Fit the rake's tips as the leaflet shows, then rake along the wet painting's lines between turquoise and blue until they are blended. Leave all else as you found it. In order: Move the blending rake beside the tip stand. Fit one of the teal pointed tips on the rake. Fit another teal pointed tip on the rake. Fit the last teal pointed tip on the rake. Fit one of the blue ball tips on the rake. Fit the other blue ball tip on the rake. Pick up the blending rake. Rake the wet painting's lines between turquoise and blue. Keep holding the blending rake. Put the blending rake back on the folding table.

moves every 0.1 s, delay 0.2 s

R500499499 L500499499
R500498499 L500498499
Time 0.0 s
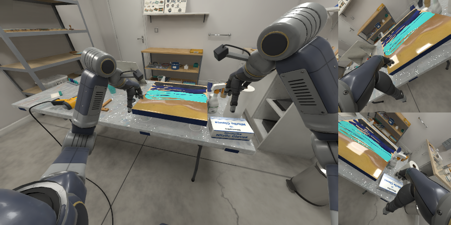C537 R555555340500600500523500597096t515488623i521606624m504606625r487607622l472604602e599556286 L459573362500600500477500403096t515512623i521394624m504394625r487393622l472396602e417586315 E514538

R500494499e500495500 L500494499e501495500
R500489498e500490500 L501489499e501489500
R500484498e500485500 L501484498e500484500
R501480499e500482500 L500479498e500481501
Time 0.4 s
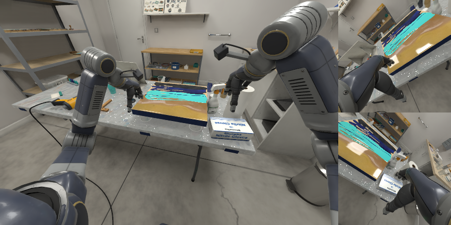C537 R555555340500600500523500597096t515488623i521606624m504606625r487607622l472604602e599556286 L459573362500600500477500403096t515512623i521394624m504394625r487393622l472396602e417586315 E514538

R501475499e498478501 L500474499e501477502
R500475499e499478501 L500475499e501477502
R500478499e499480500 L500479499e501480500
R500480499e500481500 L500480499e500481500
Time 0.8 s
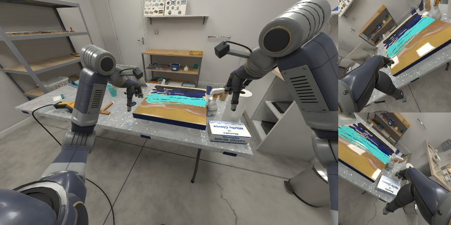C537 R555553340500600500523500597096t515488623i521606624m504606625r487607622l472604602e599555286 L459571362500600500477500403096t515512623i521394624m504394625r487393622l472396602e417584315 E514538

R500482498e500482500 L500481499e500482500
R500482498e500483500 L500482498e500483500
R500482499e500483500 L500482498e501483500
R500481499e500482500 L501481499e501482500
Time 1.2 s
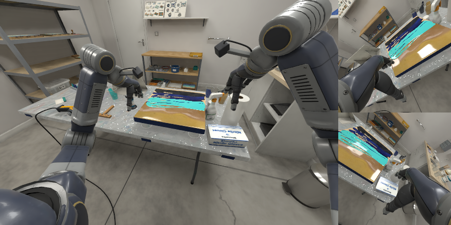C537 R555553340500600500523500597096t515488623i521606624m504606625r487607622l472604602e599556286 L459571362500600500477500403096t515512623i521394624m504394625r487393622l472396602e417585315 E514538

R500480499e500481500 L501479499e501480500
R500478498e500480500 L500478499e500479500
R500479498e500480500 L500479499e500480500
R500479498e500481500 L500480499e500480500
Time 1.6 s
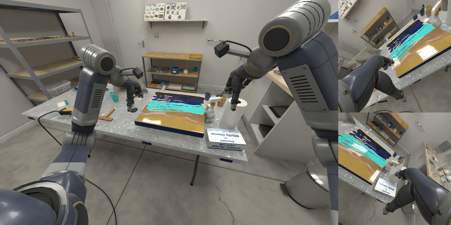C537 R555553340500600500523500597096t515488623i521606624m504606625r487607622l472604602e599556286 L459571362500600500477500403096t515512623i521394624m504394625r487393622l472396602e417585315 E514538

R501481499e500482500 L500481498e500481500
R501482499e500483500 L500481498e501483500
R500482499e500482500 L500481499e501482500
R500479499e500480500 L501479499e501480500
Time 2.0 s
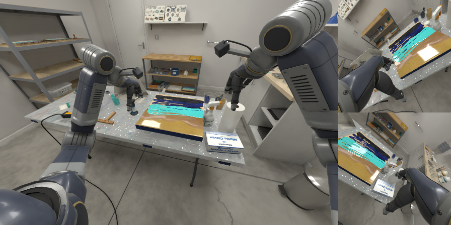C537 R555553340500600500523500597096t515488623i521606624m504606625r487607622l472604602e599556286 L459571362500600500477500403096t515512623i521394624m504394625r487393622l472396602e417585315 E514538

R500477498e500479500 L500478498e500478500
R500478498e500479500 L500478498e500479500
R500479498e500480500 L500479499e501480500
R501481499e501481500 L501480499e501481500
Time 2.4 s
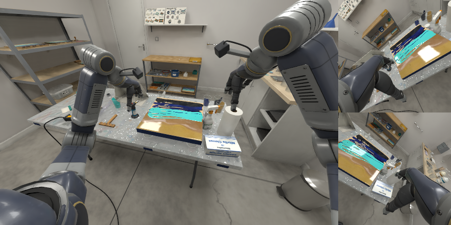C537 R555553340500600500523500597096t515488623i521606624m504606625r487607622l472604602e599555286 L459571362500600500477500403096t515512623i521394624m504394625r487393622l472396602e417584315 E514538

R501484499e501484500 L501484499e500483498
R500489499e501489500 L500489499e499489498
L500494499
hold
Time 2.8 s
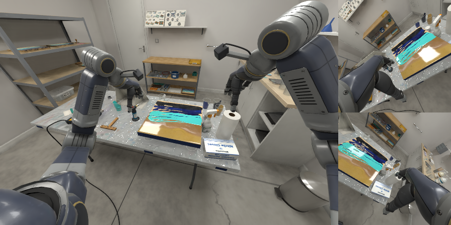C537 R555555340500600500523500597096t515488623i521606624m504606625r487607622l472604602e599556286 L459573362500600500477500403096t515512623i521394624m504394625r487393622l472396602e417586314 E514538

hold
hold
R500498498
hold
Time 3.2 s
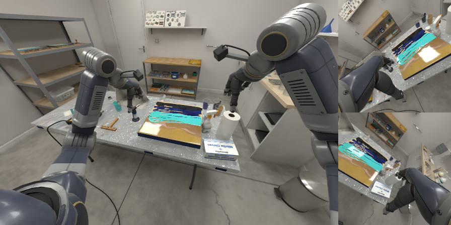C537 R555555340500600500523500597096t515488623i521606624m504606625r487607622l472604602e599556286 L459573362500600500477500403096t515512623i521394624m504394625r487393622l472396602e417586314 E514538

E497512
E491535
E484560
E481571
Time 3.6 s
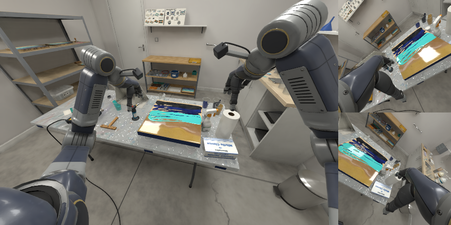C540 R554553341500600500522500598096t515488623i521606624m504606625r487607622l472604602e598555287 L458572362500600500478500402096t515512623i521394624m504394625r487393622l472396602e416585314 E513540

L500499498 E484559
hold
hold
hold
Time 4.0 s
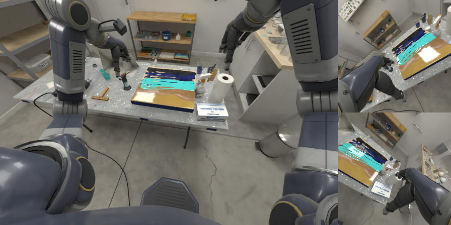C554 R546549347500600500516500599096t515488623i521606624m504606625r487607622l472604602e594550297 L449567362500600500484500401096t515512623i521394624m504394625r487393622l472396602e410580311 E509554

hold
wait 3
B501501500
B502503500
B504507500
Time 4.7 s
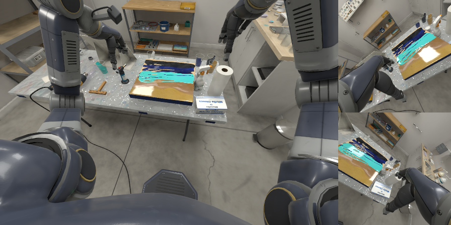C556 R545548348500600500515500599096t515488623i521606624m504606625r487607622l472604602e594549298 L448567362500600500485500401096t515512623i521394624m504394625r487393622l472396602e409579311 E509556

B507511500
B510516500
B513519500
B515523501
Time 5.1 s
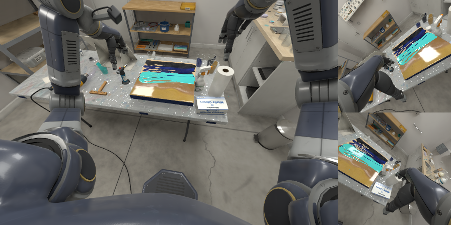C556 R545548348500600500515500599096t515488623i521606624m504606625r487607622l472604602e593550299 L448566362500600500485500401096t515512623i521394624m504394625r487393622l472396602e409579312 E509556

B517526501
B519530500
B522533500
B524536500
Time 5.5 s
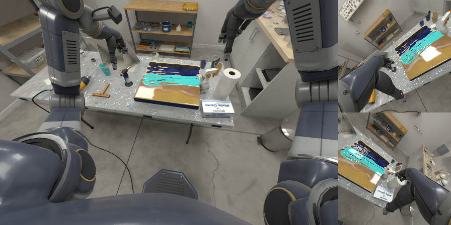C556 R545548348500600500515500599096t515488623i521606624m504606625r487607622l472604602e592549300 L448567362500600500485500401096t515512623i521394624m504394625r487393622l472396602e408579313 E509556

B526539501
B527542501
B529545501
B531548500
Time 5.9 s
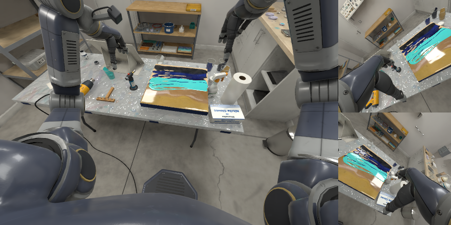C556 R545548348500600500515500599096t515488623i521606624m504606625r487607622l472604602e593549298 L448566362500600500485500401096t515512623i521394624m504394625r487393622l472396602e409579311 E509556

B533551500
B534553501
B536554501
B537556501
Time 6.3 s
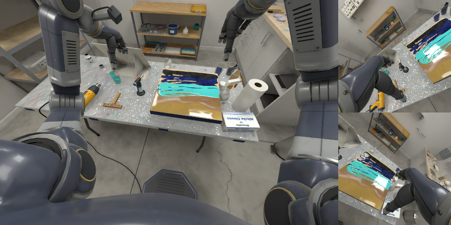C556 R545548348500600500515500599096t515488623i521606624m504606625r487607622l472604602e593549298 L448566362500600500485500401096t515512623i521394624m504394625r487393622l472396602e409579311 E509556

B538558501
B539560501
B539561500
B540562500
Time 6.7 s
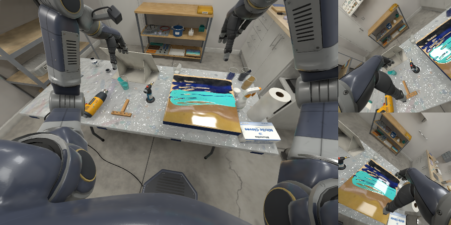C556 R545548348500600500515500599096t515488623i521606624m504606625r487607622l472604602e593549298 L448566362500600500485500401096t515512623i521394624m504394625r487393622l472396602e409579311 E509556

B541562501
B541562501
R501500499 B541563501
B541563501
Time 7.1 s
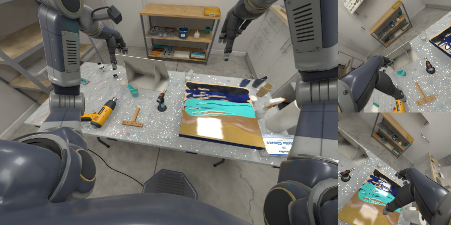C556 R545548348500600500515500599096t515488623i521606624m504606625r487607622l472604602e594549298 L448566362500600500485500401096t515512623i521394624m504394625r487393622l472396602e410579311 E509556

B541563501
B540562501
B540562501
B539560501
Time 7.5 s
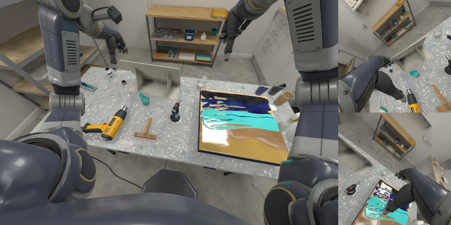C556 R545548348500600500515500599096t515488623i521606624m504606625r487607622l472604602e591549301 L448567362500600500485500401096t515512623i521394624m504394625r487393622l472396602e406579313 E509556

B539559500
B538558500
B537557501
B535554501
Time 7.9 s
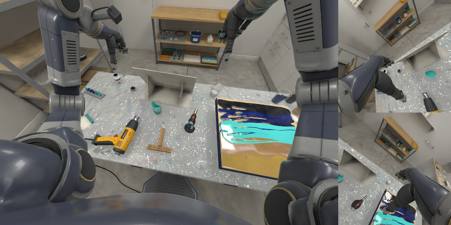C556 R545548348500600500515500599096t515488623i521606624m504606625r487607622l472604602e594549298 L448567362500600500485500401096t515512623i521394624m504394625r487393622l472396602e410579311 E509556

B534552501
B533550500
B531548500
B529545501
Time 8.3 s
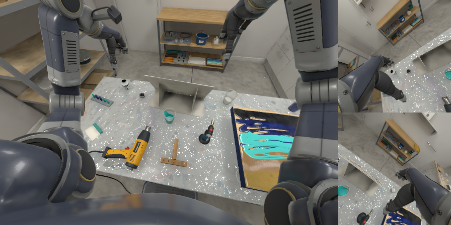C556 R545548348500600500515500599096t515488623i521606624m504606625r487607622l472604602e594549298 L448567362500600500485500401096t515512623i521394624m504394625r487393622l472396602e410579311 E509556

B527542501
B525539500
B523536500
B522533501
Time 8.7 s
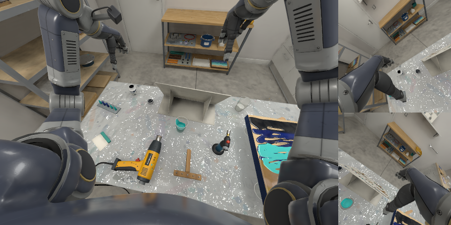C556 R545548348500600500515500599096t515488623i521606624m504606625r487607622l472604602e592549299 L448567362500600500485500401096t515512623i521394624m504394625r487393622l472396602e408579312 E509556

B520529501
B517525500
B514522500
B512519500
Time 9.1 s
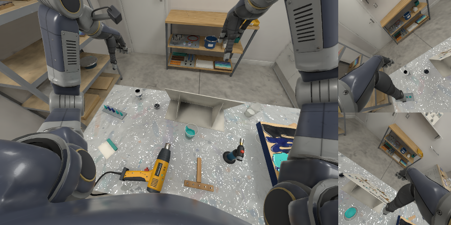C556 R545548348500600500515500599096t515488623i521606624m504606625r487607622l472604602e594549298 L448567362500600500485500401096t515512623i521394624m504394625r487393622l472396602e410579311 E509556

B509515500
B507511500
B505507500
hold
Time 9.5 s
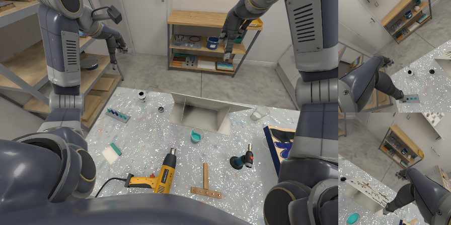C556 R545548348500600500515500599096t515488623i521606624m504606625r487607622l472604602e594549298 L448567362500600500485500401096t515512623i521394624m504394625r487393622l472396602e410579311 E509556

hold
hold
hold
hold
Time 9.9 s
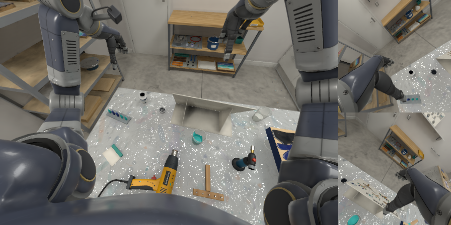C556 R545548348500600500515500599096t515488623i521606624m504606625r487607622l472604602e594549298 L448567362500600500485500401096t515512623i521394624m504394625r487393622l472396602e410579311 E509556

hold
hold
Li501500500r500505501
Lm501500500r500528499l501515506
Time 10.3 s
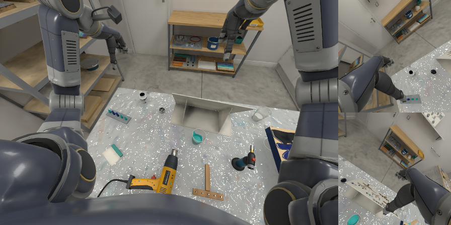C556 R545548348500600500515500599096t515488623i521606624m504606625r487607622l472604602e594549298 L448567362500600500485500401096t515512623i521394624m504394625r487393622l472396602e410579311 E509556

Li502500500m502500500r501560478l505546502
Lr502559452l507563478
Lr504534447l506547454
Lr502508466l504519458
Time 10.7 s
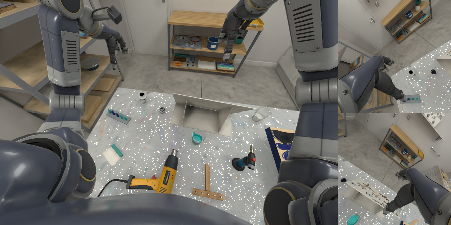C556 R545548348500600500515500599096t515488623i521606624m504606625r487607622l472604602e594549298 L448566362500600500485500401096t515512623i522395624m505394625r486426619l473415609e409579311 E509556

Lr500500488l500500479
Ll500499493
L503501496500501500500t500494501i501510501m500507500r500500499
L508505491500503500500t500488501i501515501m500512500e495502496
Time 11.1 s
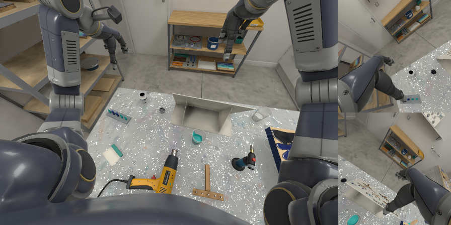C556 R545548348500600500515500599096t515488623i521606624m504606625r487607622l472604602e594549298 L448567362500600500485500401096t515512623i523394624m506394625r490460567l479461563e410579311 E509556

L515511485500507500500t500488501i500514500m500512500e488502491
L523517477500510500500t500487500i500511500m500512500e483502487
L529522470500513500500t500488500i500512500m500512500e482503485
L532525466500515500500t500487500i500511500m500512500e482503484
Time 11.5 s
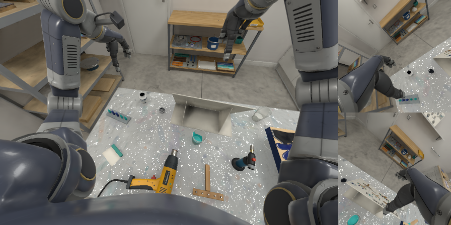C556 R545548348500600500515500599096t515488623i521606624m504606625r487607622l472604602e594549298 L451569359500600500480500402080t515502624i524409625m506404625r490460566l478461560e407580309 E509556

L534527464500515499500t500494500i500505500m500511500e482500484
L534529464500515499500t500496500i500503500m500505500e486501486
L534529465500516499500t500497500m500503500e496510491
L535528465499516499500t500496500
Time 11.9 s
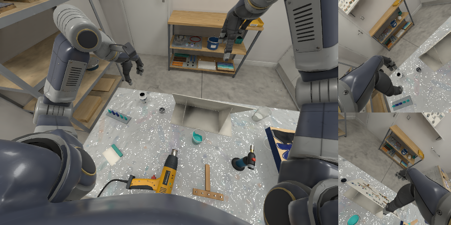C556 R545548348500600500515500599096t515488623i521606624m504606625r487607622l472604602e594549298 L465580346499600500460500408053t515488624i524421625m506419625r490460566l478461560e399580302 E509556

L536528465500515500500t500496500i500503500m500503500l500500499
L536528466500515500500t500499500i500501500m500501500
L536528467500516500500
L535528466500516499500i500499500
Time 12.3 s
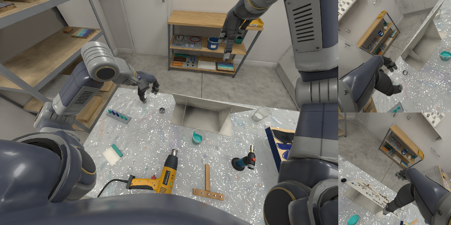C556 R545548348500600500515500599096t515488623i521606624m504606625r487607622l472604602e594550298 L482594329500600500438500422046t515484624i524423625m506423625r490460566l478461560e402588301 E509556

L534528464500515499500e515516501
L534528463500515500500e519518502
L534528464500515500500e524522501
L535528466500515500500e524520502
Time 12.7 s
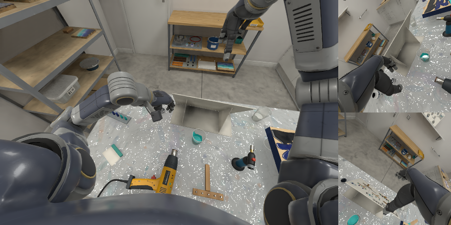C556 R545548348500600500515500599096t515488623i521606624m504606625r487607622l472604602e594550298 L495606316500600500423500436047t515485624i524423625m506423625r490460566l478461559e407594302 E509556

L536528467500516500500e523515503
L536528467500516499500e524512503
L535528466500515499500
L534528466500515500500
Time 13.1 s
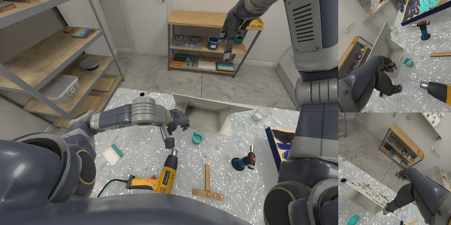C556 R545548348500600500515500599096t515488623i521606624m504606625r487607622l472604602e594550298 L510618302499600500410499456047t515485624i524423625m506423625r490460566l478461559e418602303 E509556

L534529467500515500500
L533529467500515499500
L533528467500515499500
L532528467500515499500e530505501
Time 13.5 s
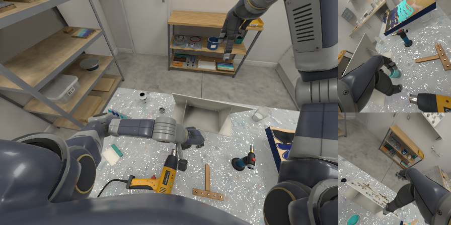C556 R545548348500600500515500599096t515488623i521606624m504606625r487607622l472604602e594549298 L525631287499600500403499478047t515485624i524423625m506423625r490460566l478461559e431607305 E509556

L533528466500515499500e532503501
L534527466500515499500
L531528470500514499500
L523532479500510499500
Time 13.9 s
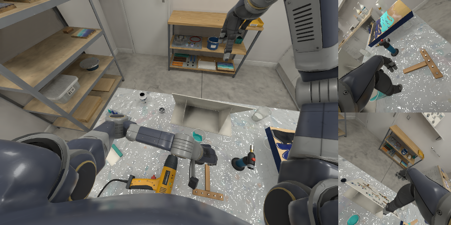C556 R545548348500600500515500599096t515488623i521606624m504606625r487607622l472604602e593550298 L540643273499600500400499501047t515485624i524423625m506423625r490460566l478461559e445610305 E509556

L513533489500505499500
L505527496500502499500
L500517499
L499507500
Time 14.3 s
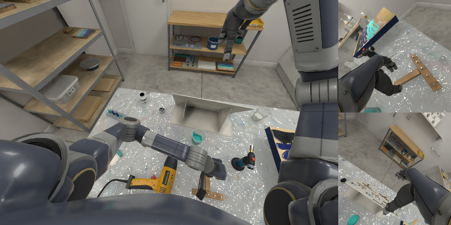C556 R545548348500600500515500599096t515488623i521606624m504606625r487607622l472604602e593550298 L550659263499600500401499517047t515485624i524423625m506423625r490460566l478461559e454613301 E509556

hold
hold
hold
hold
hold
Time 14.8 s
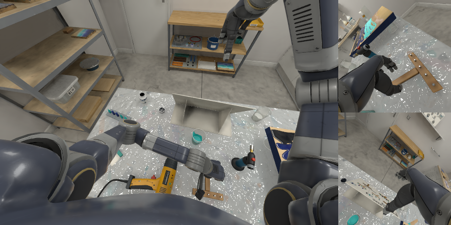C556 R545548348500600500515500599096t515488623i521606624m504606625r487607622l472604602e593550298 L550662263500600500401500517047t515485624i524423625m506423625r490460566l478461559e454614300 E509556

L499499499
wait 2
L499508497t500497500i500503500m500503500
L499517494t500495500i500505500m500505500e500503497
L498520492t500495500i500505500e499504496
L498518493t500495500i500505500m501505500e498506494
L498515494t500496500i500505500m501505500e498505494
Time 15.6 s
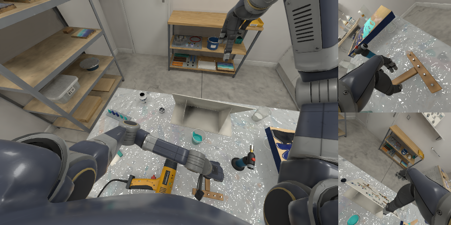C556 R545548348500600500515500599096t515488623i521606624m504606625r487607622l472604602e593550298 L550666261500600500401500517040t515481624i524426625m506426625r490460566l478461559e454615299 E509556

L499511496500500500500t500496500i500505500m500505500e499504495
L499507497t500496500i500505500m500505500
L499504498t500496500i500505500m500505500
Lt500495500i500505500m500505500
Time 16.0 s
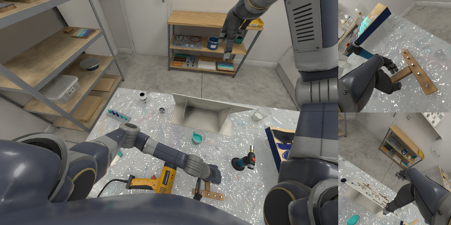C556 R545548348500600500515500599096t515488623i521606624m504606625r487607622l472604602e593549298 L550672259500600500401500517031t515477624i524431625m507431625r490460566l478461559e453617297 E509556

Lt500495500i500505500m500505500
Lt500495500m500505500
Lt500493498i499504498m500503498
Lt502479493i498510496m499509495r500500498l501499498
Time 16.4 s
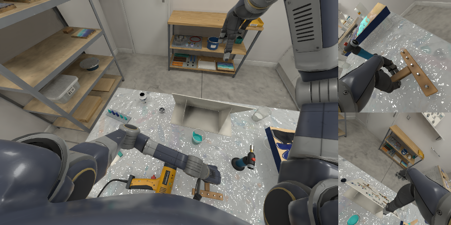C556 R545548348500600500515500599096t515488623i521606624m504606625r487607622l472604602e593549298 L550673259500600500401500517021t515473625i524437626m507437626r490460566l478461559e453617296 E509556

Lt503467486i497516494m499515492r500500497
Lt504465484i497518493m499516492r500500497l501499497
L500498499t504465485m499517492r500500497
L500490500t504466485i498519493r500500497l500500498
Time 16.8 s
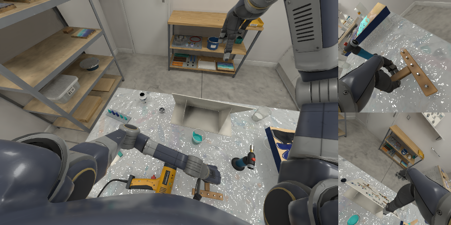C556 R545548348500600500515500599096t515488623i521606624m504606625r487607622l472604602e593549298 L550673259500600500401500517018t515470624i523437625m507438625r490460563l479460557e453617296 E509556

L500480500r500500497l500500498
L499468500r500500497l500500498
L498458500
L495451504r500499497l500499498e504484517
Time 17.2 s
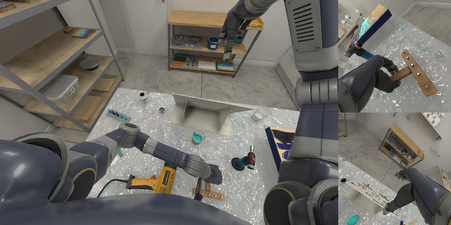C556 R545548348500600500515500599096t515488623i521606624m504606625r487607622l472604602e593549298 L550667259500600500401500517018t515470624i524438625m506438625r490460560l479460555e453616297 E509556

L490450510e500481520
L483453517
L477458521r500499499l500499498
L470468527
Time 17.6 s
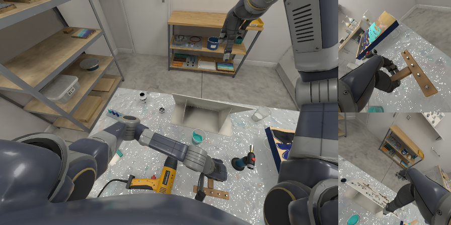C556 R545548348500600500515500599096t515488623i521606624m504606625r487607622l472604602e593550298 L547647263500600500401500517018t515470624i524438625m506438625r490459557l478459552e454611304 E509556

L465478532
L462488535r499499499e450487504
L461495536e447487498
L461498536e447488492
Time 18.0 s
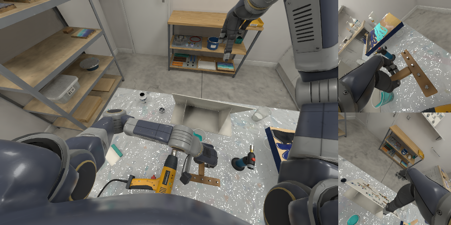C556 R545548348500600500515500599096t515488623i521606624m504606625r487607622l472604602e593550298 L532634277501600500401500517018t515470624i525438625m506438625r490458557l478458551e436604309 E509556

L461499536
L460500537
L460500537
L460499536
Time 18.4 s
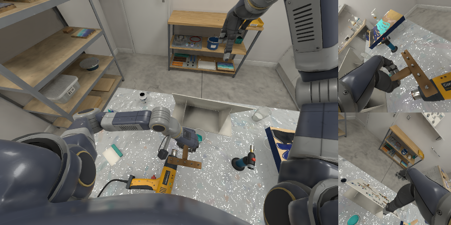C556 R545548348500600500515500599096t515488623i521606624m504606625r487607622l472604602e594550298 L517633291501600500401500517018t515470624i525438625m506438625r490458556l478458551e419600305 E509556

L460499536
L461499537
L462500538
L462500537e484490489
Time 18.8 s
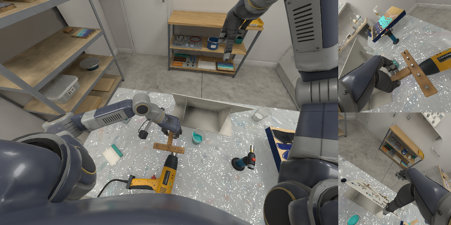C556 R545548348500600500515500599096t515488623i521606624m504606625r487607622l472604602e594550298 L499633307501600500401501517018t515470624i525438625m506438625r490458556l478458551e402595296 E509556

L462500536e487490492
L463500536e491492494
L463500535
L463499535
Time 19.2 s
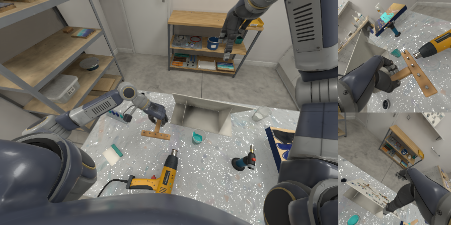C556 R545548348500600500515500599096t515488623i521606624m504606625r487607622l472604602e594549298 L483633324500600500401500517018t515471624i525438625m506438625r490458556l478458551e394591290 E509556

L462500536
L462504535e500493506
L464510533e502493509
L471523528
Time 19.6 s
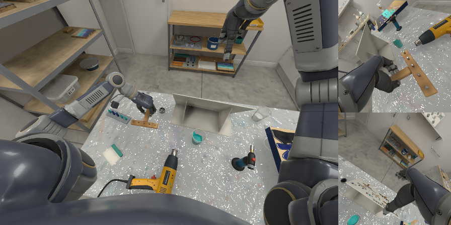C556 R545548348500600500515500599096t515488623i521606624m504606625r487607622l472604602e594550298 L466634340501600500401501517018t515471624i525438625m506438625r490458556l478458551e392590288 E509556

L479536521
L488546511
L496550504e513517502
L500547500e512515502
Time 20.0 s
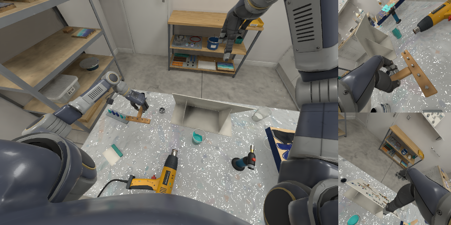C556 R545548348500600500515500599096t515488623i521606624m504606625r487607622l472604602e594549298 L454649351501600500401501517018t515471624i525438625m506438625r490458556l478458551e396593290 E509556

L500541499e512514501
L500532498e511512501
L499524498e508509501
L499517498
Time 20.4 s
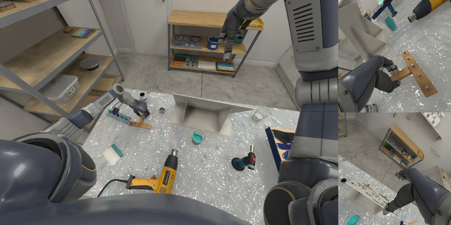C556 R545548348500600500515500599096t515488623i521606624m504606625r487607622l472604602e594550298 L454667351500600500401500517018t515471624i525438625m506438625r490458556l478458551e401599291 E509556

L500512498
L500506499
hold
hold
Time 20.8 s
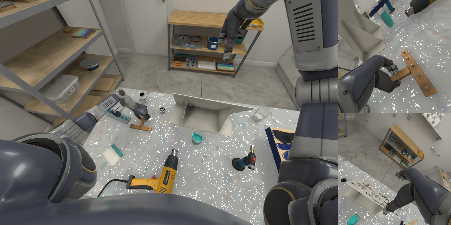C556 R545548348500600500515500599096t515488623i521606624m504606625r487607622l472604602e594549298 L453673351500600500401500517018t515471624i525438625m506438625r490458556l478458551e402601291 E509556

Lt502482494i498510497m499509497
L500499500t500499500i500501500m500501500
Lt500501500i500498500m500499500
L499499499t500502500i500497500m500497500
Lt500503500i500496500m500496500
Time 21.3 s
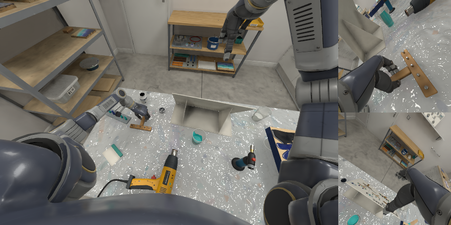C556 R545548348500600500515500599096t515488623i521606624m504606625r487607622l472604602e594549298 L453673352500600500401500517020t515472624i525437625m506437625r490458556l478458551e403601291 E509556

L500496499t500507500i500492500m500492500r500501502l500501501
L501489499t500509500i500491500m500491500r501503503l501503503
L501480500t500506500i499493500r500501506l500501504
L500469499500499500500r500501504l500501503
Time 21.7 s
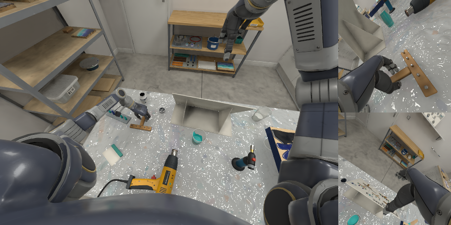C556 R545548348500600500515500599096t515488623i521606624m504606625r487607622l472604602e594549298 L453671351500600500401500517035t515479624i525429625m506429625r490459558l478459552e402600290 E509556

L499462499500498500500r500500503l501501506e488485500
L493465499500493500500r500500502e485485495
L488473498499487500500r500500502
L485485498499483500500r500500502
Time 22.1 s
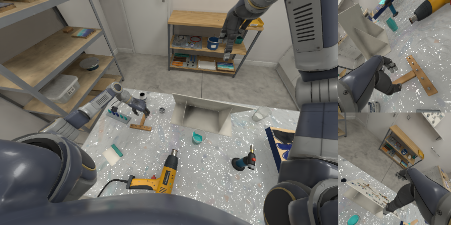C556 R545548348500600500515500599096t515488623i521606624m504606625r487607622l472604602e594549298 L453659352500600500401500514041t515482624i524426625m506425625r490460562l479461557e398597290 E509556

L485494498500483500500r500500502
L485498498500483500500r500500502
L484499498500482500500
L484499499500482500500
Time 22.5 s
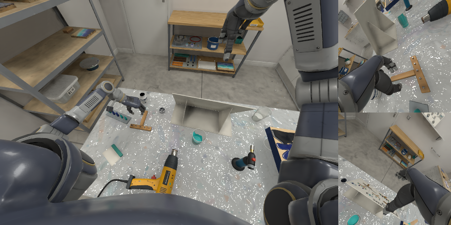C556 R545548348500600500515500599096t515488623i521606624m504606625r487607622l472604602e594549298 L445653351500600500401500487041t515482624i524426625m506425625r490460565l479461559e392596280 E509556

L485498499501483500500e493501482
L485498499501483500500
L484498498500482500500
L484497498500482500500
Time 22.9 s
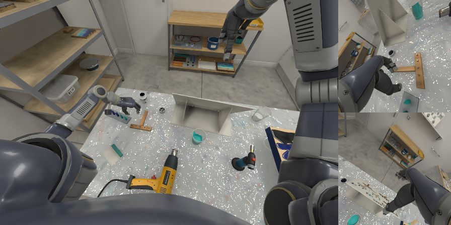C556 R545548348500600500515500599096t515488623i521606624m504606625r487607622l472604602e594549298 L439653351500600500407500464041t515482624i524426625m506425625r490460566l479461559e389597273 E509556

L484497498500483500500
L484498498500483500500
L484498498500482500500e497499485
L484498498500482500500
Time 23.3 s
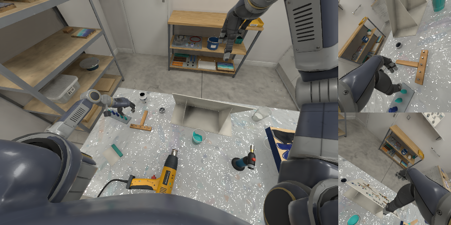C556 R545548348500600500515500599096t515488623i521606624m504606625r487607622l472604602e594549298 L432652351500600500420500440041t515482624i524426625m506425625r490460566l479461559e388598265 E509556

L485498498500483501500
L487504499500485501500
L489510500500488500500
L494513499500493500500
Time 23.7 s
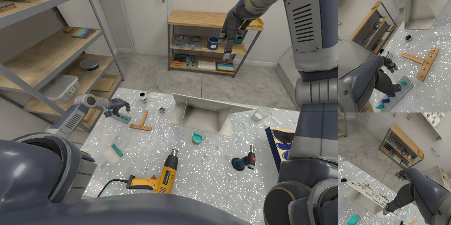C556 R545548348500600500515500599096t515488623i521606624m504606625r487607622l472604602e594550298 L425652350500600500438500422041t515482624i524426625m506425625r490460566l479461559e387598258 E509556

L498513499
L500508499
hold
hold
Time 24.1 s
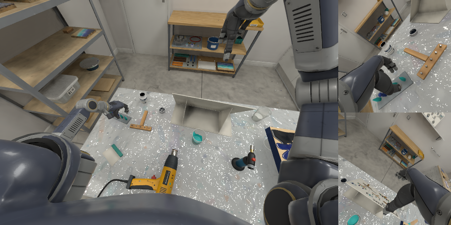C556 R545548348500600500515500599096t515488623i521606624m504606625r487607622l472604602e594550298 L422658351500600499445500416041t515482624i524426625m506425625r490460566l479461559e388601255 E509556

L501499499
L501499499500499500500
L500504499t500495500i500505500m500505500
L500512500e502502502
L500517501t500495500i500505500m500505500e503504503
L500519501t500496500i500505500m500505500e505507502
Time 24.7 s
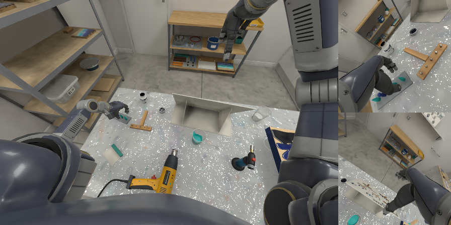C556 R545548348500600500515500599096t515488623i521606624m504606625r487607622l472604602e594550298 L423658351500600500446500416040t515481624i524426626m506426625r490460566l479461559e389602255 E509556

L501517499t500496500i500505500m500505500e505507501
L501513499t500496500i500506500m500505500
L501509499t500495500i500506500m500505500
L501504499t500495500i500506500m500505500
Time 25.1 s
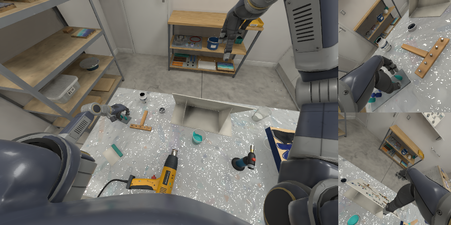C556 R545548348500600500515500599096t515488623i521606624m504606625r487607622l472604602e594549298 L422667351500600499446500416025t515474625i524434626m506434625r490460566l479461559e391605256 E509556

L500501499t500495500i500506500m500505500
Lt500495500i500506500m500505500
Lt500495500i500506500m500505500
Lt499495500i500506500m500506500
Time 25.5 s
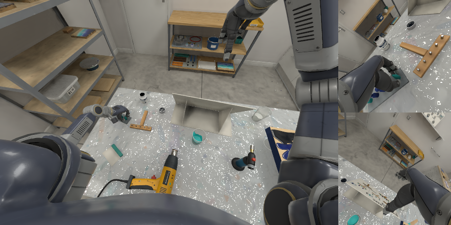C556 R545548348500600500515500599096t515488623i521606624m504606625r487607622l472604602e594549298 L422669351500600499446500416013t516469625i524441626m506440626r490460566l479461559e392605256 E509556

Lt500497499i499502499m500502499
Lt500492497i499504498m500504497r500500499l500499499
L500496499t501486495i498505497m499506496r500500497l500500497
L500491499t501485495i498507497l501500497
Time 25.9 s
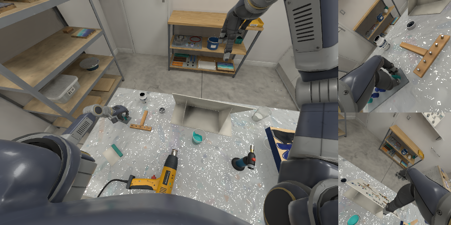C556 R545548348500600500515500599096t515488623i521606624m504606625r487607622l472604602e594549298 L422669351500600500446500416008t515467625i524445626m506443626r490460566l479461559e392605256 E509556

L500485499t501485495m499507497r500500497l501500497
L501480499r500500497l501499497
L505475497
L513470494501499500500i499508497r500500497l500500498e492490498
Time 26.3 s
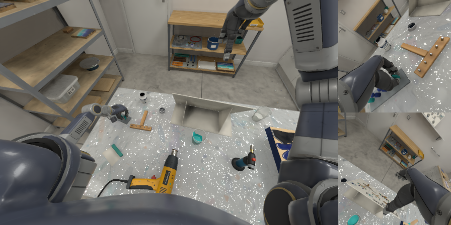C556 R545548348500600500515500599096t515488623i521606624m504606625r487607622l472604602e594549298 L422666351500600500446500416006t515465624i523445625m506443625r490460563l479461556e391604255 E509556

L525474488500498500500t501487496r500499497l500500498
L538485482500498500500
L546494479500497500500
L548497479500497500500r499499498l500499499
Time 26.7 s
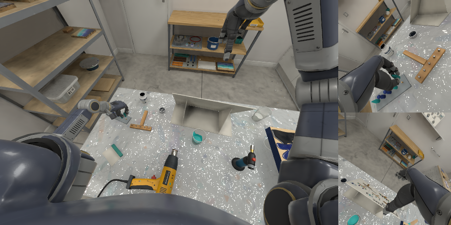C556 R545548348500600500515500599096t515488623i521606624m504606625r487607622l472604602e594549298 L430654348500600500448500415006t515465624i524446625m505443625r490460558l479460553e389602253 E509556

L548497479500497500500
L547497480500497500500
L543498481500497500500r500498499l500499499
L538500483499497500500
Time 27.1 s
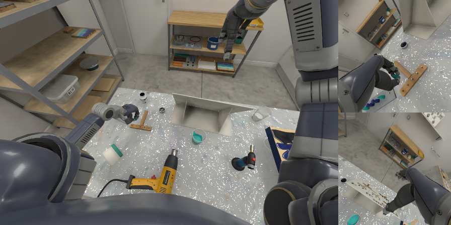C556 R545548348500600500515500599096t515488623i521606624m504606625r487607622l472604602e594549298 L450653339500600500452500412006t515465624i524446625m505443625r490459557l479459552e395610252 E509556

L528504487
L515509492500499500500
L505509496
L501505498
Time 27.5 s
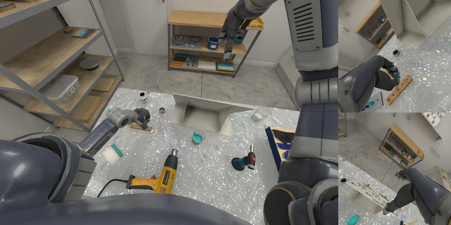C556 R545548348500600500515500599096t515488623i521606624m504606625r487607622l472604602e594549298 L464653333500600500455500411006t515465624i524446625m505443625r490457556l478458551e401615253 E509556

hold
hold
hold
L500505500
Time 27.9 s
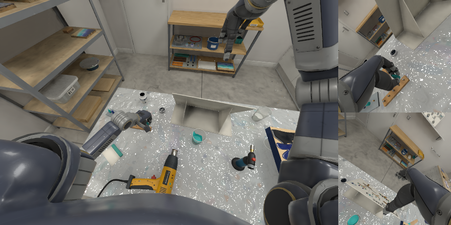C556 R545548348500600500515500599096t515488623i521606624m504606625r487607622l472604602e594549298 L465656333500600500455500411006t515465624i524446625m505443625r490457556l478458551e402616251 E509556

L499511500501500500500
L499513499
L500512499
L501510499e498498502
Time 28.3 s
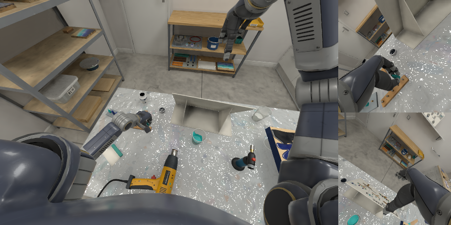C556 R545548348500600500515500599096t515488623i521606624m504606625r487607622l472604602e594549298 L465659333500600500455500411006t515465624i524446625m505443625r490457556l478458551e402616251 E509556

L500508499e495495504
L500506499e494495505
L500505499e495496505
L500504499e497497504
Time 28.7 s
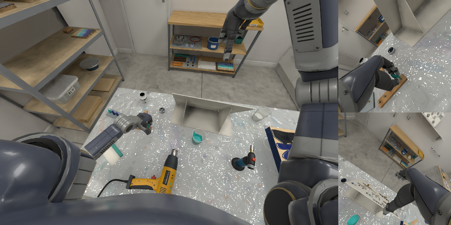C556 R545548348500600500515500599096t515488623i521606624m504606625r487607622l472604602e594550298 L465664333500600501455500411006t515465624i524446625m505443625r490457556l478458551e400615251 E509556

L500504499
hold
hold
hold
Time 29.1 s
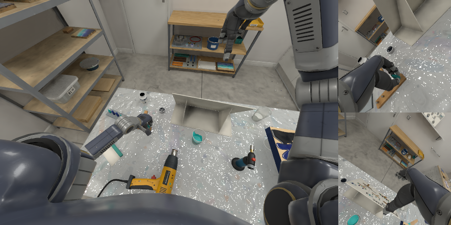C556 R545548348500600500515500599096t515488623i521606624m504606625r487607622l472604602e594550298 L465665333500600501455501411006t515465624i524446625m505443625r490457556l478458551e400614252 E509556

hold
hold
L501501498
hold
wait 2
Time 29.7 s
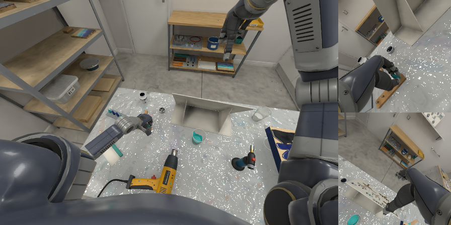C556 R545548348500600500515500599096t515488623i521606624m504606625r487607622l472604602e594550298 L465665333500600501455501411005t515465624i524446625m505443625r490457556l478458551e400614252 E509556

L500502499t501483495i498508497m500509496
L500504499t502483494i497509497
L500505498
L500505499m500510495
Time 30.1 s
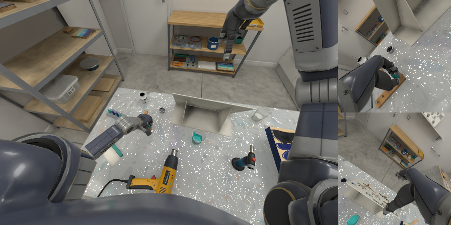C556 R545548348500600500515500599096t515488623i521606624m504606625r487607622l472604602e594550298 L465666333500600501455501411005t515465624i524446625m505443625r490457556l478458551e400614252 E509556

L500506499
L500507499
L500508498
L500508498
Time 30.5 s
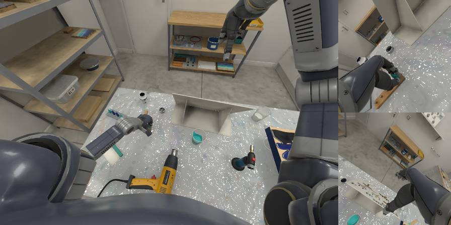C556 R545548348500600500515500599096t515488623i521606624m504606625r487607622l472604602e594550299 L465667333500600501455501411005t515465624i523446625m505443625r490457556l478458551e400614252 E509556

L500506498
hold
hold
L500502498t501491497i499504498m500505498
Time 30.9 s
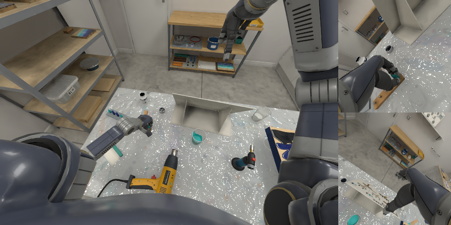C556 R545548348500600500515500599096t515488623i521606624m504606625r487607622l472604602e594550299 L466668333500600501455501411005t515465624i523446625m505443625r490457556l478458551e400614252 E509556

L500500498t500501500i500501500m500501500
L500499499t500502500i500499500m500499500
L500497499t500503500i500497500m500497500
L500490499t500503500i500496500m500496500
L498481500t500507500i500488500m500492500r500501502l500501501
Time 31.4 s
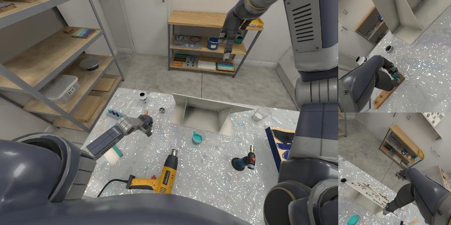C556 R545548348500600500515500599096t515488623i521606624m504606625r487607622l472604602e594550298 L466668333500600501455501411008t515467624i523445626m505442625r490457556l478458551e400614251 E509556

L494472502t500514500i500483500m500485500r500503503l501503503
L488469505500501500500t500511500i500485500r500502506l501502505
L473477511500502500500m501492500r500501504
L459488517500503500500l500500502
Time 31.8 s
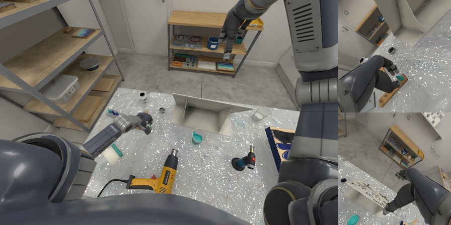C556 R545548348500600500515500599096t515488623i521606624m504606625r487607622l472604602e594550298 L464660333500600501455501411026t515474624i523434626m505433625r490458558l478460552e398613253 E509556

L453494520500503500500r500500502l500500502
L453496520500503500500r500500502l501501502
L453496519500502500500r500500502l500500502
L454497519500502500500r500500502l500500502
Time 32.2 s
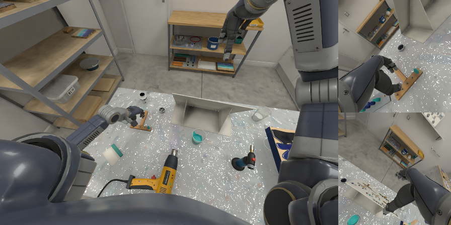C556 R545548348500600500515500599096t515488623i521606624m504606625r487607622l472604602e594550298 L449654340500600500452500412041t515481624i523425626m506426625r490459562l478461556e389602254 E509556

L454497519500503500500r500500502
L455499519500503500500r500500502
L461504516500502500500
L469510512500502500500
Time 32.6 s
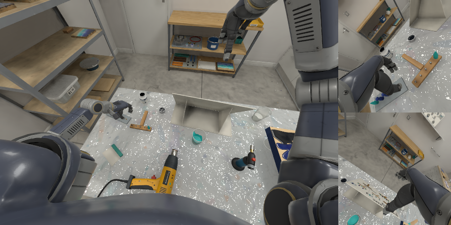C556 R545548348500600500515500599096t515488623i521606624m504606625r487607622l472604602e594550298 L426652350500600500448500415041t515481624i523425626m506426625r490460565l478461559e383593257 E509556

L482513506
L493512502
L499507500
hold
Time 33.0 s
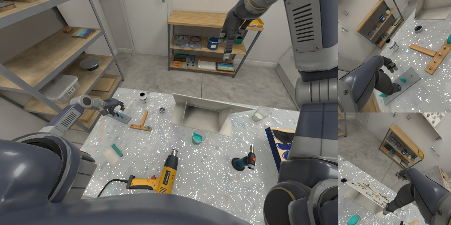C556 R545548348500600500515500599096t515488623i521606624m504606625r487607622l472604602e594550298 L415656354501600500446500416041t515481624i523425626m506426625r490460566l478461559e384594259 E509556

hold
hold
hold
hold
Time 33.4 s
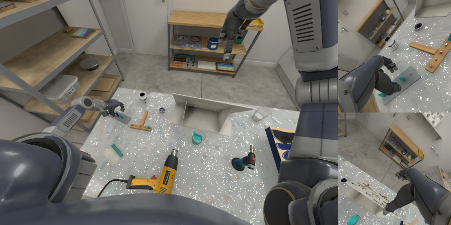C556 R545548348500600500515500599096t515488623i521606624m504606625r487607622l472604602e594550298 L414658355500600500446500416041t515481624i523425626m506426625r490460566l478461559e385595259 E509556

L501498498
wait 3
L500508500t500495500i500506499m500505500
L500517501
L501520501i500505500
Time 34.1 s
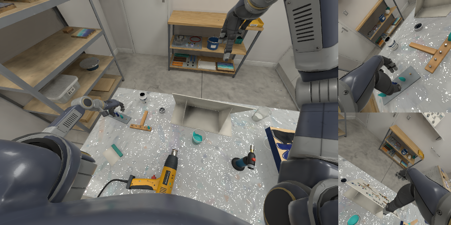C556 R545548348500600500515500599096t515488623i521606624m504606625r487607622l472604602e594550298 L414658355500600500446500416041t515481624i523426626m506426625r490460566l478461559e385596259 E509556

L501518500t500496500i500503500m500505500e504506504
L500514499i500504500
L500509499t500496500i500504500m500505500
L501505499t500496500i500504500m500505500
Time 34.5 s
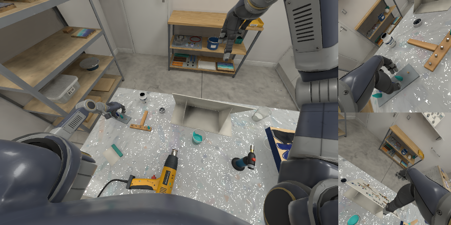C556 R545548348500600500515500599096t515488623i521606624m504606625r487607622l472604602e594549298 L414667355500600500446500416028t515475624i523432625m506432625r490460566l478461559e387599260 E509556

L501503499t500496500i500504500m500505500
Lt500496500i500504500m500505500
L500499499t500496500i500504500m500505500
Lt500496500i500504500m500505500
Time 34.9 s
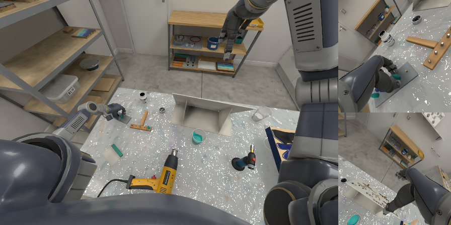C556 R545548348500600500515500599096t515488623i521606624m504606625r487607622l472604602e594549298 L414669355500600500446500416020t515472624i523436625m506437625r490460566l478461559e388600260 E509556

Lt500496500i500504500m500505500
Lt500496500i500504500m500505500
L501498499t500501500i500505500m500500499
L501493499t500498499i500500499m500501499
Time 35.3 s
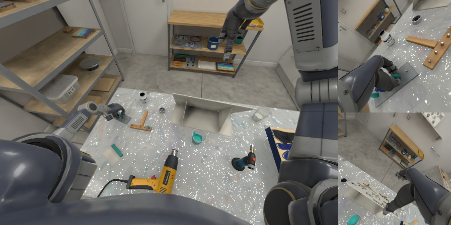C556 R545548348500600500515500599096t515488623i521606624m504606625r487607622l472604602e594549298 L414669355500600500446500416010t515467624i523441625m506443626r490460566l478461559e388600260 E509556

L501487499t500492498i500502499m500504498r500500499
L501480499t501487496i499502498m499506498r500500497l501500497
L503474498t501489497i499504499
L511471492r500500497l501499497e491486495
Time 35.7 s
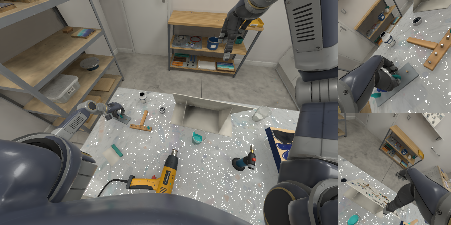C556 R545548348500600500515500599096t515488623i521606624m504606625r487607622l472604602e594549298 L414667355500600500446500416009t515467624i524443625m507444625r490460566l478461559e387598260 E509556

L523472486500498500500i499506498m500504498r500500497l501499497
L537481479500497500500
L546492475500496500500t500490497i499507498m500504498r500500497l500500498
L548497474500496500500t500489497m500505498r500499497l500500498
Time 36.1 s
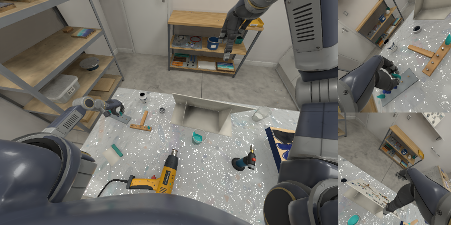C556 R545548348500600500515500599096t515488623i521606624m504606625r487607622l472604602e594549298 L419655352500600500447500415006t516465624i524442625m506446625r490460562l479460555e384594257 E509556

L547497474500496500500t501487496i498508497
L543498475500496500500r500499498l500499498
L537500478500497500500m500506497r500499498
L524505486
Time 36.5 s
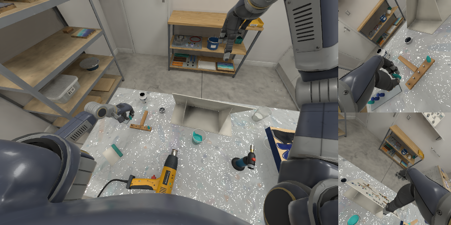C556 R545548348500600500515500599096t515488623i521606624m504606625r487607622l472604602e594549298 L439653342500600500452500412006t515465624i524443625m506446625r490459558l479460553e386598252 E509556

L512510493499499500500e505507501
L504508497t500490497i499507498m500504498r499499499l500499499
L501503499
hold
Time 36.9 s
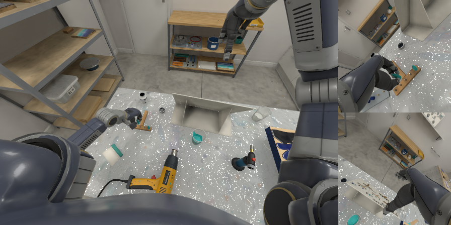C556 R545548348500600500515500599096t515488623i521606624m504606625r487607622l472604602e594549298 L450656335500600500455500411006t516465624i524443625m506446625r490458557l479459551e390604251 E509556

hold
L499504499505500498500
L499510498508500497500e500498484
L499512498506500498500e497495492
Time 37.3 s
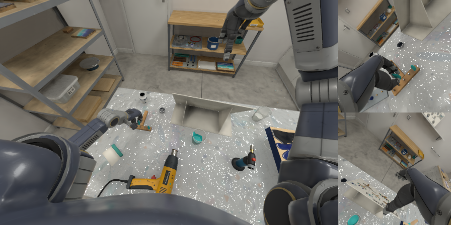C556 R545548348500600500515500599096t515488623i521606624m504606625r487607622l472604602e594549298 L450656335500600500455500411006t516465624i525443625m506446625r490457556l478458551e390604250 E509556

L500512499e497496501
L501511500e497498505
L501509499e497497506
L500506499e497496505
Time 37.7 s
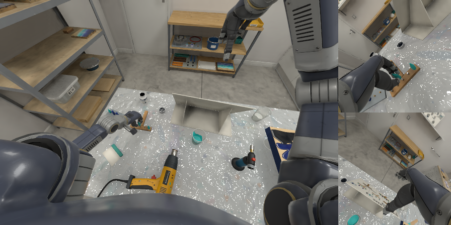C556 R545548348500600500515500599096t515488623i521606624m504606625r487607622l472604602e594550299 L450661336503600508455508411006t516465624i525443625m506446625r490457556l478458551e390603247 E509556

L501504499e497496506
L501505499e499499504
L500505499
hold
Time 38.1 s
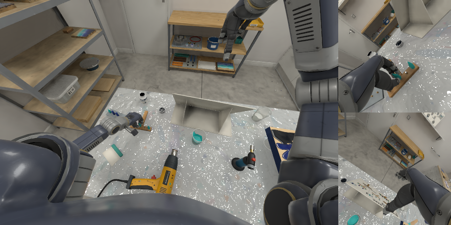C556 R545548348500600500515500599096t515488623i521606624m504606625r487607622l472604602e594549298 L450665336503600507455508411006t516465624i525443625m506446625r490457556l478458551e389602249 E509556

Lt501487496i497508497
hold
hold
L500502499t501485495i498509496m499506497
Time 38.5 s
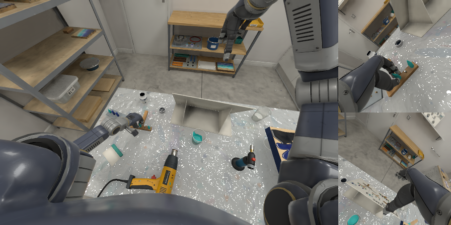C556 R545548348500600500515500599096t515488623i521606624m504606625r487607622l472604602e594550298 L450666336503600507455508411006t515465624i524443625m506446625r490457556l478458551e389602249 E509556

L500504499t501484494i498510496
L500505499t501483494
L500505499
L499506499
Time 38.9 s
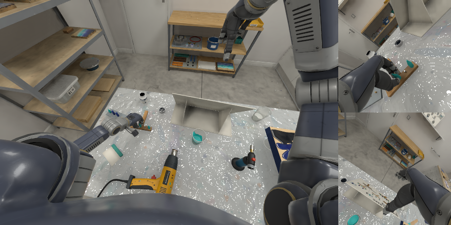C556 R545548348500600500515500599096t515488623i521606624m504606625r487607622l472604602e594550299 L450666336503600508455508411005t515465624i523443625m506446624r490457556l478458551e389602249 E509556

L499507499
L500508499
L500508499
L500506499
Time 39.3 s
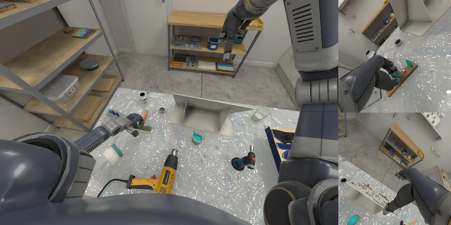C556 R545548348500600500515500599096t515488623i521606624m504606625r487607622l472604602e594550299 L450667336503600508455508411005t515464624i523443625m505446624r490457556l478458551e389602249 E509556

hold
hold
L500502499t501492497i499505498m500503499
L500499499t501500500i500500501m500501500
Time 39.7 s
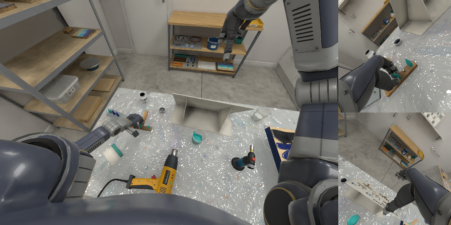C556 R545548349500600500515500599096t515488623i521606624m504606625r487607622l472604602e594550299 L450668336503600508455508411005t515465624i523443625m505446624r490457556l478458551e389603249 E509556

L500498500t500502500i500499500m500499500
L500496499t500502500i500497500m500497500
L500489499t500503500i500496499m500496500
L499481499t500507500i500492500m500489500r500501502l500501501
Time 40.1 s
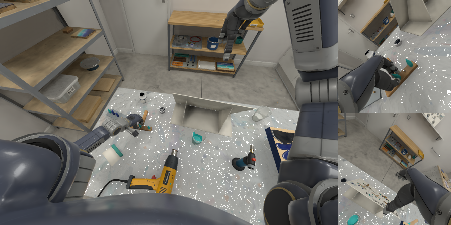C556 R545548348500600500515500599096t515488623i521606624m504606625r487607622l472604602e594550298 L450667336503600507455508411009t515467624i524441626m505446624r490457556l478458551e389603249 E509556

L494472502t500514500i500486500m500483501r501503503l501502505
L486469506499501500500t500511500m501485501r500502506l500501504
L472478513498502500500r500501504l501502504
L461490520499502500500r500500503l500501504
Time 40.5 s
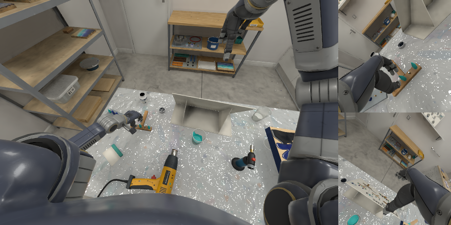C556 R545548348500600500515500599096t515488623i521606624m504606625r487607622l472604602e594550298 L448658337503600507455508411031t515477624i524430625m505431625r490459558l478460553e387599249 E509556

L455495523499502501500m500499500r500500502l501501504
L454496523499502501500m500499500r500500502l500499503
L454495522499502501500r500500502l500500502e495481512
L454495522499502500500r500500502l500500501
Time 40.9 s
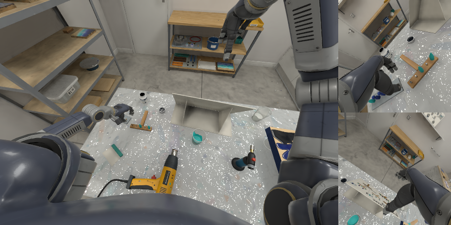C556 R545548348500600500515500599096t515488623i521606624m504606625r487607622l472604602e594550298 L431654345502600505452505412040t515481624i524426625m506426625r490460563l479461558e379582256 E509556

L455496522499503500500r500500502
L456496523499503501500
L456497523498502501500r500500501e505506519
L457498522499502501500e506505523
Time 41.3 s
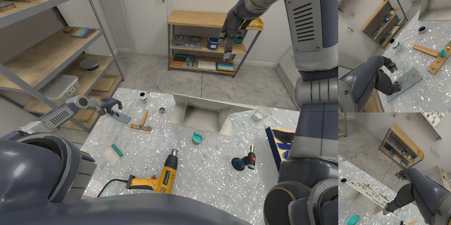C556 R545548348500600500515500599096t515488623i521606624m504606625r487607622l472604602e594549298 L411652355501600503449503414040t515481624i524426625m506425625r490460565l478461560e378579260 E509556

L463503518499502501500e507505522
L471509513499502501500e508507521
L483512508e507508516
L494513503
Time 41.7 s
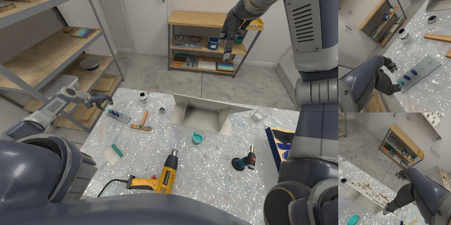C556 R545548348500600500515500599096t515488623i521606624m504606625r487607622l472604602e594550298 L392654365501600500446500416040t515481624i524426625m506425625r490460566l478461560e381582270 E509556

L499508500
hold
L501499499
hold
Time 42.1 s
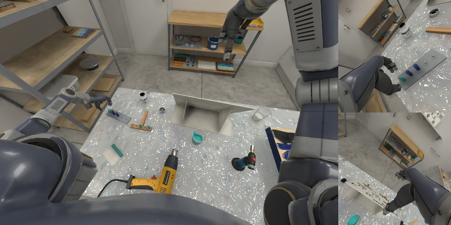C556 R545548348500600500515500599096t515488623i521606624m504606625r487607622l472604602e594549298 L390657366500600500446500416040t515481624i524426625m506425625r490460566l478461560e383584272 E509556

L501500499t500496500i500504500m500505500
L501507500i500505500
L501515500t500496500m500505500
L501519500t500496500i500505500m500505500
L501519499i500505500m500505500
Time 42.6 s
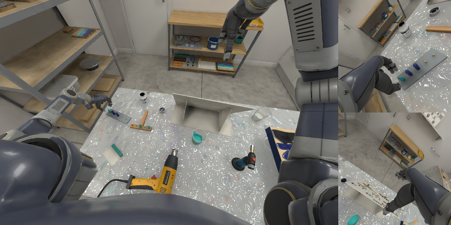C556 R545548348500600500515500599096t515488623i521606624m504606625r487607622l472604602e594549298 L390661366500600500446500416032t515477624i524430625m506430625r490460566l478461560e384587273 E509556

L500515499t500497500i500505500m500505500
L501511499t500497500i500505500m500506500
L501506499t500496500i500505500m500505500
L501502499t500496500i500505500m500506500
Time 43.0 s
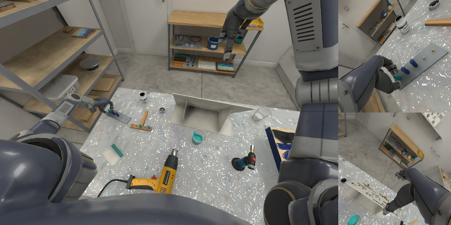C556 R545548348500600500515500599096t515488623i521606624m504606625r487607622l472604602e594549298 L390668366500600500446500416024t515474624i524435625m506435626r490460566l478461560e386590274 E509556

L500500499t500496500i500505500m500506500
Lt500496500i500505500m500506500
Lt500496500i500505500m500506500
Lt499496500i500505500m500506499
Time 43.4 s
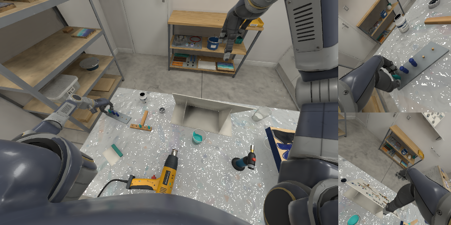C556 R545548348500600500515500599096t515488623i521606624m504606625r487607622l472604602e594549298 L390669366500600500446500416013t515470624i524441625m506443626r490460566l478461560e387591275 E509556

Lt499501500i500506500m500501499
L501498499t500496499i500502499m500503498
L501493499t501490497i499503498m499505497r500500498l501500498
L500487499t502484495i499503497m499507497r500500497e495490500
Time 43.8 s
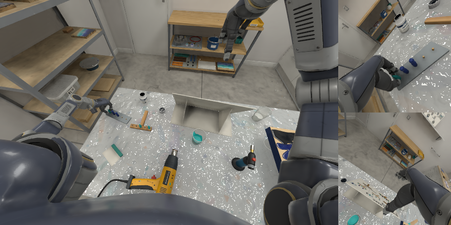C556 R545548348500600500515500599096t515488623i521606624m504606625r487607622l472604602e594549298 L390669367500600500446500416009t515470625i524446626m506445626r490460566l478461560e387591275 E509556

L500480498t501488497i499503499m500506498l501499497
L503474497i499504498r500500497
L514471491500499500500i498505498r500500497l501500497
L525473485500498500500m499507497l500500498
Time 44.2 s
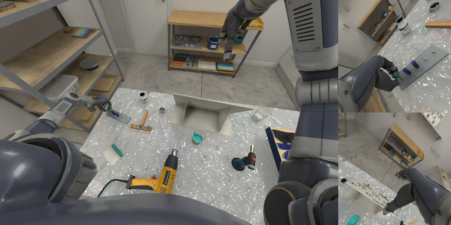C556 R545548348500600500515500599096t515488623i521606624m504606625r487607622l472604602e594549298 L390663366500600500446500416007t516467624i524445625m506445626r490460563l479461557e385588274 E509556

L536482478500498500500r500500497l500500498e488482478
L544492472500497500500t500488496i499506498m499507496l500500498
L547497469500497500500t500486496i499507498m499508496r500499497l500499498
L548498469500497500500l500499498
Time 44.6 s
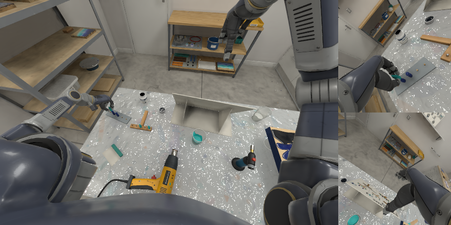C556 R545548348500600500515500599096t515488623i521606624m504606625r487607622l472604602e594549298 L404654358499600500449500414007t516467624i523445625m506446626r490460559l479460554e379579263 E509556

L548498470500497499500l500499498e495483495
L547498472499497499500r499499499e497488499
L542499474499497499500t500486495l500499499
L536501477
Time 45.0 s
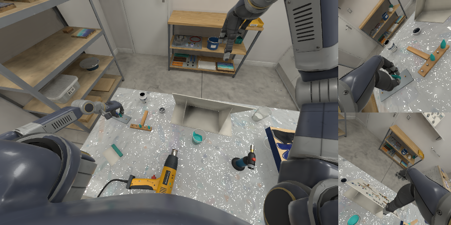C556 R545548348500600500515500599096t515488623i521606624m504606625r487607622l472604602e594549298 L425653345499600500453500412006t516467624i524445625m506446626r490459557l478459552e376573259 E509556

L524506485500498500500r500499499
L512509493
L504507498t499489497i499506498m500507497r500498499
Lt499491497i499505498m500506497
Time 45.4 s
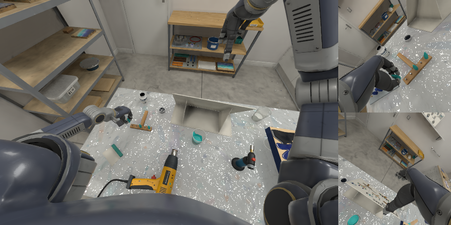C556 R545548348500600500515500599096t515488623i521606624m504606625r487607622l472604602e594550298 L435655339500600500455500411006t516467624i524445625m506446626r490458556l478458551e377579257 E509556

L500500499
hold
L500500498501500500500
L501505498504500501500
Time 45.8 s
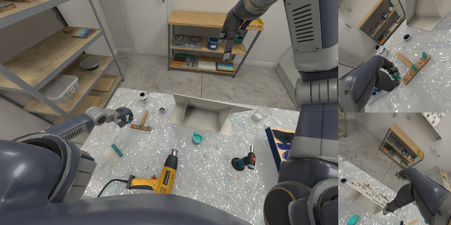C556 R545548348500600500515500599096t515488623i521606624m504606625r487607622l472604602e594550298 L436657339500600500455500411006t516468624i524446625m506446626r490457556l478458551e378581256 E509556

L503510497507500501500
L504511497e505515491
L502511498e503508499
L501510499e503506502
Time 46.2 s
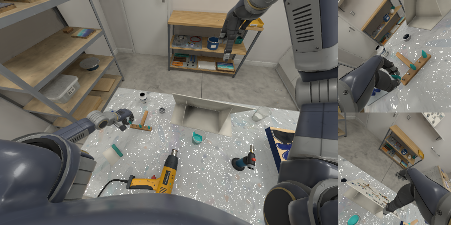C556 R545548348500600500515500599096t515488623i521606624m504606625r487607622l472604602e594550298 L436660338499600506455505411006t516468624i524446625m506446626r490457556l478458551e379585253 E509556

L501508499e503506501
L501505499501500501500e502504501
L500504499e501503501
L501504499e501503502
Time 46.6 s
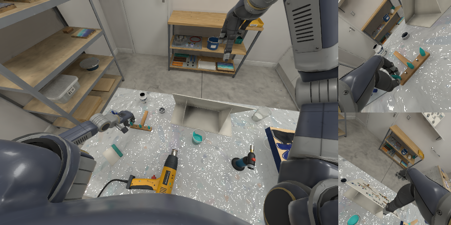C556 R545548348500600500515500599096t515488623i521606624m504606625r487607622l472604602e594550298 L436664338499600506455505411006t516468624i524446625m506446626r490457556l478458551e381588252 E509556

L501504499e502504502
L501502499e501502501
Le501501501
Lt499488497
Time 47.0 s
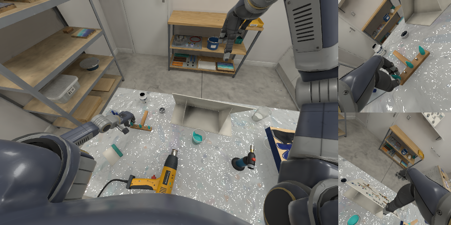C556 R545548348500600500515500599096t515488623i521606624m504606625r487607622l472604602e594550298 L437666338498600507455506411006t516468624i524446625m506446626r490457556l478458551e381589252 E509556

Lt500486496i498505498m500506497
Lt500483494i498507497m500508496
L500502500t500482494i498508497m500509496
L500504500
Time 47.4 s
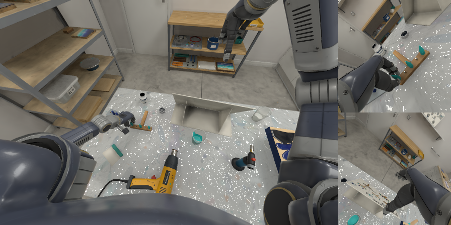C556 R545548348500600500515500599096t515488623i521606624m504606625r487607622l472604602e594550298 L436666338498600507455505411006t515467624i524446625m506446626r490457556l478458551e381590252 E509556

L501505499t500482494
L501505499
L500506499
L500507499
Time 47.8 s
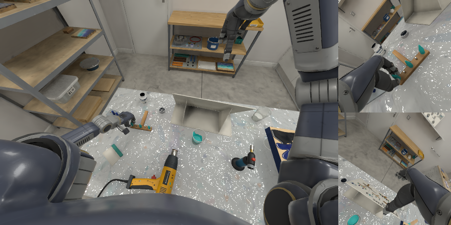C556 R545548348500600500515500599096t515488623i521606624m504606625r487607622l472604602e594550299 L436667339498600507455506411006t515467624i524446625m507446626r490457556l478458551e382590253 E509556

L501508499
L501509499
hold
hold
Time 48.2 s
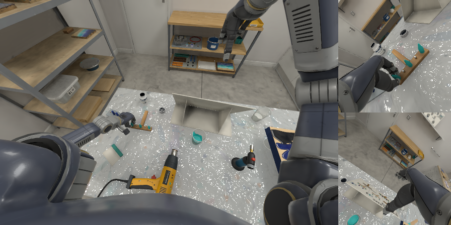C556 R545548348500600500515500599096t515488623i521606624m504606625r487607622l472604602e594550299 L436668339498600507455506411006t515467624i524447625m507446626r490457556l478458551e382591253 E509556

L500502499t501491498i499504499m499505498
L500499499t500501500i500501500m500501500
L500498499t500502500i500499500m500499500
L501496499t500503500i500497500m500497500
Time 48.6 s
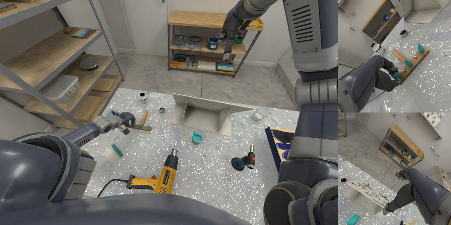C556 R545548349500600500515500599096t515488623i521606624m504606625r487607622l472604602e594550299 L436668339498600507455505411006t515467624i524446625m507446626r490457556l478458551e382591253 E509556

L501489498t500503500i500496500m500496500
L499480499t500507500i500489500m500488499r500501502l500501501
L493471504499501500500t500514500i500484500m500482499r500500504l500501503
L487467510t500510500i500485500r500501504
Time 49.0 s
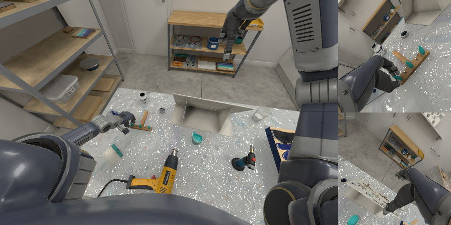C556 R545548348500600500515500599096t515488623i521606624m504606625r487607622l472604602e594550298 L436665338498600507455505411014t515471624i524443625m507442626r490457556l478458551e382590252 E509556

L476476517498503499500t500505500i500490500r500503504l501501505
L465488524498504499500r500503504e493464523
L457493529498504500500t500499500r500501504l500500503e499489513
L456494530497504500500r500499503l500500502
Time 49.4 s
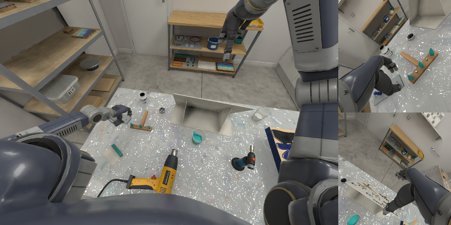C556 R545548348500600500515500599096t515488623i521606624m504606625r487607622l472604602e594550298 L426654346499600504451503413041t515482624i524426625m507425625r490460562l478460556e376571261 E509556

L461498527498504499500r500500502
L469504522499504499500r500500502
L480510513499502500500l501500501
L491513506
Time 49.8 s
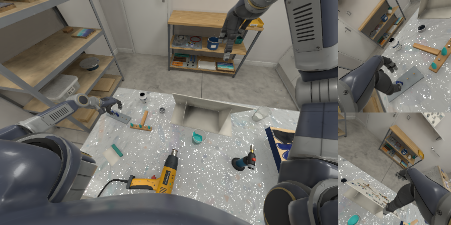C556 R545548348500600500515500599096t515488623i521606624m504606625r487607622l472604602e594549298 L409653357500600501447501416041t515481624i524425625m507425625r490460565l478460558e378577265 E509556

L498510501l500501501e503505506
Ll500501501
hold
hold
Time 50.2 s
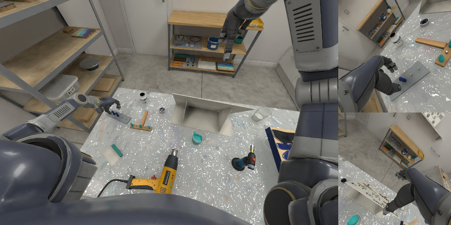C556 R545548348500600500515500599096t515488623i521606624m504606625r487607622l472604602e594550298 L406658359500600500446500416041t515481624i524425625m507425625r490460566l478461560e379580266 E509556

L500508499500501500500t500495500i500505500m500505500
L500516499
L500520499t500495500i500505500m500505500
L500518500t500496500i500505500m500505500
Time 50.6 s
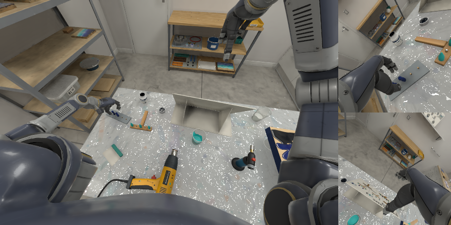C556 R545548348500600500515500599096t515488623i521606624m504606625r487607622l472604602e594550298 L406660359500600500446500416036t515479624i524428625m507427625r490460566l479461560e380581267 E509556

L501515499t500496500i500505500m500505500
L501512498t500496500i500505500m500505500e503505503
L500507498t500496500i500505500m500505500
L500502498t500496500i500505500m500505500
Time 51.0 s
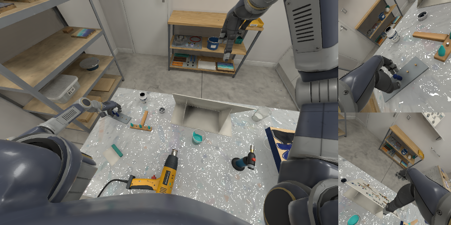C556 R545548348500600500515500599096t515488623i521606624m504606625r487607622l472604602e594550298 L406668359500600500445500416025t515474624i524434625m507434625r490460566l479461560e382587267 E509556

L500500499t500496500i500505500m500505500
Lt500496500i500505500m500505500
L501499499t499495500i500505500m500505500
Lt499495500i500506500m500505500
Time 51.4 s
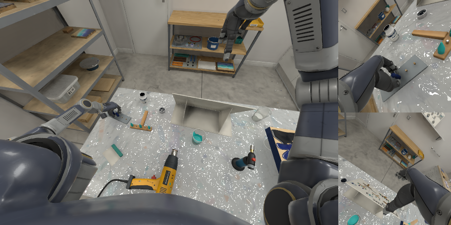C556 R545548348500600500515500599096t515488623i521606624m504606625r487607622l472604602e594550298 L406670359500600500445500416013t516469624i524441626m507441625r490460566l479461560e382587268 E509556

Lt500499500i499506500m500505500
L501498499t501496499i499502499m500502499
L501494499t501490497i498504498m499503498r500500498l500500498
L501488499t502484495i498505497m499504497r500500497l501500497
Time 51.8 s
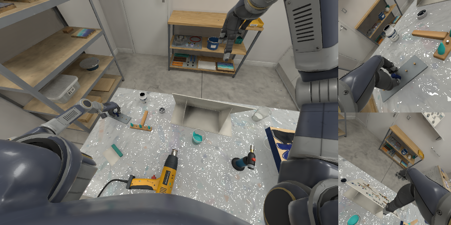C556 R545548348500600500515500599096t515488623i521606624m504606625r487607622l472604602e594550298 L406669359500600500445500416009t515468625i524444626m507444626r490460566l479461560e382587268 E509556

L500481499t502484495i498507497m499506497
L501476499i499509497m500507497r500500497l501499497
L508472495500499500500r500500497
L518471490t501486495l501500498e491475496
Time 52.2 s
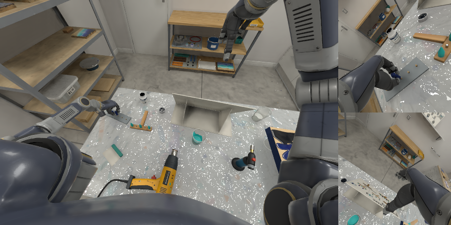C556 R545548348500600500515500599096t515488623i521606624m504606625r487607622l472604602e594550298 L406662359500600500446500416006t515465624i524443626m506444625r490460563l479461557e380583267 E509556

L531480484500498500500r500500497l500500498e492474498
L543492479500498500500e495477503
L548498477500498500500r500499497l500500498e497477508
L548498477500497500500e500482513
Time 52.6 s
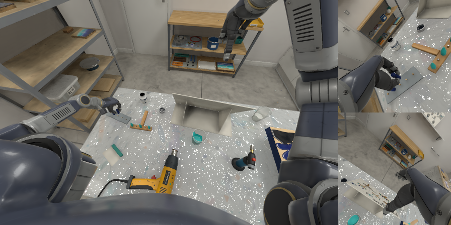C556 R545548348500600500515500599096t515488623i521606624m504606625r487607622l472604602e594549298 L416654354500600500448500415006t515465624i525444626m507444625r490460560l479460554e378575265 E509556

L547498476500497499500r500499498l500499498e501498506
L547497476500497499500e503521497
L546498477500497500500
L545499478500497500500i497508497r499499499l500499499
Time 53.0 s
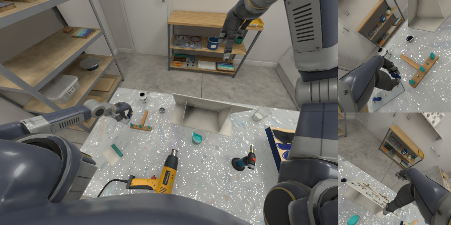C556 R545548348500600500515500599096t515488623i521606624m504606625r487607622l472604602e594549298 L439653343500600500451500413006t515465624i525444626m507444625r490459557l478460552e377571266 E509556

L541500480500497500500
L534501483
L521506489
L509509494
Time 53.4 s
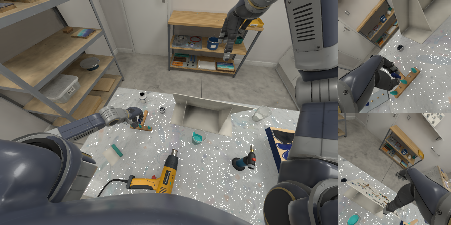C556 R545548348500600500515500599096t515488623i521606624m504606625r487607622l472604602e594549298 L455653336500600500454500411006t515465624i524444626m507444625r490458556l478459551e381585265 E509556

L503507497
L501503499500499500500
L500500499
hold
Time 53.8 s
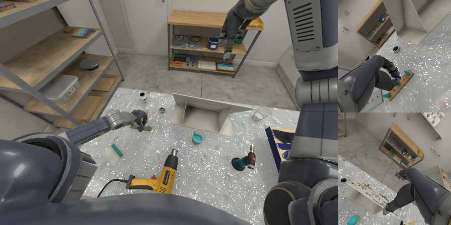C556 R545548348500600500515500599096t515488623i521606624m504606625r487607622l472604602e594549298 L459656333500600500454500411006t515465624i524444626m507444625r490458556l478459551e383591264 E509556

L500500499
L499504500503500497500
L498509500506500494500
L499512500505500495500
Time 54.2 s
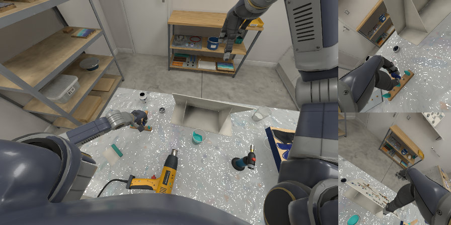C556 R545548348500600500515500599096t515488623i521606624m504606625r487607622l472604602e594549298 L458657334501600501455501411006t515465624i524444626m507444625r490458556l478459551e384592264 E509556

L500512499
L500510499
L500509500
L500507500
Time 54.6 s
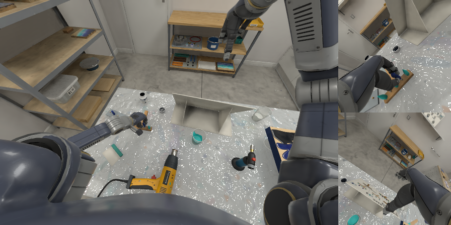C556 R545548348500600500515500599096t515488623i521606624m504606625r487607622l472604602e594549298 L458662334506600506455508411006t515465624i524444626m507444625r490458556l478459551e385596258 E509556

L500505500
L501504499
L501504499
hold
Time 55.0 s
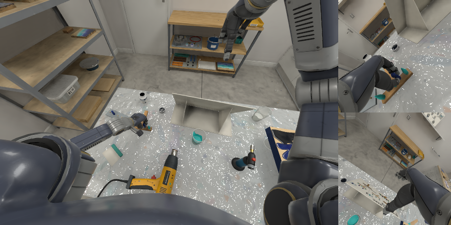C556 R545548348500600500515500599096t515488623i521606624m504606625r487607622l472604602e594549298 L458665334506600506455508411006t515465624i524444626m507444625r490458556l478459551e386597258 E509556

hold
hold
L500503499t503486496i498509497r500499499
L500504499t503483495i498511496m499508496
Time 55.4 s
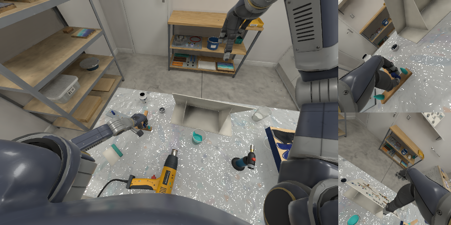C556 R545548348500600500515500599096t515488623i521606624m504606625r487607622l472604602e594549298 L458665335506600506455508411006t514465624i524444626m507444625r490458556l478459551e386597258 E509556

L500505499t503482494
L500505499m499508496
L500506499
L500507499
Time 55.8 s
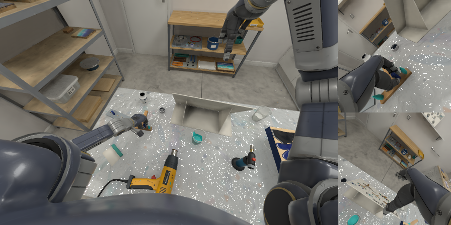C556 R545548348500600500515500599096t515488623i521606624m504606625r487607622l472604602e594549299 L458666335506600506455508411005t515465624i524444626m506445625r490457556l478459551e386598258 E509556

L499508499
L500508500
hold
hold
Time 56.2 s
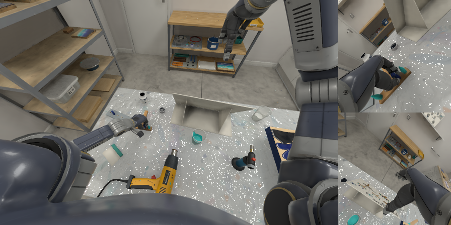C556 R545548348500600500515500599096t515488623i521606624m504606625r487607622l472604602e594549299 L458668335506600506455508411005t515465624i524444626m506445624r490457556l478459551e386598258 E509556

hold
L500501499t502486496i498508497m500505498
L500498499t501495499i499503499m500502499
L500497499t500501500i500499500m500499500
L500495499t500502500i500498500m500498500
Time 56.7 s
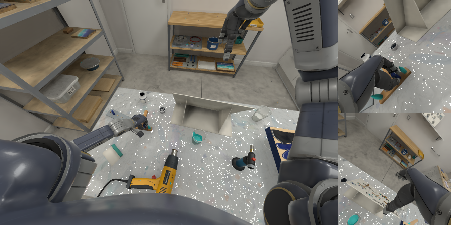C556 R545548349500600500515500599096t515488623i521606624m504606625r487607622l472604602e594550299 L458668335506600506455508411005t515465624i524444626m506445625r490457556l478459551e386598258 E509556

L500488498t500503500i500497500m500497500
L500480499t500504500i500496500m500496500
L496469501500501500500t500511500i500487500m500487500r500501504l500501504
L491461504t500513499i499484499m500484500l500501503
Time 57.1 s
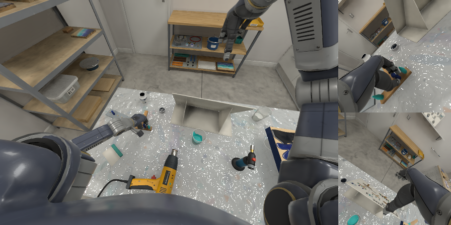C556 R545548348500600500515500599096t515488623i521606624m504606625r487607622l472604602e594549298 L458664334506600506455508411012t514468625i524441626m506442625r490457556l478459551e385596258 E509556

L477466510499502501500t500510499r500502507l501502506e481451516
L463477516498502502500t501504500r500501503l500500503e481438518
L454488521498502502500i500499500r500500502l500500503
L452496522499502501500r500500502l500500502
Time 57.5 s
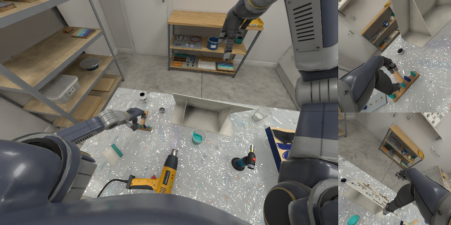C556 R545548348500600500515500599096t515488623i521606624m504606625r487607622l472604602e594549298 L453651337505600505454507412038t514480624i524427625m506427625r490459560l478460554e379583261 E509556

L454498522500502501500e500459516
L457497522500501501500r500500502e500494500
L458497520499502501500r500500502l501500501e498521486
L455499518499502501500r500500502e500531487
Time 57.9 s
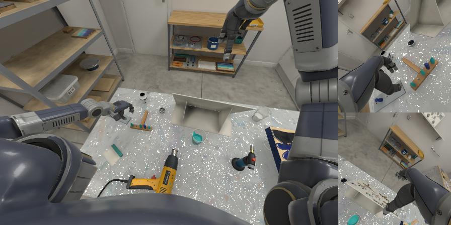C556 R545548348500600500515500599096t515488623i521606624m504606625r487607622l472604602e594549298 L430648347503600503450504413040t515481625i524426625m506426625r490459564l478460558e376560268 E509556

L453500520499503501500e502526495
L452500523499503502500l500501501e505522508
L458507521e507521514
L468518515500502501500e508521514
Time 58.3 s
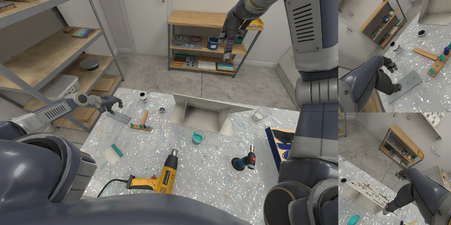C556 R545548348500600500515500599096t515488623i521606624m504606625r487607622l472604602e594549298 L413648355502600501448502414040t515481625i524426625m506426625r490459566l479460559e376569264 E509556

L481523508500502501500
L492519502
L499512499
L501505498
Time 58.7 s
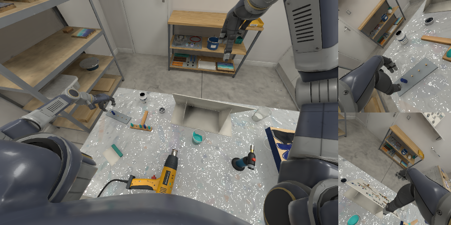C556 R545548348500600500515500599096t515488623i521606624m504606625r487607622l472604602e594549298 L398656363501600500445501416040t515481625i524426625m506426625r490459566l478461560e380579269 E509556

hold
hold
hold
L501507499t500495500i500504500m501504500
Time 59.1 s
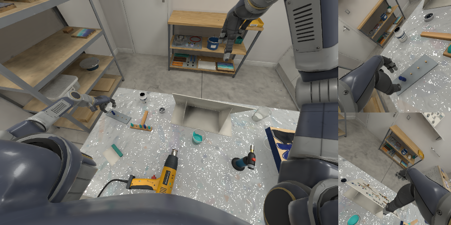C556 R545548348500600500515500599096t515488623i521606624m504606625r487607622l472604602e594550298 L398658362500600500445501416040t515481625i524426625m506426625r490459566l478461560e380580269 E509556

L501515499
L501519499t500495500i500504500m500504500
L500518499t500495500i500504500m500504500
L501515499i500504500m500504500
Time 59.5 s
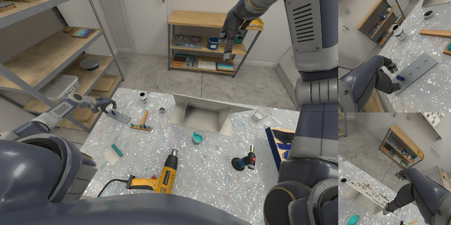C556 R545548348500600500515500599096t515488623i521606624m504606625r487607622l472604602e594550298 L398664363500600500445500416032t515476625i524430625m507429625r490459566l478461560e382584270 E509556

L501510499t499496500i500504500m500504500e503503506
L501506499500500501500t499495500i500504500m500504500e502501505
Li500504500m500504500e501501503
L501501499t500495500i500504500m500504500
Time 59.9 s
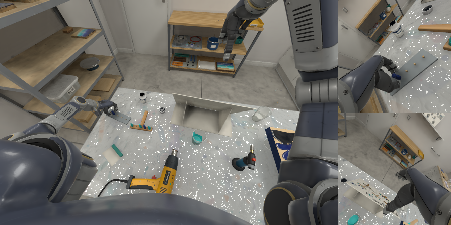C556 R545548348500600500515500599096t515488623i521606624m504606625r487607622l472604602e594550298 L398669363500600500445500416022t515471625i524434625m506434625r490459566l478461560e383587271 E509556

Lt500495500i500504500m500504500
Lt500495500i500504500m500504500
Lt500495500i500504500m500504500
Lt500500499i500505500m500504500
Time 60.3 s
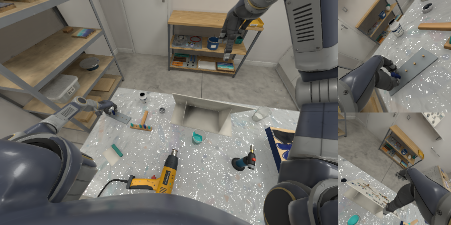C556 R545548348500600500515500599096t515488623i521606624m504606625r487607622l472604602e594549298 L398670363500600500445500416011t515466625i524439625m506439625r490459566l478461560e383587272 E509556

L501497499i500499500m500505500
L501493499t500497499i500501500m499500500
L500487499t501490498i499503499m500501499r500500499l501499499
L501481499t501486496i499506498m500502498r500500497l501500497
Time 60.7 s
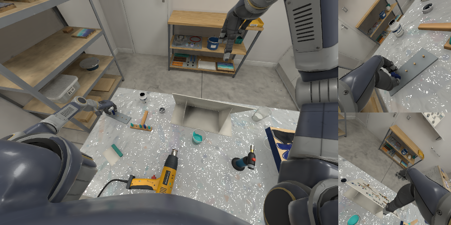C556 R545548348500600500515500599096t515488623i521606624m504606625r487607622l472604602e594549298 L398669363500600500445500416010t515467624i524441626m506443625r490459566l478461560e383587271 E509556

L502475499t501492498i499504498
L503465497500499500500t501493498i499505498r500500497l501500497e490475496
L508459493t501492498i499506498m500504498r500500497l501499497e489470493
L522467486500498500500t501490497i499507498m500505498e490472489
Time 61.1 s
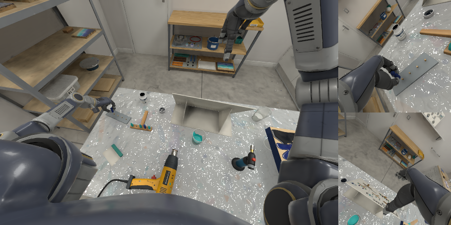C556 R545548348500600500515500599096t515488623i521606624m504606625r487607622l472604602e594549298 L398660363499600500446500416007t515463624i524440625m506442625r490460563l479461557e381583270 E509556

L536479479m500504498r500500497l500500498e492474489
L544490475500498499500r500499497l500500498e494474493
L546496475500497499500t502488496i498507498m499505498l500500498e497473502
L545500474499497500500t502487496r500499497l500499498e500470511
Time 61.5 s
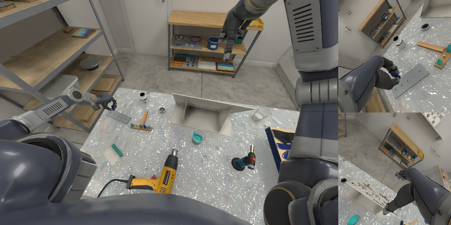C556 R545548348500600500515500599096t515488623i521606624m504606625r487607622l472604602e594550298 L409648356499600500448500415007t514463624i524441625m507442625r490460560l479460554e377570265 E509556

L545499474499497500500t502486495i498508497m499506497e501473513
L546499474r500499498l500499499e501492509
Re499501501 L546499475500498499500t502487496l500499499e500517499
L538507480500497499500m500505498r499499499e501537494
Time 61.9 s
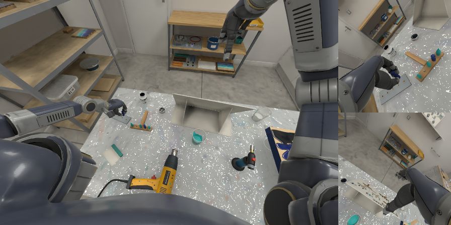C556 R545548348500600500515500599096t515488623i521606624m504606625r487607622l472604602e594549298 L428648345499600500451499413006t515462624i524441625m506442624r490459557l479460552e376557268 E509556

L528516486500497500500e504545494
L517520491500498500500e505536496
L507517496e504521498
L501511499e502509501
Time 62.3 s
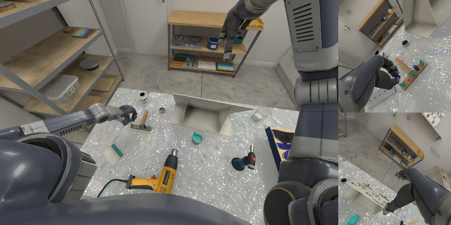C556 R545548348500600500515500599096t515488623i521606624m504606625r487607622l472604602e594550299 L444653338500600500455500411006t515462624i524441625m506443624r490458556l478459551e377573265 E509556

Le501503501
hold
Lt502489497m500504499r500499500
L500500498501500500500
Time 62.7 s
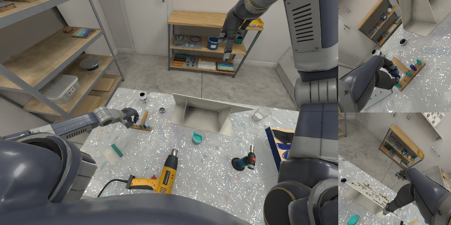C556 R545548348500600500515500599096t515488623i521606624m504606625r487607622l472604602e594550298 L444656337500600500455500411006t515462624i524441625m506443624r489458556l478459551e378576265 E509556

L499505496505500497500t502489496
L497510494509500493500
L497513494509500492500
L499512496506500494500
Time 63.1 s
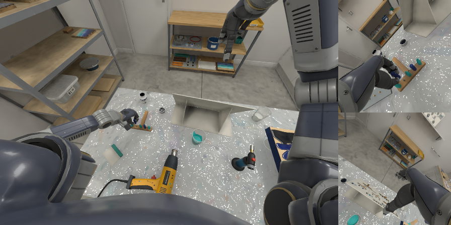C556 R545548348500600500515500599096t515488623i521606624m504606625r487607622l472604602e594550298 L443659336505600506455508411006t515463624i524441625m506443625r490457556l478459551e378580258 E509556

L500511498503500497500
L501509499
L501506499
L501504499
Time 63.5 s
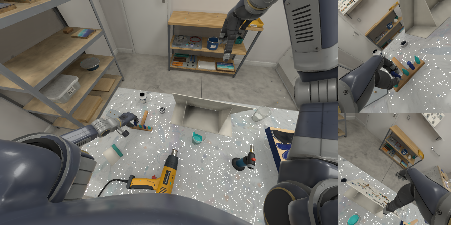C556 R545548348500600500515500599096t515488623i521606624m504606625r487607622l472604602e594550299 L443664336511599512455516412006t515463624i524441625m506443625r490457556l478459551e379584254 E509556

L500504499
L499504499
L500503499
Lt501491497i499507498m500503498
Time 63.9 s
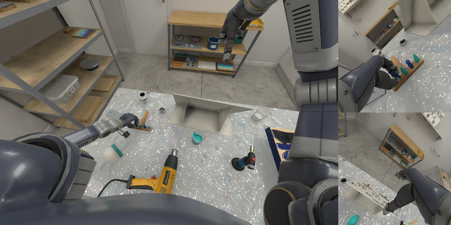C556 R545548348500600500515500599096t515488623i521606624m504606625r487607622l472604602e594550299 L443666336511599512456516412006t515463624i524441625m506443625r490457556l478459551e380586253 E509556

hold
Lt501489496i498508497
Lt502487496i498509497m500505498
L500501499t502486495i498510497
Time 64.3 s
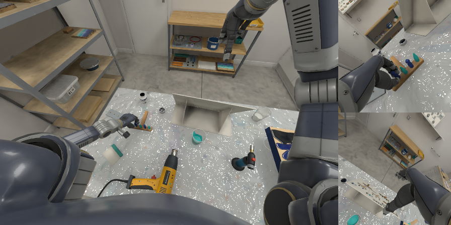C556 R545548348500600500515500599096t515488623i521606624m504606625r487607622l472604602e594550299 L443666336511599512456516412006t514463624i524441625m506443624r490457556l478459551e380586253 E509556

L500503499t502489496i498508497m500504498
L500504499t502487496i498509497m500505498
L500505499t502485495i497510496m500506498
L500506499t502483494i498511496m500506497
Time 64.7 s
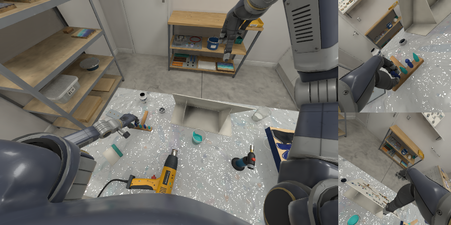C556 R545548348500600500515500599096t515488623i521606624m504606625r487607622l472604602e594550299 L443667336511599512456516412005t514463624i524441625m506443624r490457556l478459551e380586254 E509556

L499507499
L499508499t503483494i498511496
L500508499m500505498
L500507499
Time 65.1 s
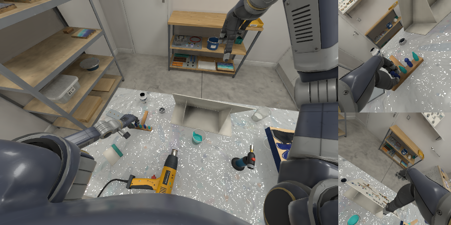C556 R545548348500600500515500599096t515488623i521606624m504606625r487607622l472604602e594550299 L443668337511599513456516412004t514462624i525441625m506444624r490457556l478459551e380587254 E509556

hold
hold
L500501499t502490497i498507498m500503499
L500499499t500498500i500501500m500501500
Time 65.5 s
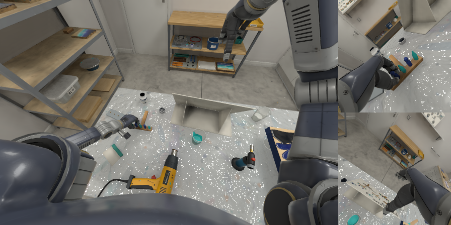C556 R545548348500600500515500599096t515488623i521606624m504606625r487607622l472604602e594550299 L443669336511599513456516412004t514462624i524441625m506444624r490457556l478459551e381588254 E509556

L500498499t500501500i500499500m500499500
L500496499t500502500i500498500m500497500
L500491499t500503500i500497500m500496500
L500483499t500507500i500494500m500493500r500501501l500501501
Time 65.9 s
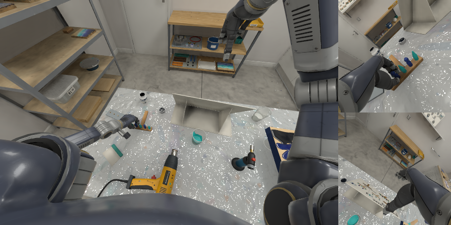C556 R545548348500600500515500599096t515488623i521606624m504606625r487607622l472604602e594550298 L443668336511599512456515412009t514464624i525439626m506442624r490457556l478459551e380587253 E509556

L500474499t501517500i500486500m500485501r500500503l501502503
L500467499t501514500i499488500r500501504l501502505
L500465499r500503505
L501468499r500503504
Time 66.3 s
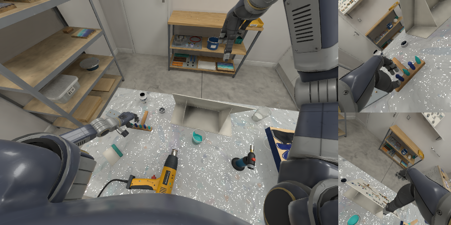C556 R545548348500600500515500599096t515488623i521606624m504606625r487607622l472604602e594550299 L443660336511599512456516412030t514475625i525430626m506431625r490458558l478460553e379583253 E509556

L501476499r500502504l500500502
L501484499r500500502
L501492499r500500502l500500502
Lr500500502
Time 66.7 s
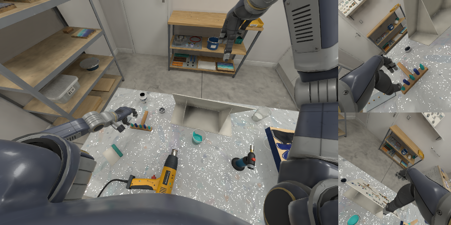C556 R545548348500600500515500599096t515488623i521606624m504606625r487607622l472604602e594550298 L443648336511599512456516412040t515481624i524425626m506426625r490461563l478461557e376573254 E509556

Ll501500502
L500500499r500499501
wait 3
L500500499
hold
hold
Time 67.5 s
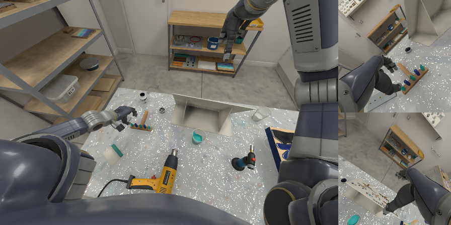C556 R545548348500600500515500599096t515488623i521606624m504606625r487607622l472604602e594550298 L443647336511599512456516412041t515481624i524425626m506426625r490460566l479461559e375571254 E509556

L500499499
hold
L500499500
L499500503501500502500
L497501508501502505500
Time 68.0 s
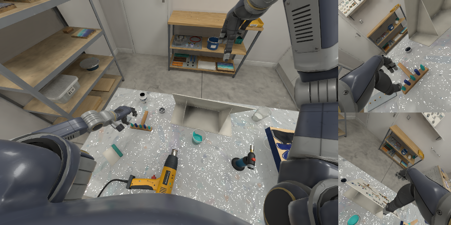C556 R545548348500600500515500599096t515488623i521606624m504606625r487607622l472604602e594550298 L443647336511599512456516412041t515481624i524425626m506426625r490460566l479461559e375571254 E509556

L494502513502503507500e502505512
L491502519502504510500e503512511
L489502522502505512500e505515514
L488502525502507514500e506516517
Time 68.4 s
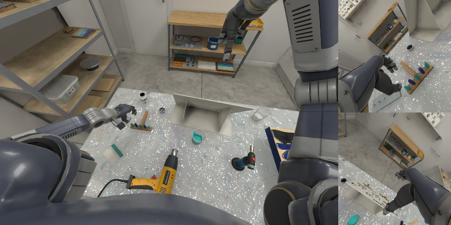C556 R545548348500600500515500599096t515488623i521606624m504606625r487607622l472604602e594550298 L440648341503599514452513413041t515481624i524425626m506426625r490460566l479461559e376572257 E509556

L488502527500509515500e508519520
L490502527498510515500e511521523
L493503525497511514500e513522523
L496504521496514513500e515523523
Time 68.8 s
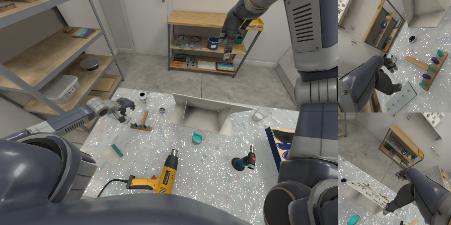C556 R545548348500600500515500599096t515488623i521606624m504606625r487607622l472604602e594550298 L433649354482597515439500421041t515481624i524425626m506426625r490460566l479461559e380581266 E509556

L499505517493516511500e518524523
L504506512491518508500e520524523
L509508506490520505500e521523521
L513510501490522502500e522522519
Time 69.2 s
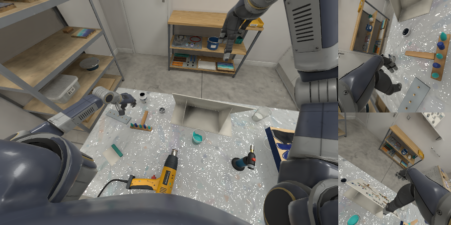C556 R545548348500600500515500599096t515488623i521606624m504606625r487607622l472604602e594550298 L432651361470595511425484435041t515481624i524425626m506426625r490460566l479461559e385589273 E509556

L517510496490523498500e523521517
L520510492490524495500e524520515
L522509489491524493500e523518513
L523508487493523491500e522516511
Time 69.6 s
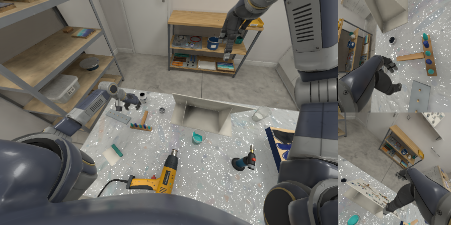C556 R545548348500600500515500599096t515488623i521606624m504606625r487607622l472604602e594550298 L438656361473596506409477466041t515481624i524425626m506426625r490460566l479461559e394598281 E509556

L522507487494521490500e520514508
L519505487495518490500e517511507
L517504488497515490500e514509505
L513503490498511492500e511507504
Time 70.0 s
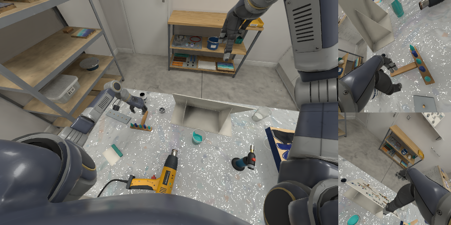C556 R545548348500600500515500599096t515488623i521606624m504606625r487607622l472604602e594550298 L448660356488599502401488501041t515481624i524425626m506426625r490460566l479461559e403606286 E509556

L509501492498508494500e508504504
L505500495e505502503
L502500498500501499500
L501500499
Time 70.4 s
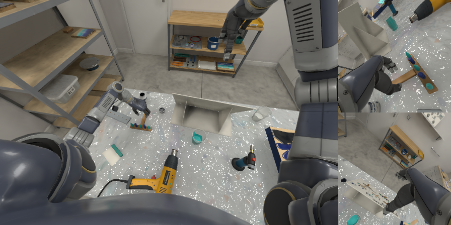C556 R545548348500600500515500599096t515488623i521606624m504606625r487607622l472604602e594550298 L453661352500600500401500516041t515481624i524425626m506426625r490460566l479461559e408609287 E509556

hold
L500499499500500500500
hold
Rr500498500
Ri501500500m501500500r500475500l501490505
Ri502500500m502500500r501445484l504460505
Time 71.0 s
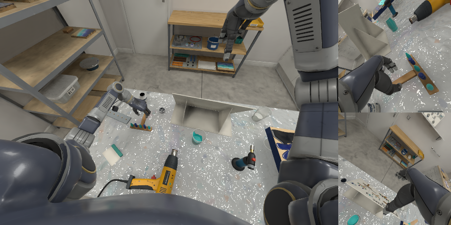C556 R545548348500600500515500599096t515488623i521606624m504606625r487607622l472604602e594550298 L454661352500600500401500517041t515481624i524425626m506426625r490460566l479461559e408609287 E509556

Rr502441459l507438484
Ri502500500r502461446l506448457
Rr501487462l503475456
Rl500497475
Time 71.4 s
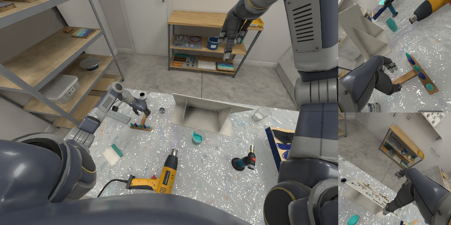C556 R545548348500600500515500599096t515488623i523605624m506606625r489545594l477550599e594550298 L454661352500600500401500517041t515481624i524425626m506426625r490460566l479461559e408609287 E509556

Rr501500496l500500493
Rl501500498 L501501499t500495500i500506500m501505500
Rl501500498 L501509499
Rl501500498 L502518499t500495500i500506500
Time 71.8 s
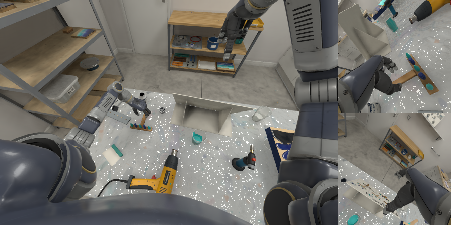C556 R545548348500600500515500599096t515488623i524605624m506606625r490540567l478538563e594550298 L454661352500600500401500517039t515480624i524426626m506426625r490460566l479461559e408609287 E509556

L501521499t500496500i500506500m500505500
Rl500500498 L500519499t500496500i500506500m500505500
L500515499t500496500i500506500m500505500
L500511499t500495500i500506500m500505500
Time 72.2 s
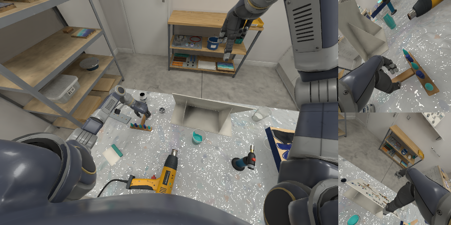C556 R545548348500600500515500599096t515488623i524605624m506606625r490540567l479538561e594550298 L454669352500600500401500517025t515474624i524435626m507433625r490460566l479461559e411611287 E509556

Rl500501500 L500507499t500495500i500501500m500505500
Lt500498499i500503499m499500500
L500501499t501484495i498509497m499506497r500500499l500500499
Lt503471489i497516494m499512494r500500497l500500497
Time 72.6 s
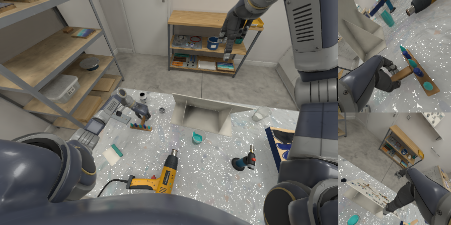C556 R545548348500600500515500599096t515488623i524605624m506606625r490540567l479539560e594550298 L454673352500600500401500517021t515473625i524437626m507437626r490460566l479461559e412612287 E509556

Lt504464484i497520492m499516492
Lr500500497
Lm499516493r500500497l501499498
Ll501499498
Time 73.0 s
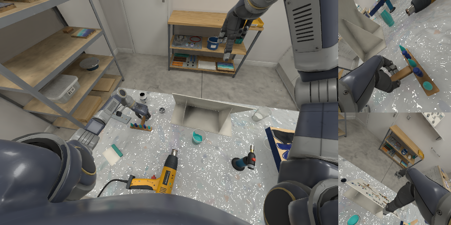C556 R545548348500600500515500599096t515488623i524605624m506606625r490540567l479539560e594550298 L454673352500600500401500517018t515470624i524438625m506437624r490460563l479461557e412612287 E509556

Lr500500497l501499498
L500498499r500500497l500500498
L500490499
L501479499r500499497l500500498
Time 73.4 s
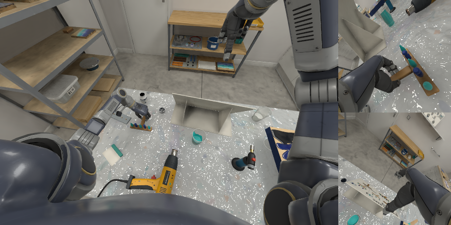C556 R545548348500600500515500599096t515488623i524605624m506606625r490540567l479539560e594550298 L454673352500600500401500517018t515470624i524438625m505437625r490460560l479460554e412612287 E509556

L502467498e491492502
L505460494
L513459485i496520492r500499499l500499499
L521463475
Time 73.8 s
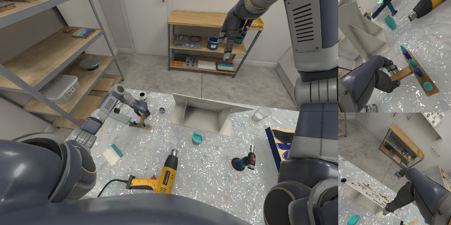C556 R545548348500600500515500599096t515488623i524605624m506606625r490540567l479539560e594550298 L454663352500600500401500517018t515470624i524438626m505437625r490459557l479460552e410610286 E509556

L527469467
L530473464r499498499l500499499e501507488
L532474464e502506491
L531474465e503505495
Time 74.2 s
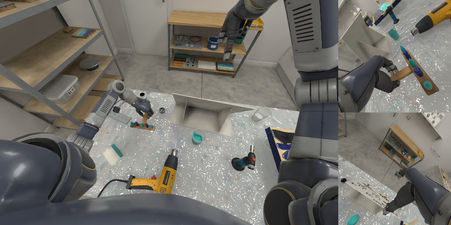C556 R545548348500600500515500599096t515488623i524605624m506606625r490540567l479539560e594550298 L464648341500600501401500517018t515470624i523437626m505437625r490458556l478459551e408612282 E509556

L527477468
L521480473
L515485481
L509491488
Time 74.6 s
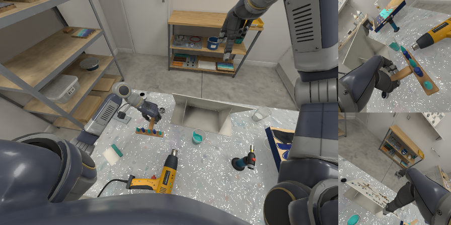C556 R545548348500600500515500599096t515488623i524605624m506606625r490540567l479539560e593550298 L476638327500600501401499517018t515470624i523437626m505437625r490457556l478458551e409614278 E509556

L504496494
L501498497
hold
hold
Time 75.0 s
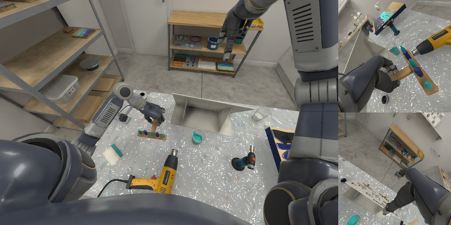C556 R545548348500600500515500599096t515488623i524605624m506606625r490540567l479539560e594550298 L480634323500600500401500517018t515470624i523437626m505437625r490457556l478458551e410615278 E509556

hold
B497495500
B493488499
B489480499
Lt503466485 B485472499
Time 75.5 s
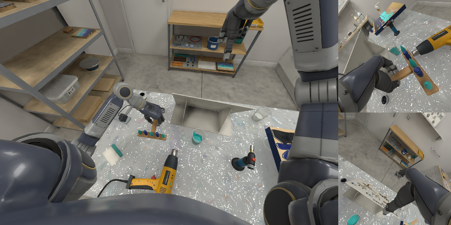C556 R545548348500600500515500599096t515488623i524605624m506606625r490540567l479539560e594550298 L480634322500600500401500517018t515470624i523437626m505437625r490457556l478458551e410615278 E509556

B480465498
B477459498
B474453498
B471448498
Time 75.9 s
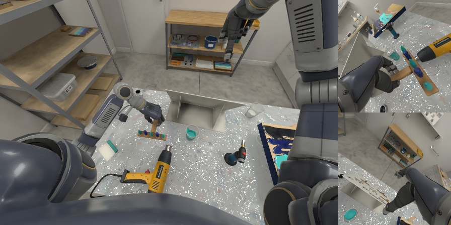C556 R546548348500600500515500599096t515488623i524605624m506606625r490540567l479539560e595550297 L480634322500600500401500517018t514470624i523438626m505437625r490457556l478458551e410615277 E509556

B469445497
B467442497
B466440497
L501499499 B466439497
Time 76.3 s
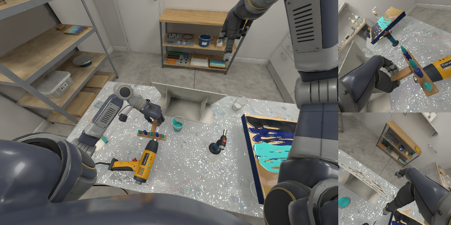C556 R545548348500600500515500599096t515488623i524605624m506606625r490540567l479539560e597550296 L480634322500600500401500517018t514470624i523438626m505437625r490457556l478458551e413615275 E509556

B467440497
B467442497
B469444497
B471447498
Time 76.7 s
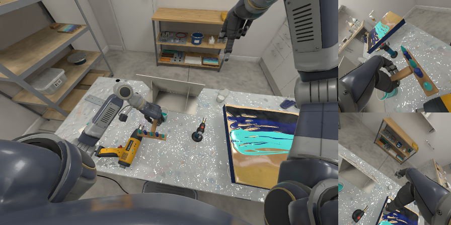C556 R545548348500600500515500599096t515488623i524605624m506606625r490540567l479539560e596550296 L480634323500600500401500517018t514470624i523438626m505437625r490457556l478458551e412615276 E509556

B473452498
B476458498
B480464498
B484471499
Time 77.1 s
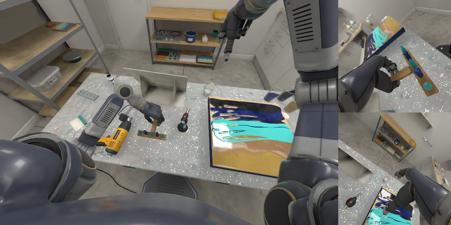C556 R545548348500600500515500599096t515488623i524605624m506606625r490540567l479539560e595550297 L479634323500600500401500517018t514470624i523438626m505437625r490457556l478458551e411615277 E509556

B488479499
B492486499
hold
hold
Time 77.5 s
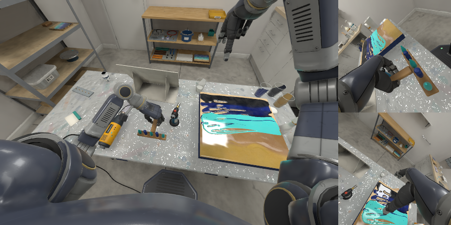C556 R545548349500600500515500599096t515488623i524605624m506606625r490540567l479539560e592550299 L479634323500600500401500517018t514470624i523438626m505437625r490457556l478458551e409615279 E509556

hold
hold
hold
hold
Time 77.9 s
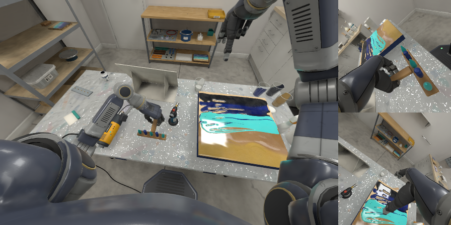C556 R545548348500600500515500599096t515488623i524605624m506606625r490540567l479539560e594550298 L480634323500600500401500517018t514470624i523438626m505437625r490457556l478458551e410615278 E509556

hold
hold
hold
Rt500503501i500494501m500497500 L501498500498498500500
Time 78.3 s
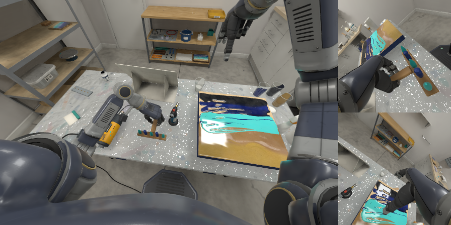C556 R545548348500600500515500599096t515488623i524605624m506606625r490540567l479539560e593550299 L480634323500600500401500517018t514470624i523438626m505437625r490457556l478458551e409615278 E509556

Rt500511501i500485501m500488500 L502496501495495499500
Rt500512501i500486501 L503495501491492498500
Rt500512500i500489500m500488500 L503493502489490498500
Rt500511500i500489500m500488500 L504493502488488498500
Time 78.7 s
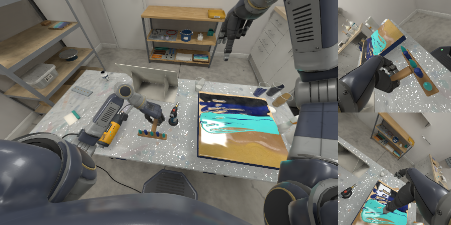C556 R545548348500600500515500599087t515495625i524594626m506599625r490540567l479539560e594550298 L480633323501600495401502512018t514470624i523438626m505437625r490457556l478458551e410615279 E509556

Rt500513500m500488500 L505493503487487497500
Rt500507500i500496500m500495500 L504493503486486497500
Rt500505500i500498500m501495500 L504493503486487497500
Ri500498500m500498500r500500499l500500499 L504493502487487498500
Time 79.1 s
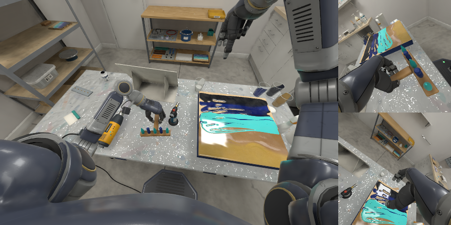C556 R545548348500600500515500599062t515507624i524583626m506586625r490540567l479539560e594550298 L482631324506598479400505495018t514470624i523438626m505437625r490457556l478458551e411615281 E509556

Rt500509499i499494499m500495499r500500498l500500498 L504493502487487498500
Rt500502500i500498500m500499500r500500499l500500499 L504493502486487497500
Rt500499500i500501500l500500501 L504493502486487497500
R500502498502499503500r500500501 L504493502487487497500
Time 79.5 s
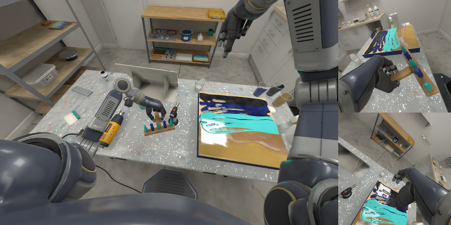C556 R545548348500600500515500599048t515515624i523578625m506580625r491540565l479539559e594550298 L484627325517590460404506472018t514470624i523438626m505437625r490457556l478458551e413616281 E509556

R499506496503498506500t500498500i500502500e511510493 L503493502487487497500e500501499
R499510495505496509500e519515487 L504493502486487497500e499501498
R499513494507495513500e525521482 L504493502486487498500
R498515492508494515500e525530479 L504493501487487498500
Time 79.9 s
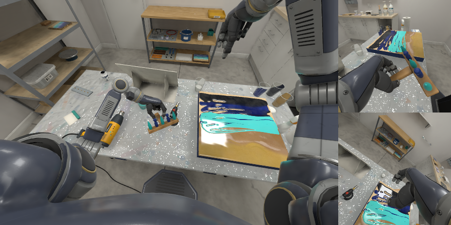C556 R545549348496600502513498599052t515513624i524580625m506581625r491540566l478539560e596552297 L486625325529581448411503455018t514470624i523438626m505437625r490457556l478458551e414617280 E509556

R497516491509494516500e517540481 L503494501487486497500
R496517492509494516500e510548482 L503494501486487497500
R497517493508494516500e506551480 L503494501486487497500
R497517493508493516500e499556479 L503494501487487498500
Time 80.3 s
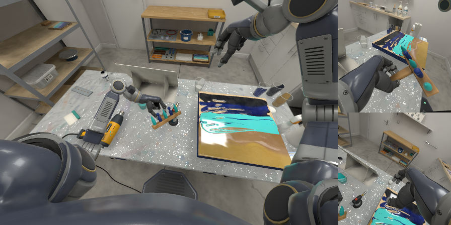C556 R543556346475596512506489599053t515513624i524581625m506581625r491540566l478539560e605565289 L488622326543568440422495438018t514470624i523438626m505437625r490457556l478458551e414618278 E509556

R497517493509493516500e492559477 L504494501487487498500
R497517493509494516500 L504494501486487497500
R497517493509494516500 L504494501486487497500
R496518493509494516500 L503494501487487497500
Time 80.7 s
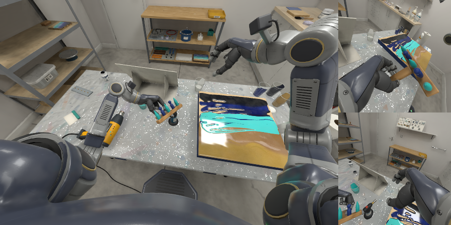C556 R540564343448583521500475597053t515513624i524581625m506581625r491540566l478539560e604594277 L491618327559551438437482425018t514470624i523438626m505437625r490457556l478458551e417621274 E509556

R496518493508494516500 L503494500487487497500i497521492m501517492
R496518493508494516500 L503494500486487497500
R496518493509494516500 L503494501486487498500
R496519494509494516500 L503494501487487498500m498516493
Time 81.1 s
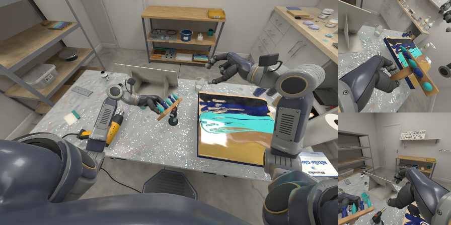C556 R538570341430567525499464593053t515513624i524581625m506581625r491540566l478539560e596611266 L493615328572537441449470419018t514470624i522438626m506437625r490457556l478458551e419624270 E509556

R495519495508494516500 L504493500487487497500
R495519494509494516500 L504493499487487497500
R495519494509494516500 L504493499486487497500
R496519494509493516500 L504493499486487497500
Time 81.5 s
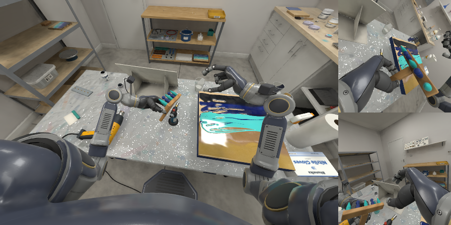C556 R536577339414545525501452588053t515513624i524581625m506581625r491540566l478539560e580626251 L495612329584523450464455418018t513470624i521438626m507437625r490457556l478458551e423626266 E509556

R495518495509493516500 L504494499487487498500
R489519496509494516500 L505494500487487498500
R481518498508494515500 L505493500487488497500
R470512500506495511500 L504493499488489497500
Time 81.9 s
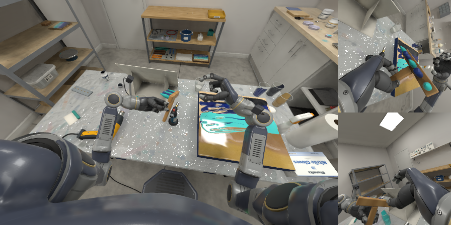C556 R533586337403516520507441580053t515513624i524581625m506581625r491540566l478539560e563632240 L497609330594509467480437425018t513470624i521438626m507437625r490457556l478458551e429629261 E509556

R462506502504497506500 L504494499489490498500
R467503502502499503500 L503496499492492499500
R479501501 L502497499495495499500
R491500500
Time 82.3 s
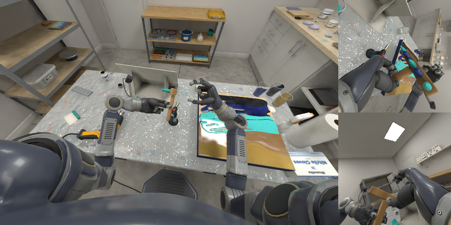C556 R520590337401500515511436576053t515513624i524581625m506581625r491540566l478539560e560632238 L499606331598501482489425434018t513470624i521437626m507437625r490457556l478458551e432630258 E509556

hold
R500499499
Lt506467486m499517492
R499500499t500505500i500496500m500496500
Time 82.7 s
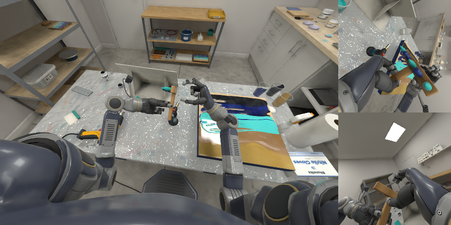C556 R516590338401500515512436576053t515513624i524581625m506581625r491540566l478539560e559632238 L500605331599500485490424436018t513470624i521437626m507437625r490457556l478458551e432630258 E509556

R493500500500500501500i500495500m500495500
R486500501501501503500t500505500i500495500m500495500 L500500499500499500500
R483500501501501504500t500504500i500495500m500495500
R484500501501501504500t500504500i500495500m500495500 L500499498
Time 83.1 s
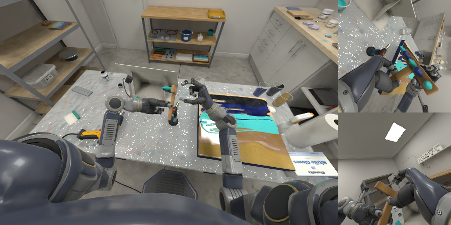C556 R514590338401499515513436576045t515517624i524577625m506577625r491540566l478539560e559632238 L500606331599500485490424436018t514470624i521438626m508438625r490457556l478458551e432630258 E509556

R486500501501501503500t500504500i500495500m500495500
R489500500500501502500t500504500i500495500m500495500
R494499499t500504500i500495500m500495500
R497499499500500501500t500504500i500495500m500495500
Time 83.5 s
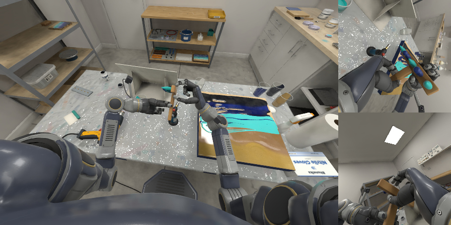C556 R507590339402493517517435574035t515521624i524571625m506571625r491540566l478539560e559632238 L500606331599500486491423436018t514470624i521438626m508438625r490457556l478458551e433630258 E509556

R499499499t500504500i500495500m500495500
Rt500504500i500499500m500498500
Rt500504500m500500499
Rt500507498i499495498m500496498l501500499
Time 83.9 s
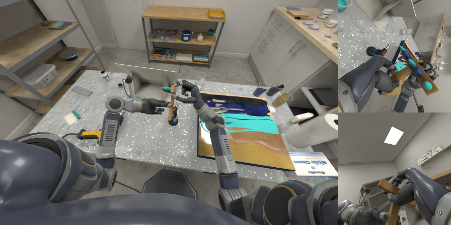C556 R506590339402492517518436575026t515525624i524566626m506566626r491540566l478539560e559632239 L500606331599500486491423436018t514470624i521438626m508438625r490457556l478458551e433630258 E509556

Rt501520494i498487497m499488496r500500498l501500497
Rt503531488i498481494m499482493r500500497
Rt504534486i498480493m499482492
Rt504535485m499482492r500500497l500500497
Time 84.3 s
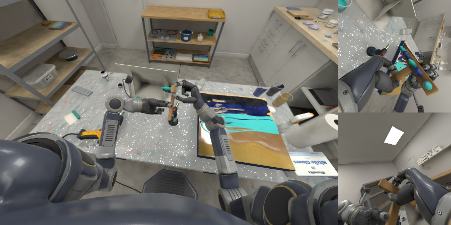C556 R506590339402492517518436575022t515528624i523565626m506565625r491540564l479539558e559632238 L500606331599500486491423436018t514470624i521438626m508438625r490457556l478458551e433630258 E509556

Ri497481493r500500497
hold
Rm500482492r499500497l500501498
hold
Lt503474490i500516494m498513494
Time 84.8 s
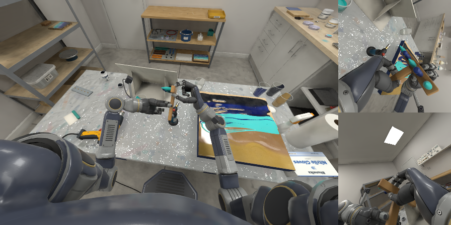C556 R506590339402492517518436575021t515528624i524565625m506565625r490540559l479540554e559632238 L500606331599500486491423436018t514470624i521438626m508438625r490457556l478458551e433630258 E509556

Ri497480493r500501498l500501498 Lt501491498i500505499m499505499e495498501
L500499499t500501500i499499500m500499500
L499499499t500502500i499498500m501498500
Rr500501499l500501499 Lt500503500i499497500m501497500
L499500499t500504500i499496500m500496500
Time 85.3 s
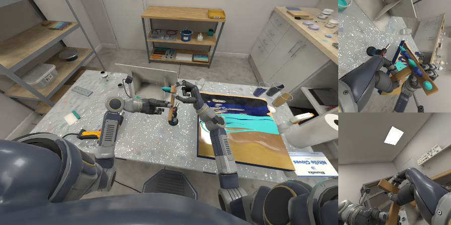C556 R506590339402492517518436575021t515528624i523565626m506565625r490540557l478541552e559632238 L500606331599500485491423436022t514473624i521435626m508436625r490457556l478458551e432630258 E509556

L497500499t501510500i500488499m500488500r500502504l501502504
Rr500501499 L491499500t501513500i501486499m500486500r500501504l500501503
L484499502t501510500i502489499m499490500r500502507l501502506
L474499503i502495500r500500504
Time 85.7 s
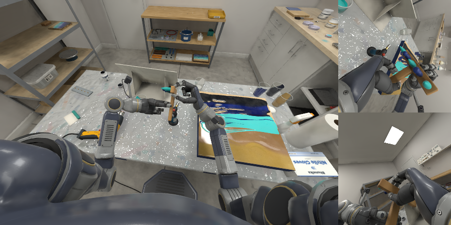C556 R506590339402492517518436575021t515528624i523565626m506565625r490541557l478542551e559632238 L499606331599500486491424436036t514479624i521428626m508428625r490458558l478459552e432630257 E509556

L466499504r500500504l500500502
L460497504r500500502l500500502
L455495504r500500502
R502500499498502499500 L454493505l501501503e475491507
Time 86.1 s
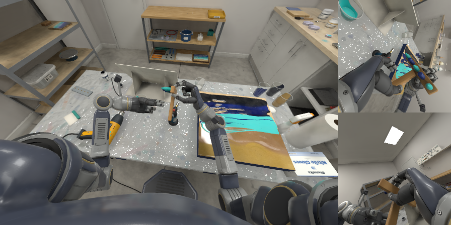C556 R506590339402492517518436575021t515528624i523565626m506565625r490542556l478542551e559632238 L486605333599500486491423436051t515487624i523420625m507421625r490459563l478460557e430630258 E509556

R505502499496504498500 L457492506r500501501l501500501
R509503499492507497500 L462492505r500501501l501500501
R513503499489509496500 L468492503
R515504500488511495500 L477494502
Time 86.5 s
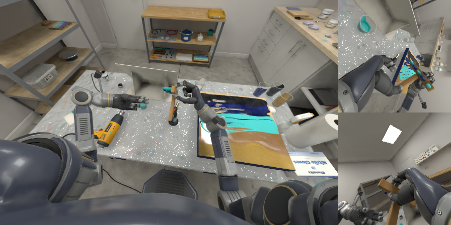C556 R508591339402495521519439577021t515528624i523565626m506565625r490542556l478542551e558632237 L467602336599500486491423436051t515487624i523420625m507421625r490459565l479461559e421626260 E509556

R515505501487512495500 L486497501
R515505501486512495500 L494498501
R514504502486511495500
R514504502487512495500
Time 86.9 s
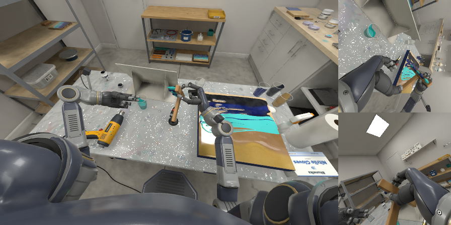C556 R514594341407508537529453583021t515528624i523565626m506565625r490542556l478542551e552632230 L458601337599500486491424436051t515487624i523420625m507421625r490460566l479461559e415623262 E509556

R514505501487512495500 L501500499
R514505501486512495500
R514504502486512495500
R514503503486512495500
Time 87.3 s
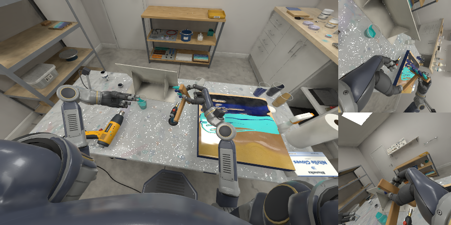C556 R521597342417526550542469585021t515528624i523564626m506565625r490542556l478542551e549632227 L458601337599500486491424436051t515487624i523420625m507421625r490460566l479461559e415623262 E509556

R515504504486512494500
R515504504486512494500
R515505503486512495500
R514505503486512495500e526497530
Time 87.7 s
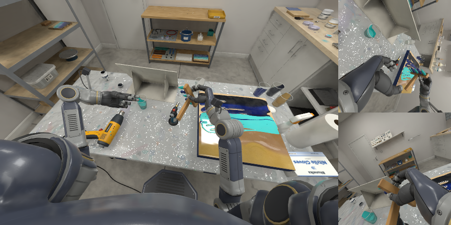C556 R526599344428541556554481582021t515528624i523564626m506565625r490542556l478542551e553632231 L458601337599500486491423436051t515487624i523420625m507421625r490460566l479461559e415623262 E509556

R513504503486512495500
R513504503486512495500
R512505503486512495500
R513505503486512495500
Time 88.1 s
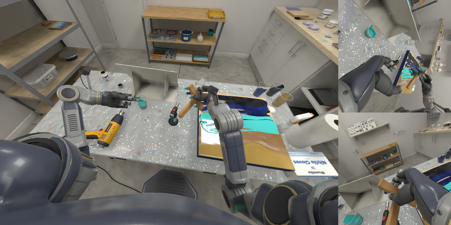C556 R532602346442558558567493574021t515528624i523564626m506565625r490542556l478542551e563631243 L458601337599500486491424436051t515487624i523420625m507421625r490460566l479461559e415623262 E509556

R514504503486511495500
R514504504486511494500
R514504504486511494500
R514504504486512495500
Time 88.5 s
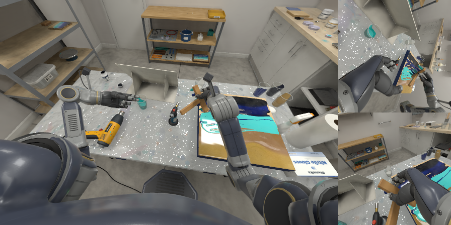C556 R539605348459575552580502560021t515528624i523564626m506565625r490542556l478542551e571625264 L458601337599500486491423436051t515487624i523420625m507421625r490460566l479461559e415623262 E509556

R514504504486512495500
R513505504486511495500
R512504504487511495500
R508499505492508497500e472497514
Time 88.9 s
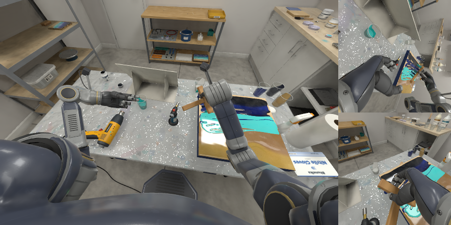C556 R546608350474588541590506544021t515528624i523564626m506565625r490542556l478542551e572617277 L458601337599500486491423436051t515487624i523420625m507421625r490460566l479461559e415623262 E509556

R506501502494505498500e450511500
R505506498494504497500e457510495
R505505499495504497500e475502499
R506502501496504498500e481498502
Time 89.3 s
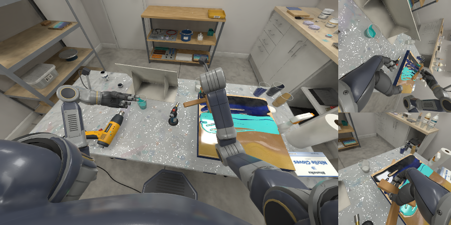C556 R548609351480592533593507535021t515528624i523564626m506565625r490542556l478542551e561618280 L458601337599500486491423436051t515487624i523420625m507421625r490460566l479461559e415623262 E509556

R507503501495504498500e480498503
R507509502492507497500e474496504
R507517502488510495500e471494505
R505526502487511494500e478494504
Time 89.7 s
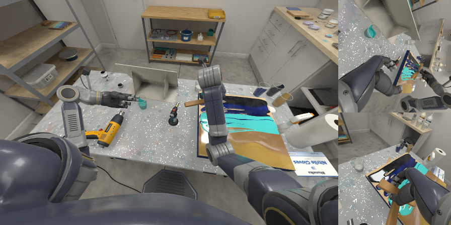C556 R551611352486595527596507528021t515528624i523564626m506565625r490542556l478542551e551618280 L458601337599500486491423436051t515487624i523420625m507421625r490460566l479461559e415623262 E509556

R503533502487512495500e486495503
R502535501488511496500e486495502
R500532500490508496500e487496501
R499525499494505497500e493498500
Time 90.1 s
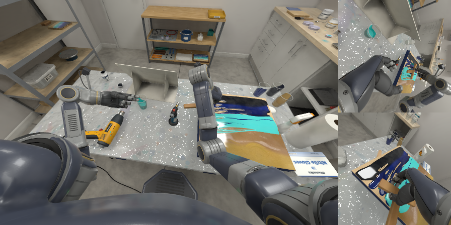C556 R553624352496600509599503510021t515528624i523564626m506565625r490542556l478542551e542616281 L458601337599500486491423436051t515487624i523420625m507421625r490460566l479461559e415623262 E509556

R500517499497503499500
R501512499499502500500
R501509499
R500505499500500500500
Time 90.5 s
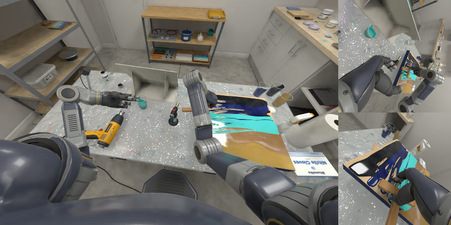C556 R553634352500600500600500503021t515528624i523564626m506565625r490542556l478542551e538615281 L458601337599500486491423436051t515487624i523420625m507421625r490460566l479461559e415623262 E509556

R500504499
hold
Rm500483493r499501499
hold
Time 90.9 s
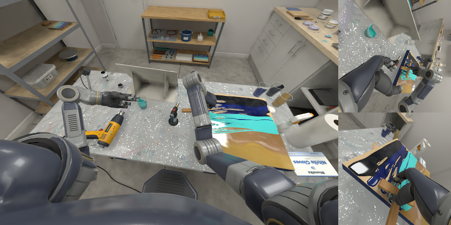C556 R553636353500600501600500502021t515528624i523564626m506565625r490542556l478542551e538616281 L458601337599500486491424436051t515487624i523420625m507421625r490460566l479461559e415623262 E509556

hold
hold
L502499499
hold
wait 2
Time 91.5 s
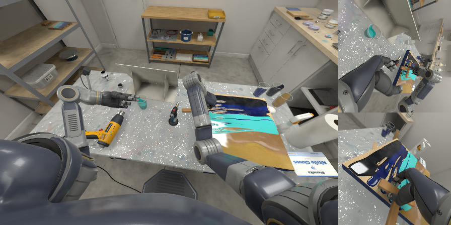C556 R553636353500600501600500502021t515528624i524564626m507565625r489543556l478542551e538616281 L458601337599500486491424436051t515487624i523420625m507421625r490460566l479461559e415623262 E509556

R505501499
R514501499
R526501499
R538501500
R545502500
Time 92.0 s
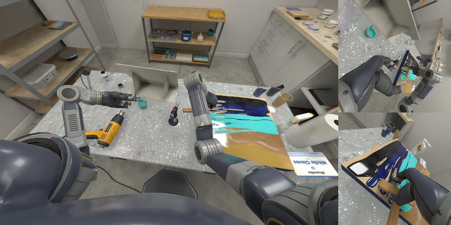C556 R557636353500600500600500503021t515528624i524564626m507565626r489543556l478542551e540616280 L458601337599500486491424436051t515487624i523420625m507421625r490460566l479461559e416623262 E509556

R548502500t506535485m498482492
R548501499
R548501499
R548502498
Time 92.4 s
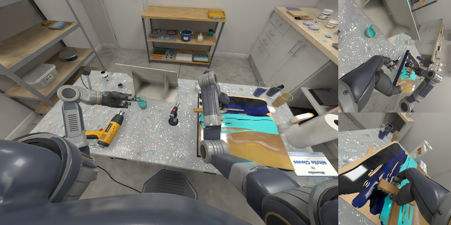C556 R572636353500600500600500503021t514528624i524564626m507565626r489543556l478542551e545617281 L458601337599500486491424436051t515487624i523420625m507421625r490460566l479461559e415623262 E509556

R548502498
R549501497
R549501497
R549501497
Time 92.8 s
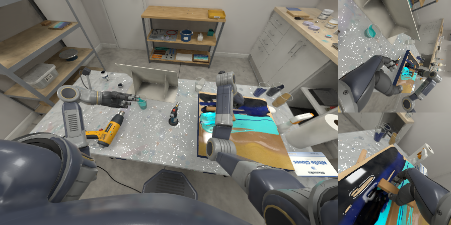C556 R592636354499600500600501503021t516528624i523564626m506564626r489543556l478542551e552617282 L458601337599500486491424436051t515487624i523420625m507421625r490460566l479461559e415623262 E509556

R549501496
R549501495
R549501495
R549502495
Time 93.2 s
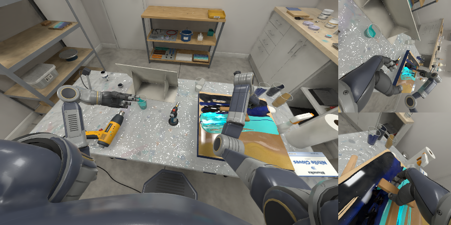C556 R612636353499600500600501503021t516528624i523564626m506564626r489543556l478542551e560615284 L458601337599500486491424436051t515487624i523420625m507421625r490460566l479461559e415623262 E509556

R548501495
R548501495
R549501495
R547501494
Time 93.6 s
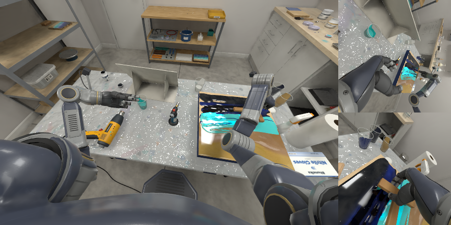C556 R634636352499600500600501503021t516528624i523564626m506564626r489543556l478542551e571609287 L458601337599500486491424436051t515487624i523420625m507421625r490460566l479461559e415623262 E509556

R542501494
R530501492
R512501487
R493501487
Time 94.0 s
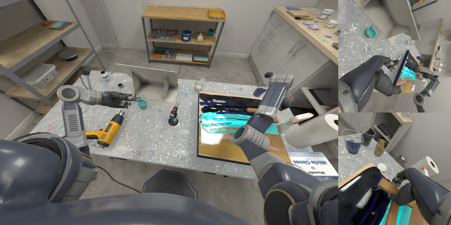C556 R651636350499600500600501503021t516528624i523564626m506564626r489543556l478542551e578605288 L458601337599500486491424436051t515487624i523420625m507421625r490460566l479461559e415623262 E509556

R475502493t501535485m499484493
R462502499
R455502503
R453502503
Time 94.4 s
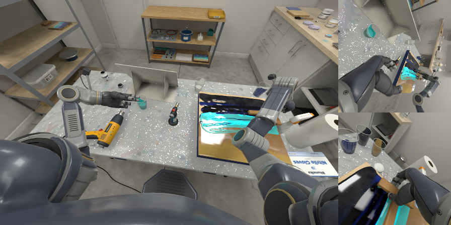C556 R647636347500600501600500502021t517527624i523564626m506564625r489543556l478542551e573610285 L458601337599500486491424436051t515487624i523420625m507421625r490460566l479461559e415623262 E509556

R452502503 L500500499
R453502503
R453502502
R453502502
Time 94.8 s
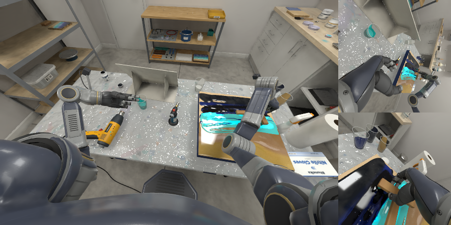C556 R630636348501600501600499503021t516527624i523564626m506564626r489543556l478542551e567614283 L458601337599500486491423436051t515487624i523420625m507421625r490460566l479461559e415623262 E509556

R453502502
R453502502
R453502502
R453502502
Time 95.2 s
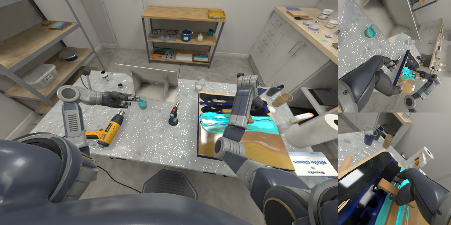C556 R610636350501600501600499503021t516528624i523564626m506564626r489543556l478542551e559617281 L458601337599500486491424436051t515487624i523420625m507421625r490460566l479461559e415623262 E509556

R452503502
R452502501
R452502499
R452501498
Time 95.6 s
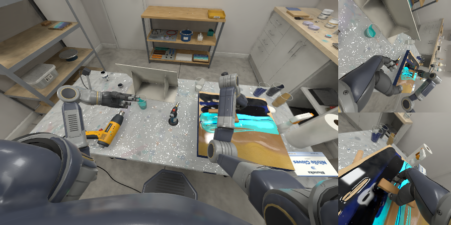C556 R591636351501600501600499502021t515527624i523564626m506564625r489543556l478542551e552618280 L458601337599500486491424436051t515487624i523420625m507421625r490460566l479461559e415623262 E509556

R453501497
R454501497
R455501496
R461501496
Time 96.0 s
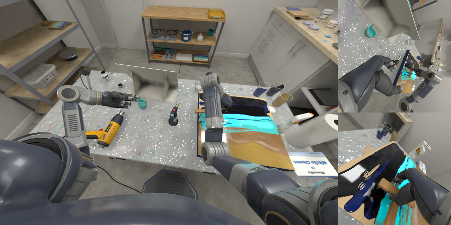C556 R571636351501600501600499502021t516527624i523564626m506564625r489543556l478542551e545618279 L458601337599500486491423436051t515487624i523420625m507421625r490460566l479461559e415623262 E509556

R472501497
R483501498t502535485
hold
hold
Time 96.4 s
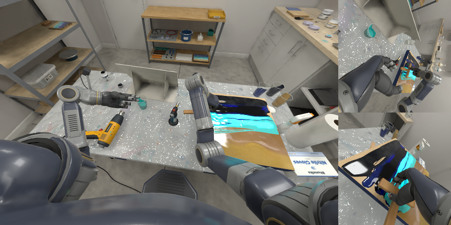C556 R555636350501600500600499502021t515527624i523564626m506564625r489543556l478542551e539618279 L458601337599500486491424436051t515487624i523420625m507421625r490460566l479461559e415623262 E509556

hold
R504501499
R513501500
R525501502
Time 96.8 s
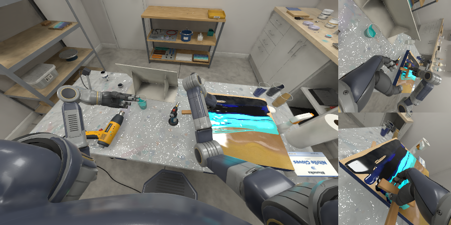C556 R553636350500600500600500503021t515528624i523564626m506564626r489543556l478542551e539617279 L458601337599500486491424436051t515487624i523420625m507421625r490460566l479461559e415623262 E509556

R538501503
R545501503
R547501503
R547501502500500500500
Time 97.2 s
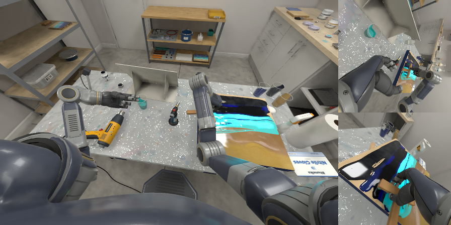C556 R562636351500600500600500503021t513528624i523564626m506565626r489543556l478542551e542618279 L458601337599500486491424436051t515487624i523420625m507421625r490460566l479461559e416623262 E509556

R548501501
R548501500
R548501498
R548501497
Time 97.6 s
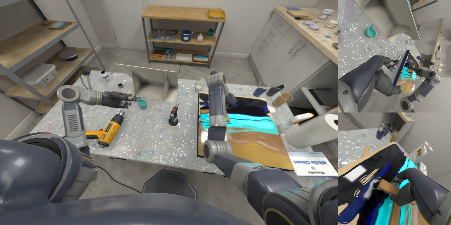C556 R584636353499600500600501503021t513528624i523564626m506565626r489543556l478542551e551617281 L458601337599500486491424436051t515487624i523420625m507421625r490460566l479461559e415623262 E509556

R548501496t507535485m500482491
R548502496
R548502496
R548501496
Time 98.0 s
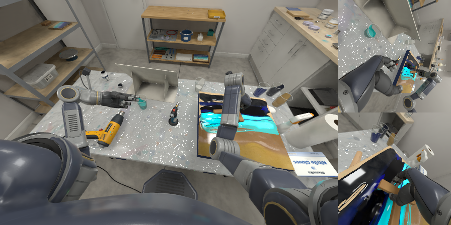C556 R603636352499600500600501503021t513527624i524563625m507565626r489543556l478542551e557616282 L458601337599500486491424436051t515487624i523420625m507421625r490460566l479461559e415623262 E509556

R548501495
R548502495
R547502494
R547501494t508535485i497482493
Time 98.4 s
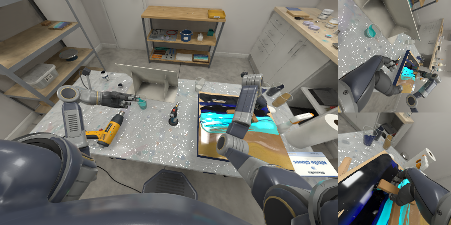C556 R623636351499600500600501503021t514527624i524563625m508564626r489543556l478542551e565613285 L458601337599500486491423436051t515487624i523420625m507421625r490460566l479461559e415623262 E509556

R547501494
R546502495
R543502495
R533502498
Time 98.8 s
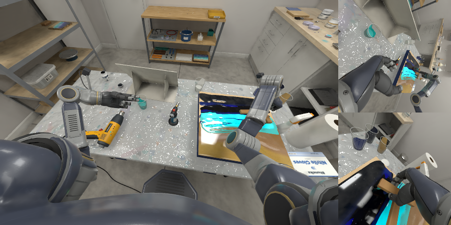C556 R643636349499600500600501503021t516527624i523564626m508564625r489543556l478542551e575608287 L458601337599500486491424436051t515487624i523420625m507421625r490460566l479461559e415623262 E509556

R516501504
R495501508
R475501507
R461502504500500500500
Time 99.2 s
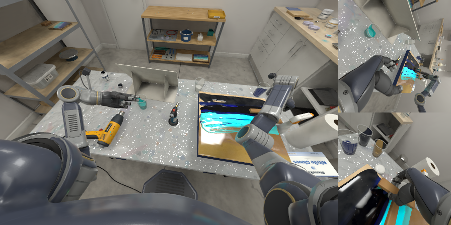C556 R653636350499600500600501503021t517527624i523564626m508564625r489543556l478542551e580604289 L458601337599500486491424436051t515487624i523420625m507421625r490460566l479461559e415623262 E509556

R455502502t502536485m498485494
R453501502
R453501502
R453502502
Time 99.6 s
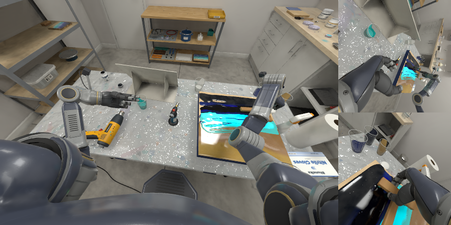C556 R640636352500600500600500503021t518527624i523564626m507563625r489543556l478542551e572608287 L458601337599500486491423436051t515487624i523420625m507421625r490460566l479461559e415623262 E509556

R453502502
R453502502
R453502502t502535485
R453502501
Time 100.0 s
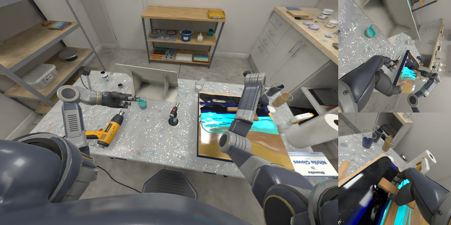C556 R620636354500600500600500502021t517527624i523564626m506563625r489543556l478542551e563613285 L458601337599500486491424436051t515487624i523420625m507421625r490460566l479461559e415623262 E509556

R453501501
R453501501
R453501501
R453501500t501535485
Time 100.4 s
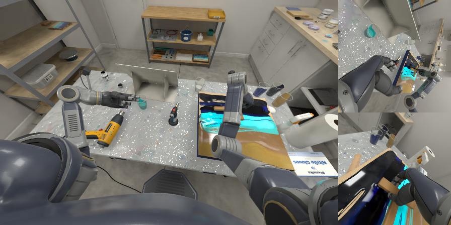C556 R600636355500600500600500502021t517527624i523564625m506563625r489543556l478542551e555616283 L458601337599500486491424436051t515487624i523420625m507421625r490460566l479461559e415623262 E509556

R453501499
R453501499
R454501499
R455501498
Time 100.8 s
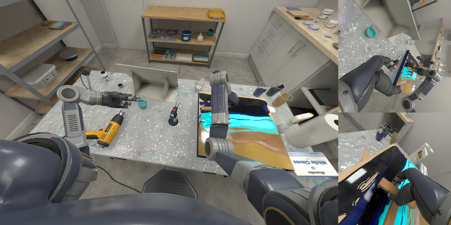C556 R578636355500600500600500502021t516527624i523564625m506564625r489543556l478542551e546616282 L458601337599500486491424436051t515487624i523420625m507421625r490460566l479461559e415623262 E509556

R456501498
R462501498
R472501498
R483501498
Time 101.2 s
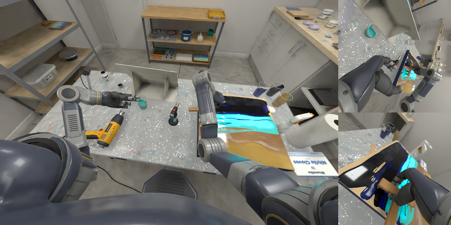C556 R561636355500600500600500502021t515527624i523564625m506564625r489543556l478542551e541615282 L458601337599500486491424436051t515487624i523420625m507421625r490460566l479461559e415623262 E509556

R492500498
R498501498
hold
hold
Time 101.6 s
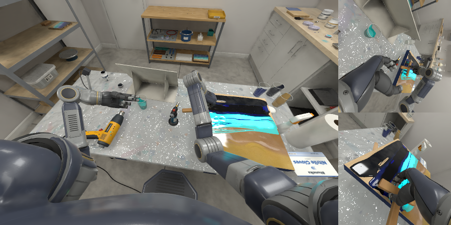C556 R553636355500600500600500502021t513528624i523564625m506565625r489543556l478542551e538615282 L458601337599500486491424436051t515487624i523420625m507421625r490460566l479461559e415623262 E509556

R504501499
R513501498t505535485m499483492
R525501498
R538501497
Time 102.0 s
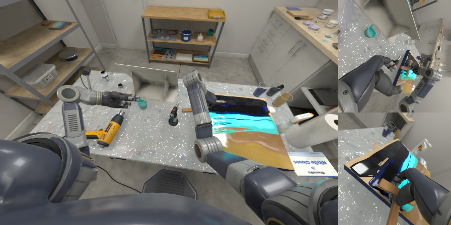C556 R554636355500600500600500503021t514527624i523564625m506564625r489543556l478542551e539615282 L458601337599500486491424436051t515487624i523420625m507421625r490460566l479461559e415623262 E509556

R546501497
R547502497
R547502497
R547501497
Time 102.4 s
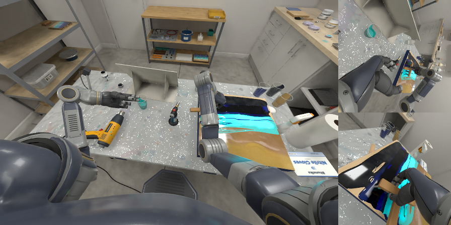C556 R568636354499600500600501503021t514527624i523564625m506564625r489543556l478542551e544616281 L458601337599500486491424436051t515487624i523420625m507421625r490460566l479461559e415623262 E509556

R548501497
R548501497
R548502497
R548502497
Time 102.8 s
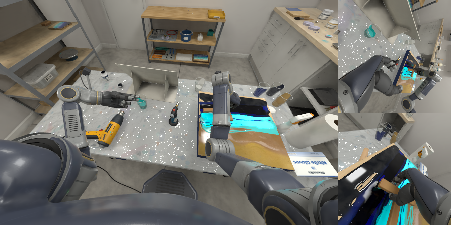C556 R590636354499600500600501503021t514527624i523564625m506564625r489543556l478542551e553617282 L458601337599500486491424436051t515487624i523420625m507421625r490460566l479461559e415623262 E509556

R548501497
R548501496
R548501496
R547502495t506535485
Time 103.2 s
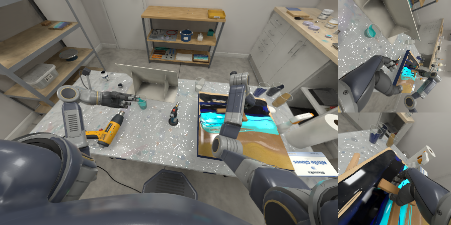C556 R610636353499600500600501503021t513528624i523564625m506565625r489543556l478542551e560615284 L458601337599500486491424436051t515487624i523420625m507421625r490460566l479461559e415623262 E509556

R547502495
R547501495
R548501495
R548501495
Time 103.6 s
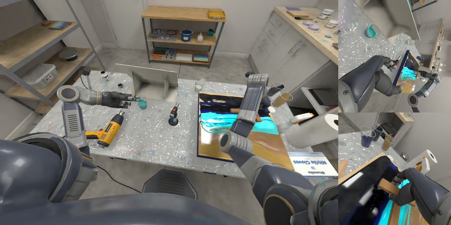C556 R627637352499600500600501503021t514527624i523564625m506564625r489543556l478542551e567612286 L458601337599500486491424436051t515487624i523420625m507421625r490460566l479461559e415623262 E509556

R546502495
R541502494
R529501492
R511501488
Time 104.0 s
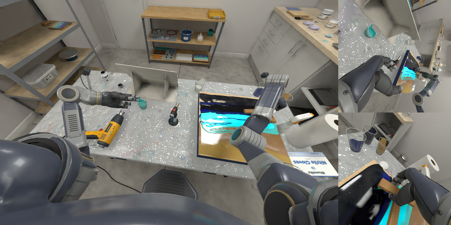C556 R647637351499600500600502503021t514528624i523564625m506564625r489543556l478542551e576606288 L458601337599500486491424436051t515487624i523420625m507421625r490460566l479461559e415623262 E509556

R493501488
R475502493
R462502499
R454501503
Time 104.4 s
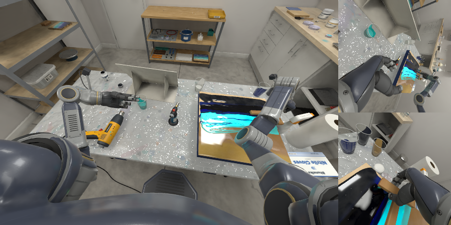C556 R652637347499600500600501502021t516527624i523564625m506564625r489543556l478542551e578606287 L458601337599500486491423436051t515487624i523420625m507421625r490460566l479461559e415623262 E509556

R452501504
R452502503
R452502503
R452502503
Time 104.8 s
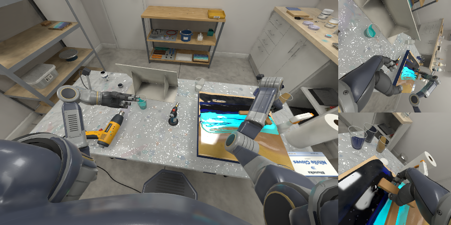C556 R635636348500600500600500502021t516527624i523564625m506564625r489543556l478542551e569613284 L458601337599500486491424436051t515487624i523420625m507421625r490460566l479461559e415623262 E509556

R452502502
R452502502
R452501503
R452501502
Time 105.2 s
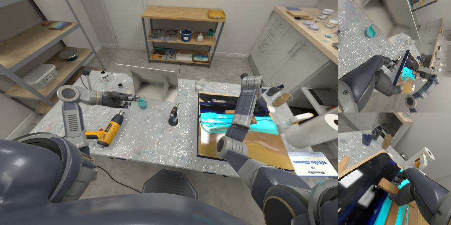C556 R615637349500600500600500503021t516527624i523564625m506564625r489543556l478542551e561617281 L458601337599500486491424436051t515487624i523420625m507421625r490460566l479461559e415623262 E509556

R453501502
R453501501
R452501501
R452502500
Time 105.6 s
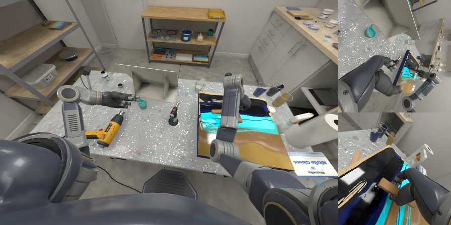C556 R595637351500600500600500503021t516527624i523564625m506564625r489543556l478542551e554618280 L458601337599500486491423436051t515487624i523420625m507421625r490460566l479461559e415623262 E509556

R452501499
R452501497
R453501496
R455501496
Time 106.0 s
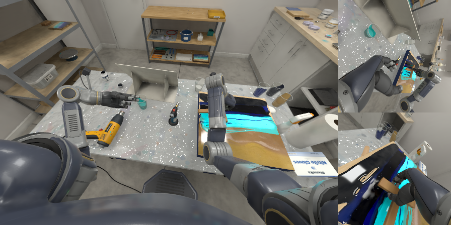C556 R575637351500600500600500502021t516527624i523564625m506564625r489543556l478542551e547619279 L458601337599500486491424436051t515487624i523420625m507421625r490460566l479461559e415623262 E509556

R461501497t502535485m499485494
R472501497
R483501498
R492501498
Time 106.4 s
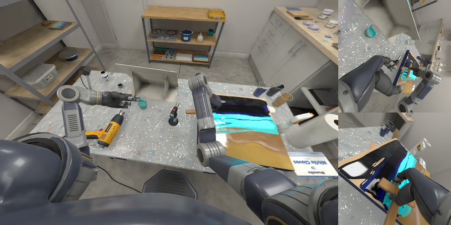C556 R556637350500600500600500502021t516527624i523564625m506564625r489543556l478542551e540618279 L458601337599500486491424436051t515487624i523420625m507421625r490460566l479461559e415623262 E509556

hold
hold
hold
R498491498 Lt500497500i500501500m499502500
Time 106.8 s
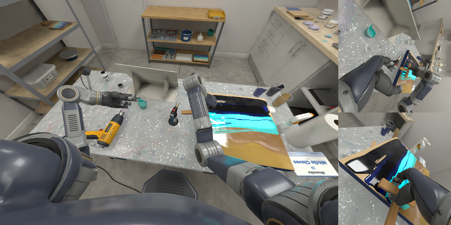C556 R553637350500600500600500502021t515527624i523564625m505564625r489543556l478542551e539617279 L458601337599500486491423436051t515487624i523420625m507421625r490460566l479461559e415623262 E509556

R498481498501499501500e494496505 Lt501492500i500503500m499504499r500500498l500500498
R496473498505496502500e492498501 Lt500499500i500501500m499500500r500500501l500501500
R493472496508493503500e493501496 Lm500499500r500500501l500500501
R491478494511490504500e492506488 Ll500500501
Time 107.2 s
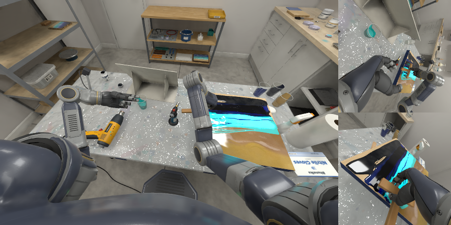C556 R552631350499600501600501504021t515527624i523564625m505564625r489543556l478542551e538616279 L458601337599500486491423436045t515482624i523421625m506423625r490460565l479461559e415623262 E509556

R490486493512488505500e494510481
R489489494513488505500e499512480
R489489495513488505500
R489490495513488506500
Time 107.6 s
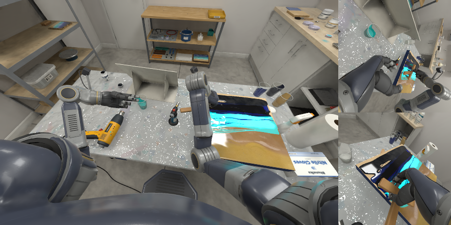C556 R547623348491598517598505520021t515527624i523564625m505564625r489543556l478542551e535619274 L458601337599500486491424436049t515485624i523421625m506422625r490460566l479461560e415623262 E509556

R489489495514487506500
R489489494514487506500
R489490494513488505500
R489491494513488505500
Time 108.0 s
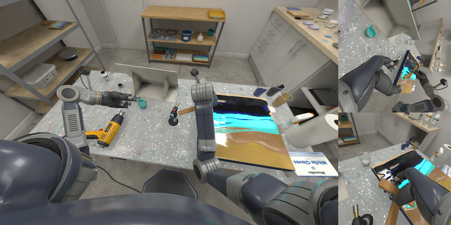C556 R541618347477591535591507542021t514527624i523564625m505564625r489543556l478542551e538626263 L458601337599500485491423436049t515485624i523421625m506422625r490460566l479461560e415623262 E509556

R489491495514487506500
R490491495514487506500
R490490495513488506500
R490490495513488506500
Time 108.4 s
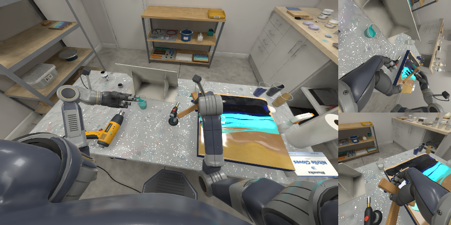C556 R535614346462580547581504559021t514527624i523564625m505564625r489543556l478542551e543630253 L458601337599500486491423436049t515485624i523421625m506422625r490460566l479461560e415623262 E509556

R489491496514488505500
R489491496514488505500
R489491496513488506500
R489491496513487506500
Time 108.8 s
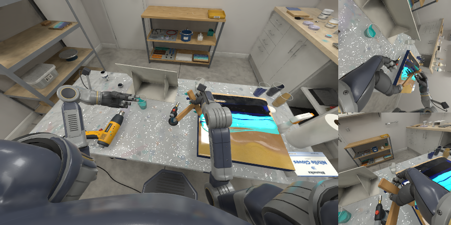C556 R530610345449568553570497571021t514528624i523564625m505564625r489543556l478542551e547632245 L458601337599500486491423436049t515485624i523421625m506422625r490460566l479461560e415623262 E509556

R489491495514487505500
R488490495514488506500
R487490496514488506500
R488491497513487505500
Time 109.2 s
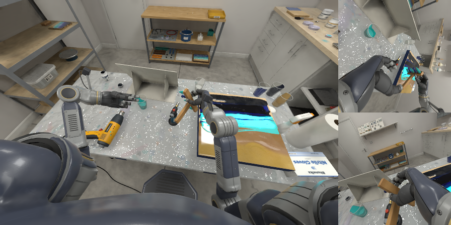C556 R525606343434553553556487582021t514528624i523564625m505564625r489543556l478542551e552632235 L458601337599500486491423436049t515485624i523421625m506422625r490460566l479461560e415623262 E509556

R489491497513487505500
R489491496514488506500
R490492495514488506500
R489492496513487506500
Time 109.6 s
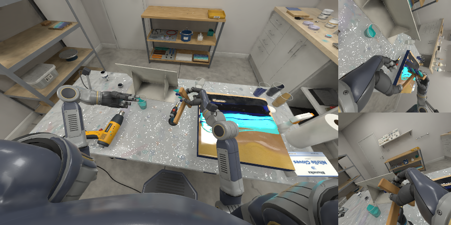C556 R518601342420537548541474587021t514528624i523564625m505564626r489543556l478542551e554632229 L458601337599500486491423436049t515485624i523421625m506422625r490460566l479461560e415623262 E509556

R488490497513487506500 L502500499
R488490497514487506500 L507502498
R488490496514487506500 L515505496
R488489497514488506500 L526506494
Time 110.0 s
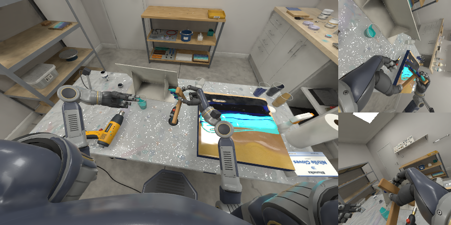C556 R512597341409519536526457587021t514528624i523564625m505564625r489543556l478542551e554632229 L459601337599500486491423436049t515485624i523421625m506422625r490460566l479461560e416624262 E509556

R489489497514488505500 L536507493e517508493
R490490498513488505500 L542508492e519508493
R491491498511490505500 L544506493
R494494499508493504500 L540504494
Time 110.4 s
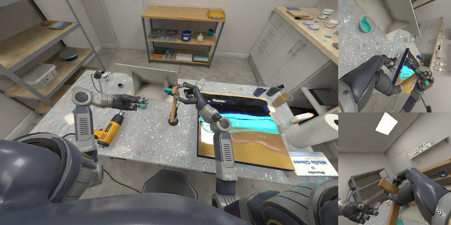C556 R507593340403507523516444581021t514528624i523564625m505564625r489543556l478542551e552632234 L471604335599500485491424436049t515485624i523421625m506422625r490460566l479461560e421626260 E509556

R496496499505495502500 L533501494
L523500495
Rt505535485i499482493m500483492 L515499496
L507499497
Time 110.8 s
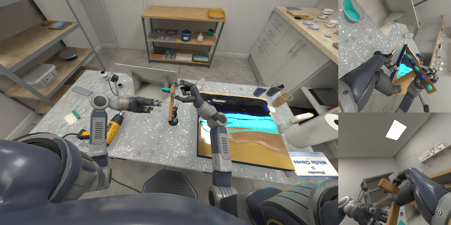C556 R505590339401500514511436576021t514528624i523564625m505564625r489543556l478542551e549632240 L487606333599500485491423436049t515485624i523421625m506422625r490460566l479461560e429630258 E509556

hold
hold
hold
hold
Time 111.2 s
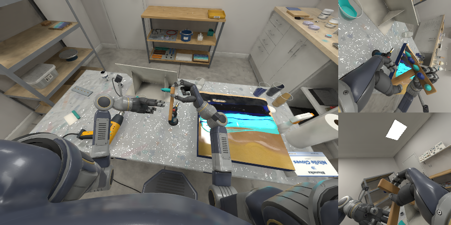C556 R505590339401501514510436576021t514527624i525563625m507565625r489543556l478542551e550632240 L489606332599500486491423436049t515485624i523421625m506422625r490460566l479461560e430630257 E509556

R500499498
Rt506535485i497483494 L500500499
R500499498
R501499498
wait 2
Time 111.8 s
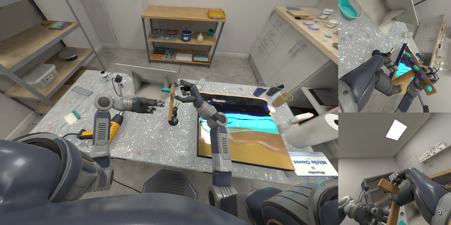C556 R505590339401501514510436576021t515527624i525564625m507564625r489543556l478542551e550632240 L489606333599500486491424436049t515485624i523421625m506422625r490460566l479461560e430630257 E509556

L508499497501500501500t500495500i500505500m500505500
R500499499 L515500496503499502500
L519500496503498502500t500495500i500505500m500505500
Rt507535485 L519499496503498502500t500496500i500505500m500505500
L516499496502498502500t500496500i500505500m500505500
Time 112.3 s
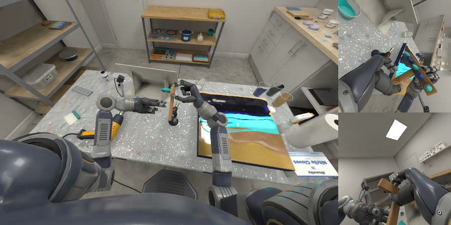C556 R505590339401501514511436576021t515527624i525564625m507564625r489543556l478542551e550632240 L492606332599502486492425435042t515482624i523425625m506425625r490460566l479461560e432630257 E509556

L511500497502499502500t500496500i500505500m500505500
L506500498t500496500i500505500m500505500
L503499498t500496500i500505500m500505500
L501499499500499500500t500496500i500505500m500505500
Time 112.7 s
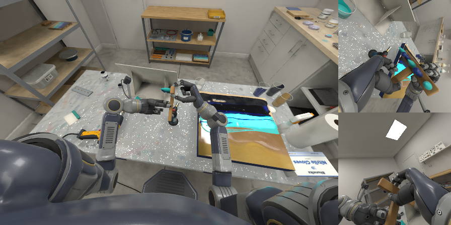C556 R505590339401501514511436576021t516527624i525564625m507564625r489543556l478542551e549632240 L499606331599505489496427432032t515478624i523430625m506431625r490460566l479461560e434631256 E509556

Lt500496500i500505500m500505500
Lt500501500i500505500m500505500
Lt500501500i500506500m500505500
Lt501491498i500503499m500503499r500500499
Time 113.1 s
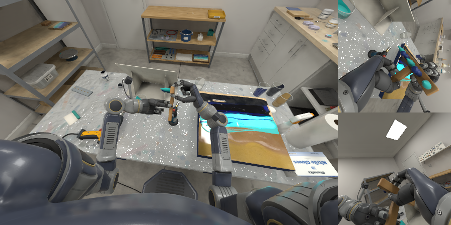C556 R505590339401501514511436576021t516527624i525564625m507564625r489543556l478542551e550632240 L500606331599506489497427432022t515474625i523436626m506437625r490460566l479461560e435631256 E509556

Lt502475493i499508497m500507496r500500497l500500498
Lt504463486i498513494m499512493l501500497
Lt504463484i497517493m499515492r500500497
Lt504464484i497519492m499518491r500500497l501499497
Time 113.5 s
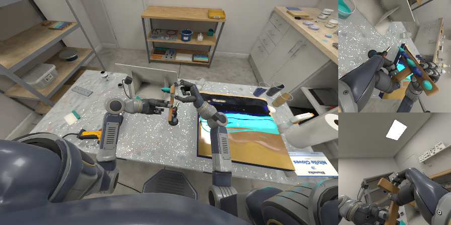C556 R505590339401501514510436576021t516527624i525564626m507564625r489543556l478542551e550632240 L500606331599505489497427432019t515473624i524438626m506439625r490460564l478461558e435631256 E509556

hold
Lr500500497l500500498
Lr500499497l500500498
Rt504527490i497486495m499487495
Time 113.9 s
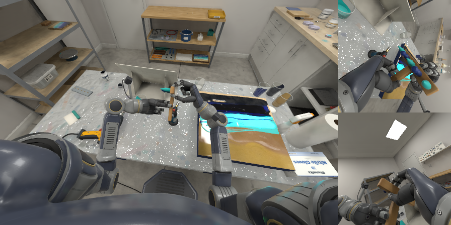C556 R505590339401501514511436576021t516527624i525564626m507564625r489543556l478542551e550632240 L500606331599505489497427432018t515471624i524438625m506439625r490460561l479460555e435631256 E509556

Rt501510498i499495499m499495499 Lr500499497l500499498
R501499498t500499500i500501500m500501500
Rt500498500i500502500m500502500
Rt501498500i500504500m500503500 Lr500499499l500499499
R501500499t501497500i500504500m500504500
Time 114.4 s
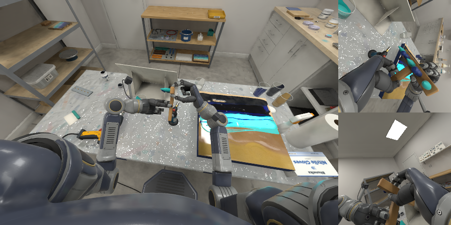C556 R505590339401500514511436576025t515525624i525565626m506566626r489543556l478542551e550632240 L500606331599505489497427432018t515471624i524439625m506439625r490459557l478459552e435631256 E509556

R503500498t500490500i500512500m500511500r500499504l501498503
R510500497t499488500i499513500m500513500l500499503 Lr500499499l500499499
R519500496t499491500r500498507l500499504
R530498494500500499500r500499504
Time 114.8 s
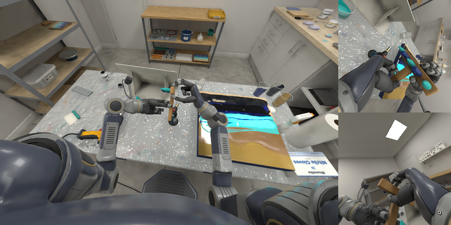C556 R505590339401500514511436576034t516521624i525571626m507571626r489542556l478542552e550632240 L500606331599505489497427432018t515471624i524438625m506439625r490458557l478459552e435631256 E509556

R540495491500500497500t500499500l501498504
R545492488499500493500r500500502 L499501499503502501500
R548490485498501490500l501499503 L497504499505505501500
R549489484497501487500r500500502 L494506499508508502500e493498501
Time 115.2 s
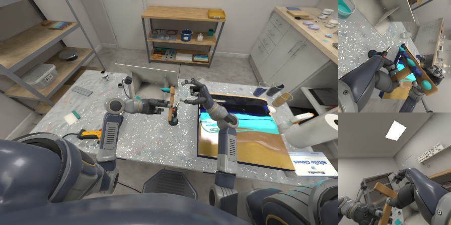C556 R520589336401504514509436576053t515512624i524581626m507581626r490540563l478540557e550632241 L499606331599506489497427432018t515471624i524438625m506439625r490457556l478458551e435631256 E509556

R548487484496501485500r500500502 L492508499510510503500e490497503
R549486485496501485500 L491511500512512503500
R550485485496501485500 L491512500513513503500
R549485484496501485500 L490511500513513503500
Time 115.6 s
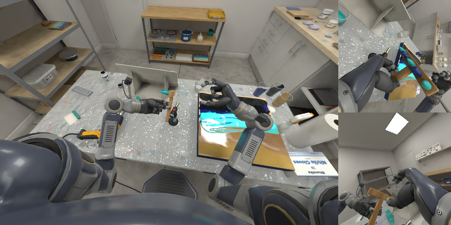C556 R539586331404521516499439579053t515512624i524581626m507581626r490540565l479539559e551631249 L497609331597510479491434425018t515471624i524438625m506439625r490457556l478458551e432630256 E509556

R548486484497501485500e538484535 L490511500513513503500
R548485484497501485500e549483523 L490510500513513504500
R548485484496501485500e555480514 L491510499513513504500
R543487485497501486500e552480506 L492510499513514503500t505464484
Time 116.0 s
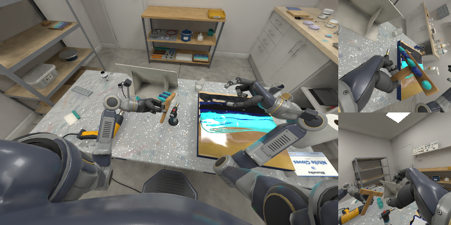C556 R563580323412545516487446583053t515512624i524581626m507581626r490540566l479539559e567624267 L492615331590521462476451416018t515471624i524438625m506439625r490457556l478458551e427629260 E509556

R537489487497501488500e546482496 L491510499513514503500
R526492491498500491500e536486492 L490510499513513503500
R516495494499500494500e523491492 L490510499513513503500
R507497497e511496496 L490510499513513503500
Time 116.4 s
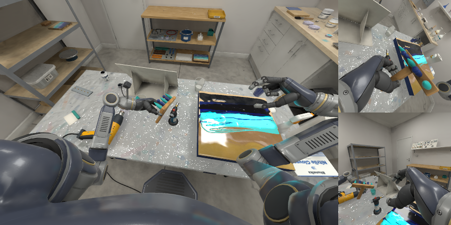C556 R579576318422561515479453586053t515512624i524581626m507581626r490540566l479539559e583618268 L488620330581533451462464415018t515471624i524438625m506439625r490457556l478458551e423627263 E509556

L491510499513513503500
L491511499513513503500
L490510499513513504500
L490510499513513504500
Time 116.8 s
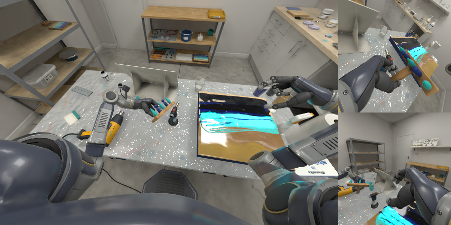C556 R584575317425565514477455586053t515512624i524581626m507581626r490540566l479539559e590615266 L484625330568547444447479418018t515471624i524438625m506439625r490457556l478458551e419625266 E509556

R500499498 L491510499513513503500
L491510498513513503500
L491510498513513503500
L491510498513513503500
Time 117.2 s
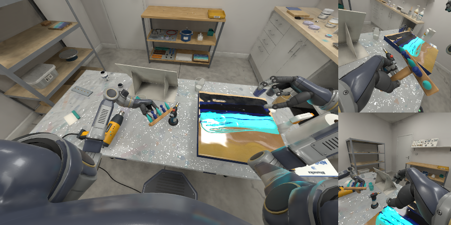C556 R584575317425565514477455586053t515512624i524581626m507581626r490540566l479539559e590615266 L479631330552563442431492428018t515471624i524438625m506439625r490457556l478458551e416622270 E509556

L491510497513513503500
L491510497513513503500e493494504
L491510498513513503500
L491510498513513504500
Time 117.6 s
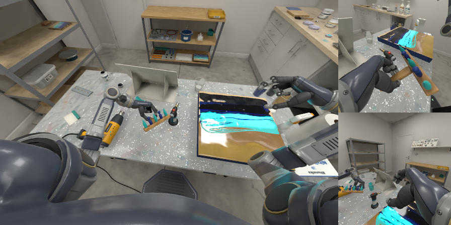C556 R584575317425565514477455586053t515512624i524581626m507581626r490540566l479539559e590615266 L475636329540575446419500441018t515471624i524438625m506439625r490457556l478458551e414621271 E509556

L491510497513513504500
L491510498513513503500
L491510498513513503500
L491511497513513503500
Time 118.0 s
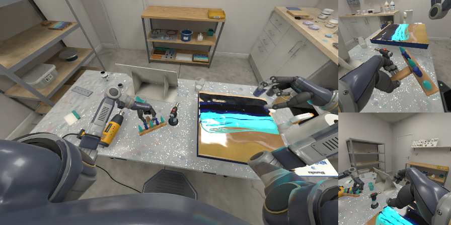C556 R584575317425565514477455586053t515512624i524581626m507581626r490540566l479539559e590615266 L470642329524587458408506461018t515471624i524439625m506439625r490457556l478458551e412619272 E509556

L490511497513513503500
L490511497512514503500t506464484i496520492
L490511496512514504500
L491511497513513504500
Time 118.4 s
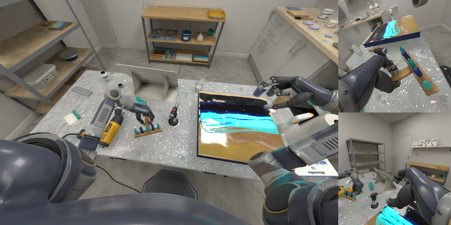C556 R584575317425565514477455586053t515512624i524581626m507581626r490540566l479539559e590615266 L466647329514594470403508479018t515471624i524439625m506439625r490457556l478458551e411619271 E509556

L491511497513513503500e496500493
L490513496513513503500e496500492
L490518496512512503500
L493529498508508502500
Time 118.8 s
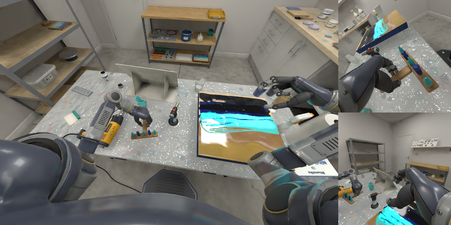C556 R584575317425565514477455586053t515512624i524581626m507581626r490540566l479539559e590615266 L461653329503599490400504503018t517472624i523438626m506440625r490457556l478458551e410620267 E509556

L496537499504504501500
L499533499502502501500t503464484m499516492
L500525498
L501518498
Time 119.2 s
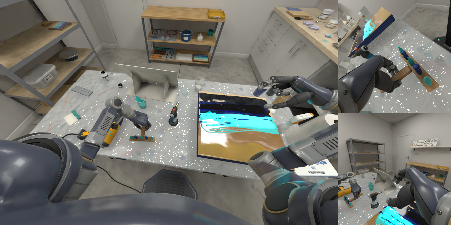C556 R584575317425565514477454586053t515512624i524581626m507581626r490540566l479539559e590615266 L459664329500600500401500513018t517472624i523438626m506440625r490457556l478458551e412622264 E509556

L500513499
L500507499
hold
hold
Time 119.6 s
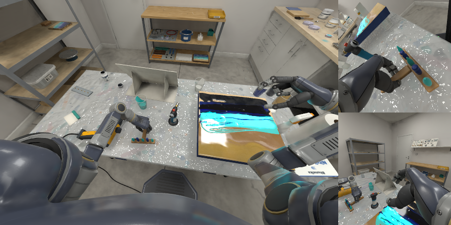C556 R584575317425565514477454586053t515512624i524581626m507581626r490540566l479539559e590615266 L459673328500600500401500514018t517472624i523438625m506440625r490457556l478458551e414623262 E509556

R499500500 Lt502464484i498519492m499515493
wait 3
R499499500
hold
hold
R499499499
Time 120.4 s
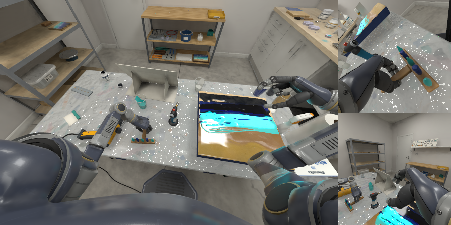C556 R584575317425565514477454586053t515512624i524581626m507581626r490540566l479539559e589615266 L459673329500600501401500514018t517472624i524439625m506440625r490457556l478458551e414623262 E509556

Lt501464484
L499502499t500481494i498510497m500508497
L499501499t501500500i500501500m500501500
Lt500501500i500498500m500499500
L499501499t500502500i500497500m500497500
L499500499t500503500i500496500m500496500
L499498499t499506500i500492500m500491500r500501502l500501501
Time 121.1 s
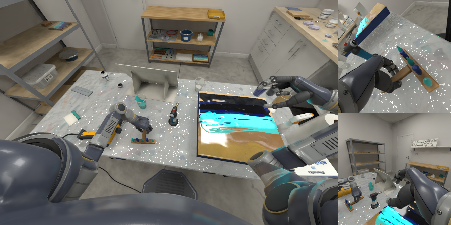C556 R584575317425565514477455586053t515512624i524581626m507581626r490540566l479539559e589615266 L459673328500600500401500514022t517474625i524437626m506439625r490457556l478458551e414623262 E509556

L500493499t499513500i500484500m500483500r500503503l501502505
L500486499t498512500i500485500m500484500r500502506l500501503
L499475499i499490500r500501504l501502505e491495504
L499464498l500500503e488492507
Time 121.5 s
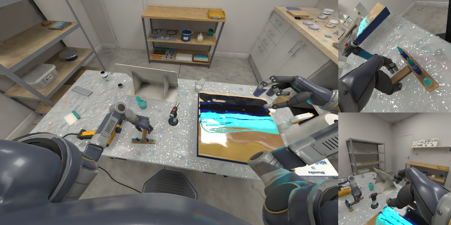C556 R584575317425565514477454586053t515512624i524581626m507581626r490540566l479539559e590615266 L459672328500600501401500514043t516483625i524424626m506425625r490459558l478459554e414623262 E509556

L499456498r500500502
L499451499m500499500r500500502l500500502
L500452499
L501456499t500499500r500500502
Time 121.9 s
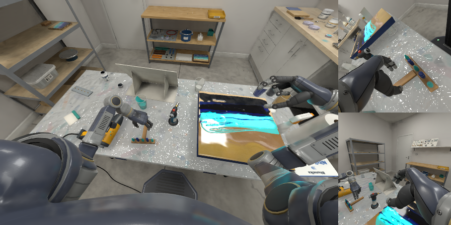C556 R584575317425565514477454586053t515512624i524581626m507581626r490540566l479539559e590615266 L458655328500600501401499514055t515489625i523418626m506419625r490460562l478460557e410620264 E509556

L501465499r500500502l501500501
L501476499r500500502
L500487499l500501501
Ll500501501
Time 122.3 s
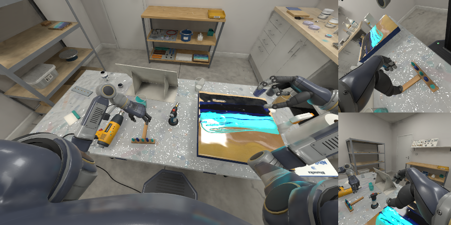C556 R584575317425565514477455586053t515512624i524581626m507581626r490540566l479539559e590615266 L459637328500600501401499514055t515488625i523418626m506418625r490460565l479460559e406616271 E509556

hold
hold
hold
L500499499
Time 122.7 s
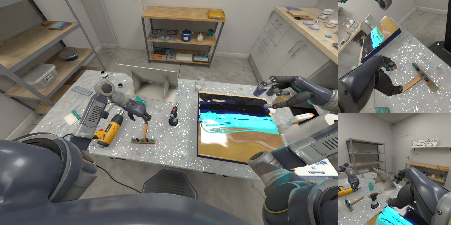C556 R584575317425565514477455586053t515512624i524581626m507581626r490540566l479539559e590615266 L459636328500600500401499514055t515488625i523418626m506418625r490460566l479461560e405615272 E509556

hold
hold
hold
hold
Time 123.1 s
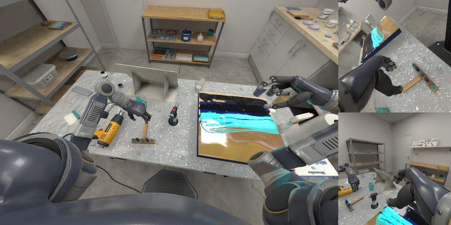C556 R584575317425565514477455586053t515512624i524581626m507581626r490540566l479539559e590615266 L459636328500600500401500514055t515488625i523418626m506418625r490460566l479461560e405615272 E509556

hold
hold
hold
hold
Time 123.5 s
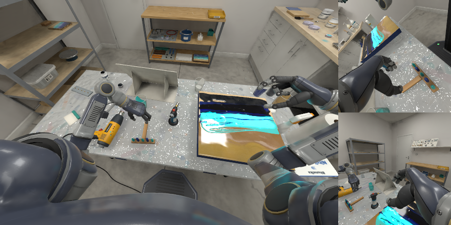C556 R584575317425565514477455586053t515512624i524581626m507581626r490540566l479539559e590615266 L459636328500600500401500514055t515488625i523418626m506418625r490460566l479461560e405615272 E509556

done
